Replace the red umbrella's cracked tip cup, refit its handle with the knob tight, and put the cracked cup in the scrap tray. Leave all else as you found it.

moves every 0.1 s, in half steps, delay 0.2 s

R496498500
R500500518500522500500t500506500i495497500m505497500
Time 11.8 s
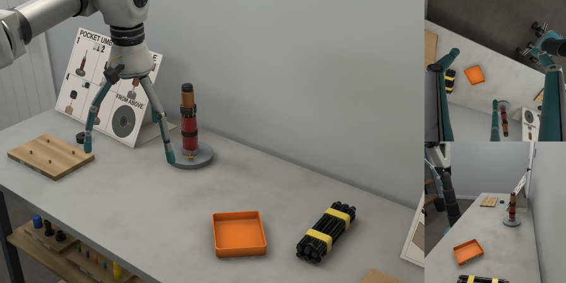C529 R462635497500600500430500572175t500404700i583548700m417548700e398568430

R504504544500554500500t500512500i490494500m510494500
R510510579500584500500t500512500i490494500m510494500
R515516611500600500500t500511500i491495500m509495500
R517520633500608500500t500511500i490495500m510495500
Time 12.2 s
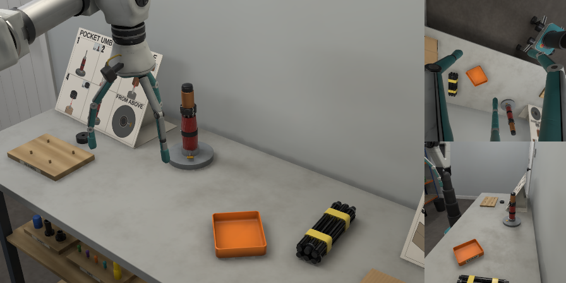C529 R462635500500600501442500582160t500414700i575543700m425543700e400568431

R518520643500610500500t500511500i490495500m510495500
R519522645500612500500t500511500i491495500m509495500
R517520647500612498500t500511500i491494500m509494500
R517520647500612498500t500511500i491494500m509494500
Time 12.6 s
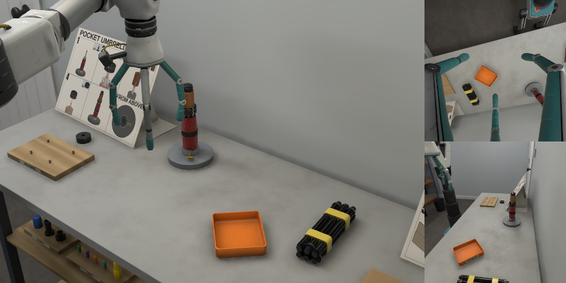C529 R465639520500600500496500600132t500428700i563537700m437537700e413574442

R515520647500610498500t500511500i490494500m510494500e574542613
R515520647502610498500t500511500i490495500m510495500
R515518649502610498500t500511500i490495500m510495500
R517518649502612498500t500512500i490494500m510494500
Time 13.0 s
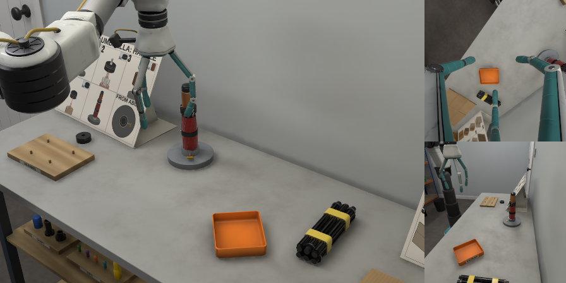C529 R468642543500600499554501584104t500443700i551529700m449529700e428582460

R517520647500612498500t500512500i490494500m510494500
R519520645500612498500t500512500i490494500m510494500
R517518645500612498500t500505500i490494500m511494500
R517518647502610498500t500505500i495497500m505497500
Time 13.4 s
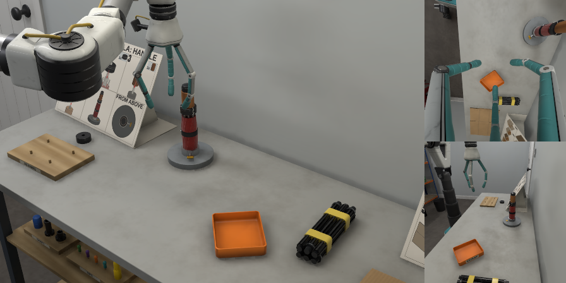C529 R472646567500600499593501538074t500458700i538522700m462522700e437588481

R517518647502610498500t500504500i495497500m504497500e510518642
R517520647502610498500t500508498i493496498m507496498e502514644
R519520647500612498500t500517496i480488495m520488495e493508649
R519522647500612498500t500499500i501500500m500501500
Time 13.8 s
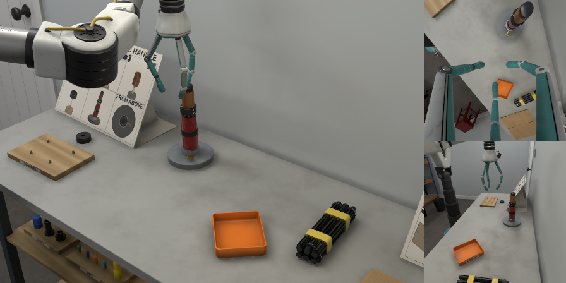C529 R475649590499600499598501478056t500466700i530517700m470517700e440592504

R517522647500610496500t500494502m493504502
R513526633502610496500
R511532609502610496500i503502501
R505528574502590496500
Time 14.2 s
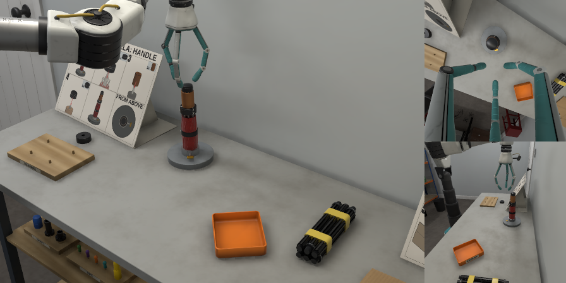C529 R479653614498600499568500426051t500468699i528515699m473516699e439593529

R502518540502558498500
hold
hold
R498498498500502498500
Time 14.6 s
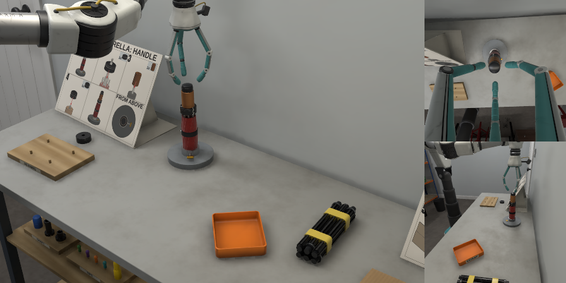C529 R480658626499600499528500404054t500467700i529516700m471517700e433595546

hold
R496500500
R496516500500508500500
R496532500500514500500
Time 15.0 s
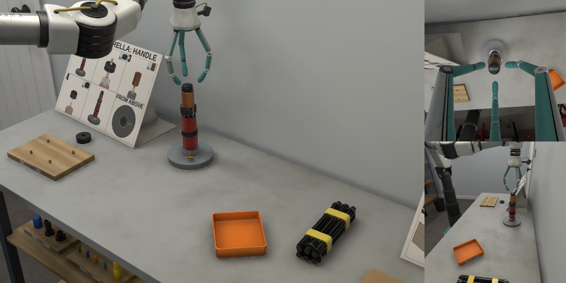C529 R480658626499600499526500403054t500467700i529516700m471517700e433595547

R496540500500520500500e495514507
R494538503500520500500
R494524503
R494512501500508500500
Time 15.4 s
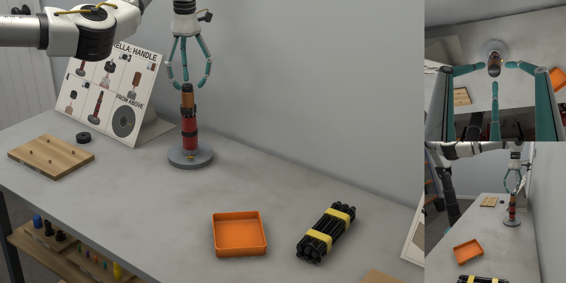C529 R480663626499600499519499402054t500467700i529516700m471517700e432597547

hold
hold
hold
hold
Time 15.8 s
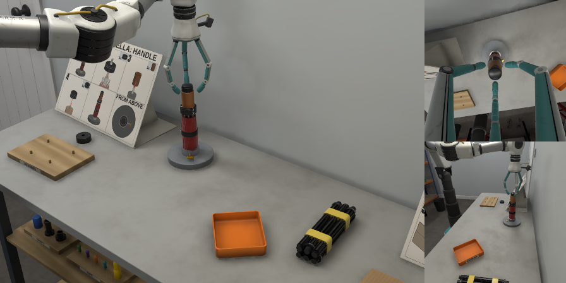C529 R480665627499600499514499401054t500467700i529516700m471517700e432598547

hold
hold
R494494499
R494492499
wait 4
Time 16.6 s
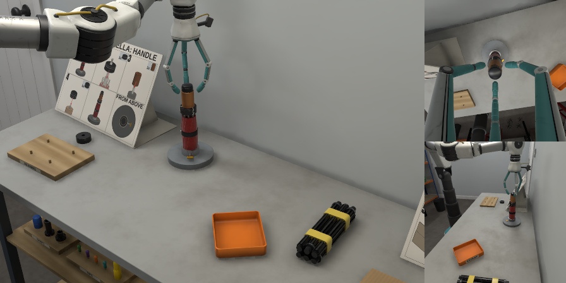C529 R480665626499600499514499401054t500467700i529516700m471517700e432598547

Rt500505500i495497500m505497500
hold
Rt500505500i495497500
Rt500505500i495497500m505497500
Rt500505500i495498500
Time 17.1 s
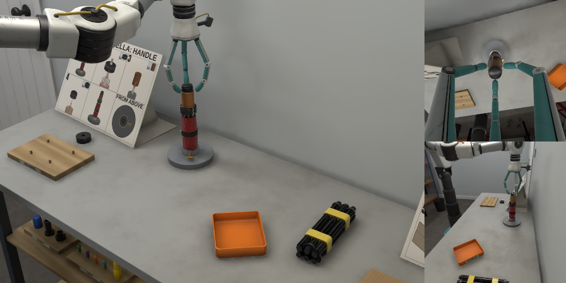C529 R480665626499600499514499401044t500472700i525514700m475514700e432598547

Rt500505500i495497500m505498500
Rt500505500i495497500m505498500
Rt500505500i495497500m505497500
Rt500505500i499500500m500499500
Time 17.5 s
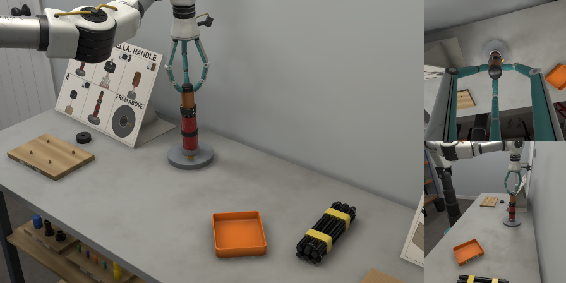C529 R480665626499600499514499401031t500478700i519511700m480512700e432598547

Rt500506498i492495497m508495497
R496498500t500513495i482490493m517490493
Rt500519492i474485488m526485489
R496498500500498498500t500519493i475485489m525486490
R496498498500492498500
R496498498500486500500
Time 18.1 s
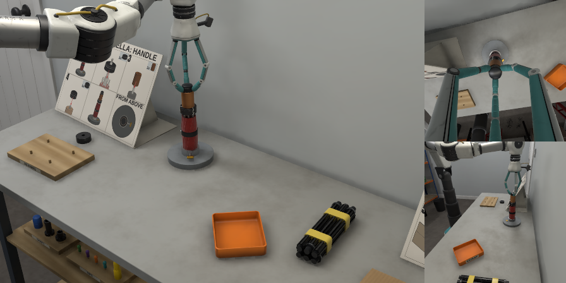C529 R480665626499600499514499401026t500481699i516510699m483510699e432598547

R496498498500478500500
R496498500500470500500
R496498500500462500500t500512497i483487494m518491494
R496498498500456500500i484487494m518492494
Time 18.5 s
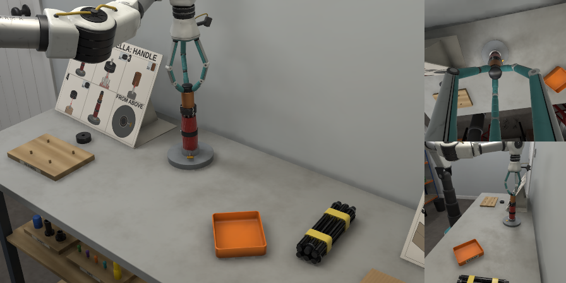C529 R480665626499600499520499402025t500482698i516511699m483510699e432598547

R496498498500452500500
R496498498500444500500m518492494
R496498498500432500500
R496498498500412500500e502488500
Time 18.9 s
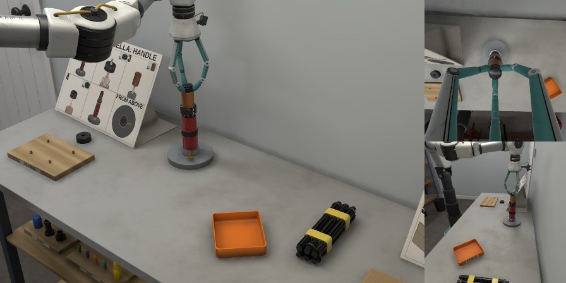C529 R480665626500600499541499409026t500481699i516510699m483510699e432597547

R496496498500388500500e504484498
R496496498500368500500e504484500
R496496498500356500500e502486500
R496494498500350500500e502486502
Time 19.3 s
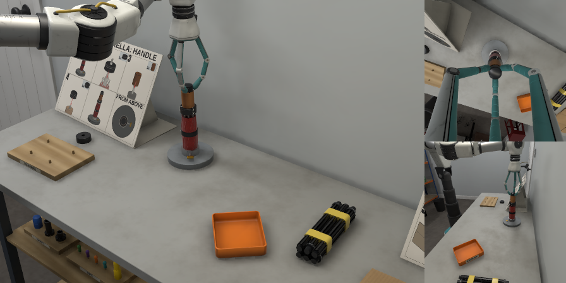C529 R479665626500600499576499435026t500481699i517510699m483510699e433596546

R496494498500348500500e502486502
R496494498500348500500e502488504
R496494498500348500500t500515495i480487492m519491493e502490504
R496496498500348500500e502490504
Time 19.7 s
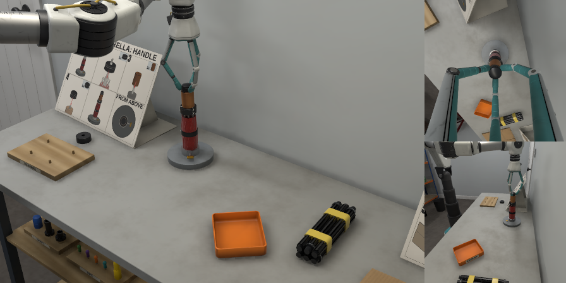C529 R479665626501600499600499509026t500481699i517510699m483510699e434594545

R496496498500346500500t500516495i479486491m521490493e503490506
R496494500500346500500e501490506
R496494500500346500500i478485491m522490492e501490508
R498494500500348500500t500517494i477484490m523489491e499490508
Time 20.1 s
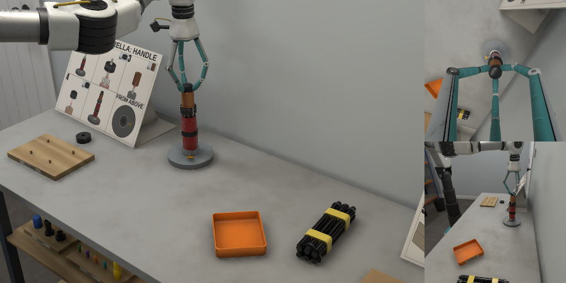C529 R479665626501600500561499580026t500481699i517510699m484510699e434592545

R496496498500348500500t500519494i475484489m524488491e501490508
R496496498500348500500m523488491
R496496500500348500500t500518494
R496496500500348500500
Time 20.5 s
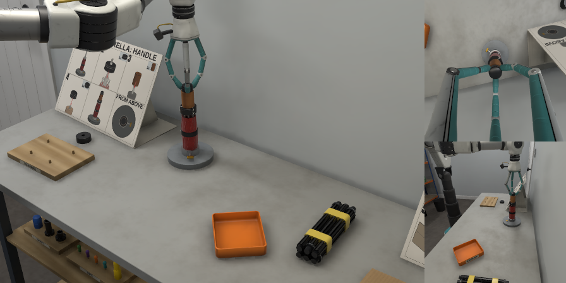C529 R480665626500600501482500598025t500481699i517509699m484510699e435591545

R496496500500346498500
R496494500500346498500e501490506
R496494500500346498500e501488506
R498494500500348500500e499488508
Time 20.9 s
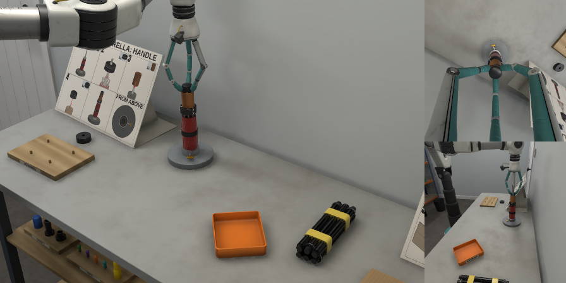C529 R480665626500600501415499553025t500481699i517509699m484510699e435590545

R498494500500348500500e497492508
R498494500500348500500e497494508
R496494500500348500500e497494506
R496494500500368498500
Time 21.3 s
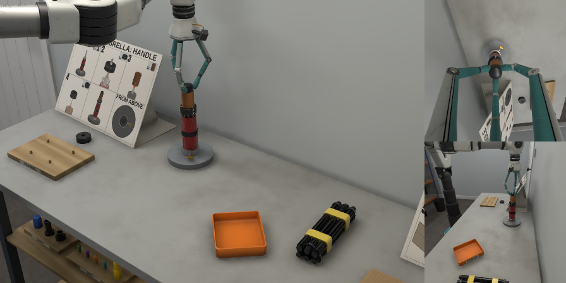C529 R480665626499600500404499472025t500481699i517510699m484510699e435588545

R496494500500412498500
hold
R498494498500482500500
hold
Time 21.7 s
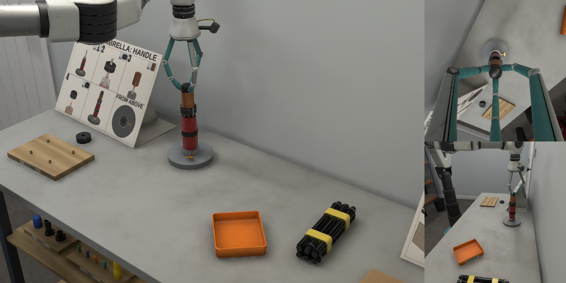C529 R480665626499600500447499415025t500481699i517510699m484510699e435587545

hold
hold
R496496498500502500500t500514496i480486492m519490493
R496496498500506500500t500505499i492495498m507496498
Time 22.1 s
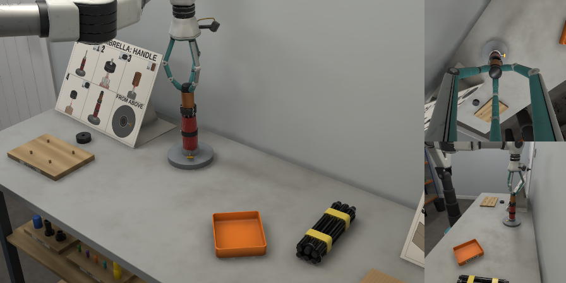C529 R480665626499600500454499411025t500481699i517510699m484510699e435587545

R496496500500518500500t500499500i501500500m499500500
R496496500500536498500t500499500i501501500m499501500
R496496500500570498500t500499500i501501500m499501500
R494496501500604498500t500498500i501501500m499500500
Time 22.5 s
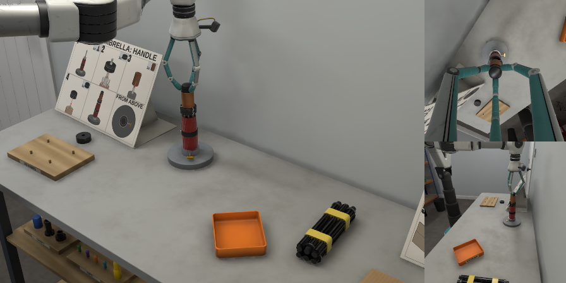C529 R480664626499600500449499414029t500480699i518510700m482511700e435587545

R494498499500628500500t500495500i504503500m496501500e496504504
R494498501500640500500t500495500m495501500e496502504
R496496500500644500500i503502500e496502504
R496496500500646500500e496506504
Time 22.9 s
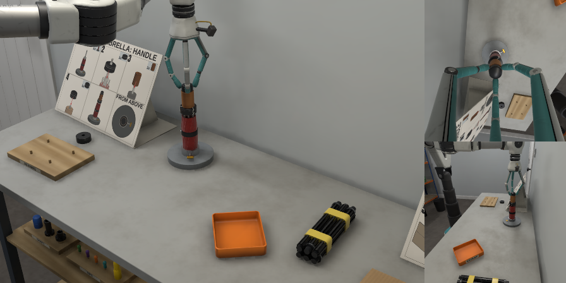C529 R480664626500600500412500453036t500476699i521512700m479513700e435588545

R496496498500646500500e496508504
R496498498500646500500e496508504
R496498498500646500500e497508506
R496498498500646498500t500499501e497508506
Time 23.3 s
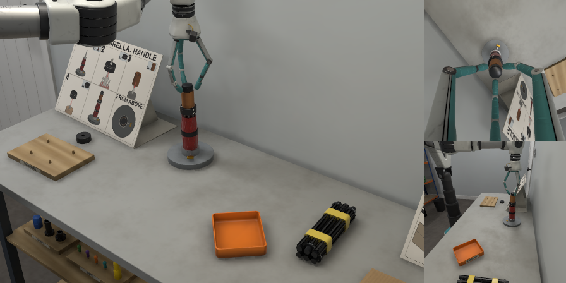C529 R480664626500600501405500530041t500474699i523514700m476514700e435589545

R496498500500648500500e495508507
R496498500500648500500e495510509
R496498500500646500500e495510509
R496496498500646500500e497510506
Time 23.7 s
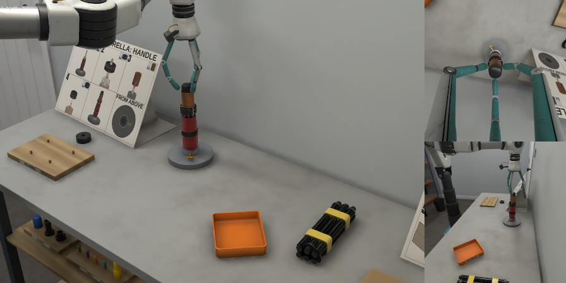C529 R480664626500600501455500589041t500473700i523514700m476514700e434590545

R496496500500646500500e497508506
R496496498500646500500
R496498498500646500500
R496496498500646500500
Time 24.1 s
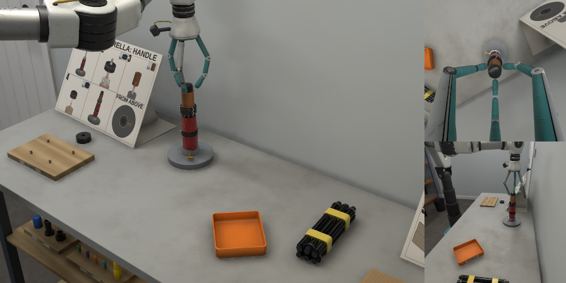C529 R480664626500600500533500594041t500473700i523514700m476514700e434591545

R496498498500648498500
R496498500500648500500e495508507
R496498500500646500500e495506509
R496496500500646500500e495506509
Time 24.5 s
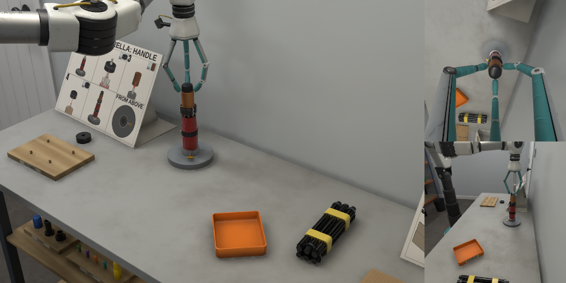C529 R479664626500600500591500542041t500473700i523514700m476514700e434593545

R496496498500646500500e495510507
R496498498500646498500e495512507
R498498498500646498500e495512507
R496498500500640498500e495512509
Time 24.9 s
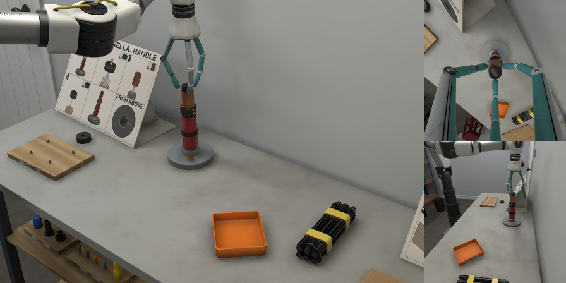C529 R479664626500600499593500464041t500473700i523514700m476514700e433594546

R496496500500602500500
R496496498500560500500
R496496498
R496498498
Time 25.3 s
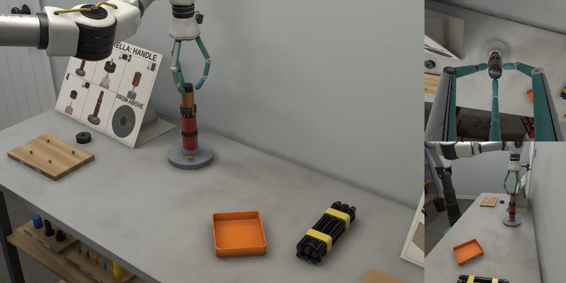C529 R480664627500600499549500413041t500473700i523514700m476514700e433596546

hold
hold
R496498500500498500500t500507500i495497500m505497500
R496498500500494500500
R496498500500490500500t500507500i495497500m505497500
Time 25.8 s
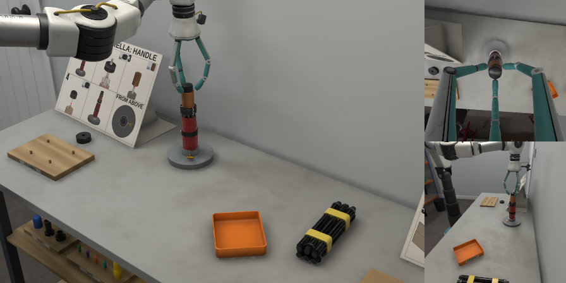C529 R480664626500600499543500410041t500473700i523514700m476514700e433597546

R496498500500484500500t500507500i495497500m505497500
R496498498500466500500t500502499i495497499m501499499
R496498498500444500500t500504498i496497498m504498498
R496498498500412500500t500509496i491493496m511494496
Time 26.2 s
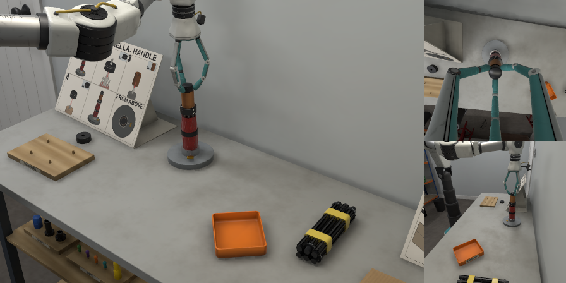C529 R480665627499600499547500412029t500481701i517511700m481511700e433596547

R496496498500386500500t500513496i488492495m515493495
R496496498500370500500m514493496e502486500
R496496498500362500500i488492496e502484500
R496496498500358500500t500511497m513492496e502484500
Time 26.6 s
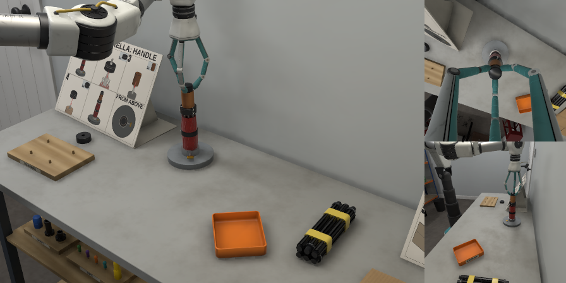C529 R479665626500600499578500438026t500482699i516510699m482511699e433596546

R498496498500358500500e500486500
R498496498500356500500e500488502
R498496498500358500500e500490502
R498496498500356500500e500490502
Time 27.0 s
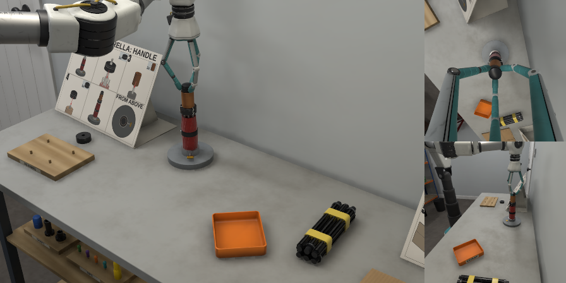C529 R479665626500600499600500509026t500482699i516510699m482510699e434594546

R498496498500358500500t500514496i486490495m516491495e500490502
R498496498500356500500t500515495i484489494m517490494
R498496498500356500500t500516495i483489493m518490494
R498496500500356500500
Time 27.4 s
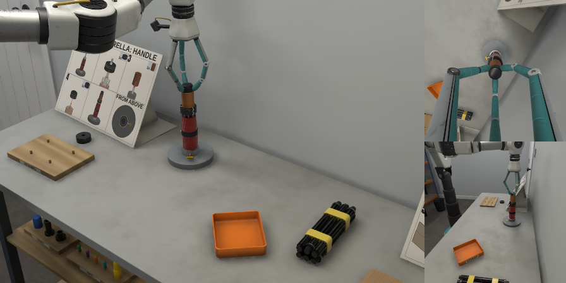C529 R479665626501600500565500576026t500481699i516510699m482510699e434592545

R498496500500356500500m517489494
R498496500500358500500e499490506
R498496500500358500500e499488506
R498496500500358500500e499488506
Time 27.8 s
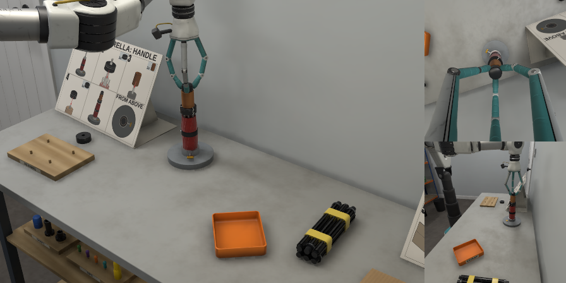C529 R480665626500600500492500600026t500482699i516509699m483511699e434591545

R498496502500356500500t500513496i485491495m514490495e497492506
R496496502500356500500t500515496i483490494m516489494e497494506
R496496502500356500500t500515495i482489493m517488493e499494506
R496496502500356500500m517488494e497494506
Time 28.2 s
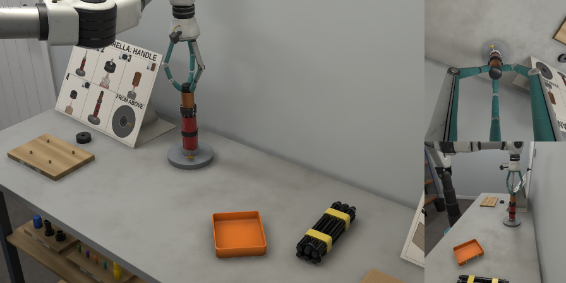C529 R480665626500600500424500565026t500482699i516510699m482511699e435589545

R496496502500356500500e497494506
R496496502500356500500e496494504
R494496503500358500500t500513496i485489494m516490494
R494496501500358500500t500515495i483488493m518488493
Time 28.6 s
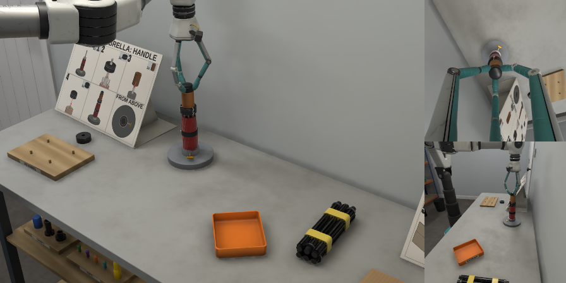C529 R480665626499600500400499493026t500482699i516510699m482510699e435588545

R494496501500364500500t500511498i488491496m512491496
R494496501500400500500
R494496501500442500500t500511497
hold
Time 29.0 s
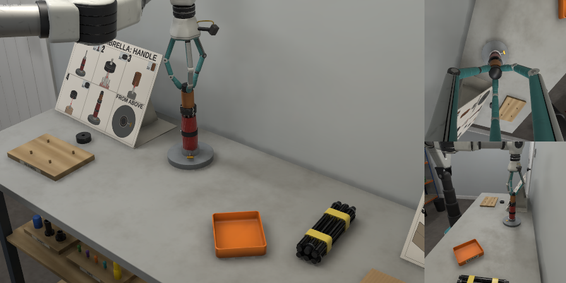C529 R480665626499600500434499425026t500482699i516510699m482511699e435588545

Rt500512496i487491495m513491495
Rt500513496i485490494m515490495
Rt500515495i483489493m517489493
Rt500507498i492494497m509494497
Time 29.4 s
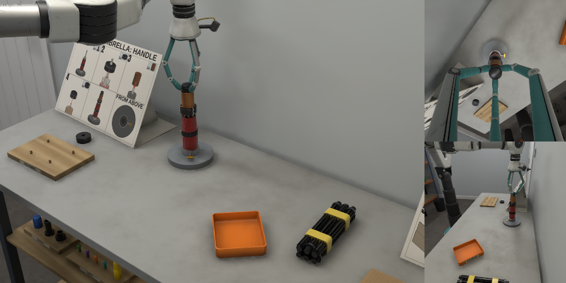C529 R480665626499600500454499411026t500482700i516510700m482510699e435588546

R494496499500502500500t500499500i500500501m499500500
R494496499500510500500i501501500
R496496498500524500500t500499500i501501500m498501500
R496496500500552500500t500498500i501501499m498501500e496498502
R496496500500588498500t500498500i502501500m497501500e498498502
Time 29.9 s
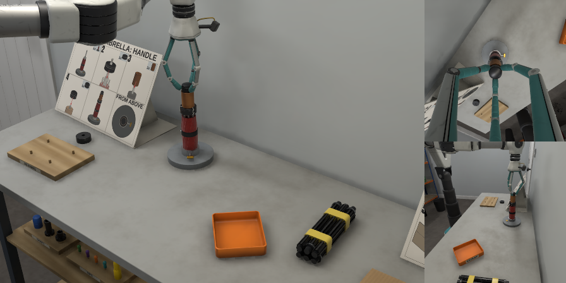C529 R480664626499600500452499412029t500480700i518511700m481511700e435588545

R496494498500618498500t500493500i505503500m495503500e498500502
R496496498500636498500t500495500i505503500m497502500e498504502
R498496498500642500500i503502500m499501500e496506504
R496498498500646500500i501500500e496508504
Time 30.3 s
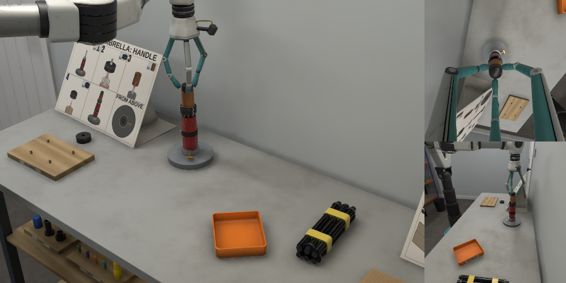C529 R480664626500600500418500443039t500475700i522513700m477513700e435588545

R496496498500646500500e496508504
R496496498500646500500e496508504
R496496498500646500500i499500500e496508504
R498496498500646500500e497508506
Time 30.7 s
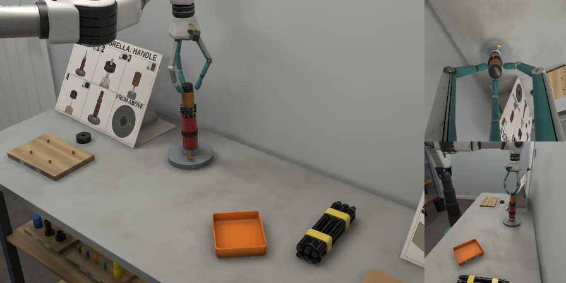C529 R480664626500600500402500519042t500473700i524514700m476514700e435588545

R498498498500646500500e497508506
R496498500500646500500e497508506
R496498500500646500500
R496498500500646500500
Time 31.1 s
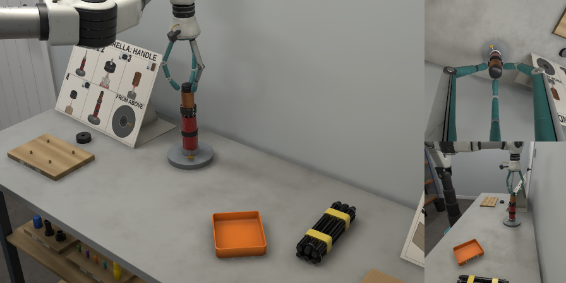C529 R480664626500600501445500583041t500473700i523514700m476514700e435589545

R496496500500648498500
R496496500500648498500
R496496498500646500500e497506506
R496496498500646500500e497504506
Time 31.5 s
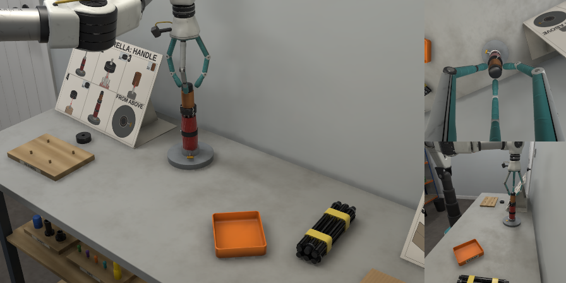C529 R480664626501600500522500598041t500473700i523514700m476514700e434591545

R496498498500646500500e497504506
R496498498500646500500
R496498500500646500500
R496496500500646500500
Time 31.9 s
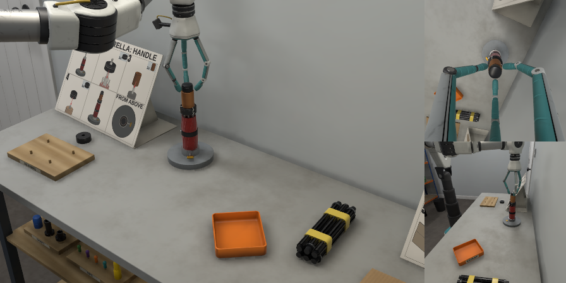C529 R480664626501600499585500553041t500473700i523514700m476514700e434592545

R496496500500646498500e495510507
R496496498500648498500e496508504
R496498498500648498500e496510504
R496498498500646500500e495512507
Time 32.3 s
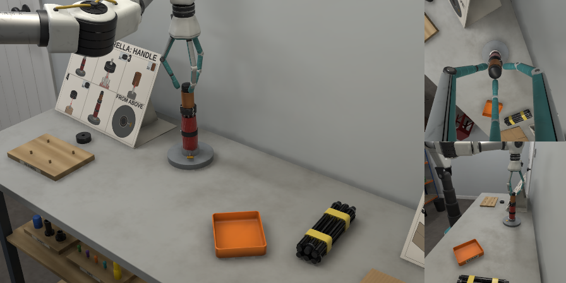C529 R479664626500600499597500476041t500473700i523514700m476514700e433594546

R496498498500622500500e495510507
R496496500500580500500
hold
hold
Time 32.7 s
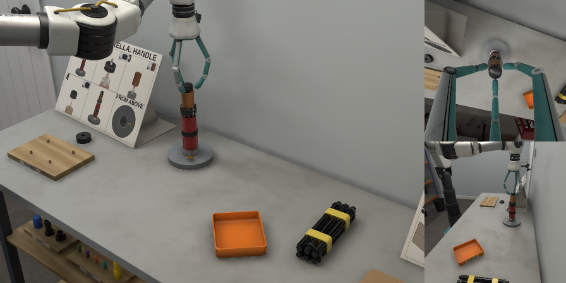C529 R479664626499600499555500416041t500473700i523514700m476514700e433596546

hold
hold
R496498498500498500500t500504500i497498500m503498500
R496496498500496500500t500506500i495497500m504497500
R496496498500490500500t500506500i495497500m504497500
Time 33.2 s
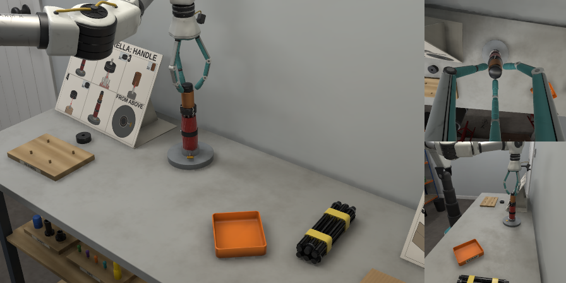C529 R480664626499600499545500411041t500473700i523514700m476514700e433596546

R496496498500484500500t500506500i495497500m505498500
R496496500500466498500t500506500i495497500m505498500
R496498500500444500500t500501499i499499499m505498500
R496498498500412500500t500505498i495496498m504498499
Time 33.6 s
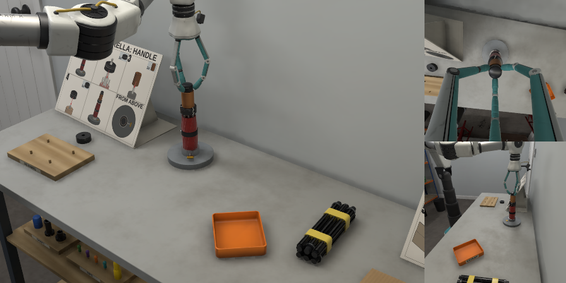C529 R479664626499600499549500413030t500480700i519511700m481511700e433596546

R498498498500386500500t500510496i489491495m511494496
R498496500500370500500t500512496i486490495m513494495e500486500
R498496500500362500500m513494495e502484500
R498496500500360500500t500511497e502484502
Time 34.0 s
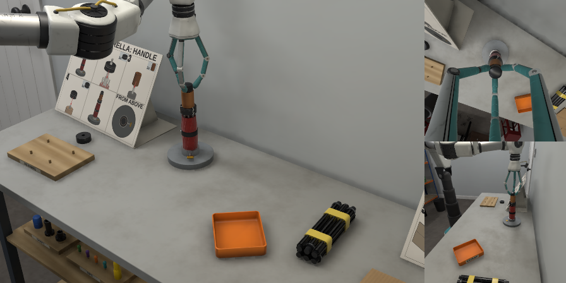C529 R479664626500600499579500439027t500481699i517511700m482509700e433595546

R498496498500358500500m514495495e502488502
R498494500500358500500t500512497i486490495m516494495e500488502
R498494500500356500500t500514496i484489494m517494494e498490504
R496496500500356500500t500516495i482489493m519493493e498490504
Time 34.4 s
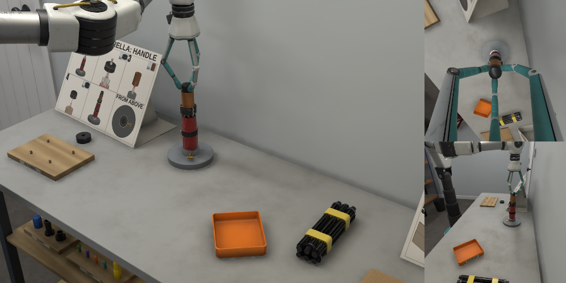C529 R479664626500600499599500510026t500481699i517510699m482509699e434593546

R496496500500358500500e498490504
R496496500500358500500e501490506
R496494502500358500500
R496494502500356500500
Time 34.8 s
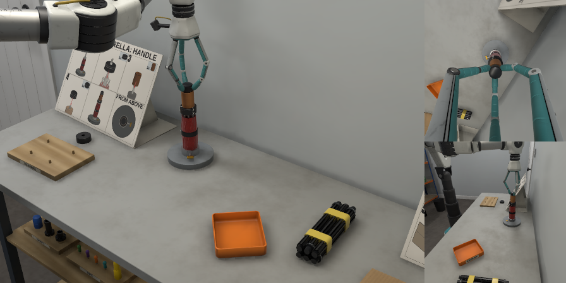C529 R480664626501600500564500577025t500482699i517510699m483509699e434591545

R496494502500356500500
R496494502500356500500
R496494500500358500500e499490506
R496494500500358500500e499488506
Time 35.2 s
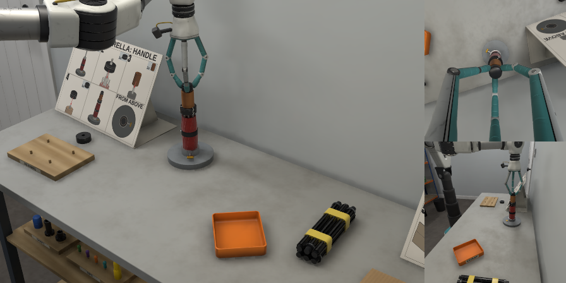C529 R480664626501600500491500600025t500482699i517510699m483509699e434591545

R494494501500358500500e500488504
R494494501500358500500e500492504
R494494501500356500500e498494504
R494494501500356500500e499494506
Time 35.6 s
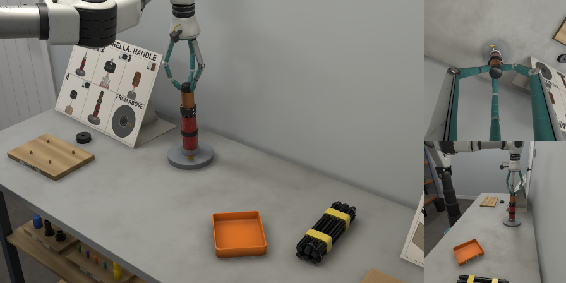C529 R480664626500600500424500565025t500482699i517510699m483509699e435589545

R494494501500356500500e498492504
R494494499500358500500
R494494499500358500500
R496494498500358500500
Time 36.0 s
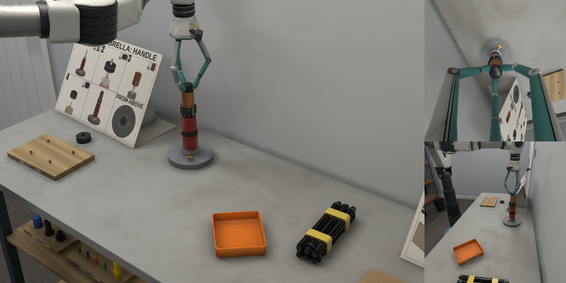C529 R480664626500600500400500492025t500482699i517510699m483509699e435588545

R496494498500364500500
R496494498500400500500
hold
hold
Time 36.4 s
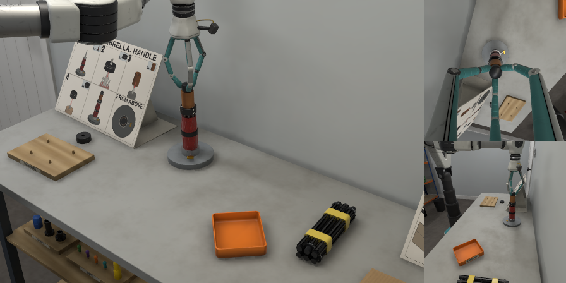C529 R480664626499600500434499425025t500482699i517510699m483509699e435587545

hold
Rt500514496m519493493
hold
Rt500507498i491494497m510496497
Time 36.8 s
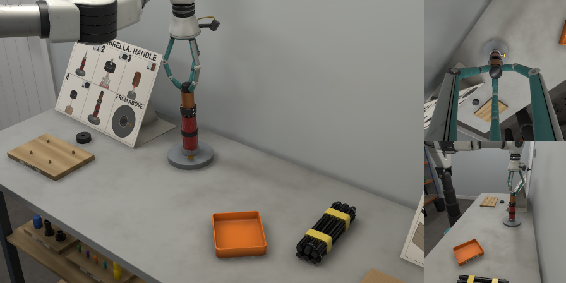C529 R480664626499600500454499411025t500482699i517510699m483509699e435588545

R496494496500502500500t500500499i500500501m500499500
R496496496500510500500t500499500i501500500m499500500
R496496498500522500500t500499500i501501500m499501500
R496496498500550500500t500499500i501501499m499501500e496498504
R496496500500588498500t500498500i502502500m498502500e497498506
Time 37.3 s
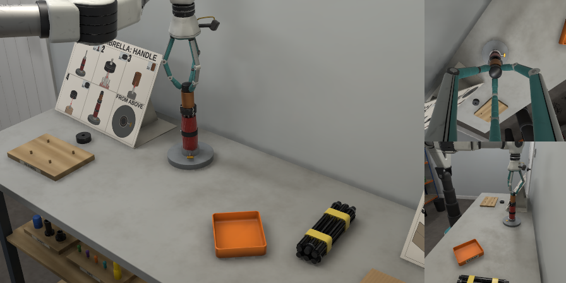C529 R480664626499600500453499412029t500480699i518511700m481510699e435588545

R496498500500618498500t500494500i504503500m496503500e496500504
R496498500500636498500t500494500i504502500e497504506
R496500500500642500500t500496500e495508507
R496498500500646500500e495508507
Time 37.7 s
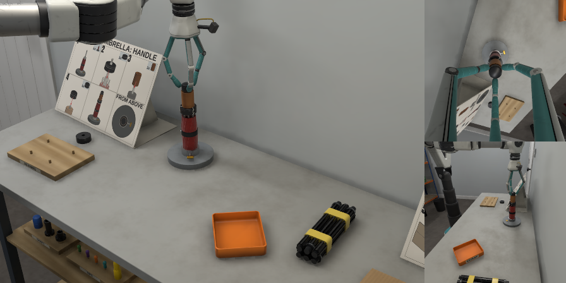C529 R480663626500600500423500436035t500477699i521513700m479512700e435587545

R494498499500646500500e497508506
R494496499500646500500e496508504
R496496498500646500500e496508504
R498496498500646500500e497508506
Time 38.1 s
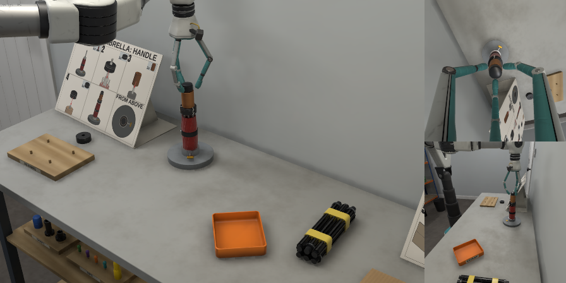C529 R480664626500600500400500509041t500473699i523514700m477513700e435588545

R498498500500646500500e495508507
R496498500500646500500e497508506
R496496500500648500500e497508506
R496498500500648500500e497508506
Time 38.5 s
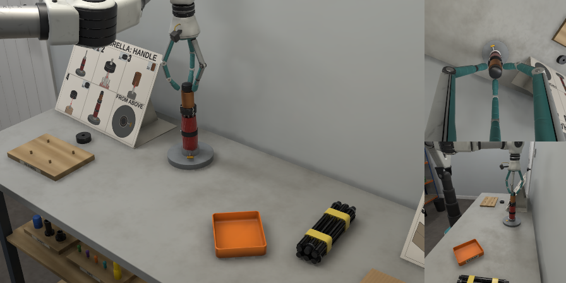C529 R480664626500600500437500577041t500473699i523514700m477513700e435589545

R496496500500646500500
R496498500500646500500
R496496498500646498500
R496496498500646498500
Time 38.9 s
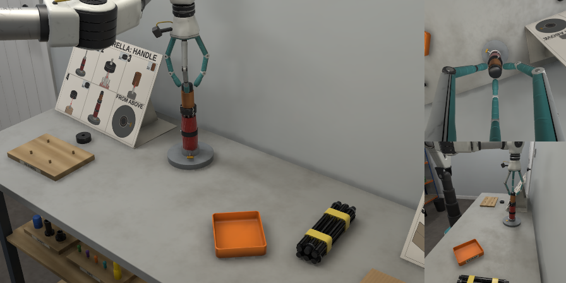C529 R480664626500600500512500599041t500473699i523514700m477513700e434590545

R496496498500646500500e497506506
R496498500500646500500
R496498500500646500500
R496498500500646500500
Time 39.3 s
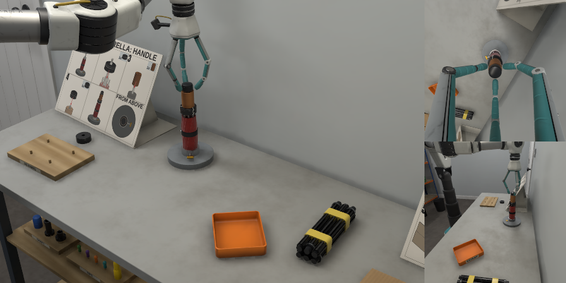C529 R480664626501600500579500561041t500473699i523514700m477513700e434592545

R496496498500648500500e496510504
R496496498500648498500e496508504
R496496498500648498500e496508504
R496498498500646498500e495510507
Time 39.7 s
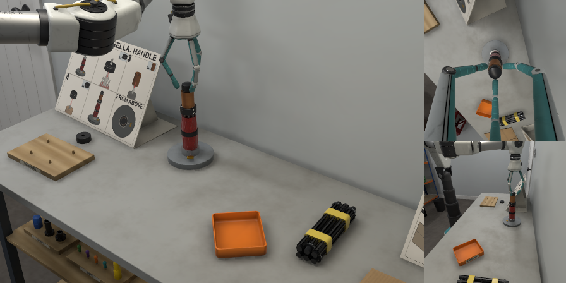C529 R479664626500600499599500486041t500473699i523514700m477513700e433594546

R496498498500622500500
R496498498500580500500
hold
hold
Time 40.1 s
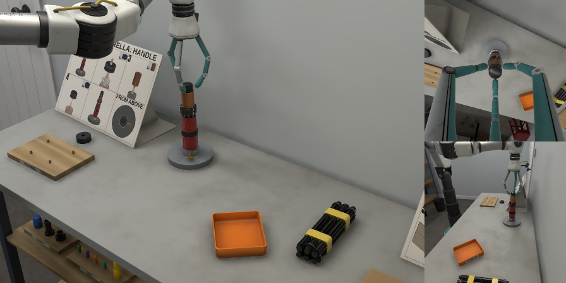C529 R479664626500600499560500420041t500473699i523514700m477513700e433595546

R496496500
hold
Rt500503500i497498500m502498500
R496498500500498500500t500505500i496497500m504497500
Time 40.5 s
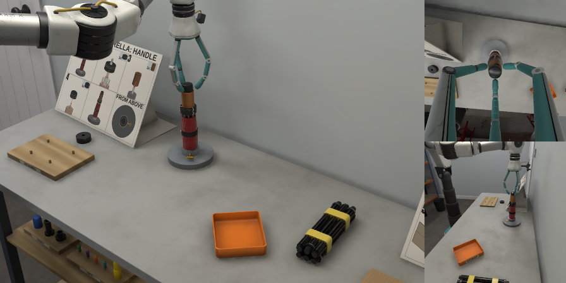C529 R480664626499600499545499411041t500473699i523514700m477513700e433596546

R496498498500496500500t500505500i496497500m504497500
R496498498500490500500t500505500i495497500m505498500
R496498498500482500500t500505500i495497500m505498500
R496498498500466500500t500501500i495497500m505498500
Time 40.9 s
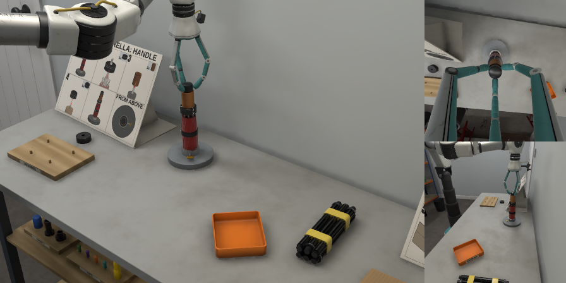C529 R480664626499600499546500411031t500478699i519511700m481511700e433596546

R496498498500444500500t500503499i495497498m504498498
R496498500500414500500t500509497i489493496m511494496
R496496500500388500500t500514496i483489493m517492494
R496496500500370500500t500514496i483488493m517492494e502486500
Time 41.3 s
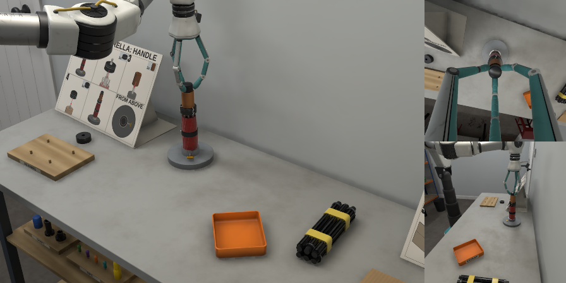C529 R479664626499600499564500423028t500479700i517511700m483509699e433595546

R496496500500362500500t500513496i484487493e504484500
R496496500500358500500i484486493m517492494e502484500
R496496500500358500500e502488502
R496496500500356500500i485486493m518493494e500490502
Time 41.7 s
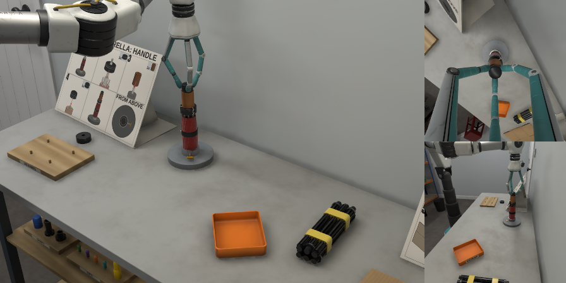C529 R479664626500600499598499481026t500481699i516511699m483509699e433594546

R496496500500356500500e500490502
R496494500500356502500
R496496500500358502500
R496496500500358500500
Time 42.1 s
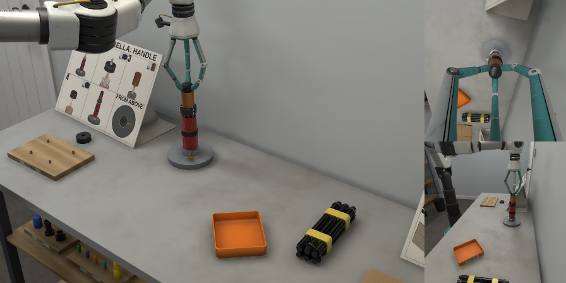C529 R480664626501600499583500556025t500481699i517510699m484509699e434592545

R494496501500358500500
R494494501500358500500e498490504
R496496500500358500500e501488506
R496496500500356500500e498488504
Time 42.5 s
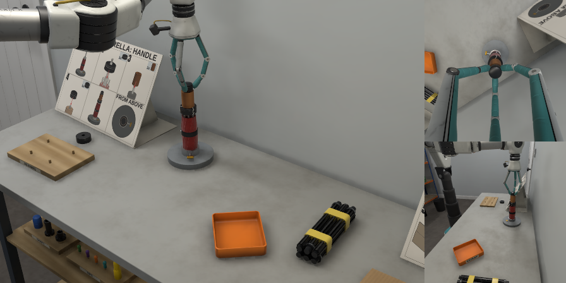C529 R480664626501600500520500598025t500481699i517510699m484509699e434591545

R494496499500356500500e500492504
R494496499500356500500e498494504
R494496499500358500500i485486493e500494504
R496496498500358500500e499494506
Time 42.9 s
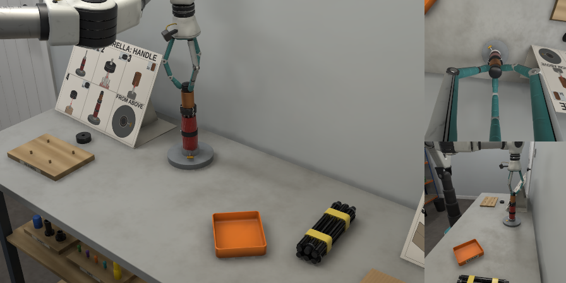C529 R480664626500600501445500584025t500481699i517510699m484509699e435589545

R496496498500358500500e499494506
R496494498500358500500
R496496498500358500500
R496496498500358500500
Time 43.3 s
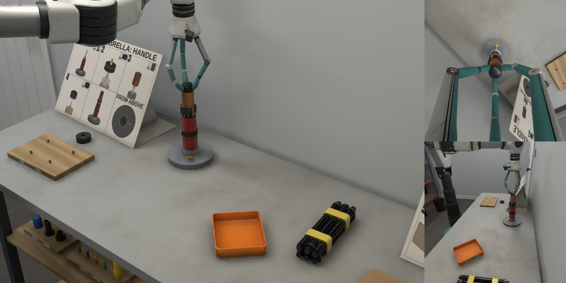C529 R480664626500600501402499521026t500481699i517510699m484509699e435588545

R496496498500356498500
R496496498500356498500e500494504
R496494498500364500500e498492504
R498494498500400500500e499492506
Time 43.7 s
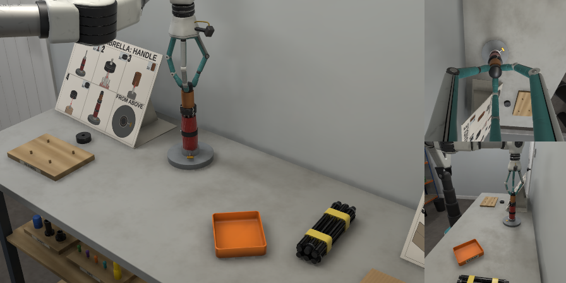C529 R480664626499600500416499446026t500481699i518510699m485509699e435588545

hold
hold
hold
hold
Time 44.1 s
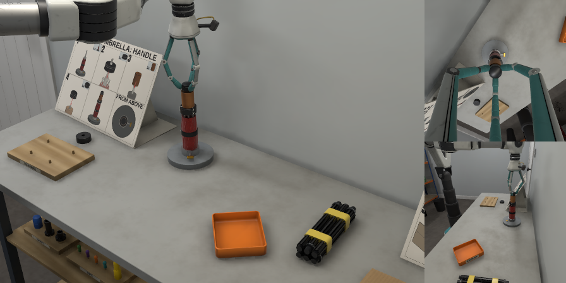C529 R479664626499600500453499411026t500481699i518510699m485509699e435587545

hold
R498496500500502500500t500507498i492493497m508496497
R498496500500506500500t500501500i500500501m500500501
R498496498500518500500t500499500i501500500m499500500
R496496498500534500500t500498500i501500500m499500500
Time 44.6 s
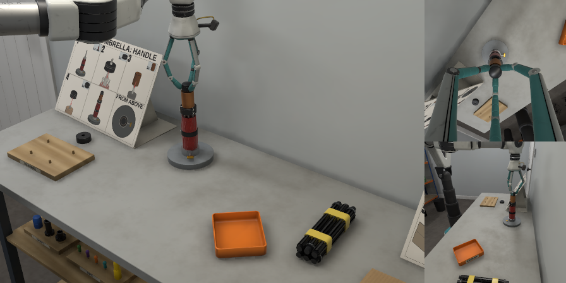C529 R479664626499600500455499411026t500480699i518510699m484510699e435587545

R496496498500570498500t500498500i502500499m499500499
R496498498500602498500t500498500i502501500m498501500
R496498498500628498500t500495500i504503500m494503500e498504504
R496498498500640500500t500496500m494503500e498504504
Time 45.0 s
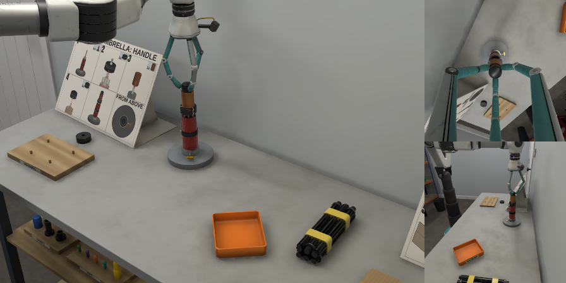C529 R480663626499600500435500424031t500478699i520511699m482511699e435587545

R496496500500644500500m496502500e497502506
R496496500500646500500m499500500e495506507
R496496500500646500500e495506507
R496498498500646500500e496508504
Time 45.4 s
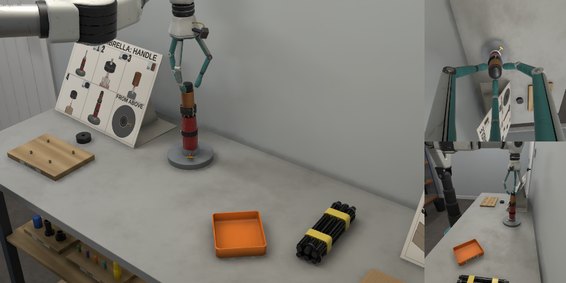C529 R480664626500600500401500488041t500474699i523513700m476514700e435588545

R496498498500646500500e496508504
R496496498500648500500e496508504
R496496500500648500500e497508506
R496496500500646500500e497508506
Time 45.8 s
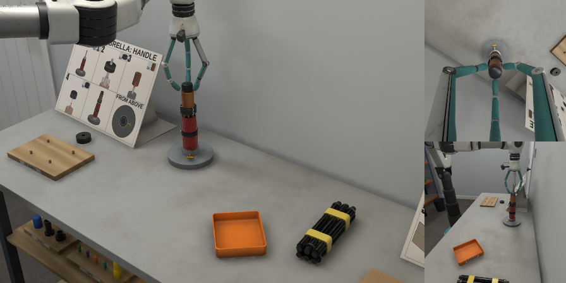C529 R480664626500600501422500563041t500474699i523513700m476514700e435589545

R496498500500646500500e497510506
R496496500500646500500e497508506
R496498498500646500500e497508506
R496498498500646500500
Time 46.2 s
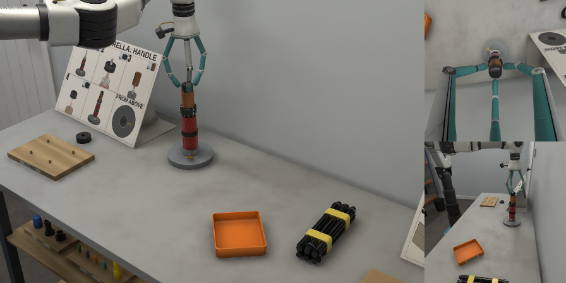C529 R480663626500600500491500600041t500474699i523513700m476514700e435590545

R496498498500646500500
R496498500500646500500
R496496500500646500500
R496496500500646498500e497508506
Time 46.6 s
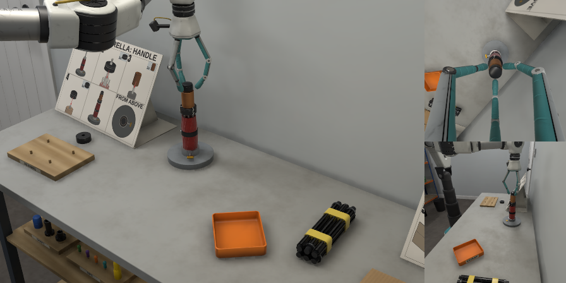C529 R480664626500600500565500576041t500474699i523513700m476514700e434591545

R496496498500648498500e499506506
R496496498500648498500e497506506
R496496498500648500500e497508506
R494498501500646500500e495510509
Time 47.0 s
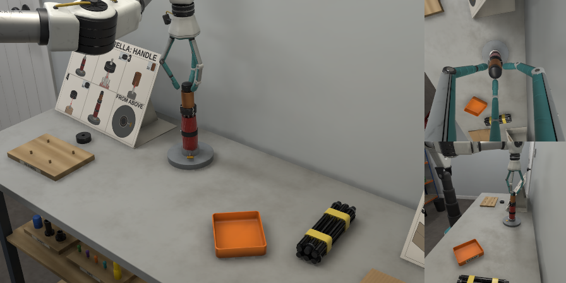C529 R479663626501600499600499506041t500474699i523513700m476514700e434593545

R496498500500646500500e495512509
R496496498500638500500e495512507
R496496498500602500500
hold
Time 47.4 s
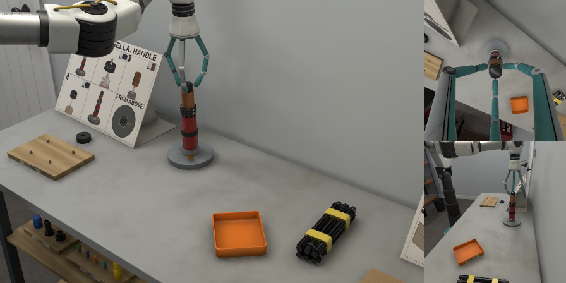C529 R479663626500600499573500432041t500474699i523513700m476514700e434594546

R496498498500524500500
hold
hold
hold
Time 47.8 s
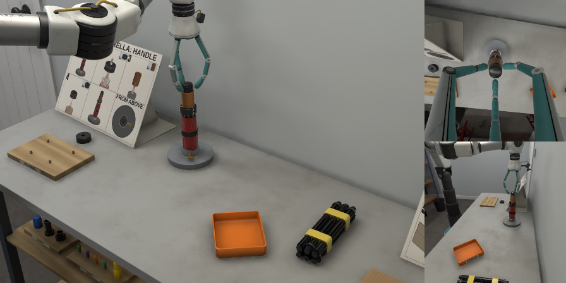C529 R479663626499600499546500411041t500474699i523513700m476514700e433595546

R496498500500498498500t500505500i495497500m505497500
R496498500500496498500
R496498500500490498500t500505500i495497500m505497500
R496498498500484500500t500505500i495497500m505497500
R496496498500466500500i495497500m505497500
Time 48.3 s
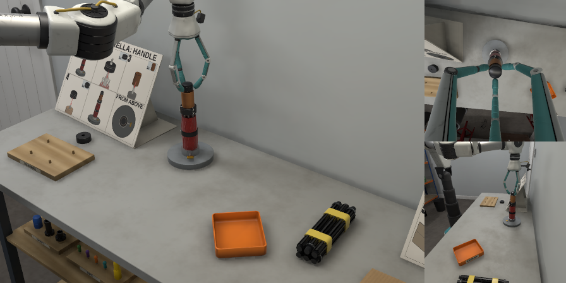C529 R479664626500600499546500411033t500478699i520511700m480512700e433596546

R496496500500444500500t500501499i498499499m502499499
R496498500500412500500t500506498i492494497m508496497
R496498500500386500500t500512496i485491494m515492494e500488504
R496496500500370500500t500514495i482488493m518491493e502484504
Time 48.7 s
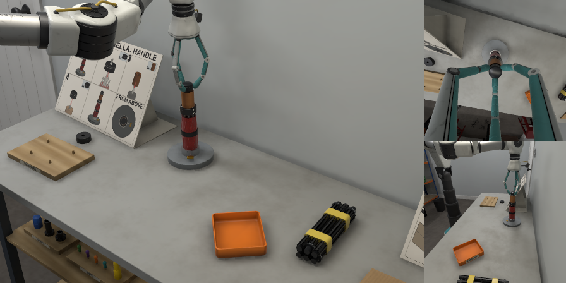C529 R479664626500600499559500420028t500479700i518511700m482510700e433595546

R498496498500362500500e502484504
R498496498500360500500t500513496i484488493m518490493e500488504
R498494498500358500500e500488504
R496496498500358500500e501490506
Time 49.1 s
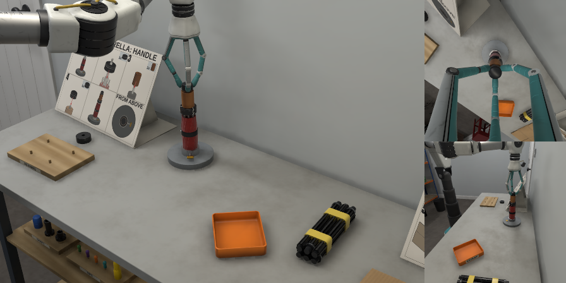C529 R479664626500600499596499472026t500481698i516510699m483510699e434593545

R496496500500356500500e501490506
R496496500500356500500e499490506
R496496500500358500500e499492506
R496494498500358500500e501492506
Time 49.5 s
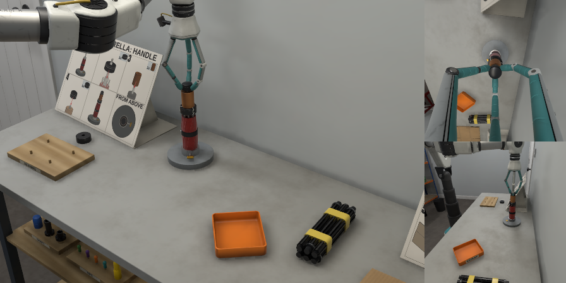C529 R480664626501600500588500547026t500481699i516510699m483509699e434592545

R496496500500358500500e499492506
R496496500500356500500e499492506
R496494500500356500500e499492508
R496494500500358500500e499494508
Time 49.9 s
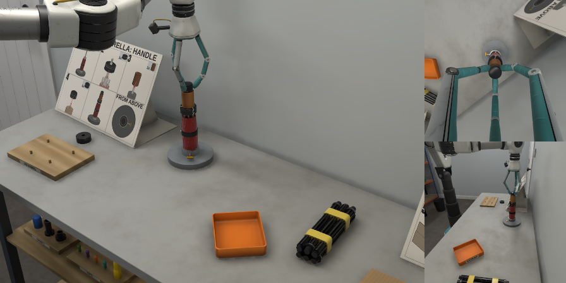C529 R480664626501600500530500596026t500481699i516510699m483509699e434590545

R496494500500358500500e499494506
R496494500500358500500e497494506
R496494500500358500500e497492506
R496494500500358498500e499494506
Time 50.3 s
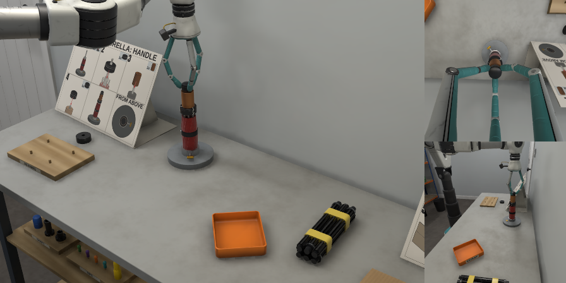C529 R480664626500600501454500589026t500480699i516509699m483509699e435589545

R496494500500356498500e499494506
R496494500500356498500e498494504
R496494500500356500500e498494504
R496496498500358500500m516489494e500496504
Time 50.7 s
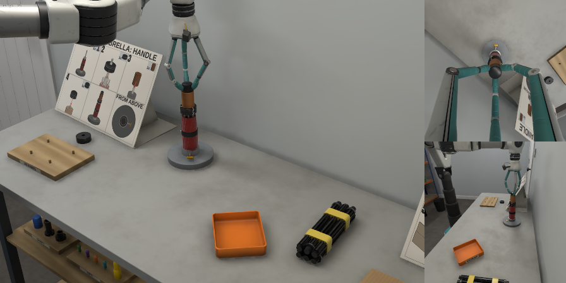C529 R480664626500600500405500531026t500481699i516510699m483510699e435588545

R496496498500358500500e500496504
R496492498500358500500e498496504
R496490498500364500500e498494504
R496492498500400500500
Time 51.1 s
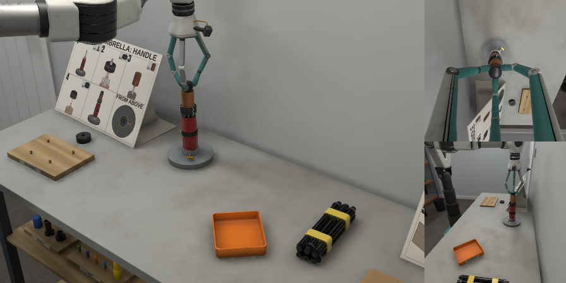C529 R480663626499600500411500455026t500481699i517509699m483510699e435587545

hold
hold
hold
hold
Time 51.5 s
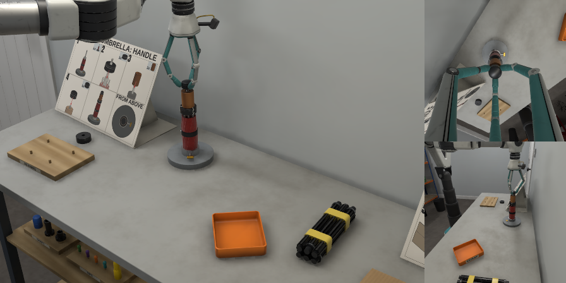C529 R480662626499600500452499412026t500481699i517509699m483510699e435586545

hold
R496488500
R492480499
R470468497500504500500
R443466494500510500500
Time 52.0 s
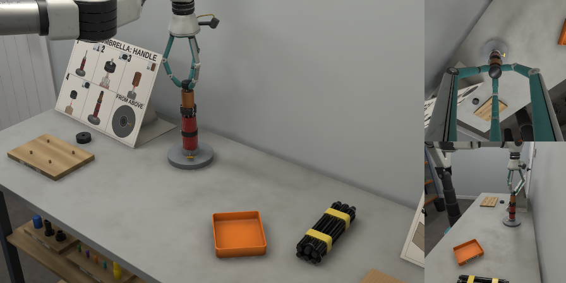C529 R480662626499600500455500411026t500481699i517509699m483510699e435586545

R409478491500514500500i483490494m516488494
R382502488500516500500
R372538487500516500500e513524450
R376568488500516500500
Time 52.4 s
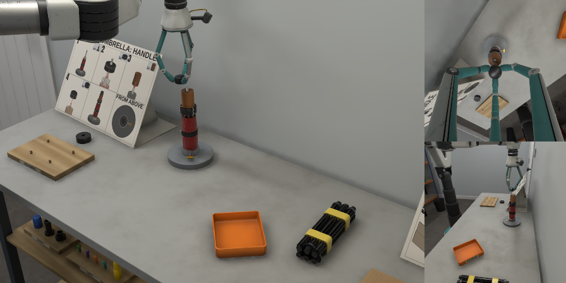C529 R473658626500600500451500413026t500480699i516509699m483510699e437585540

R388596489498516502500
R399612490498516502500
R408620489500516502500
R410624489500516502500
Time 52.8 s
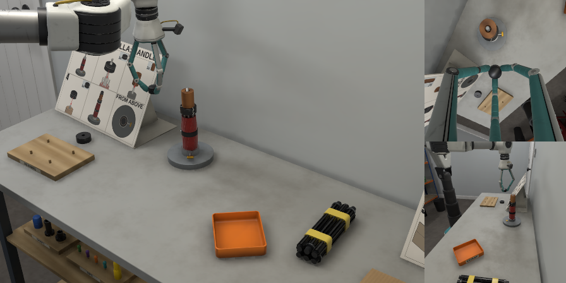C529 R454667624500600500444500417026t500480699i516510699m483509699e438590533

R414626489500516502500i485489494
R417628490500516500500
R427632491502516500500e478566502
R439634492502516500500
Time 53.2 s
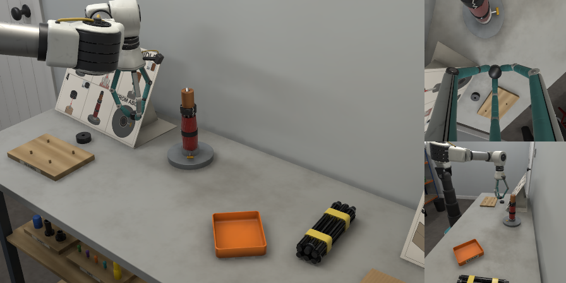C529 R440686622499600500437499423026t500480699i516510699m483509699e437600531

R459628494502516500500
R476618496500516500500
R488590499
R494560499
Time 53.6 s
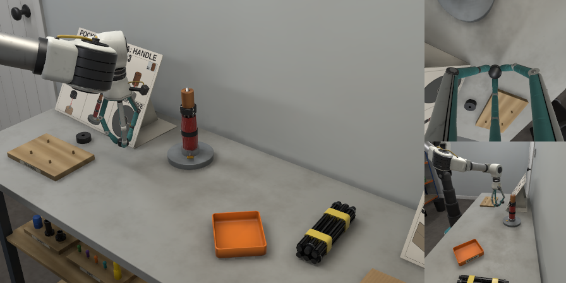C529 R430708621499600500430499429026t500480699i516509699m483509699e433611532

R496532498
hold
hold
hold
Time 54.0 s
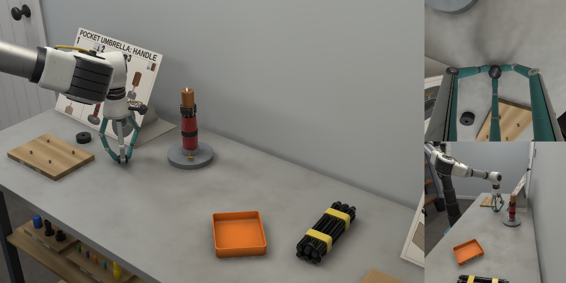C529 R429720621499600500427499432026t500480699i516509699m483509699e430617534

hold
hold
hold
R500498502
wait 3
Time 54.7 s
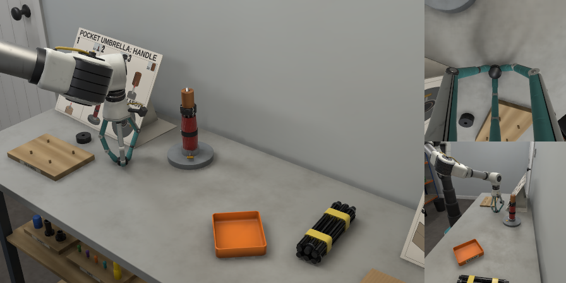C529 R429721621499600500427499432026t500480699i516509699m483509699e430617534

Rt500513497i485488494
hold
hold
R498496500t500507498i492494497m508495497
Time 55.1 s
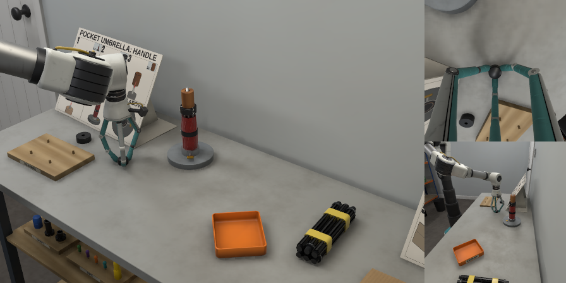C529 R429721621499600500427499432026t500480699i516509699m483509699e430617534

Rt500501500i500501500m499500500
R498492498t500499500m499501500
R496488498t500499500i501501500m499501500
R496476498t500498500i502501500m499501500
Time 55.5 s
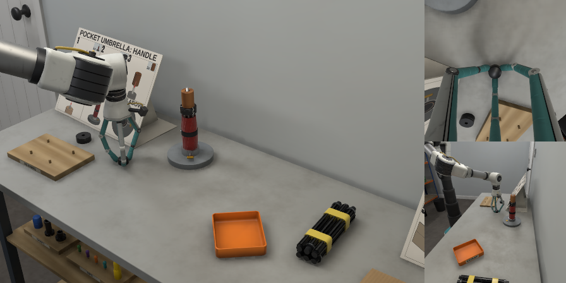C529 R430720621499600500427499432028t500479699i517510699m482510699e430617534

R496462500t500498500i502501500m498501500
R498440500t500492500i508504500m493504500
R498420500500502500500t500488500i511506500m489506500
R510398503500506500500i510506500m491506500
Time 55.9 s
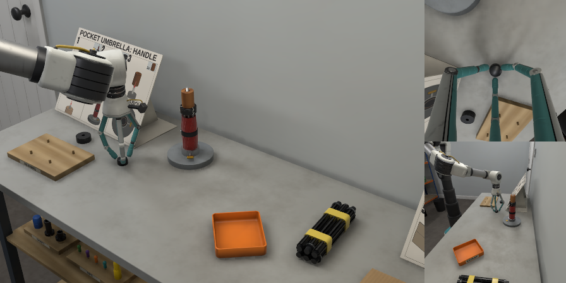C529 R429717621499600500427499432033t500476699i519511699m480511699e430616533

R528382503500512500500
R547372505500516500500e525436491
R561364506500518500500
R569362507498518500500
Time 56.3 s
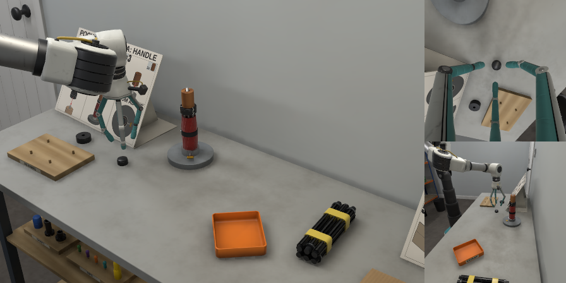C529 R432701621499600501424500435057t500465699i530518699m470518699e433610531

R571362507498518500500
R575364507498518500500
R579366508500520500500
R589376509500520500500
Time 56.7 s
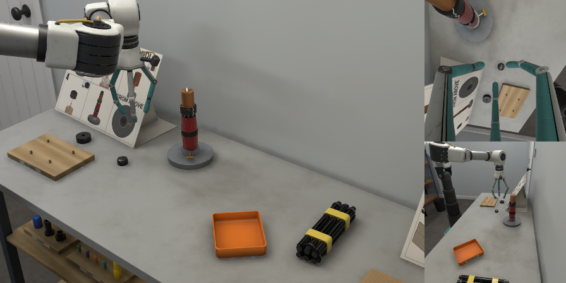C529 R443680622499600500418500443058t500465699i531518699m470518699e437600531

R604392512500520500500
R622424514500518500500e495454547
R632456515500518498500
R620488514500518498500
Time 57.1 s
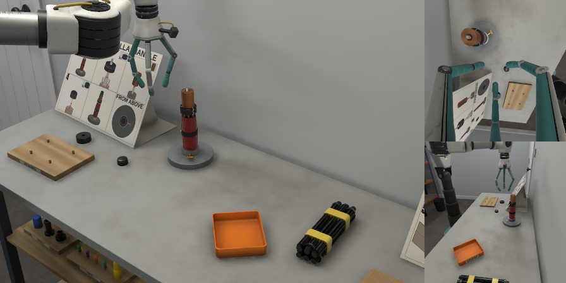C529 R458662624499600501412499452058t500465699i531518699m470518699e438590533

R598510510500518498500
R561516504
R530510501
hold
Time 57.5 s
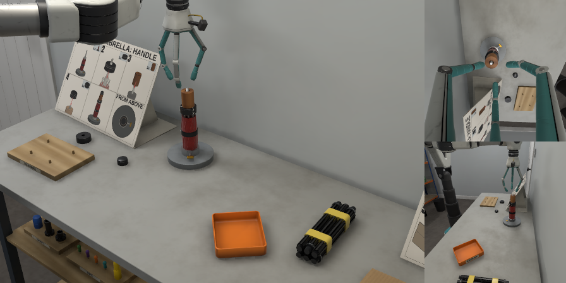C529 R477659626498600500408499461058t500465699i531518699m470518699e436586542

hold
hold
hold
R496522500
R496544498
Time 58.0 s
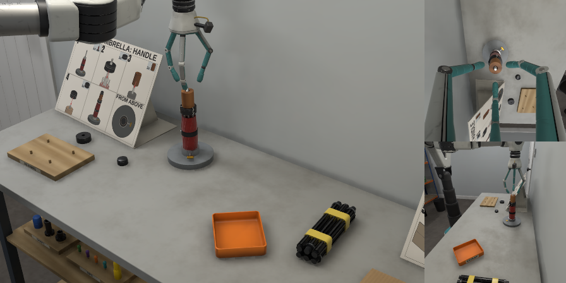C529 R480661626499600501407499462058t500465699i531518699m470518699e435587545

R496558498
R496554498
R496538500
hold
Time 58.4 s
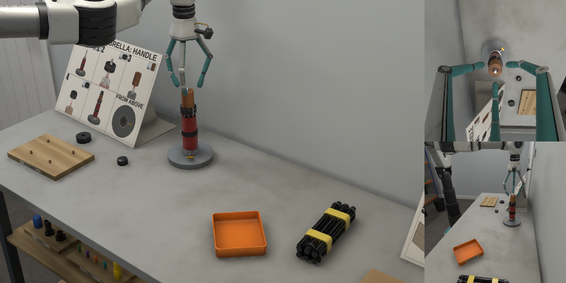C529 R480666626499600500407499462058t500465699i531518699m470518699e434589545

hold
hold
hold
hold
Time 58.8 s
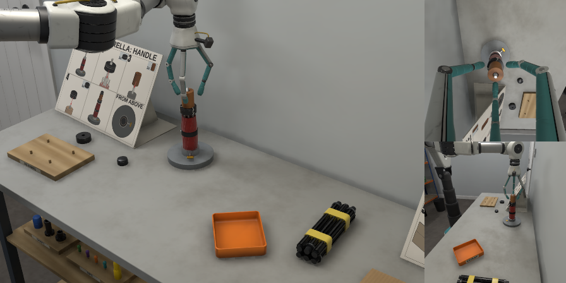C529 R480671626499600500407500462058t500465699i531518699m470518699e434592546

hold
hold
R494496499
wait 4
Rt500505500i496498500m504497500
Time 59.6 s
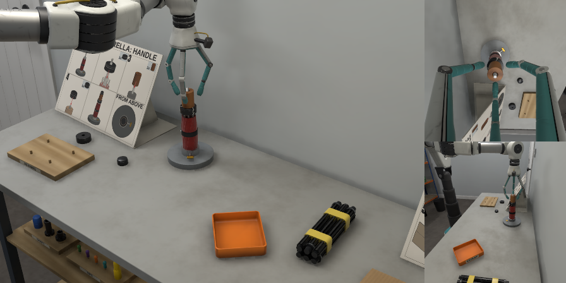C529 R480671626499600501407500462058t500465699i531518699m470518699e434592545

hold
Rt500505500i496497500m504497500
Rt500505500i496497500m504498500
Rt500505500i496497500m504498500
Rt500505500i496498500m504498500
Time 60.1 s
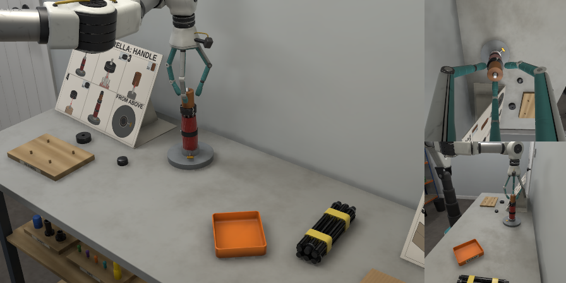C529 R480671626499600501407500462047t500471699i527515699m474515699e434592545

Rt500505500i496498500m504498500
Rt500505500i496498500m504498500
Rt500505500i496498500m504498500
Rt500499500i496498500m504498500
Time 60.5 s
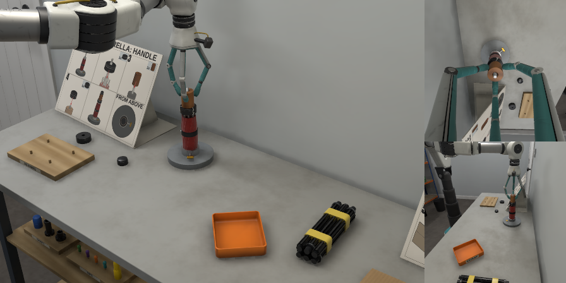C529 R480671626499600501407500462035t500477700i521512699m479512699e434592545

Rt500502499i498499499m501499499
Rt500509497i490494497m509494497
Rt500517495i482490494m517490494
Rt500520494i478487492m522488492
Ri479486491
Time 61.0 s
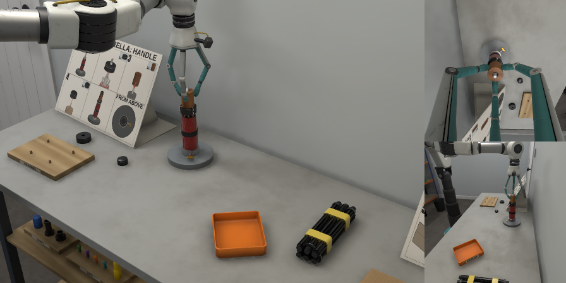C529 R480671626499600501407500462032t500478699i519511699m481511699e434592545

Rm522488492
hold
hold
R496470498
R496442498
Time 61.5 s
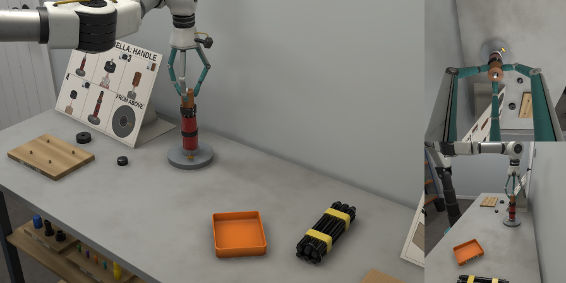C529 R480671626499600501407500462029t500479699i518511699m482510699e434592545

R498408498e506456499
R494394497e508448497
R476404484
R455430470i479485491
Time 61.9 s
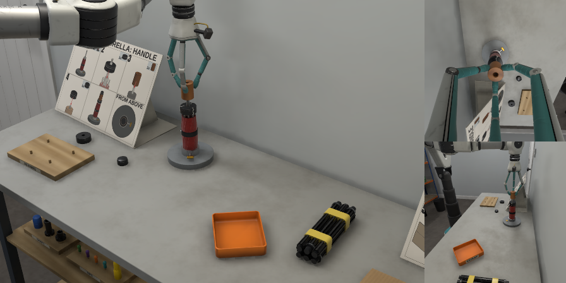C529 R480663626499600501407500462029t500479699i518511699m482510699e435589544

R427464449
R407496435
R405538431
R411574439e512538418
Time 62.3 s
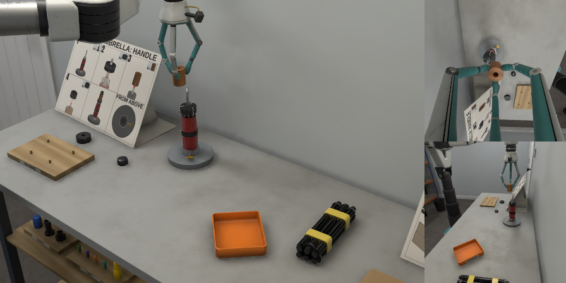C529 R473652621500600501407500462029t500479699i519511699m482510699e438584537

R429604453e504546439
R442620464
R451630469
R455634472
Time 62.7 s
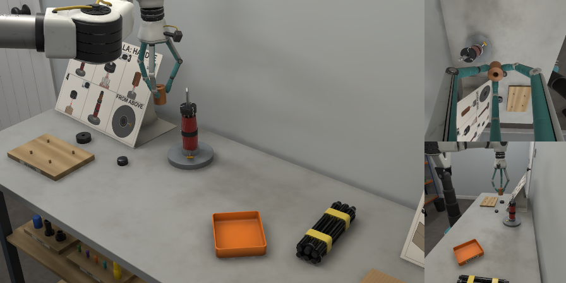C529 R460664612500600501407500462029t500479699i519511699m482510699e440589522

R459636472t500518494i479484491m521488492
R461634474
R470630479
R476624484e484552500
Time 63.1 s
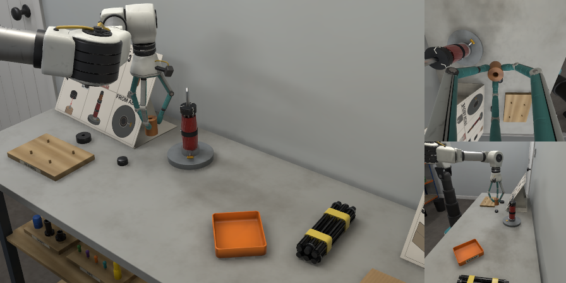C529 R454686607499600500407500462029t500479699i519511699m483510699e439599518

R485616491e483546508
R491604495
R494580497
R496554498
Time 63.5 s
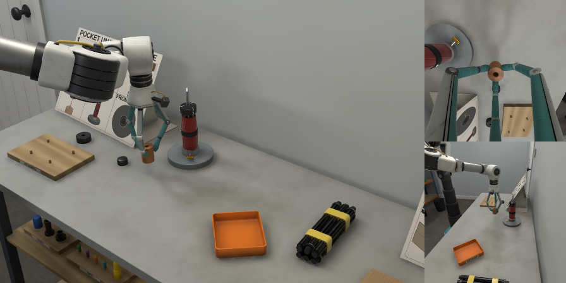C529 R450705605499600500407499462029t500479699i519511699m483511699e437607517

R496528498
R498512498
hold
hold
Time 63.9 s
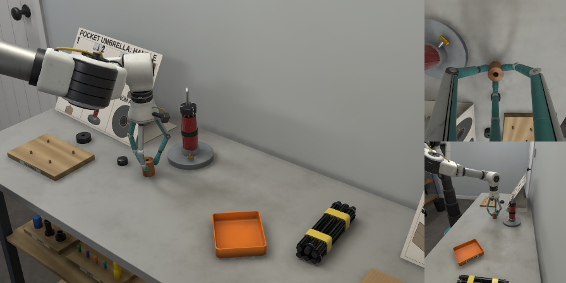C529 R450715605499600500407499462029t500479699i519511699m483511699e435612519

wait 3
R498500500t500517495i480483491m520487492
hold
hold
R498498500t500513496i484487494m515490494
Rt500504499i495496499m505497499
R498494500t500499500i501500500m499500500
R498488500t500499500i501501500m499501500
R498470500t500499500i501501500m499501500
R498446500t500498500i501501500m498501500
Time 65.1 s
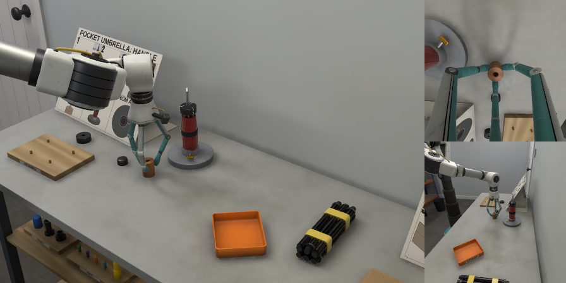C529 R450715605499600501407500462031t500478699i520511700m482511699e435612519

R500412502t500494500i505502500m495503500
R505386506t500489500i509505500m490505500
R509368511t500485500i513507500m486507500
R516360517e518438502
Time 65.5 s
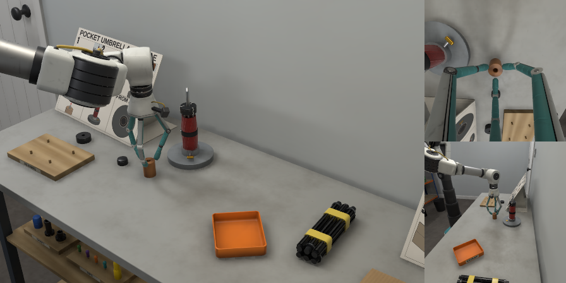C529 R450708605500600501407500462038t500475699i523513700m479513699e436610517

R522358520i505503500e517436510
R526356523e514436517
R531360525e510440523
R537364528e507442531
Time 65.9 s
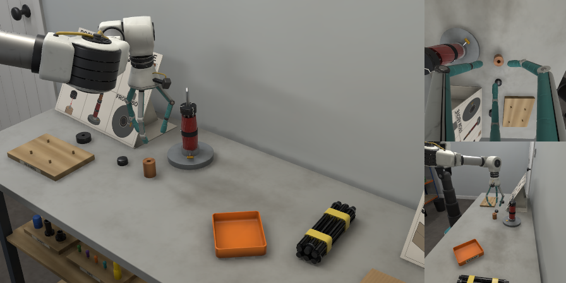C529 R453688607500600501407500462067t500460699i535520700m466519699e439600517

R552380541e503448550
R570400553
R587432566
R596462571
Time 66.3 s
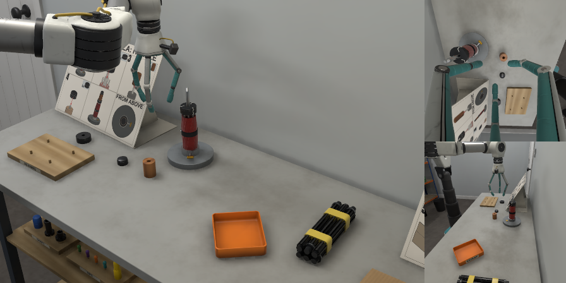C529 R459666611500600501407500462067t500460699i535520700m465520699e440591521

R587492564
R569510551
R543514532
hold
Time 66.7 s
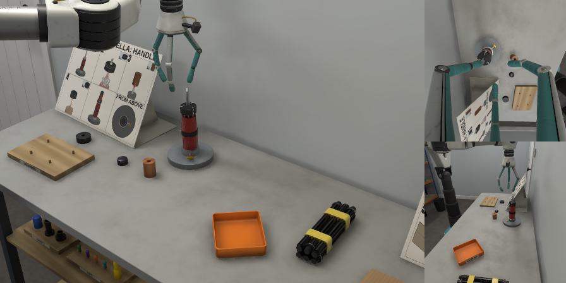C529 R474659622498600500407498462067t500460699i535520700m465520699e438587537

hold
hold
hold
hold
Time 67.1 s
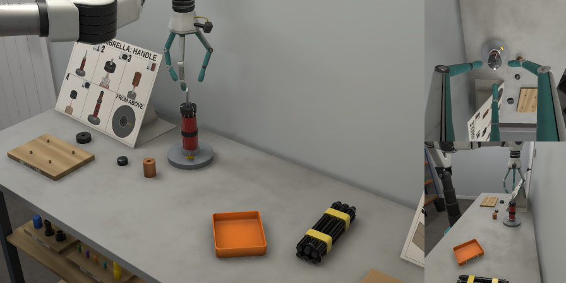C529 R480661626499600500407499462067t500460699i535520700m465520699e435587545

R498524500
R498550500
R498582500
R498596500e486542518
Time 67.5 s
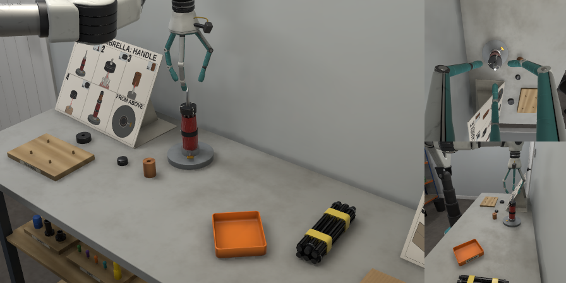C529 R480661626499600501407500462067t500460699i535520700m465520699e435587544

R496592498e488540517
R496572498
R498544498
hold
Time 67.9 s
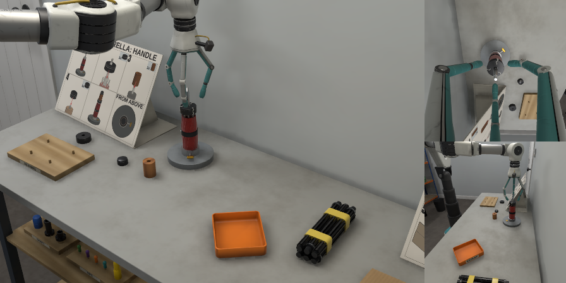C529 R480675626499600500407499462067t500460699i535520700m465520699e433593546

R496506498
hold
hold
hold
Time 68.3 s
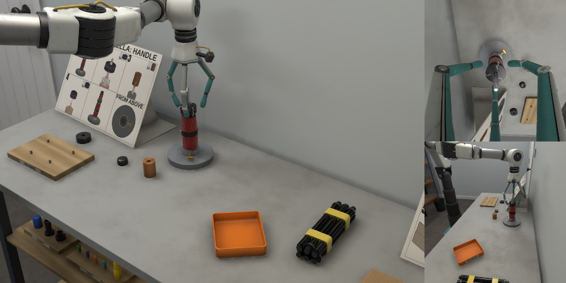C529 R480681626499600500407499462067t500460699i535520700m465520699e433596547

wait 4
Rt500505500i495498500m504498500
R496496500
Ri495497500m504498500
Rt500504500i496497500m504498500
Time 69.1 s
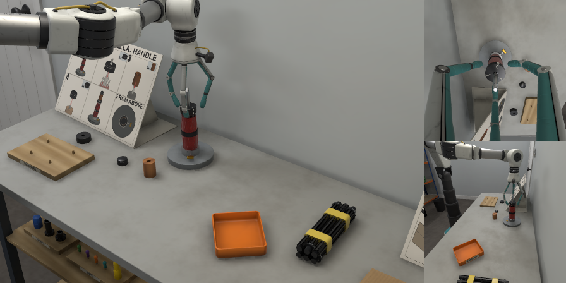C529 R480681626499600501407500462066t500461699i534520700m466519699e433596547

Rt500504500i496497500m504498500
Rt500504500i495497500m504498500
Rt500504500i495497500m504498500
Rt500504500i495497500m504498500
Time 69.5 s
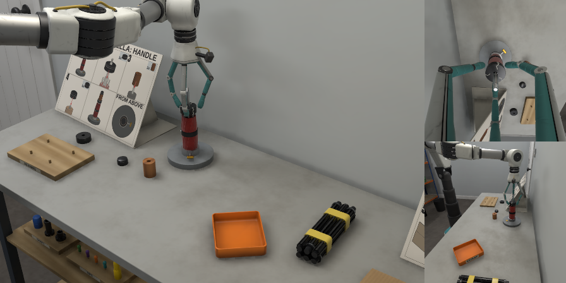C529 R480681626499600501407500462053t500467699i528516700m471516699e433596547

Rt500504500i495497500m504498500
Rt500504500i500500499m499500500
Rt500505499i491495497m508496498
Rt500512497i482490494m517490495
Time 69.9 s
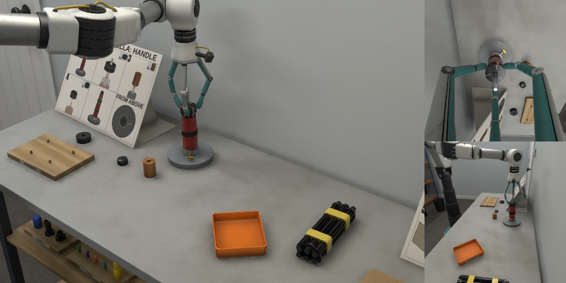C529 R480681626499600501407500462044t500471699i524514700m474515700e433596547

Rt500517495i475486492m524486492
Rt500517495
hold
Ri477487492
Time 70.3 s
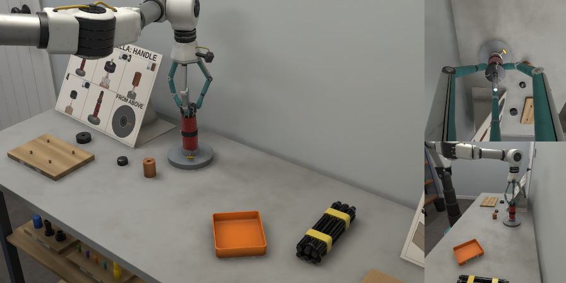C529 R480681626499600501407500462041t500473699i523513699m476514699e433596547

R496490498
R496462500
R496428500
R496392498
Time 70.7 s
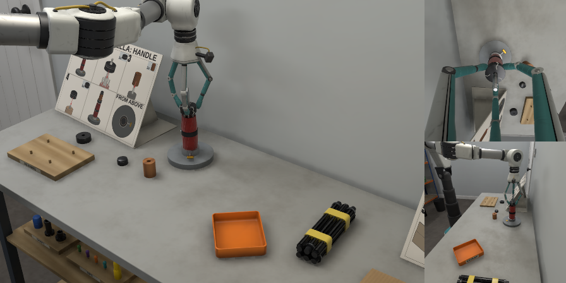C529 R480681626499600501407500462041t500474699i522513699m476515699e433596547

R495372494500502500500
R502386476500510500500e518448476
R511414451498518500500e520460456
R524452415498524500500e525478427
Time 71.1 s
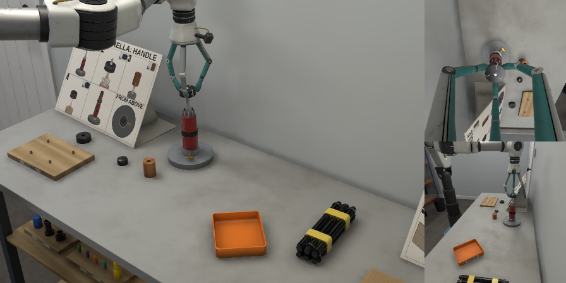C529 R480665626500600501407500463041t500474699i522513699m476515699e435591545

R533478390500528500500e526494401
R538504374500528500500i476488492m522485492e525506391
R541524369500530500500e517514392
R539544369500528502500e512522398
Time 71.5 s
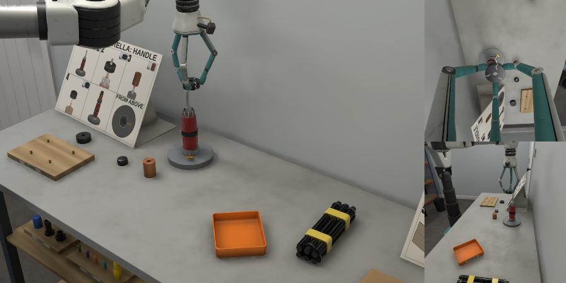C529 R484657613500600501403500475041t500474699i522513699m476515699e439585534

R540556373500530502500e505524405
R536564376500528502500e501526411
R534568378498528500500e496526416
R534570380498528500500e494524422
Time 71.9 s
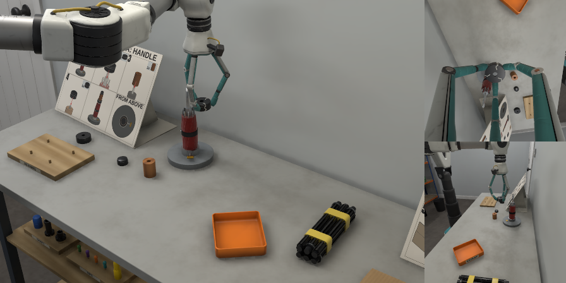C529 R491665593500600501400500491041t500474699i522513699m475514699e441588516

R534570382498530500500
R534572380500530500500
R536570380500530498500
R534572378500528498500
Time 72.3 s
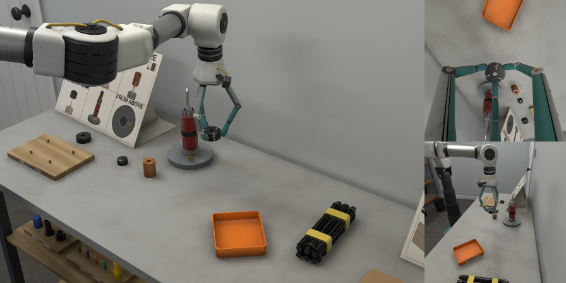C529 R497676574499600500400499507041t500474699i522513699m475514699e441592503

R534572380500528498500
R536572380500528498500
R536572382500528498500i478488492m523486492
R535576384500528500500e490520479
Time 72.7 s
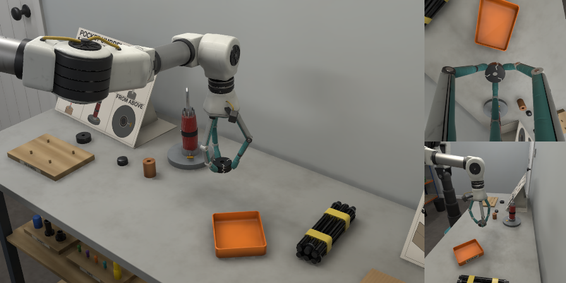C529 R504688555500600501403500522041t500474699i522513699m475514699e439595492

R533580392500528500500
R525584413500530500500
R516582438500528498500
R507558467500520498500
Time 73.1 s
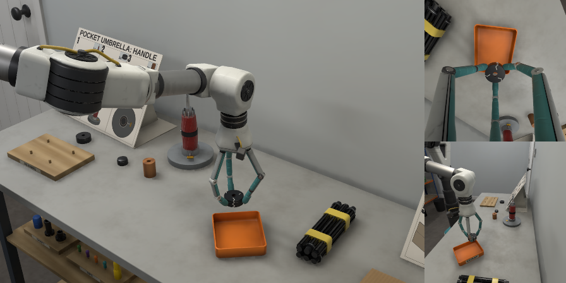C529 R510701536499600501407499537041t500474699i522513699m475514699e437598487

hold
hold
R496498498
hold
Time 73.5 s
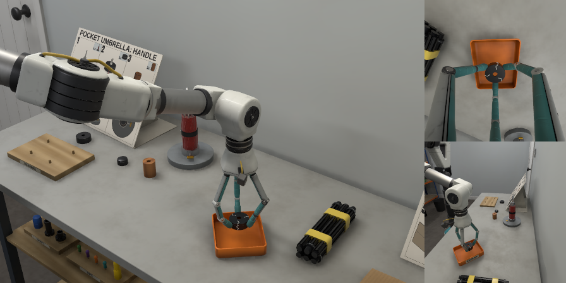C529 R512710531500600501412499547041t500474699i522513699m475515699e436603488

hold
R496518500
R496540500
R496550500
R498542500
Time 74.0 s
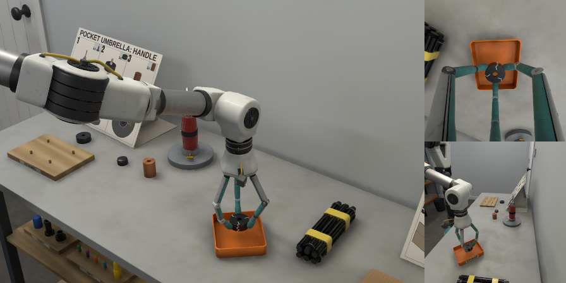C529 R512712530500600501412500547041t500474699i522513699m475515699e436603488

R496524500
hold
hold
R496498500
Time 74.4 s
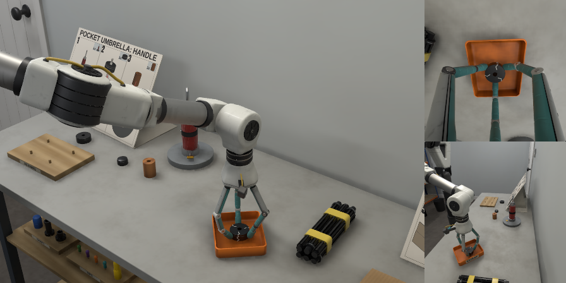C529 R512719530500600501412500547041t500474699i522513699m475515699e435607493

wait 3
Rt500508498i489494497m512493497
R496494500t500500499i500500501m500500501
R496490500t500499500i501501500m499500500
R496486500t500499500i501501500m499501500
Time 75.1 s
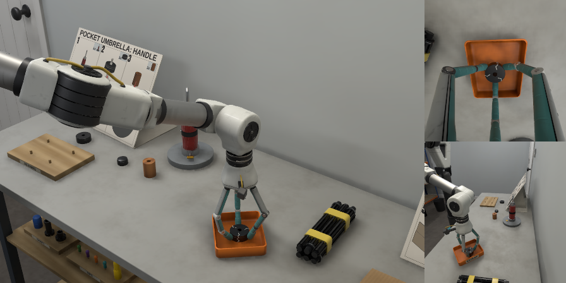C529 R512719531500600501412500547042t500473699i522513699m475515699e435608493

R494476499t500498500i501501499m499501499
R494462499t500498500i502501499m498501499
R496444498t500494501i506503500m495502500
R494432503500502500500i506503500m497501500
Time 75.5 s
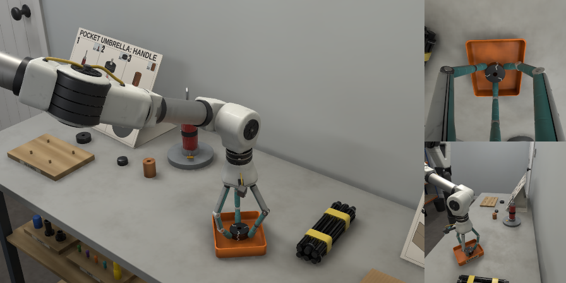C529 R512717531500600501412500547046t500471699i524515699m473516699e435607492

R480434520500504500500e504468480
R460442540500506500500i502501500
R432460567500508500500
R414474587500510500500
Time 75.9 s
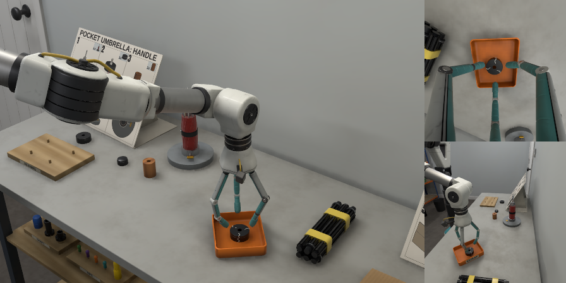C529 R511708532500600501412500548057t500465700i530518699m470517699e436602487

R400486603500510502500
R396492607500510502500
R392496609500510502500e504508522
R392498609500510500500e505510528
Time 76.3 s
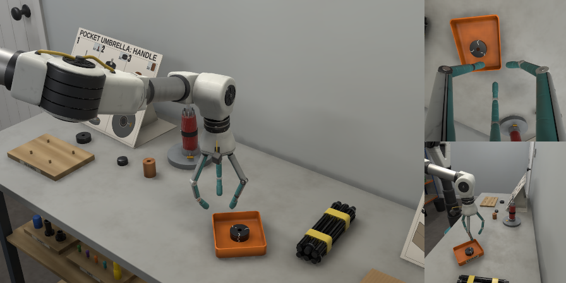C529 R498704545500600500415500552057t500465700i530518699m470517699e435600484

R392496609500510500500e506512536
R392496609500510500500e506516542
R392498609500510502500
R393498611500510502500
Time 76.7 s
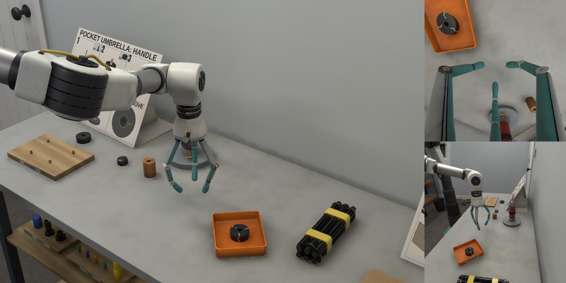C529 R482704563501600500418500557057t500465700i530518699m470517699e436601487

R392498609500510500500
R394496609502510500500
R394496609502510500500
R396496609502510500500e498522577
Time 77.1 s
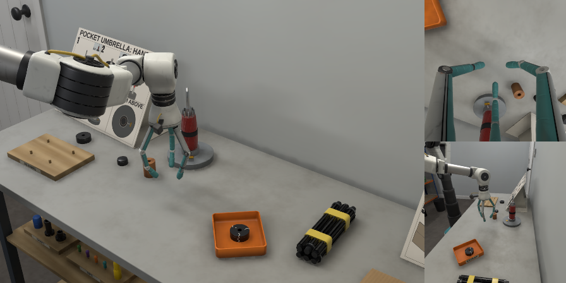C529 R465704580500600500421500562057t500465700i530518699m470517699e437604496

R395498611500508500500e496522585
R397498611500508500500
R395498611500510500500
R395498611500510500500
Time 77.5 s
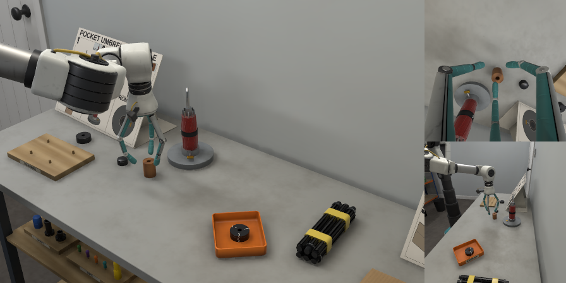C529 R449704597501600501425500566057t500465700i530518699m470517699e437608508

R395496611500510500500
R393496611500510500500
R392496609500510500500e468518606
R392496609502510500500
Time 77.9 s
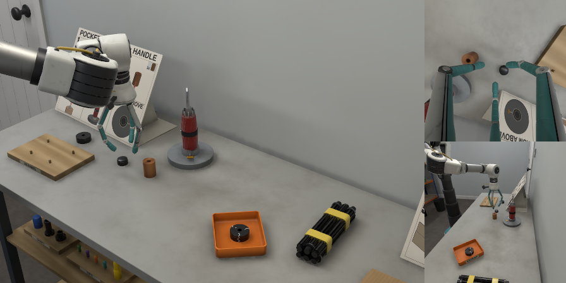C529 R433704615500600500428500570057t500465700i530518699m470517699e434613523

R394496609502510500500
R396494609502510500500
R397496611500510500500
R396500609500510500500
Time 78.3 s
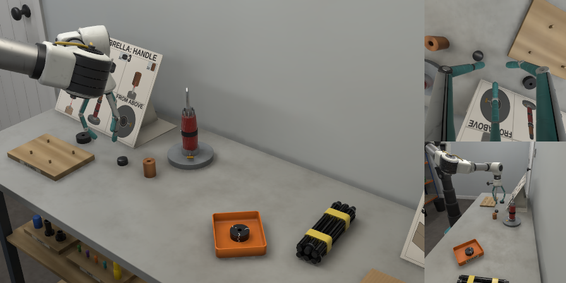C529 R416704632500600500432500573057t500465700i530518699m470517699e428616541

R400512603500510500500
R411528591502510500500e427514592
R436546565502510500500
R462556538502508500500
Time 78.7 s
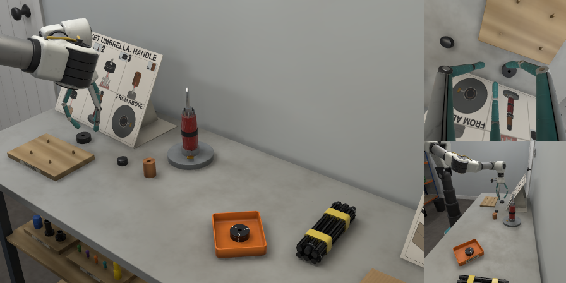C529 R400705650500600500436500577057t500465700i530518699m470517699e418619559

R481546514502506500500
R492528503
hold
hold
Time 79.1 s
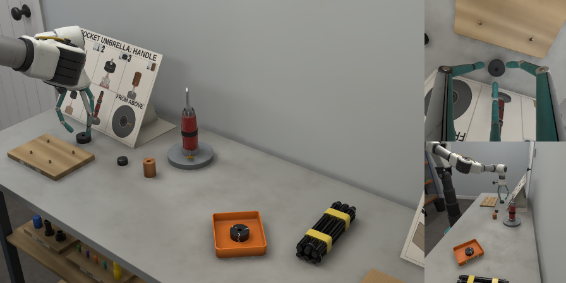C529 R394713656500600500440500580057t500465700i530518699m470517699e409622567

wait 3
Rt500497500i503501500m497502500
R496502500t500494500i505502500m495503500
R496506500t500495500
R496512500
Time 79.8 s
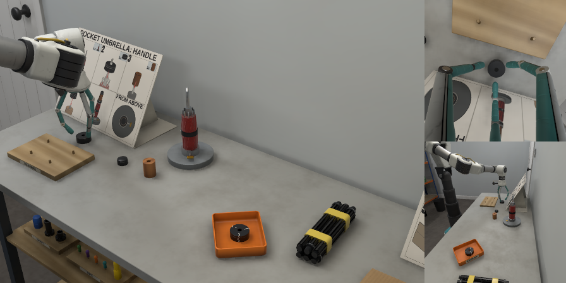C529 R394714656500600501440499580058t500465700i531518699m469518699e409623567

R496514500
R496514500
R494514503
R494514503
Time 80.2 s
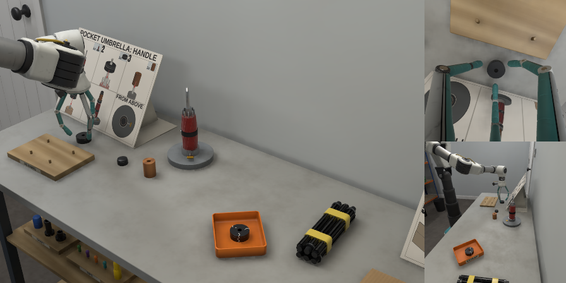C529 R394715656500600501440499580067t500460700i535520699m465520699e408623567

R494514503
R496514500
hold
hold
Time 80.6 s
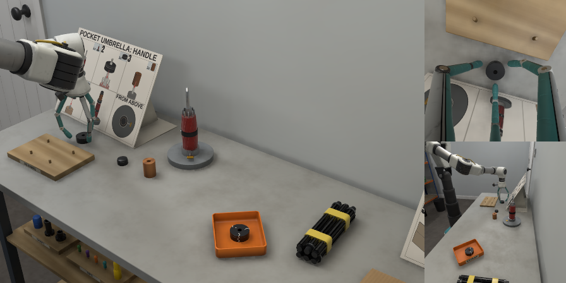C529 R393718656500600501440499580068t500460700i535520699m465520699e407625568

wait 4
R498500500
hold
hold
hold
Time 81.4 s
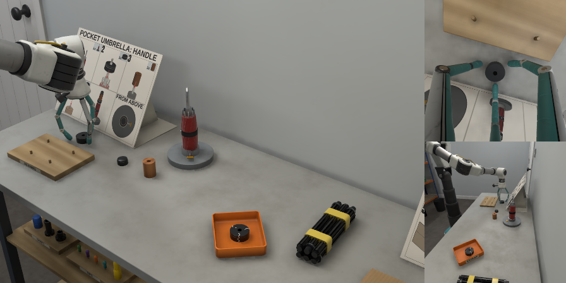C529 R393719656500600501440499580068t500460700i535520699m465520699e406625568

Rt500501500i499500500m501500500
Rt500505500i496498500m504498500
hold
Rt500505500i496498500m504497500
Rt500505500i496498500m504498500
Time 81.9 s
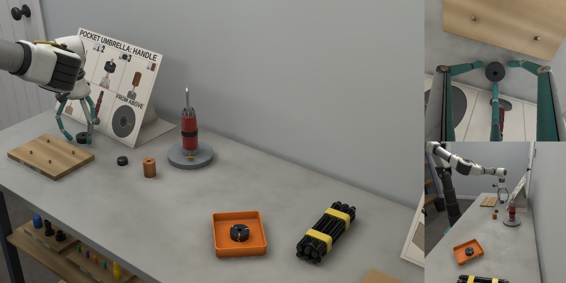C529 R393720657500600501440499580062t500463700i533519699m467519699e406625568

Rt500505500i496498500m504498500
Rt500505500i496498500m504498500
Rt500505500i496498500m504497500
Rt500505500i496498500m504497500
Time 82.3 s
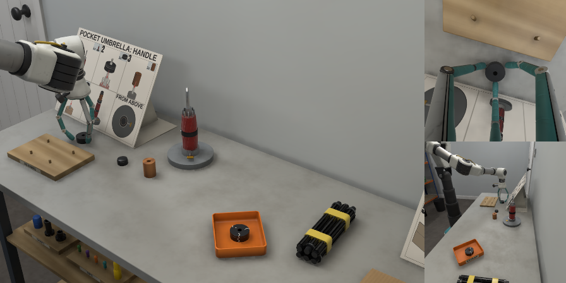C529 R393720657500600501440499580051t500469700i528516699m472517699e406625568

Rt500505500i496498500m504498500
Rt500502500i499499500m501499500
Rt500508497i490494497m510494497
Rt500515495i482489494m518489494
Rt500518494i477486492m523486492
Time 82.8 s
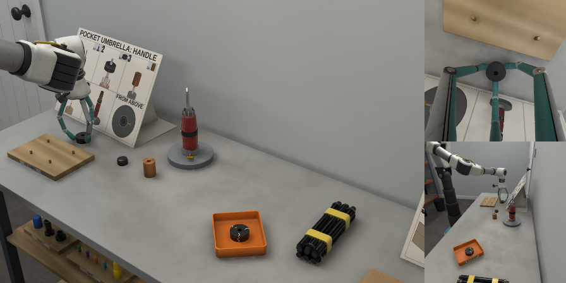C529 R393720657500600501440499580044t500474700i525515700m475515700e406625568

hold
hold
R498474500
R500446498
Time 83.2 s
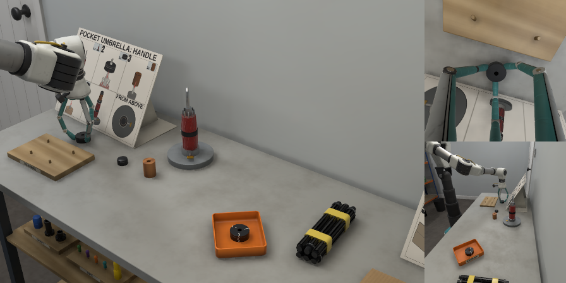C529 R393720657500600501440499580040t500476698i524514699m476514699e406625568

R514410495
R531386487
R558380478e560442474
R579386470
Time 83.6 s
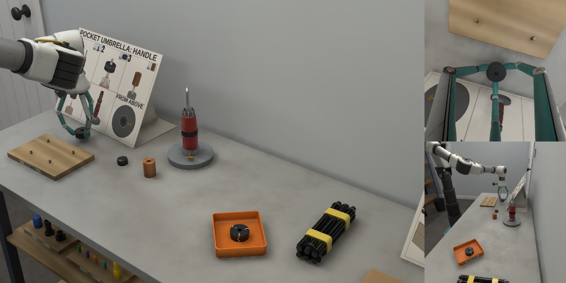C529 R394714656500600501440499580040t500476698i524514699m476514699e408623567

R597396462
R606404459498500500500t500515496i477487492m523487492
R612410457
R614414456
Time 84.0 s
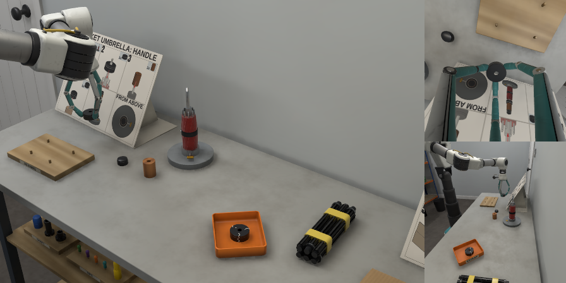C529 R405696652500600501440499580040t500476698i524514699m476514699e418614561

R616414456
R616414456
R616412456e536444462
R616412458e533442467
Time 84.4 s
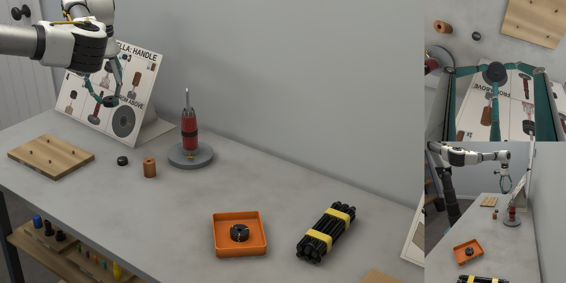C529 R424682646500600501440499580040t500476698i524514699m476514699e426607553

R616412458
R616416458i476488492m523488492
R620422456
R622430454
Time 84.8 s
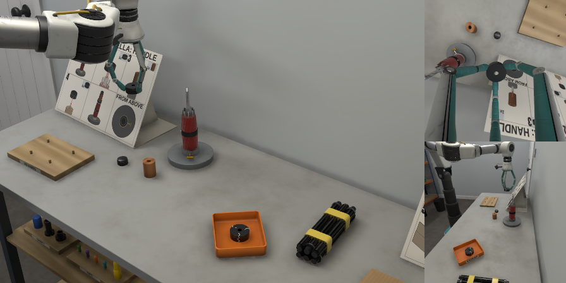C529 R443669639500600501440499580040t500476698i524514699m476514699e432598547

R628446453
R628462453
R614490458
R591516467
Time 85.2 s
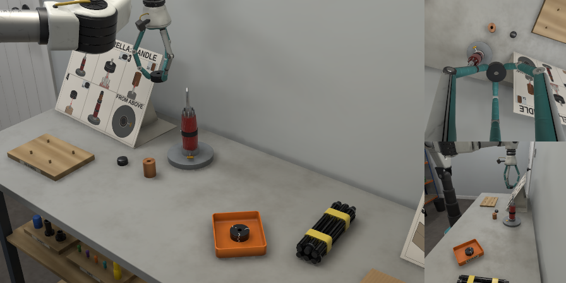C529 R463658632500600501440499580040t500476698i524515699m476514699e435591544

R556536478e493504511
R527544487
R508532495
hold
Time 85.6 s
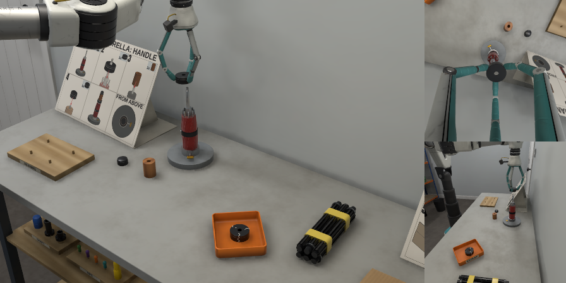C529 R479658626499600501440499580040t500476698i524515699m476514699e434590545

hold
hold
Ri476489492m524488492
hold
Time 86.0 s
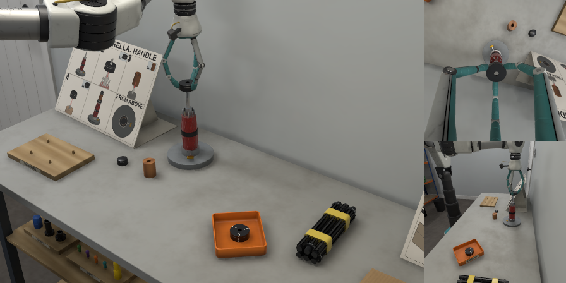C529 R481663626500600500440499580040t500476698i524515699m476514699e434591545

hold
hold
hold
R494496499
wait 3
R496496500
Rt500514497i475489492m525489492
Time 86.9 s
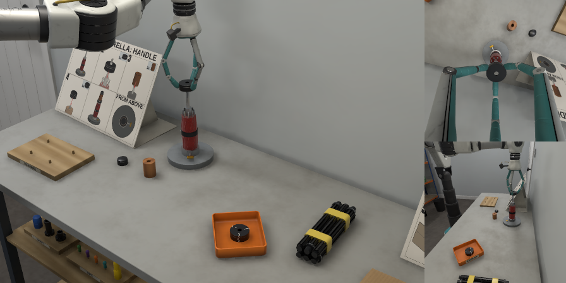C529 R480663626500600501440500580040t500476698i524515699m476514699e434591545

R496498500
R496504498
R496508498
R494512497
R496512498
R496512498
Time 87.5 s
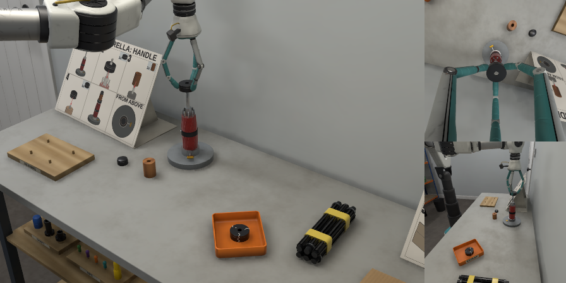C529 R480663626500600501440500580040t500476699i524515699m476515699e434591545

R496512498
R496512498
hold
hold
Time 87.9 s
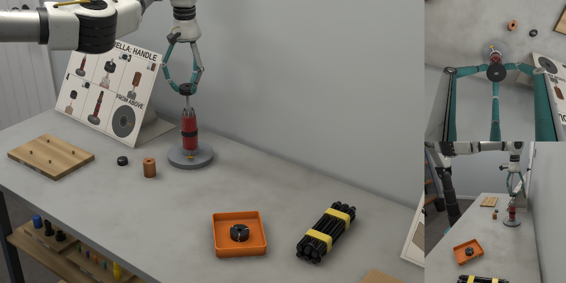C529 R480666625500600501440500580040t500476699i524515699m476515699e434592545

hold
hold
R496516500
R496538500
R494560501
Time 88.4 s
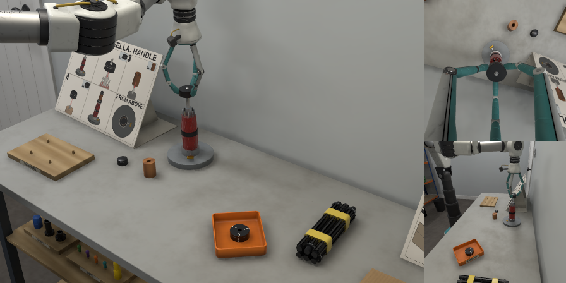C529 R480667625500600500440500580040t500476699i524515699m476515699e434593545

R494568501
R496560498
R496544498
R496526498
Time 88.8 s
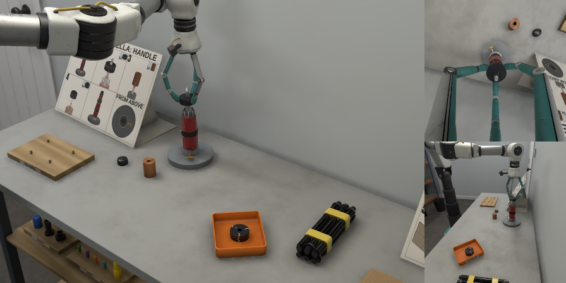C529 R480675625500600500440500580040t500476699i524515699m476515699e433597546

hold
hold
hold
R496498500t500510498i481493495m519492495
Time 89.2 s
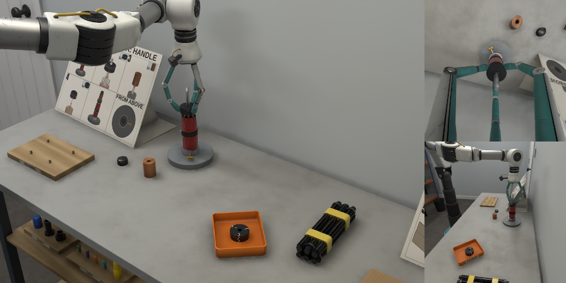C529 R480681625500600500440500580040t500476699i524515699m476515699e432600547

Rt500503499i493497498m506497498
R496494500t500499500i501500500m499500500
R496488498t500499500i501501500m499501500
R496462498t500498500i501501500m499501500
R496432498t500498500i502501500m499501500
R496398498t500493500i505503500m496503500e515452490
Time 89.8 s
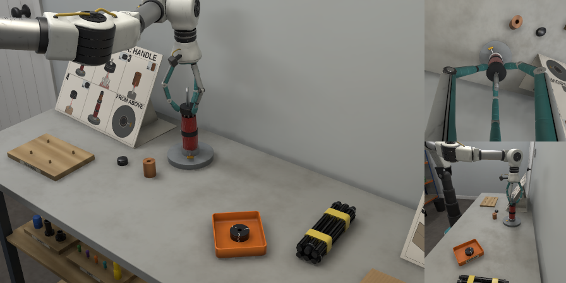C529 R480681625500600500440500580044t500474699i526516699m474516699e432600547

R493380495t500489500i508504500m492504500e517444488
R478394482i505502500m494502500e521454468
R455418468t500495500
R424454447
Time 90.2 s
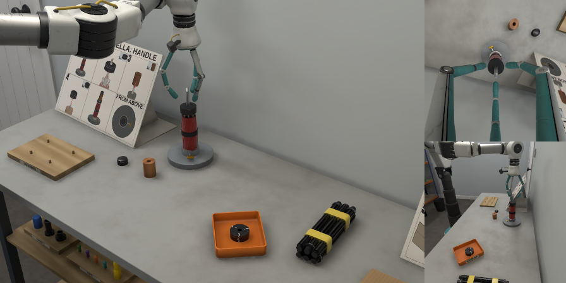C529 R480668625500600501440500580057t500467699i530519699m470518699e434594544

R401482434
R394522426
R398558430
R418594444e501546428
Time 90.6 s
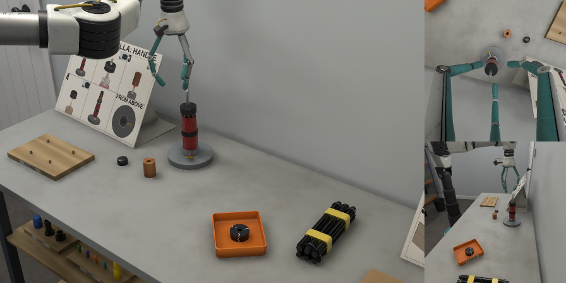C529 R471658619501600501440500580063t500462699i533519699m467519699e438591532

R436618458e495550448
R451632471
R457640474
R464642478
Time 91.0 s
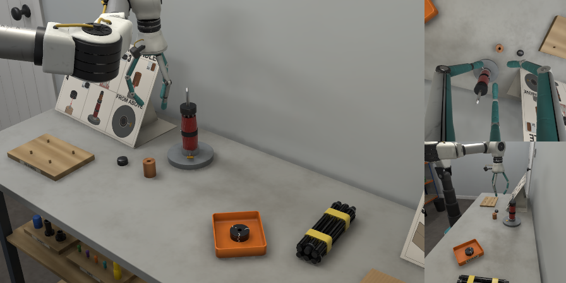C529 R458670609501600501440500580063t500462699i533519699m467519699e439598519

R470642481
R479626486
R485606491
R491568495
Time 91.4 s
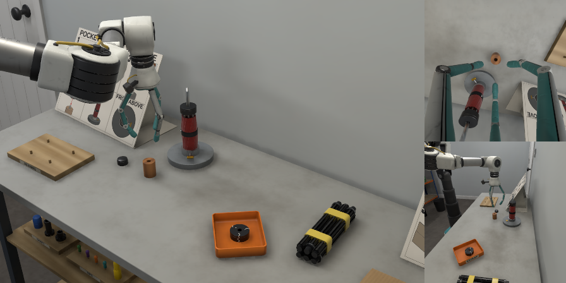C529 R452693605500600500440500580063t500462699i533519699m467519699e437608516

hold
hold
hold
R498498500
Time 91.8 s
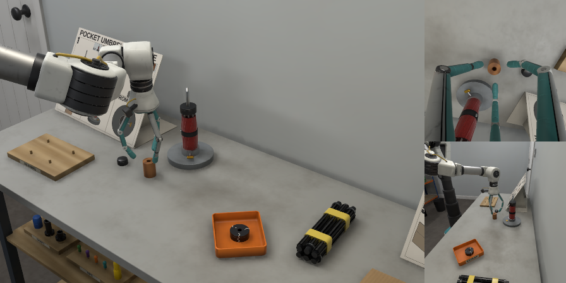C529 R450707604500600500440500580063t500462699i533519699m467519699e434614516

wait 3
R498498500
hold
hold
R498500500t500501500i499499500m501500500
R500504500t500506499i493496499m507496499
R500508500t500502500i499499500m501499500
R500512498t500504500i495497500m505497500
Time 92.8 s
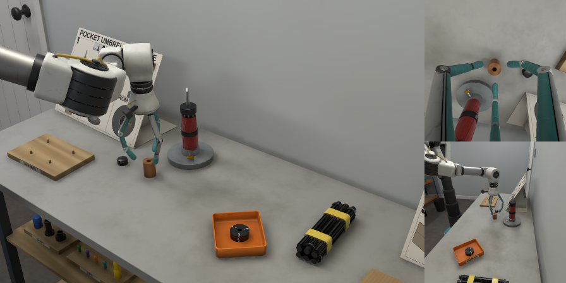C529 R451707604500600501440500580063t500462699i533519699m467519699e434614516

R500512498t500499501i502501501m498501501
R500512498
R500512498
R500512498t500499500e498500502
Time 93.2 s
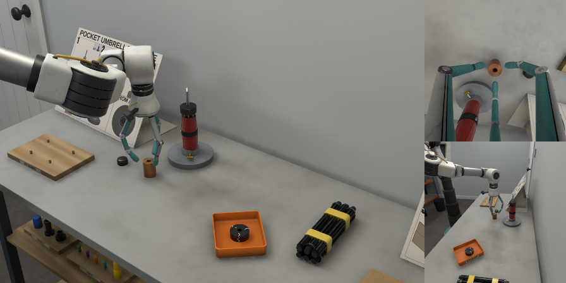C529 R451709604500600500440500580053t500467699i528516699m471516699e434615516

R498514498e498500502
R498514500
R496514500
R498512500
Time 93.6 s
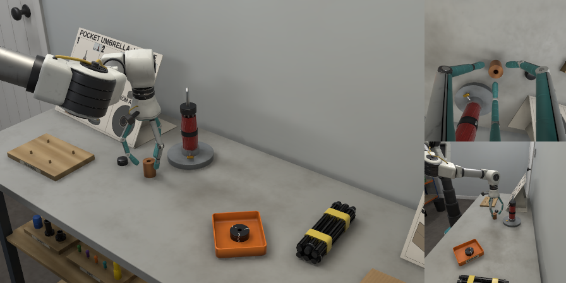C529 R451712604500600501440500580058t500465699i530517699m469517699e434616517

R498510500
hold
R496502500
hold
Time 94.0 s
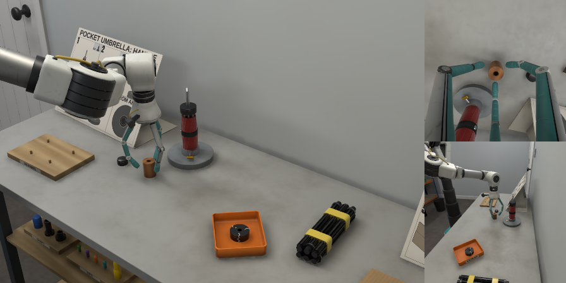C529 R452714604500600500440500580058t500465699i530517699m469517699e433616517

hold
hold
Rt500502500i498499500m502499500
Rt500505500i496498500m504498500
Rm504498500
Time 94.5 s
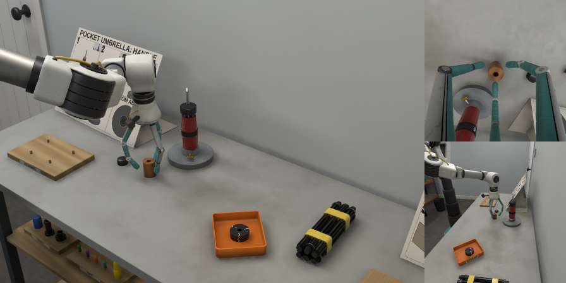C529 R451715604500600501440500580058t500465699i530517699m469517699e433617517

Rt500505500i496498500m504498500
Rt500505500i496498500m504498500
Rt500505500i496497500m504498500
Rt500505500i496497500m504498500
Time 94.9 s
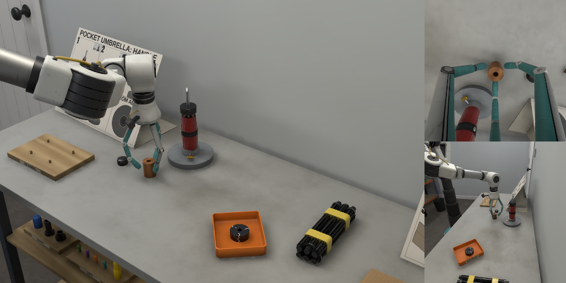C529 R451715604500600501440500580046t500471699i526515699m474515699e433617517

Rt500505500i496498500m504498500
Rt500505500i496498500m504498500
Rt500505500i496498500m504497500
Rt500499500i501500500m504497500
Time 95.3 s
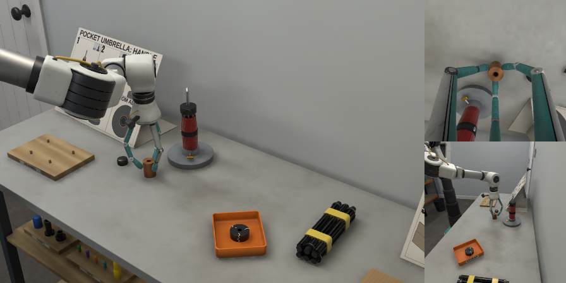C529 R451715604500600501440500580035t500477700i521512699m479512699e433617517

Rt500503499i497498499m503498499
Rt500510497i488492496m511494496
Rt500515496i482489494m515492495
Rm514492495
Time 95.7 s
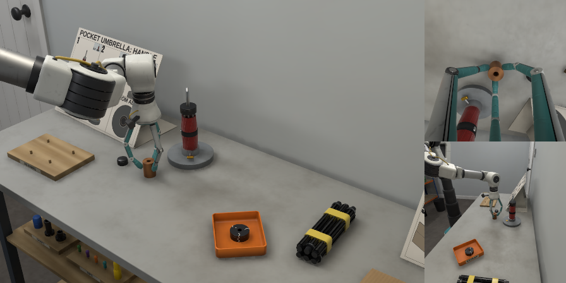C529 R451715604500600501440500580032t500478700i521512700m481511699e433617517

hold
Rt500512496
R498486500
R496464500
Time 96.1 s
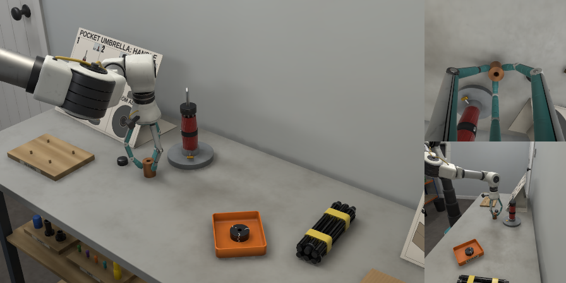C529 R451715604500600501440500580030t500480699i520512699m482510699e433617517

R498432500
R500398500
R504376504i484488494m514493495
R511368509
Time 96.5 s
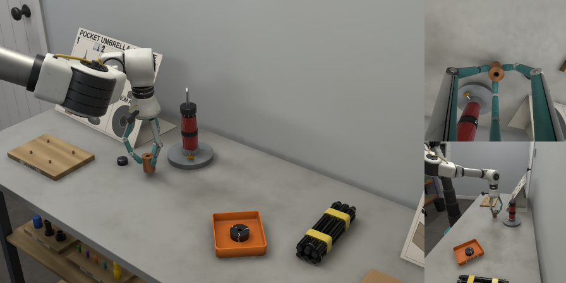C529 R451709604500600501440499580029t500480699i520513699m482510699e434615517

R520368516e519442506
R526368521i483487493m514492495
R531364527
R531362527
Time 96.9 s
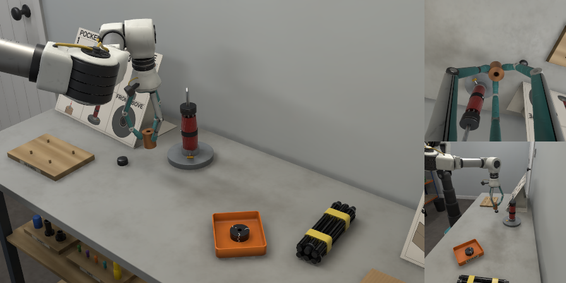C529 R454689605500600501440499580029t500480699i520512699m483511699e437607515

R535362529t500514496i481487493m515492495
R541366532m516492494
R552380541m516491494
R568402555i480486493m517491494
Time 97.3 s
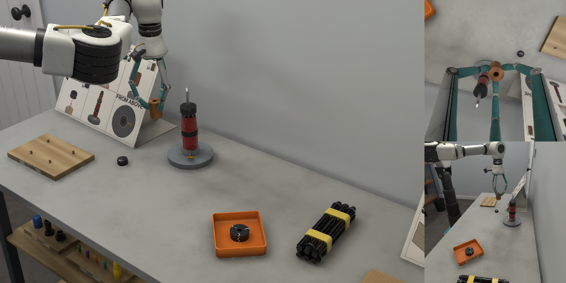C529 R460668610500600501440499580029t500480699i520512699m483511699e439598519

R581432566t500515495i480486492e486452600
R588462572i479486492m517490494
R577490563t500516495i478485491m519489493
R555510543t500517495i476484491m520489493
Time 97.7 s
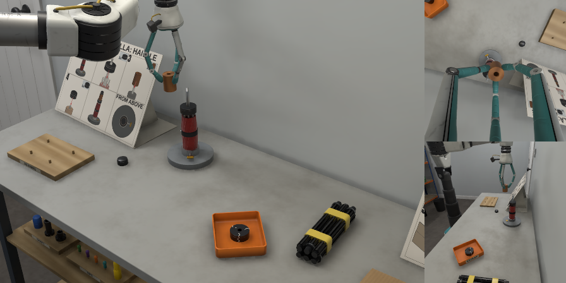C529 R471653619499600500440499580029t500480699i520512699m483511699e439590531

R530518523
R513514509i477484491
hold
R498500500
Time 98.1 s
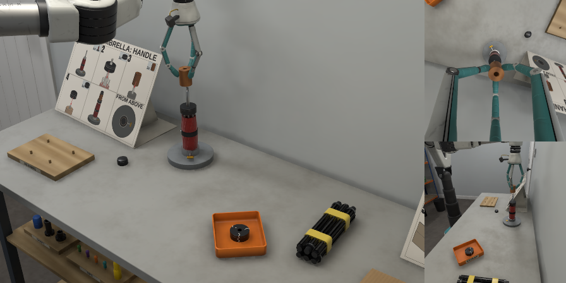C529 R480655626499600500440499580029t500480699i520512699m483511699e435587545

hold
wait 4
R494498499
hold
hold
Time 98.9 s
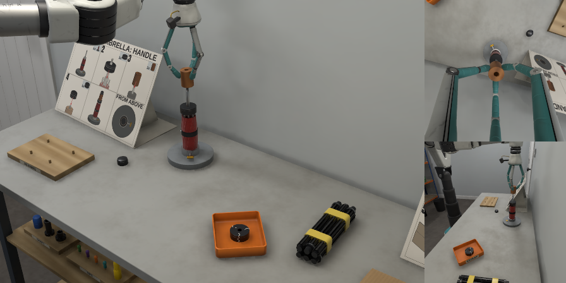C529 R481655626500600501440500580029t500480699i520512699m483511699e435587545

hold
R496506500
R496514500
R496524500
R496532498
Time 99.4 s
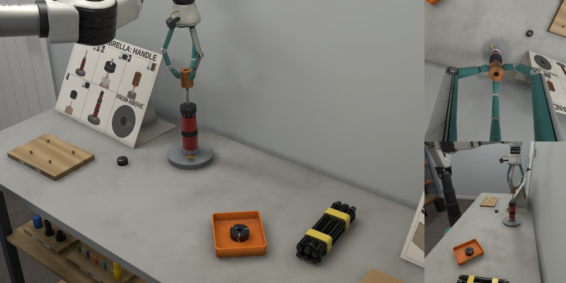C529 R480656626500600501440500580029t500480699i520512699m483511699e435588545

R496550498
R496566498
R496568500
R496558500
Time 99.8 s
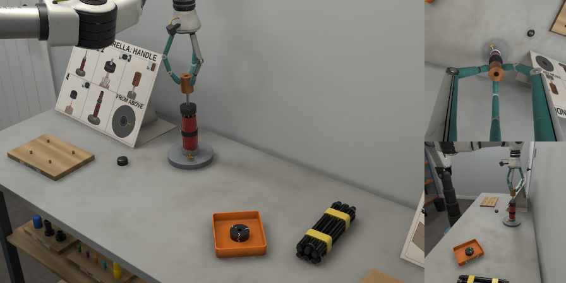C529 R480661626500600501440500580029t500480699i520512699m483511699e434590545

R496534498t501517495m519488493
R496516498
hold
hold
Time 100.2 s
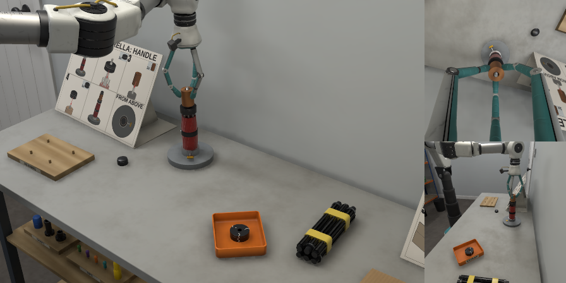C529 R480671626500600500440500580029t500480699i520512699m483511699e433595546

Rt501513496i482488493m514491495
R496498498t500504499i494496498m505497499
R496494498t500499500i501500500m499500500
R498486498t500499500i501501500m499501500
R498456498t500499500i502501500m499501500
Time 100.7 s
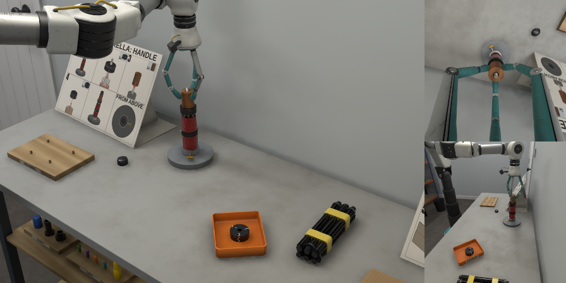C529 R480671626500600501440499580030t500479699i520512699m482511699e433595546

R494426499t500498500i502501500m499501500e510464495
R472418497t500494500i505502500m495503500
R443432494t500489500i508504500m490505500
R407460491i506503500
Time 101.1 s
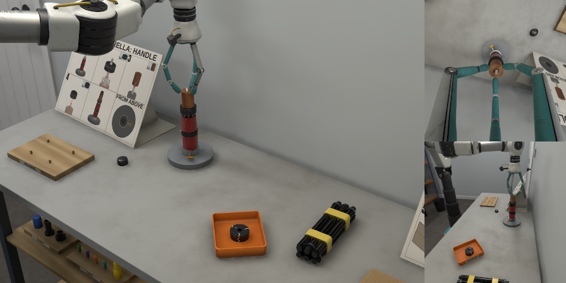C529 R480665626500600501440500580036t500477699i523514699m480512699e434593545

R380484488t500494500
R364518488m498501500
R366548487
R380582488
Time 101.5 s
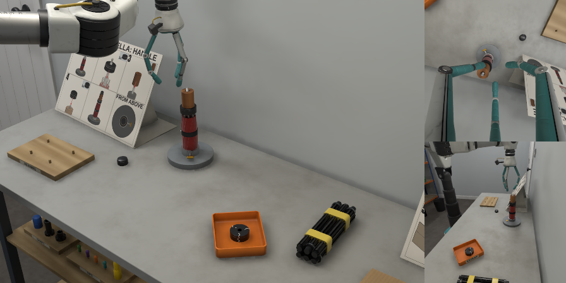C529 R467659625501600501440500580055t500466699i529517700m471517699e437591538

R399604490e494554477
R411618491
R417624492
R421628492
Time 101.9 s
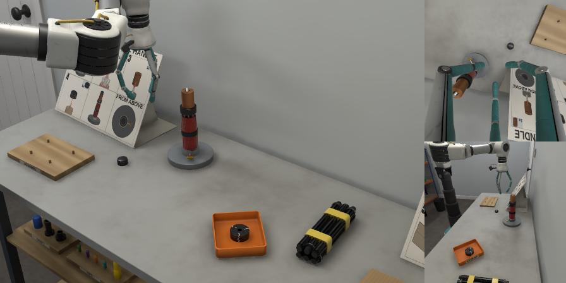C529 R448671623501600500440500580055t500466699i529517700m470517699e437599532

R423630492
R429632493
R437632494
R455622496
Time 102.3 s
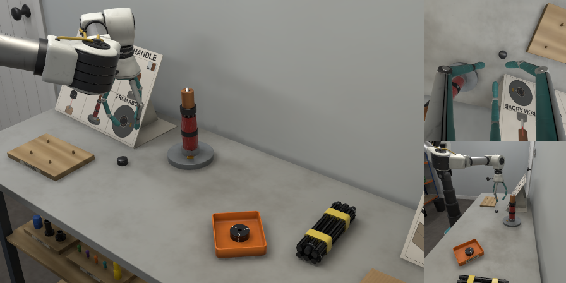C529 R436692621500600500440500580056t500466699i529517700m470517699e434609530

R472604497e477544506
R486568499
hold
hold
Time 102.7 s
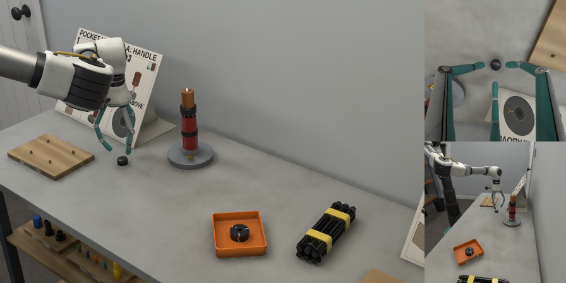C529 R429711621500600500440500580056t500466699i529517700m470517699e430619531

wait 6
R498498500
hold
hold
R498500500t500502500i497498500m503498500
R498504498t500507499i490494498m509495498
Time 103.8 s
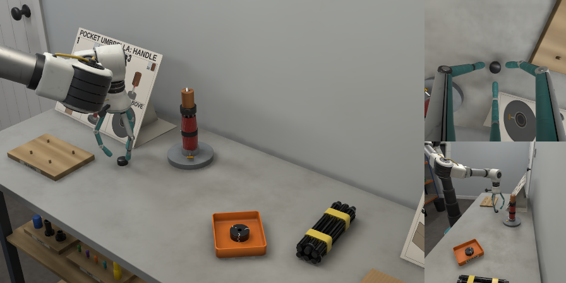C529 R429714621500600501440500580056t500466699i529517700m470517699e429620531

R496510498t500502500i496498499m503498499
R496512496t500498501i503502501m497502501
R496514498t500496501i506504501
R496512498
R496512498
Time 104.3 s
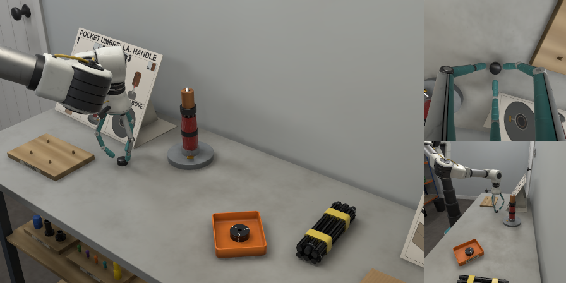C529 R429716621500600500440500580047t500468699i525514699m474515699e429621531

R496512498
R498514498
R498514498
hold
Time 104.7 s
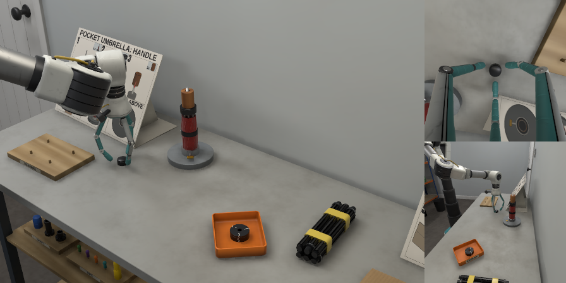C529 R429718620500600500440500580054t500467700i529517699m471517700e428622532

hold
hold
hold
R496500498t500505500i497498500m504497500
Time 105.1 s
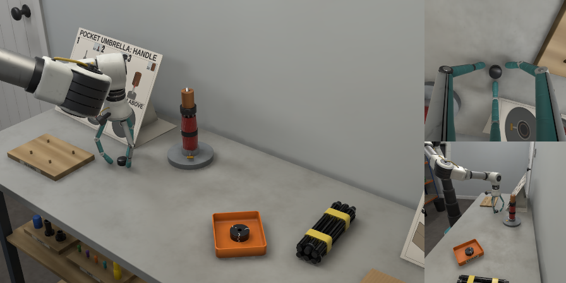C529 R429720620500600501440500580054t500467700i529517699m471517700e428623532

Ri496497500m505497500
Rt500505500m505497500
R498498500t500505500i496498500m505497500
Rt500505500i496498500m505497500
Rt500505500i496498500m505497500
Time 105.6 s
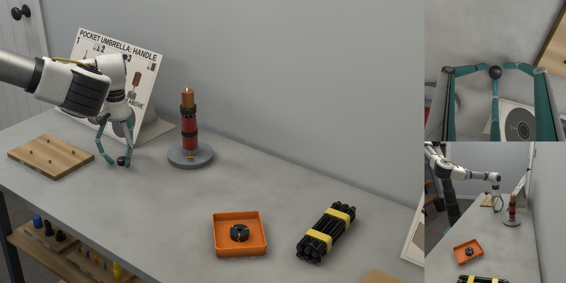C529 R429720620500600501440500580044t500472700i525514699m476514700e428623531

Rt500505500i496498500m505497500
R498498500t500505500i496498500m505497500
Rt500505500i496498500m505497500
Rt500501500i500499500m502499499
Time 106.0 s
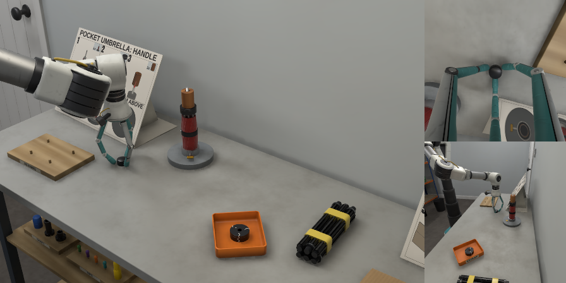C529 R429720620500600501440500580031t500478700i520512699m482510700e427623532

Rt500507497i491494497m510494496
Rt500514495i483490494m518490493
Rt500519494i477487491m523487491
Rt500517494i477487491
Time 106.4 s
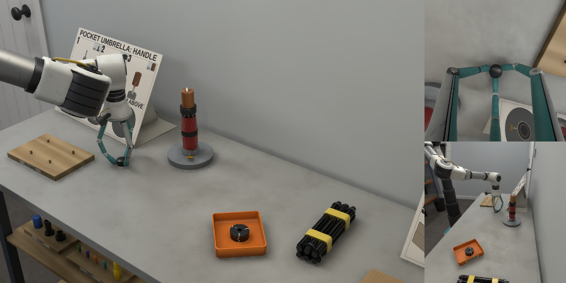C529 R429720620500600501440500580027t500481699i519511699m484509699e427623532

Rm521486491
hold
Rt500516495i477486491
hold
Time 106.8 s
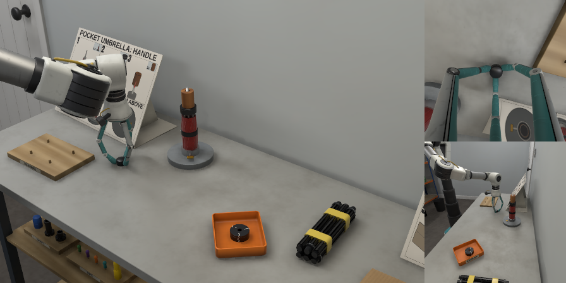C529 R429721620500600501440500580025t500482698i518511699m485509699e427623532

R496494500
R498474500
R500446500500496500500
R508408499500474500500
R516380500500448500500
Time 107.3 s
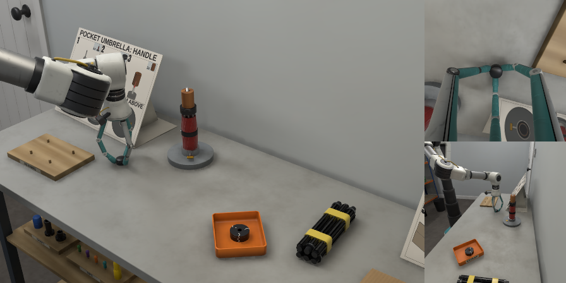C529 R429719620500600501440500580025t500482698i518511699m485509699e428623531

R534364503500428500500
R549360505500420500500e536414496
R563362508500416500500
R571366511500416500500
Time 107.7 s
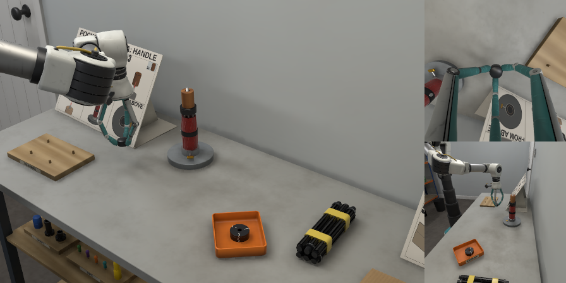C529 R433701620500600501421499561025t500482698i518511699m485509699e432615529

R576368512498414500500
R582370512498416500500
R584370512498414500500
R590376513500414500500
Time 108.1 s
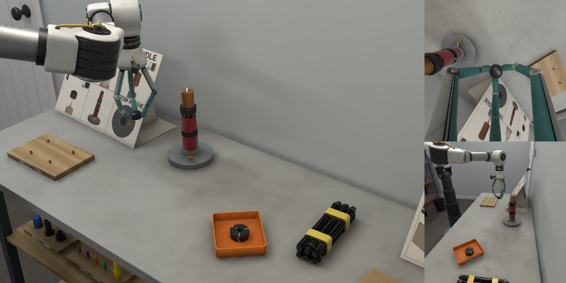C529 R445680622500600501402499519025t500482698i518511699m485509699e437602530

R600392514500414500500
R612416515500414498500
R618448516500416498500
R616478514502414498500e484472564
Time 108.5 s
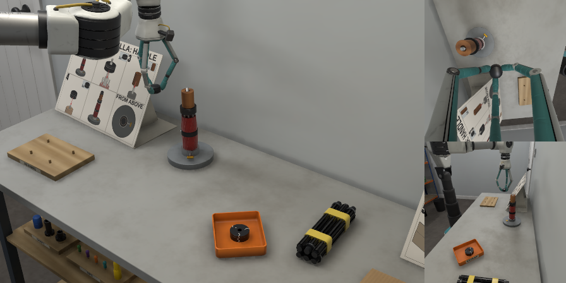C529 R460662624499600500404499473025t500482698i518511699m485509699e438591534

R589504509502414498500
R557518506502418498500i477485490m521487491
R528516501500440498500
hold
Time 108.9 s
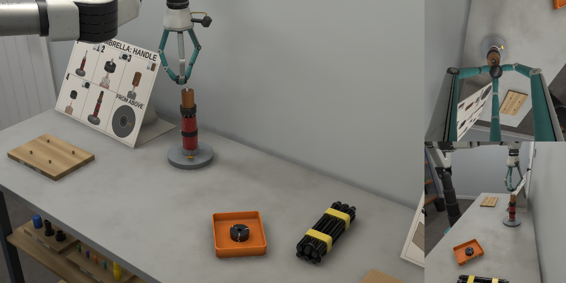C529 R477659626498600500426499433025t500482698i518511699m485509699e436586543

hold
hold
R496498500502498498500
hold
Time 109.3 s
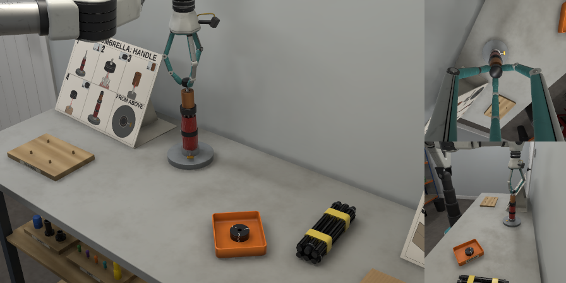C529 R480661627499600500441499419025t500482698i518511699m485509699e435586546

hold
hold
R496498498
R496502498
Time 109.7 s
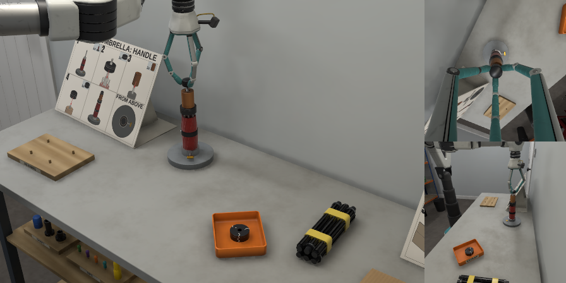C529 R480661627499600500442500419025t500482698i518511699m485509699e435586545

R496506498
R496510498
R494512499
R494512499t500515495i478484490
R494510499
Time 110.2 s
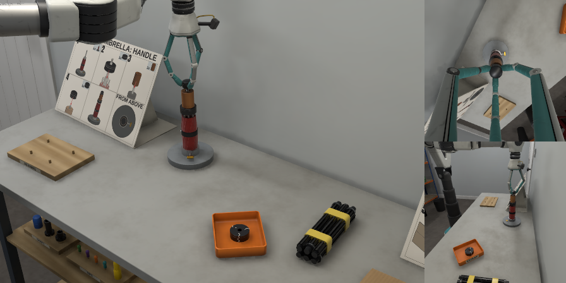C529 R480662627499600500442500419025t500482698i518511699m485509699e435587545

hold
R498500500t500513496i481487492m519489492
Rt500515496i480486492m520488492
Rt500516495i478485491m521488491
hold
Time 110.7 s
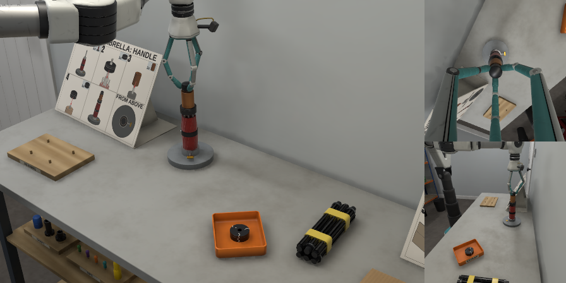C529 R479664627499600500442500419025t500481699i518511699m485509699e435588545

R498500500500506500500
R498500500500516500500
R498500500500534500500
R498500500500556500500
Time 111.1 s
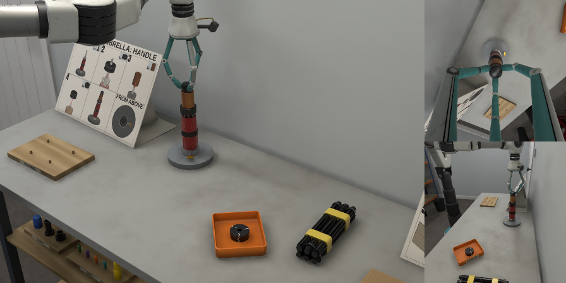C529 R479664627499600500441500420025t500481699i518510699m485509699e435588545

R500498500500580500500
R500500500500602500500
R500500500500616500500
R500500500500626500500
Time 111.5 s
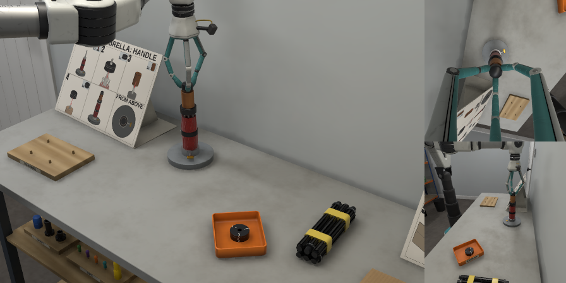C529 R479664627499600501419500441025t500481699i518510699m486509699e435589545

R500500500500628500500i478486491m520486491
R500500498500630500500
R500500498500630500500
R500500498498630500500
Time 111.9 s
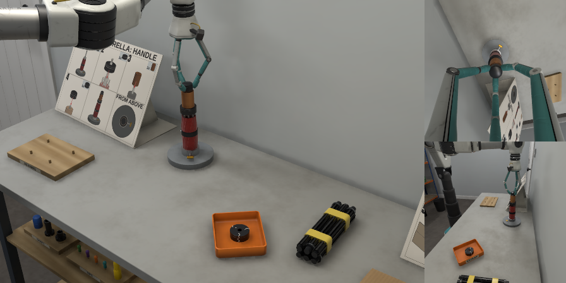C529 R480664627499600501400499505025t500481699i518510699m486509699e434590546

R500500498498630500500
R500500496498630500500
R500500496500630500500
R498500496500630500500
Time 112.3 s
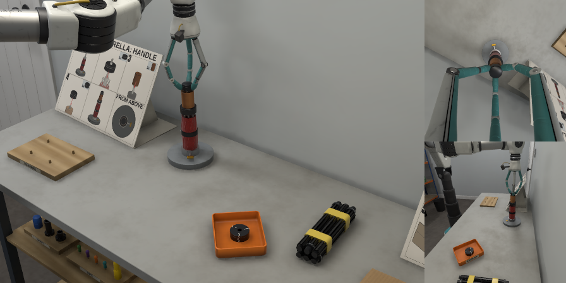C529 R480664626500600501427500568025t500481699i518510699m486509699e434592546

R498500496500630500500
R498500496500630500500
R496500496500630500500
R496500496500630500500t501516495i477487491m519486492
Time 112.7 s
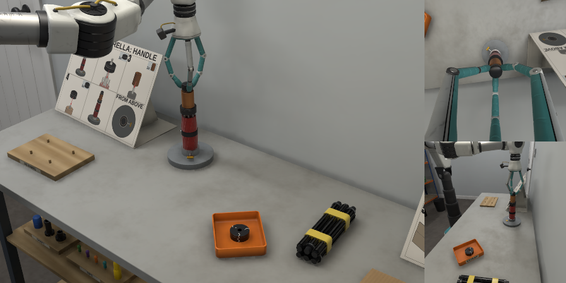C529 R480664626500600501489499599025t500481699i519510699m486509699e433595546

R496500496498630500500
R494500497498630500500
R494500499500630500500
R494500499500630500500
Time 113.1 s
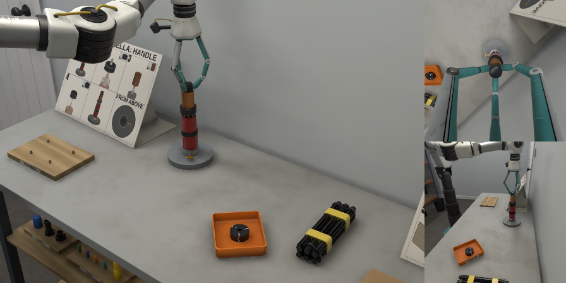C529 R480664626500600500556500583025t500481699i518510699m486508699e432598546

R494500499500630500500
R494498499500630500500
R494500501498630500500
R494500501498630500500
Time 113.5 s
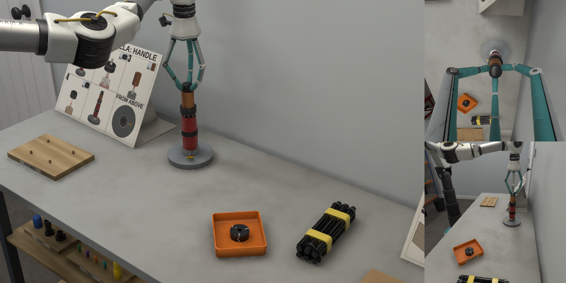C529 R480664625500600500597500526025t500481699i518510699m485508699e431601547

R494500501500630500500
R494500501500630498500
R494500503500630498500
R494498503500630500500
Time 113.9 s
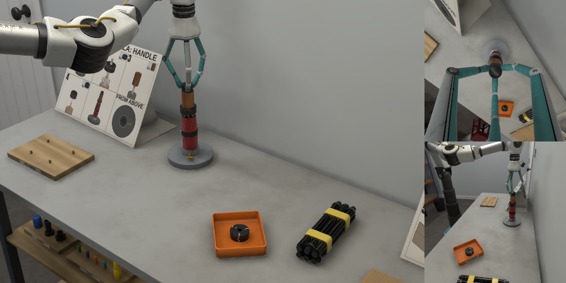C529 R479664626499600500590500457025t500481699i518510698m485508699e430604549

R496500502500630500500
R496500502500628500500
R496500502498608500500
R496500502498570500500
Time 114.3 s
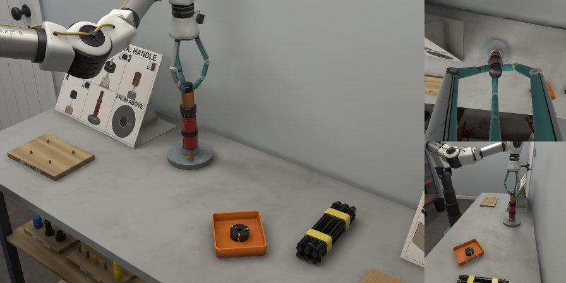C529 R479664626499600500540500408025t500481699i517511698m485508699e428608550

hold
Rt501517495i478485491
hold
hold
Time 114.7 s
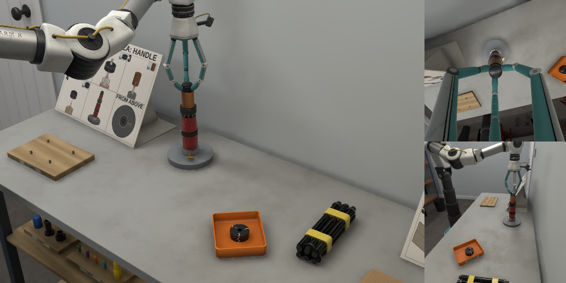C529 R479664626499600500502500400025t500481699i517511698m485508699e426609553

Rt501512497i483488494m515491495
R496500500500494500500t500504499i494496498m505497498
R498500500500482500500t500499500i501500500m499500500
R498498500500464500500t500499500i501501500m499500500
R498498500500430500500t500498500i502501500m499501500e511484491
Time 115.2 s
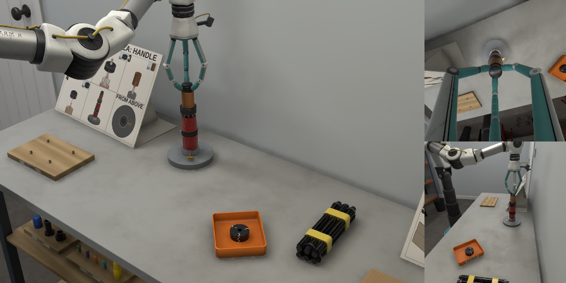C529 R479664626499600500502500400026t500480699i518511699m484508699e426609553

R498496500502396500500t500498500m499501500e515478488
R500494500502372500500t500496500i504501500m495504500e515476486
R500494500502360500500t500496500m494505500e513474489
R498494500500358500500i502501501
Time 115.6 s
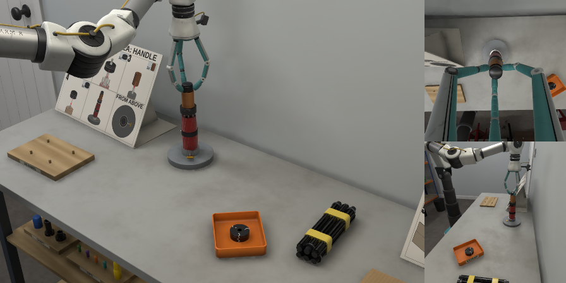C529 R479664626499600499540500408032t500478699i520512699m481509699e427608552

R498496500500356500500t500498500m498502500
R496494498500356500500
R496496500502356500500m501500500
R496496498502356500500
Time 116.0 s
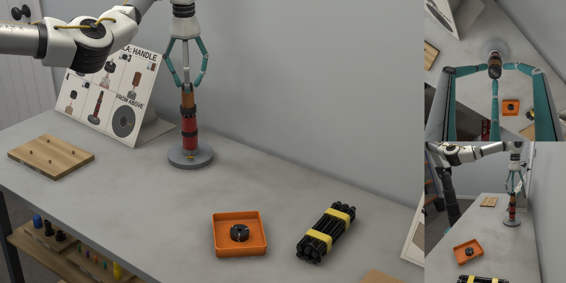C529 R480664626500600499593500463041t500474699i523514700m476514699e429605550

R496496498500356500500e510476495
R498496498500354500500
R496496500500354500500
R496498500500356500500
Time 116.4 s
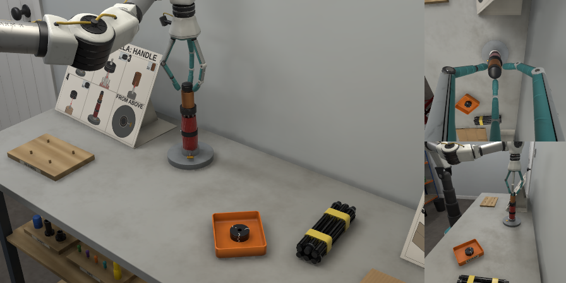C529 R480664626500600500592500540041t500473699i523514700m477514699e430602548

R496496498500356500500
R496496500500356500500
R496496498500356500500e506480499
R496498500500356500500
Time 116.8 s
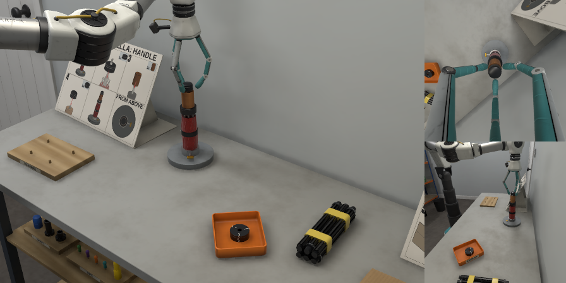C529 R480664626500600500536500593041t500473699i523514700m477514699e432599547

R496498498500356500500
R496496500500354500500
R496498498500354500500
R496496500500354500500
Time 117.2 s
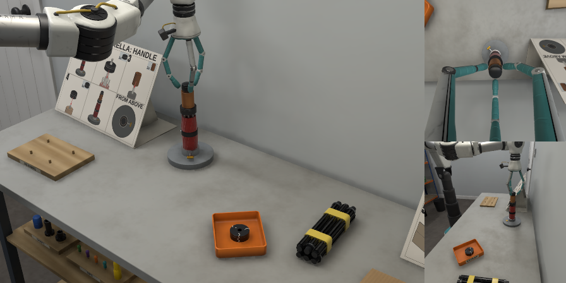C529 R480664626500600500459500591041t500473699i523514700m477514699e433597547

R496498498500356500500e504484500
R496496498500356500500e502484500
R496496498500356500500e502484500
R496496498502356500500e502488502
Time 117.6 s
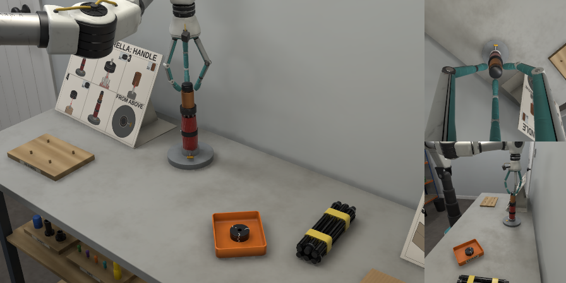C529 R480664626500600500406500535041t500473699i523514700m477514699e433595546

R496498500502356500500e502490502
R496498498500356500500
R496498498500362500500
R496496500500398500500
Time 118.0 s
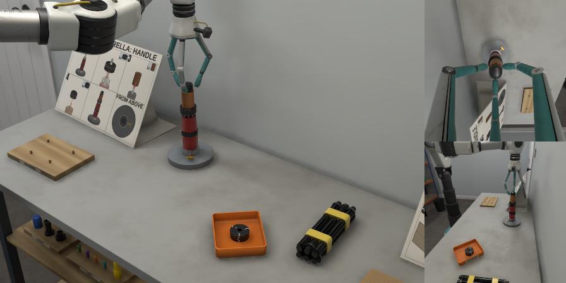C529 R480664626499600501409499458041t500473699i523514700m477514699e434593546

hold
hold
hold
hold
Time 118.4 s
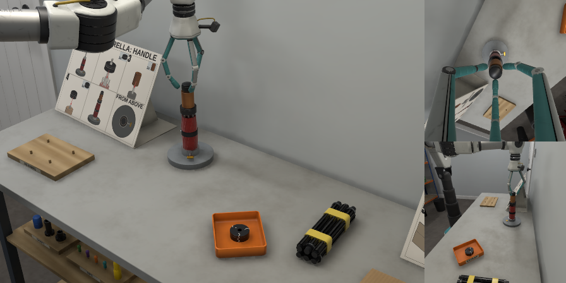C529 R480664626499600500443499418041t500473699i523514700m477514699e434592546

hold
R496498498t500504501i496497500m504497500
R496498498500504500500
R496498498500510500500t500504500i496497500m504497500
R496498498500518500500t500506500i495497500m504498500
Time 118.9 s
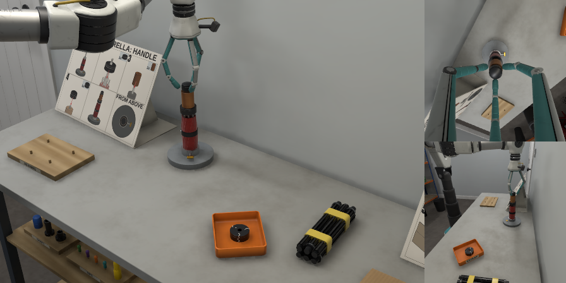C529 R480664626499600500444499417036t500475700i521512700m479512699e434592546

R496498498500534500500t500506500m504498500
R496498500500556500500t500505500i499500500m501500500
R496498500500590500500t500505498i493497497m506496498
R496498500500618500500t500509496i486493495m512492495e496504504
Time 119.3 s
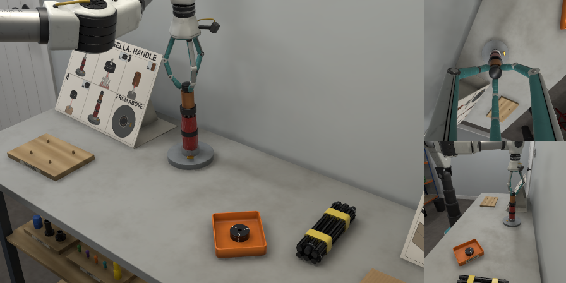C529 R480664626499600500435499424029t500480700i518510700m482511700e434592546

R496498498500638498500t500514495i479489492m517488493
R496496498500648498500i480490493m516489494
R496496498500652500500t500511496i483492494m513491495
R496496498500652500500t500509497i485492495m511492496
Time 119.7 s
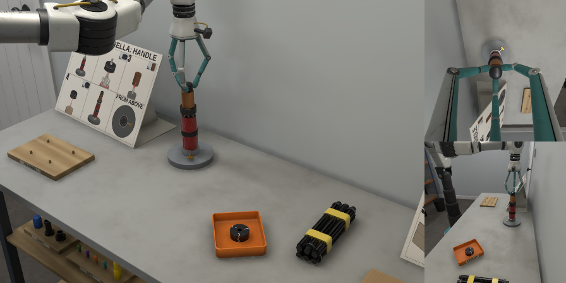C529 R480664626499600501403500477026t500481699i518510699m483510699e434593546

R496496500500652500500e493508511
R496496500500652500500i486493496m511493497e495508511
R496496500500652500500t500509498e495508511
R496496500500652500500e493512511
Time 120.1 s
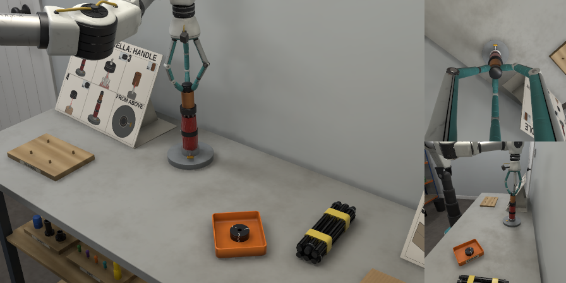C529 R480664626500600501417500556026t500481699i518510699m483510699e433595546

R496496500500654500500t500510497i485492495m511493496e493512513
R496496500500654500500t500511496i483492494m512492495e493512513
R496496502500654500500t500509497i486494495m510493496e491512513
R496496502500652500500e491514513
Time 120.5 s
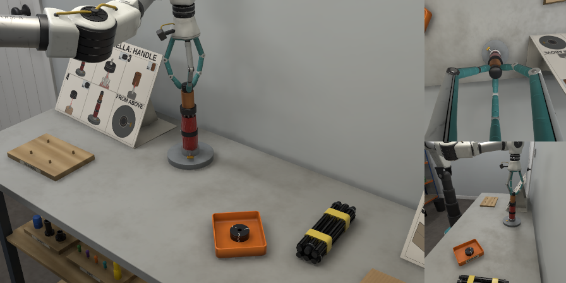C529 R480664626500600500486500599026t500481699i518509700m484510699e433597546

R496496500500652500500t500511497i485494495e491514513
R496496500500652500500t500513497i484493495m512493496e491514513
R496496500500652500500t500514496i482492494m515492495e491514513
R496496500500652500500i482491494e491514515
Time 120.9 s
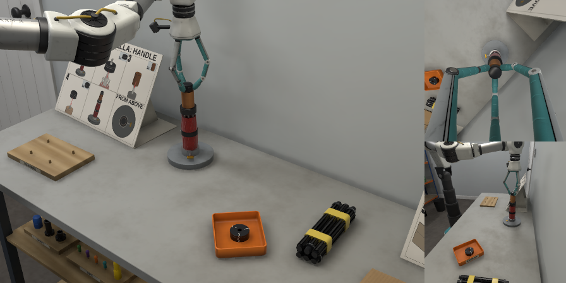C529 R480664626500600500564500577026t500480699i517509699m483509699e432599547

R496496500500652500500m516492494e489516515
R496496502500652500500t500514496e489516515
R498496500500652498500t500512497i485492495m513493496e487516515
R498496500500654498500t500513496i484491494m516492495e488516517
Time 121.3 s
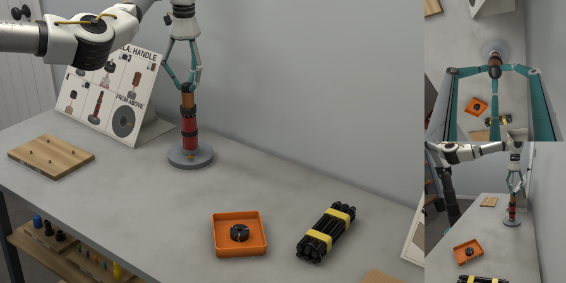C529 R480664626500600500600500505026t500480699i517509699m483509699e430602549

R498496500500654500500t500514496i484490494m517492494e488516517
R498496500500654500500e488516517
R498496500500652500500e486516520
R498496500500644500500e486514520
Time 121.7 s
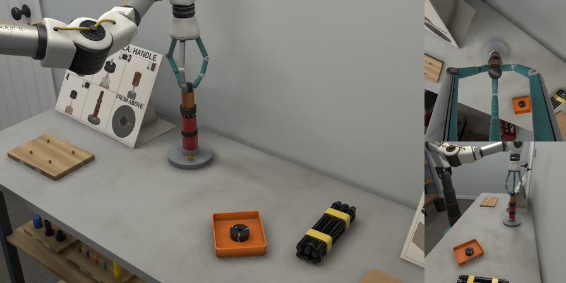C529 R480664626499600500570500429026t500481699i516510699m483509699e428605550

R498496500500606498500e489508515
R498496500500562498500
Ri483488494m517490494
hold
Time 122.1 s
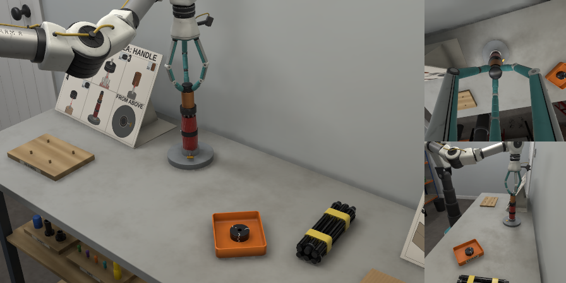C529 R480664626499600500506500400026t500481699i517510699m483510699e426608552

hold
hold
R498496498500496500500t500506498i491494497m509495497
R498496498500492500500t500499500i500500501m500500501
R498496498500482500500i501500500m499500500
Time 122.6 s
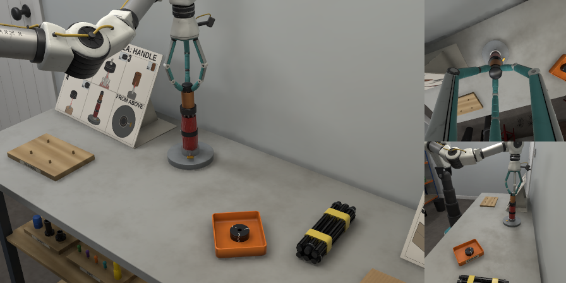C529 R480664626499600500499500400026t500481699i517510700m483510699e426609553

R498496498500466500500t500499500i501501500m499501500
R496498498500432500500t500498500i502501499m499501499
R496498498500396500500t500497500i502501500m499502500
R496496500500372500500t500495500i505502500m496503500
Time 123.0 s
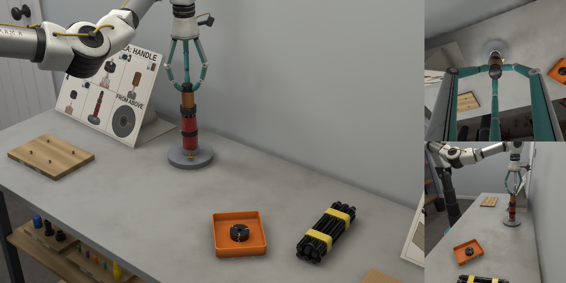C529 R480664626499600500507500400030t500479699i518511700m481511700e426608552

R496496500500360500500e513476491
R496496500500356500500t500497500m498501500e515476490
R496498498500356500500e513476489
R496496498500356500500
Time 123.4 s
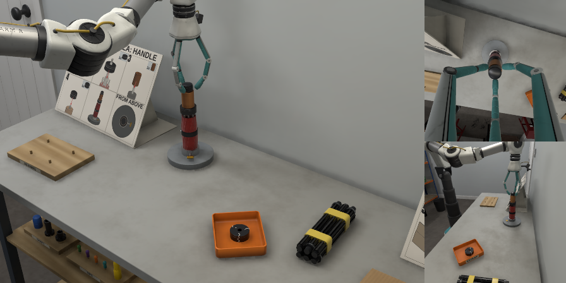C529 R480664626499600499563500423039t500474699i523513700m477514700e428606551

R496496500502356500500
R496498500500354500500
R496498498500354500500
R496496498500354500500
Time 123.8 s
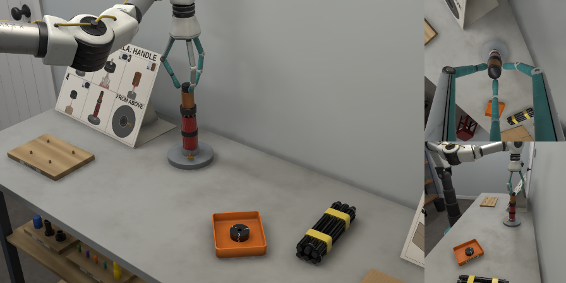C529 R480664626500600499600500490041t500473699i523513700m477514700e430603549

R496496500500354500500e508478497
R496496500500354500500e508476499
R496496500500356500500
R496496500500356500500
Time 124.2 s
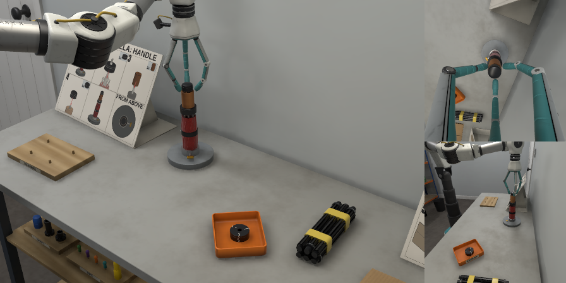C529 R480664626501600500576500565041t500473699i523513700m477514700e431601548

R496496498500356500500
R496496498500354500500
R496496498500354500500
R496498500500354500500
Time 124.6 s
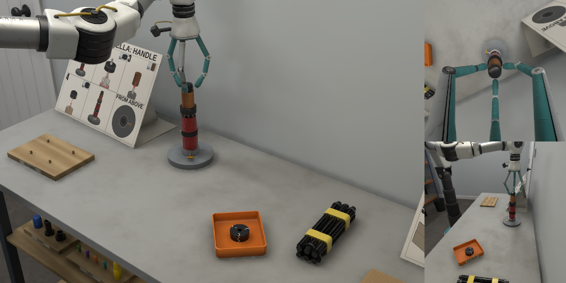C529 R480664626501600500508500600041t500473699i523513700m477514700e432598547

R496498498500354500500e502482502
R496496498500356500500e504480504
R496496498500356500500
R496496500500356500500
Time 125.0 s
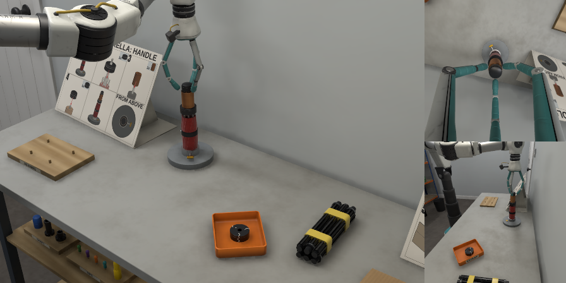C529 R480664626500600501434499575041t500473699i523513700m477514700e433596546

R498496500500354500500
R498498500500354500500
R496498498500354500500
R496498498502354500500e502488500
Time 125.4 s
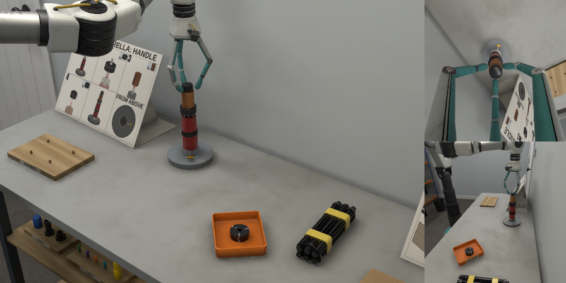C529 R480664626499600501400499506041t500473699i523513700m477514700e433594546

R496496498502362500500e504488498
R496496498502400498500e504490500
R496496500500442498500
hold
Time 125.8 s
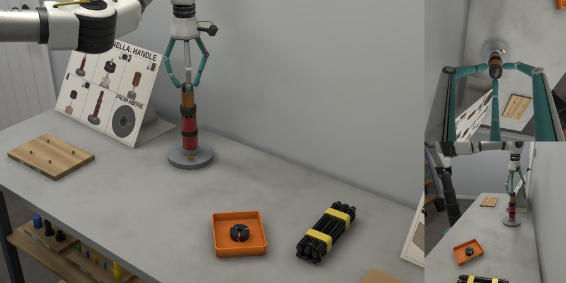C529 R480664626499600500426499433041t500473699i523513700m477514700e434592546

R496498498500492500500
hold
R496498498
hold
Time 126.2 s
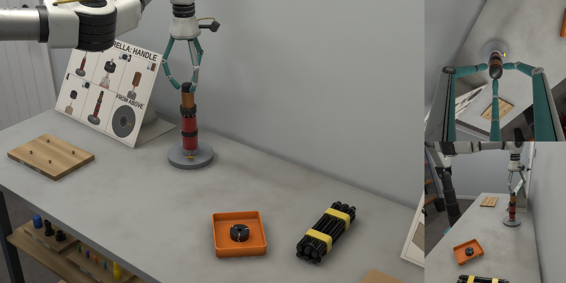C529 R480664627500600500445500417041t500473699i523513700m477514700e434591546

R496496500500502500500t500504501i495497500m505497500
hold
R496496500500506500500t500505500i495497500
R496496498500512500500t500507500i495497500m505497500
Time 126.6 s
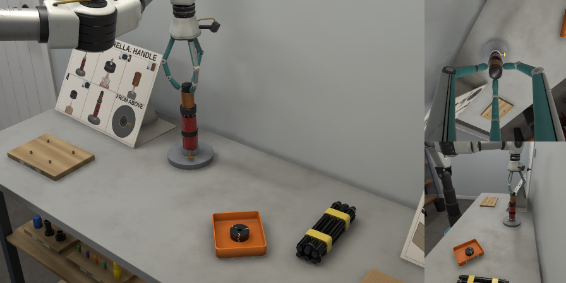C529 R480664626499600500445500417039t500474699i522513700m478513700e434591545

R496496498500526500500i499499500m501499500
R496498500500544500500t500506500
R496498500500574500500t500505498i491496497m507495497
R496498498500606500500t500510496i484492495m514491495
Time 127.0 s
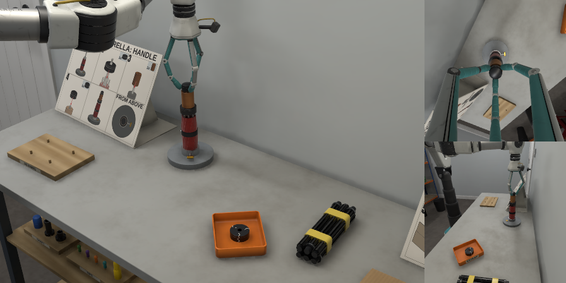C529 R480664626499600500440500420029t500480700i519510700m482511700e434592546

R496498498500630500500t500514495i478489492m519488493
R496496498500644500500t500514495i479490492e499506506
R496496500498650500500
R494496501498652500500i480491493
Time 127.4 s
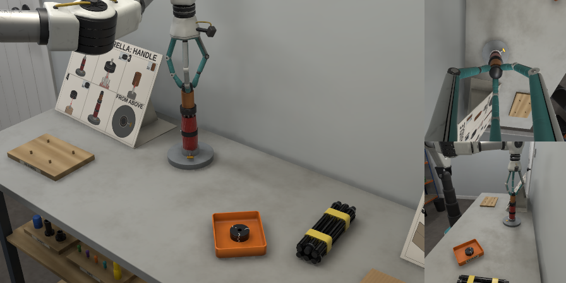C529 R480664626499600501409499458026t500482699i518509700m483511699e434593546

R494496501500652500500t500509497i485495495m512491495
R494496501500652500500i484495495m512490495
R496496500500654500500t500512496i481494494m514489495e495510509
R496496502500654500500t500514496i480493493m516489494e495508511
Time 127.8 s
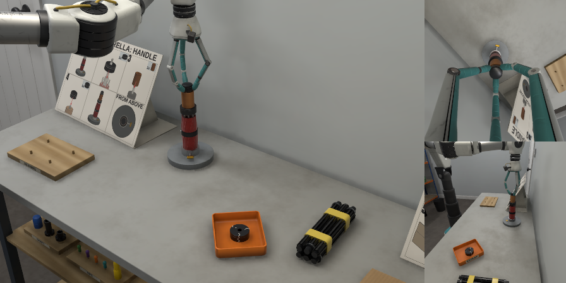C529 R480664626499600501407499537026t500482699i518509700m483511699e433595546

R496496502500654500500i479493493m517489494e495508511
R496496502500652498500
R496496502500652500500
R498496502500652500500
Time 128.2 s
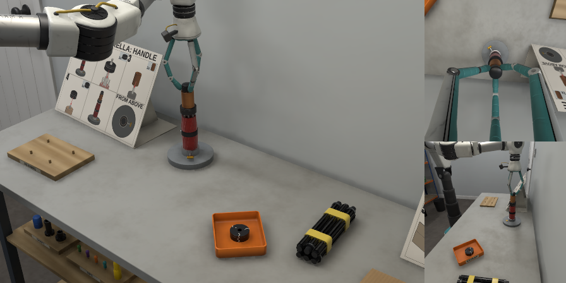C529 R480664626500600501466499594026t500481699i518509700m484510699e433597546

R498496502500654500500
R498496502500654500500e491512513
R498496502500654498500e493510511
R498496500500652498500e493510511
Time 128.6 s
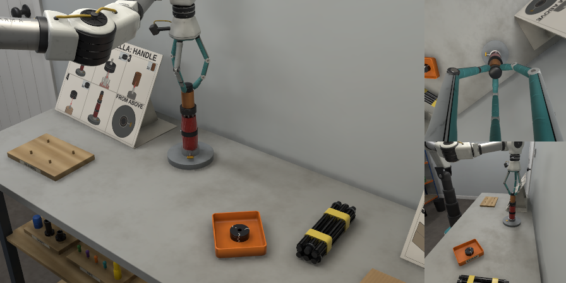C529 R480664626500600500546500589026t500481699i518508700m483510699e432599547

R498496500500652498500e491514513
R500496500500652500500e491516513
R500496500500654500500e489516515
R500496500500654500500e489516515
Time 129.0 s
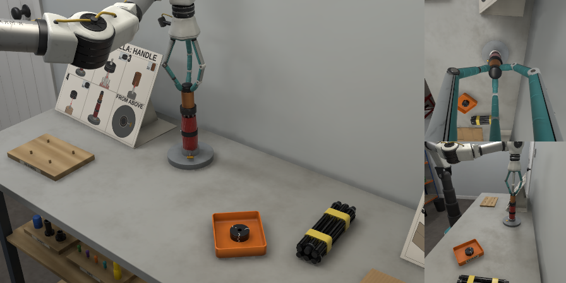C529 R479664626500600499597500525026t500481699i517508700m483510699e430602548

R500496498500654500500e487516515
R498496498500652498500t500515495i481494493m518489493e487516515
R498496498500652498500e486516518
R498496498500652498500e486514520
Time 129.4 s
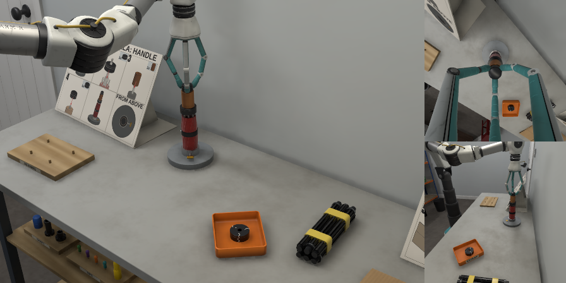C529 R480664626499600500584500445026t500481699i516509700m482510700e429605550

R498496498500628500500e488512517
R496496498500584500500
hold
R496496498
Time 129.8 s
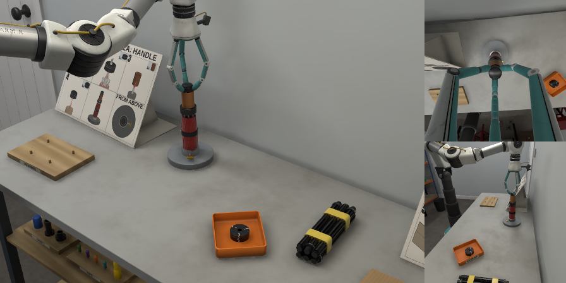C529 R480664627499600500518500402026t500482699i516510699m481510700e427608552

hold
Rt500514496i482492494m519489493
Rt500510497i487494495m515492495
Rt500504499i495498499m505497499
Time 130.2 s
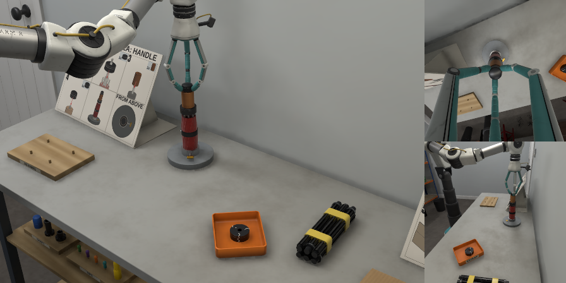C529 R480665627499600500500500400026t500482699i516510699m481510700e426608552

R496496498500496500500t500499500i500501500m499500500
R496496498500484500500t500499500i501501500m499501500
R496498498500466500500t500498500i501501500m499501500
R496498500500430498500t500498500i502501500m498501500
R496496500500396498500t500495500i505503500m496503500
R496496500500372500500t500495500m497502500e511478491
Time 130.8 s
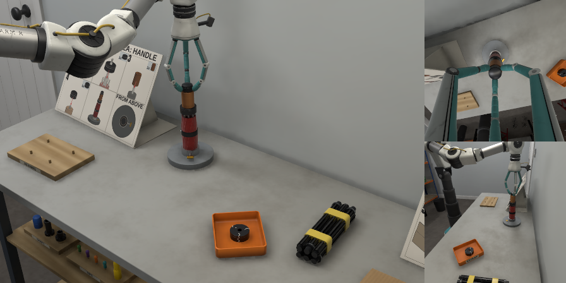C529 R480665626499600500511500401031t500479699i518511700m480511700e426608552

R496496500500360500500e513476491
R496498498500358500500i502500500e513476491
R496498498500356500500e511478491
R496496498500356500500e510478495
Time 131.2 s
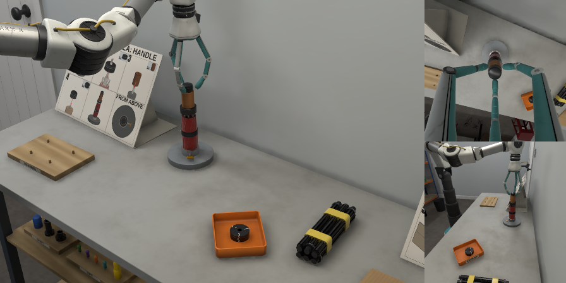C529 R480665627500600499571500429040t500473699i522514700m476513700e428606551

R496498500500354500500e508478495
R496498498500354500500
R496496500500354500500
R496496500500356502500
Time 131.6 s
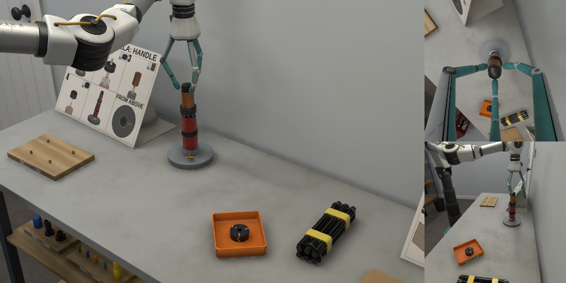C529 R480665626501600499600499500041t500473699i523513700m476513700e430603549

R496496500500356502500
R496498498500356500500
R496496498500354500500
R496496498500354500500e506480497
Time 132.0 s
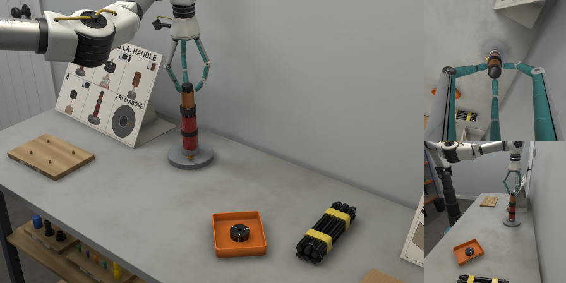C529 R480665626500600500570500571041t500473699i523513700m476513700e431600548

R496496498500354500500e506478499
R496498500500354500500
R496496500500354500500
R496496500500354500500
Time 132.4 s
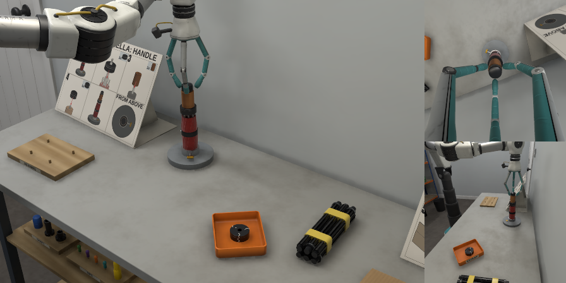C529 R480665626500600500498500600041t500473699i523513700m476513700e432598547

R496498498500356500500
R496498498500356500500
R496496498500356500500e504486500
R496496500500354500500e502484500
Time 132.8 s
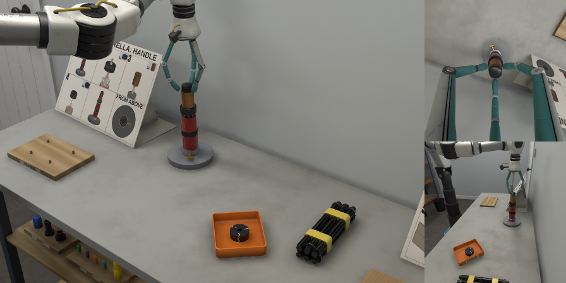C529 R480665626500600500427500569041t500473699i523513700m476513700e433596547

R496496500500354500500e502484502
R496498498500354500500e500488502
R498496498500356500500e500490502
R496498498502356500500e502492502
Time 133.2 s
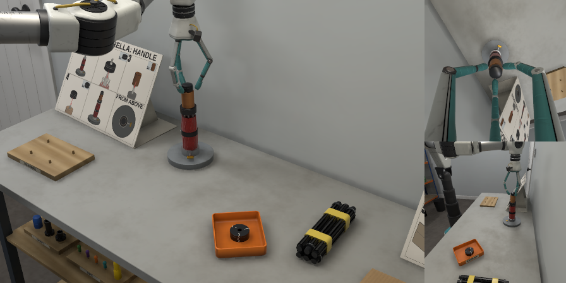C529 R480665626499600500400499496041t500473699i523513700m476513700e434594546

R496496500502362500500e500492502
R496498498500398500500
hold
R496498498500476500500
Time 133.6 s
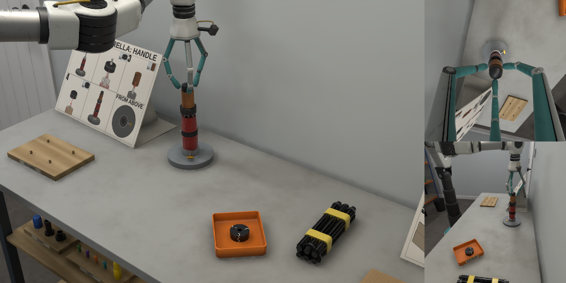C529 R480665626499600500431500427041t500473699i523513700m476513700e434592546

hold
hold
hold
hold
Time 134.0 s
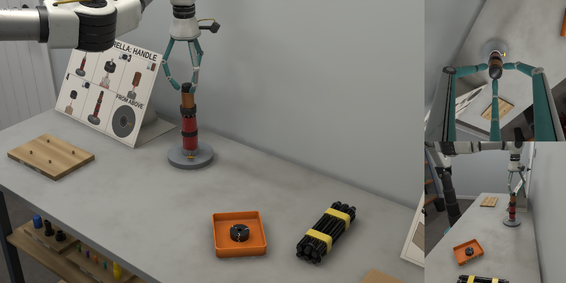C529 R480665626499600500445500417041t500473699i523513700m476513700e434592546

hold
R496496500500502500500t500503500i497498499m504498499
R496496500500504500500t500505500i495497499m506497499
R496496500500510500500i495497500
R496496500500516498500t500505500i496498500m504498500
R496496498500534498500t500505500i496498500m499500500
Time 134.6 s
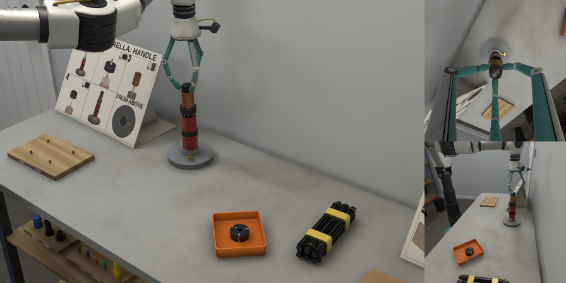C529 R480665626499600500444500417032t500477699i520511699m481511699e434592546

R496496498500556500500t500505500i499500500m499500500
R496498498500590500500t500502499i496498499m504497499
R496498500500620500500t500506497i490495496m513492496
R496498500500640500500e497508508
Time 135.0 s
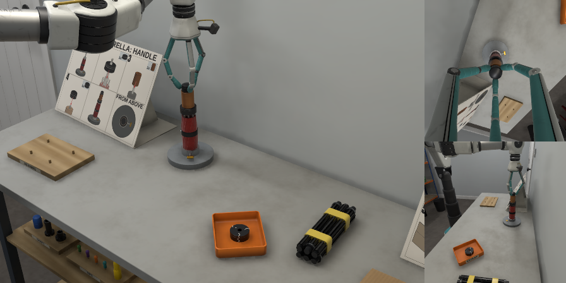C529 R480664626499600500428500431029t500481700i518510700m480512700e434592545

R496498500500648500500t500508498i487496496e497506508
R496496500500650500500t500508498i486496496m511493496
R496496500500652500500t500509498i484496496m512492496
R496496500500652500500m513491495
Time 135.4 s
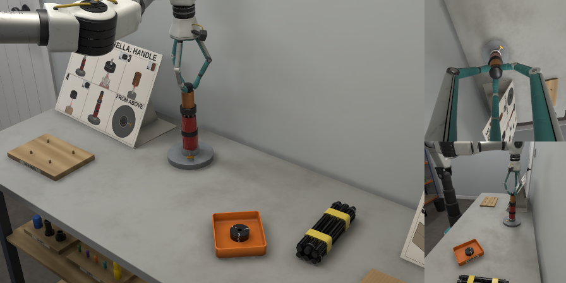C529 R480665626500600501400500497026t500482699i518509699m483510699e434593546

R496498500500654500500t500510497i482494495m514490495
R496498500500652500500t500511496i480494493m516490494e495510511
R496496502500652500500t500512496e493508511
R496496502500652500500e493508511
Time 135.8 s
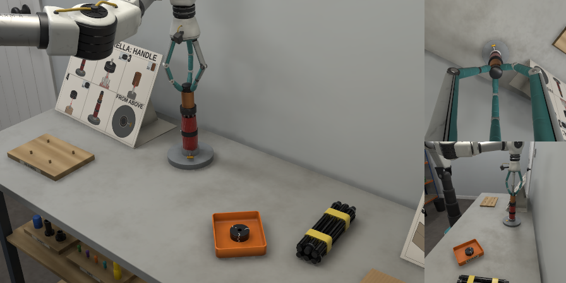C529 R480665626500600501431499572026t500482699i518509699m483510699e433596546

R496496502500654500500e493510511
R496496502500654500500e493512511
R496496502500654500500e493514511
R498496502500652500500e491514513
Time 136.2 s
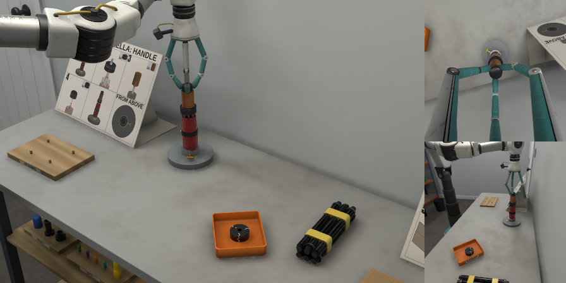C529 R480665626500600500507500600025t500482698i518509699m483510699e432597547

R498496502500652500500i480495494e491514513
R498496502500652498500e491514513
R498496502500654498500e491514513
R498496502500654498500e491516513
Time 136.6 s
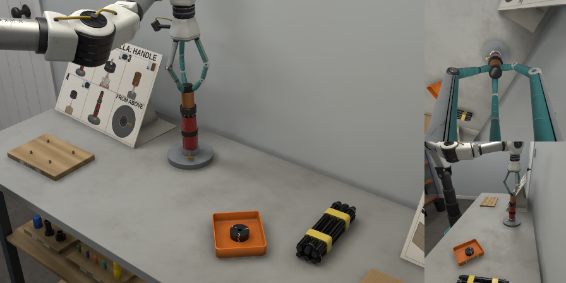C529 R479665626500600500578500562025t500482699i517509699m483509699e431600548

R498496500500654500500i481496494m518493494e489516513
R500496500500652500500e489516515
R500496500500652500500e489516515
R500496500500652498500e487516515
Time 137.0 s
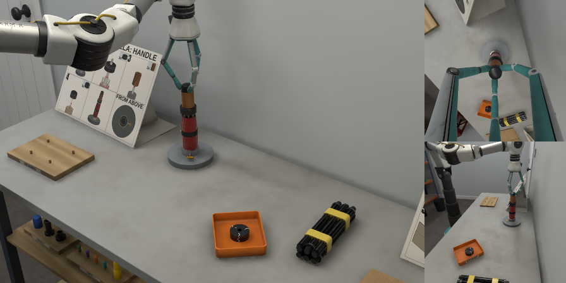C529 R479665626500600499599500483025t500482698i516509699m482509699e430603549

R498496498500654498500e487516515
R498496498500654498500e486516518
R498496498500646500500t500511497i482493494m519493494e486514518
R498496498500606500500e489510515
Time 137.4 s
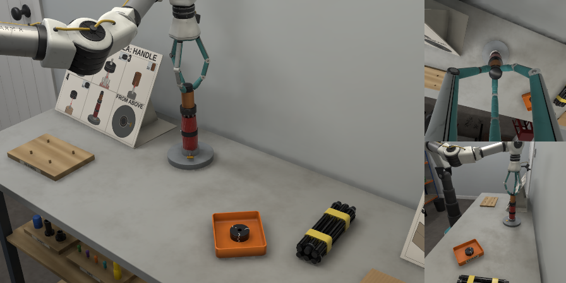C529 R480665627499600500554500416025t500482698i516510699m482509699e428606550

R498496498500562500500
hold
hold
hold
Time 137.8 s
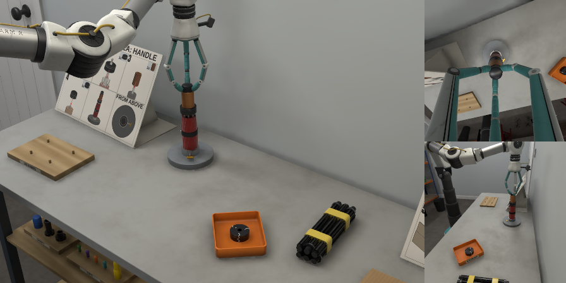C529 R480665627499600500501500400025t500483698i516510699m482510699e427608552

hold
R496496498500498498500t500505498i491497497m510496497
R496496498500494498500t500501500i500500501m500500501
R496496498500482500500t500499500i501500500m499500500
R496496498500466500500t500499500i501501500m499501500
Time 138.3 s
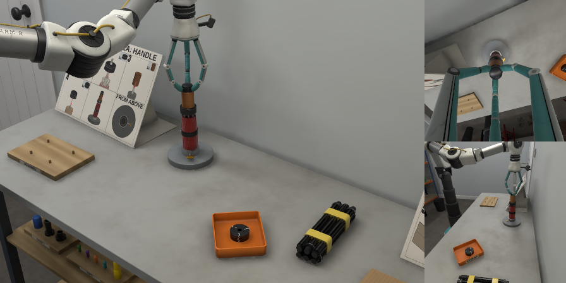C529 R480665627499600500500500400026t500483698i517510699m482510699e426608552

R496498498500430500500t500498499i501501499m499501499
R496498498500396500500t500498500i502502500m498502500
R496498500500372500500t500494500i504502500m497503500
R496496500500360500500t500493501i504502500e513474493
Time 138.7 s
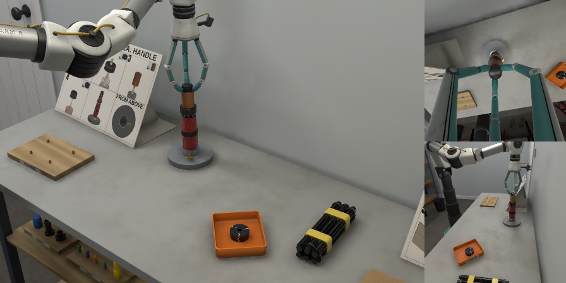C529 R480665626499600500516500401030t500480699i518511699m479511700e427608552

R496496500500356500500t500495501i503501500m499501500
R498498498500356500500t500499501
R496496498500356500500
R496498498500356500500
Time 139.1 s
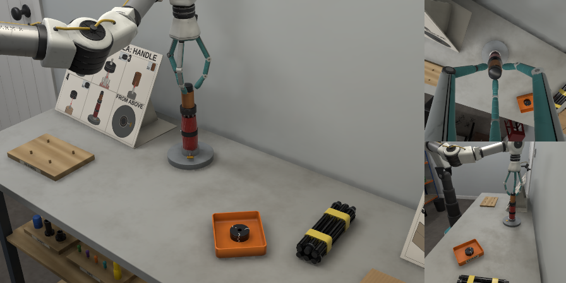C529 R480665626500600499577500437041t500472699i522513699m477514700e429605550

R496498498500354500500
R496496498500354500500e508478495
R496496500500354500500e508476495
R496496500500354500500e508476497
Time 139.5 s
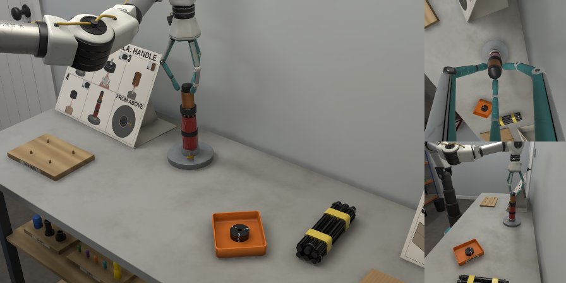C529 R480665626501600499599500510041t500473700i523513699m477514700e430603549

R496498500500354502500
R496496500500354502500
R496496498500356500500
R496498498500356500500
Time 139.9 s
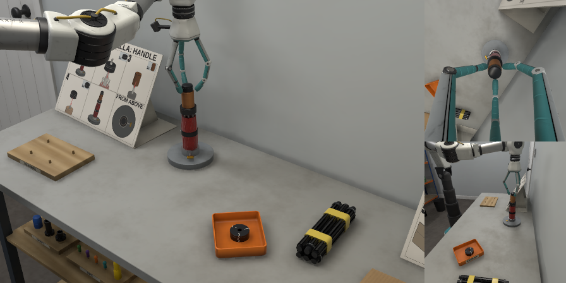C529 R480665626501600500562500579041t500473700i523513699m477514700e432599547

R496496498500356500500
R496496500500354500500e504482502
R496496500500354500500e504482500
R496496500500354500500e502482500
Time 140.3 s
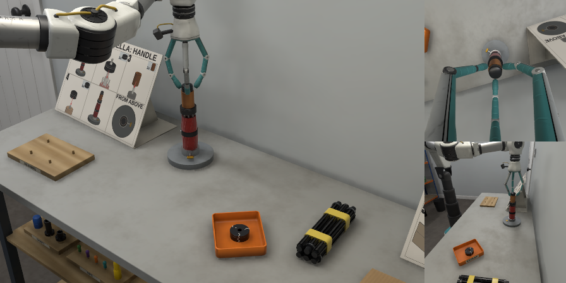C529 R480665626500600500488500599041t500473700i523513699m477514700e432598547

R496496498500354500500e502486502
R496496498500354500500e500488502
R496498498500354500500e500490502
R496498498500354500500e500490502
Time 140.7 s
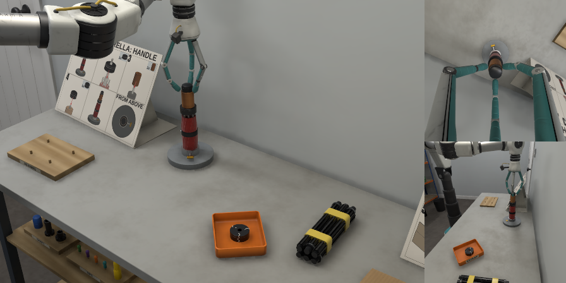C529 R480665626500600500420500560041t500473700i523513699m477514700e433595546

R498498498500356500500e500490502
R498498500500356500500e498490504
R498496500502356500500e500490504
R496496500502362500500e500492504
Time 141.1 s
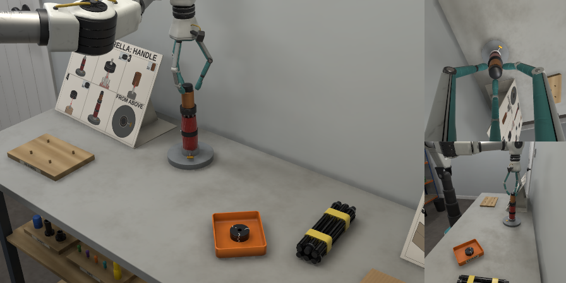C529 R480665626499600500401499485041t500473700i523513699m477514700e434593546

R496496498500398500500e500494502
R496498498500440500500
hold
hold
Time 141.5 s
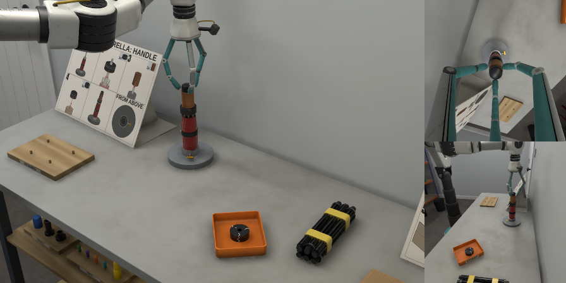C529 R480665626499600500437500423041t500473700i523513699m477514700e434592546

hold
hold
R496496500500502500500t500506500i496498501m504497500
R496494500500506500500
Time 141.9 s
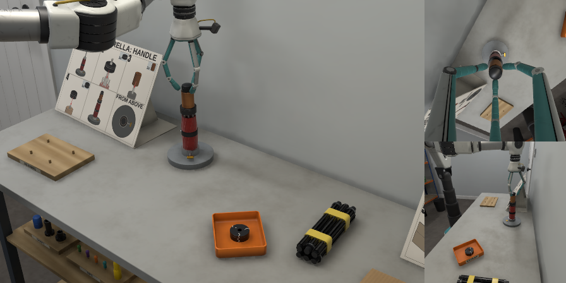C529 R480665626499600500446499416041t500473700i523513699m477514700e434591546

R496494500500510500500t500506500i496498500m504497500
R496494498500516498500t500506500i495497500m505498500
R496496498500534498500t500506500i495497500m505497500
R496496498500556500500t500501499i499499499m502499499
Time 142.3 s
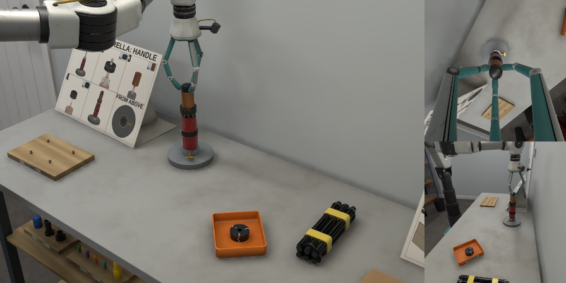C529 R480665627499600500443499418030t500480700i519511700m480511700e434591546

R496498498500590500500t500508497i490495496m510493496
R496498500500620500500t500515494i480490492m519488492
R496498500500640500500t500520493i474487490m525485490
R494496501500648500500i474488490m524485490e495506509
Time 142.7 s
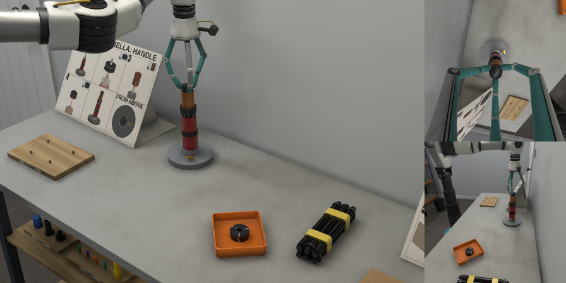C529 R480665626499600500419500441026t500482699i518509699m482511700e434592545

R494496501500652500500t500512496i481492493m516489494
R494496501500652500500t500513496i479492493m517488494
R494496501500652500500t500515495i477491491m519487492
R494496501500652500500t500518494i474490490m522485491
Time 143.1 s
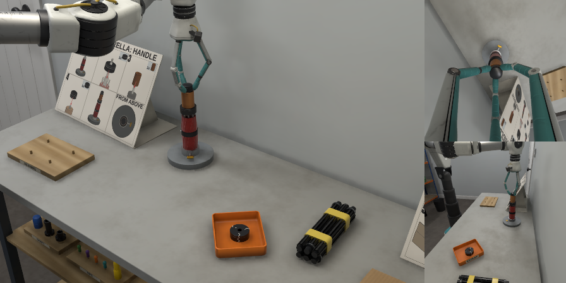C529 R480665626500600501401499517025t500483699i518509699m483510699e434594546

R496496502500654500500i473489489m523485490e493508511
R496496502500654500500e493508511
R496496504500654500500i473490490e493508511
R496496504500652500500e493512511
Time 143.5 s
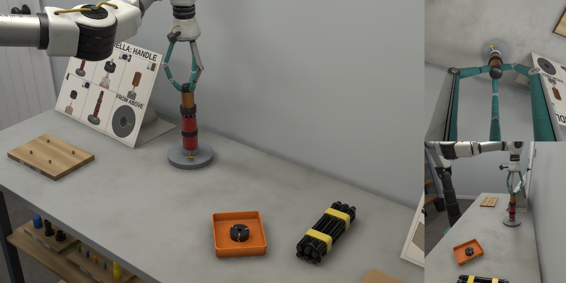C529 R480665626500600501447500585025t500483699i518509699m483510699e433596546

R496496504500652500500e493512511
R498496504500652500500e493512511
R498496504500654498500
R498496502500654498500
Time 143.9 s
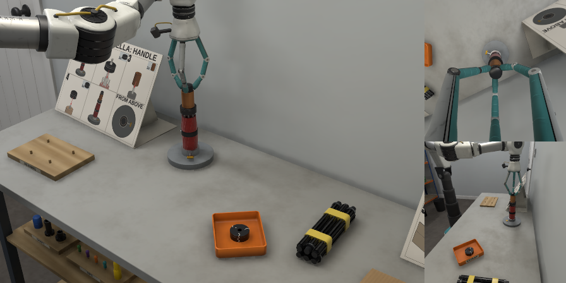C529 R480665626500600500527500596025t500483699i517508699m483509699e432598547

R498496502500654498500
R500496502500654500500
R500496502500654500500i473492490e489512513
R500496502500654500500e489512511
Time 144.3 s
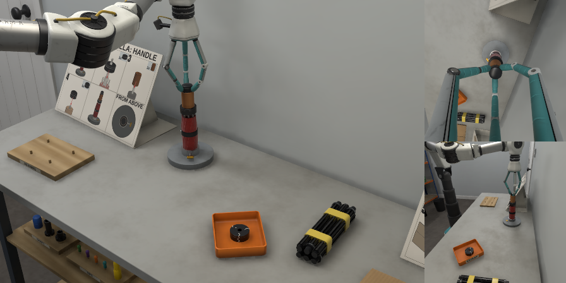C529 R479665626500600499589500545025t500482699i517508699m483509699e431601548

R500496502500654498500e491512511
R498498500500490500500i470495490m520482491
R498498498i469498490m518479491
Rt500519493i471502490m518476490
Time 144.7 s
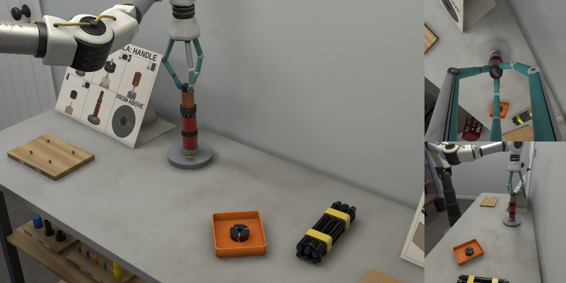C529 R479665627499600500594501466025t500483699i518504699m486514699e430603549

hold
Rt500518494i475497491m524480490
hold
R499498492500500500500
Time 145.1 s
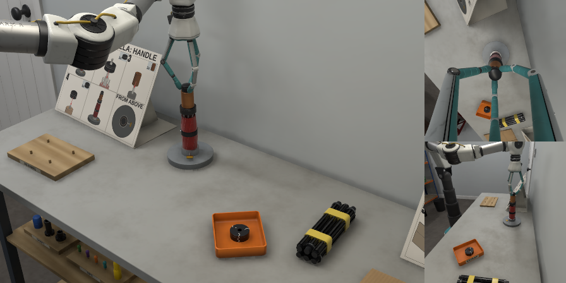C529 R479665627499600499600501498025t500483698i514509698m479510700e430602549

R499500492500510500500i477495491m526482489
R499502492500524500500
R499502494500536500500
R499502494498542498500
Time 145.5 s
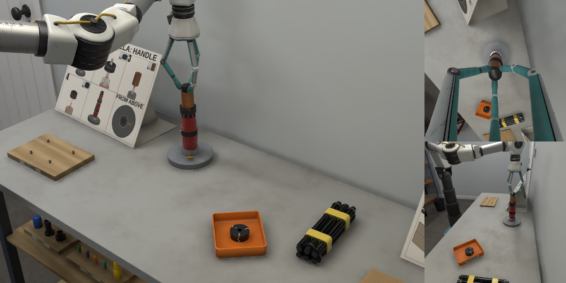C529 R479665627499600499600501496025t500483698i514509698m479511700e430602549

R499502494498544500500
R499502492498546500500i474498491m523478489
R499500492500546500500i472500491
R499500494500546500500m520475489
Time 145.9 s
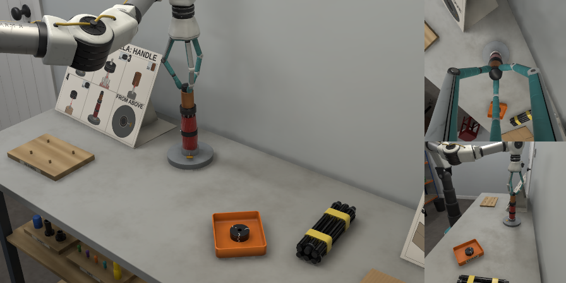C529 R479665627499600499597501475024t500484698i516506698m482513699e430603549

R499500494498546498500i471503492m519474490
R499500494498546500500i471505492m518472490
R497500494498538500500
R497500494498530500500m517470489
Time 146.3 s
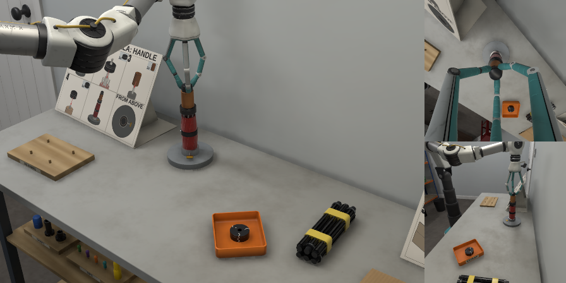C529 R479665627499600500588501452024t500484698i517504698m484515699e429605550

R495500494500522500500
R496500496500518500500
R496500496500518500500
R496500496498518500500
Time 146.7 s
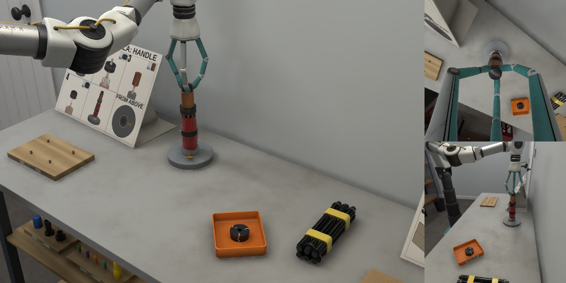C529 R479665627499600499579501439024t500483699i516509699m485514699e429605551

hold
R494500497498510498500
R496496498500498500500i473501491m515469490
hold
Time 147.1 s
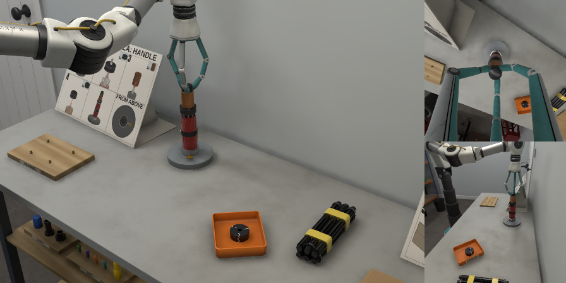C529 R479665627499600499574501433024t500483699i516508699m485515698e428605551

hold
hold
hold
Rt500510497i486498496m510484495
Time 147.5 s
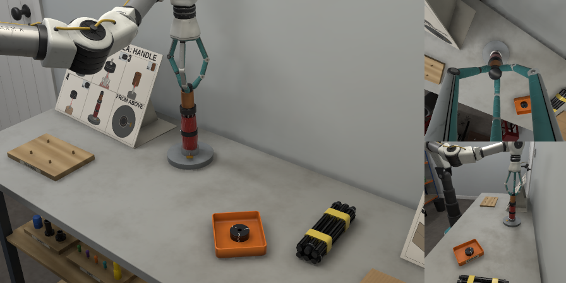C529 R479665627498600500576501435024t500483699i515509699m485514699e428605551

R496494498t500501500i499500500m501498500
R496492498t500499500i501501500m499500500
R496488498t500499500m498500500
R496472498t500498500i500502500m497500500
R496452500t500498500i501502500m497500500
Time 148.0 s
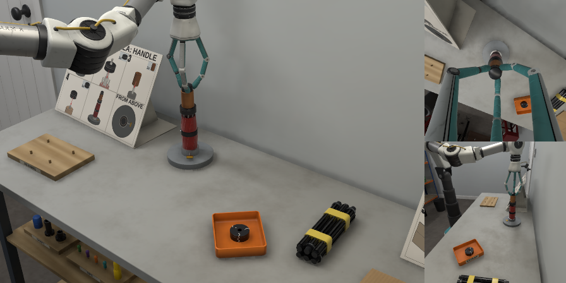C529 R479665627498600499576501435028t500481699i518508700m485516699e428605551

R496424500t500492500i508505500m492502500
R496406500t500487500i513507500m487504500
R496406498t500483500i515509500m484505500
R496418498t500483500i515509500m483506500
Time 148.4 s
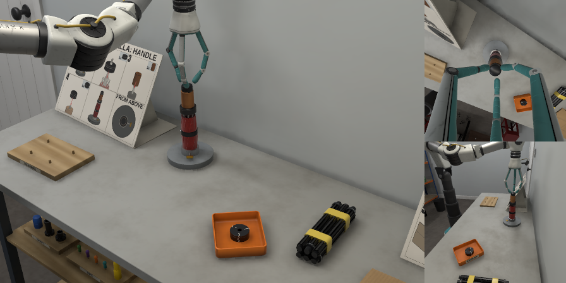C529 R479659627499600499575501434035t500477699i520512700m480516699e429603551

R496448498t500483500i515509500m484507500
Rt500483500i515509500m484508500
R496488500t500486500i513507500m487507500
Rt500491500m493504500
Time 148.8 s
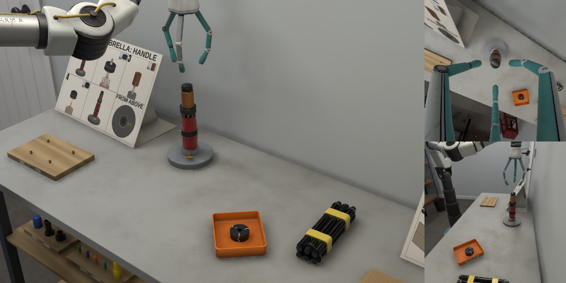C529 R479646627499600500575501434080t500454699i540523700m459524699e430597553

hold
hold
hold
hold
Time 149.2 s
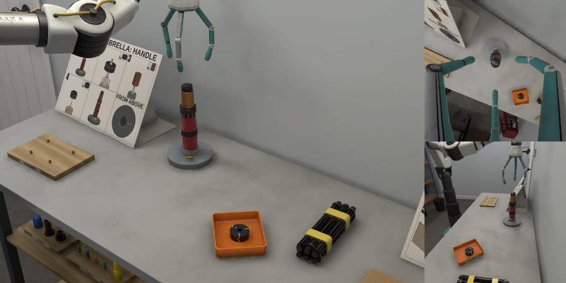C529 R479645627498600499575501434108t500440699i552530700m448530699e430597553

hold
hold
hold
hold
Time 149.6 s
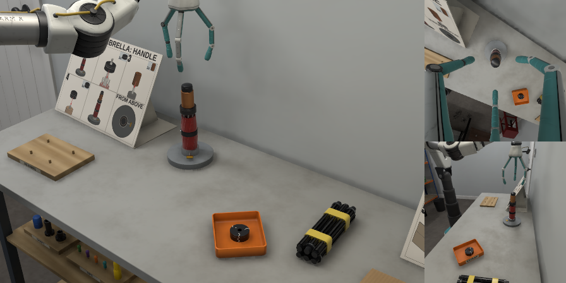C529 R479645627498600499575501434108t500440699i552530700m448530699e430596553

hold
hold
hold
hold
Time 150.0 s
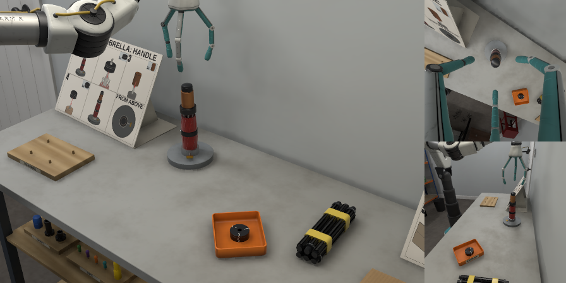C529 R479645627498600499575501434108t500440699i552530700m448530699e430596553

done
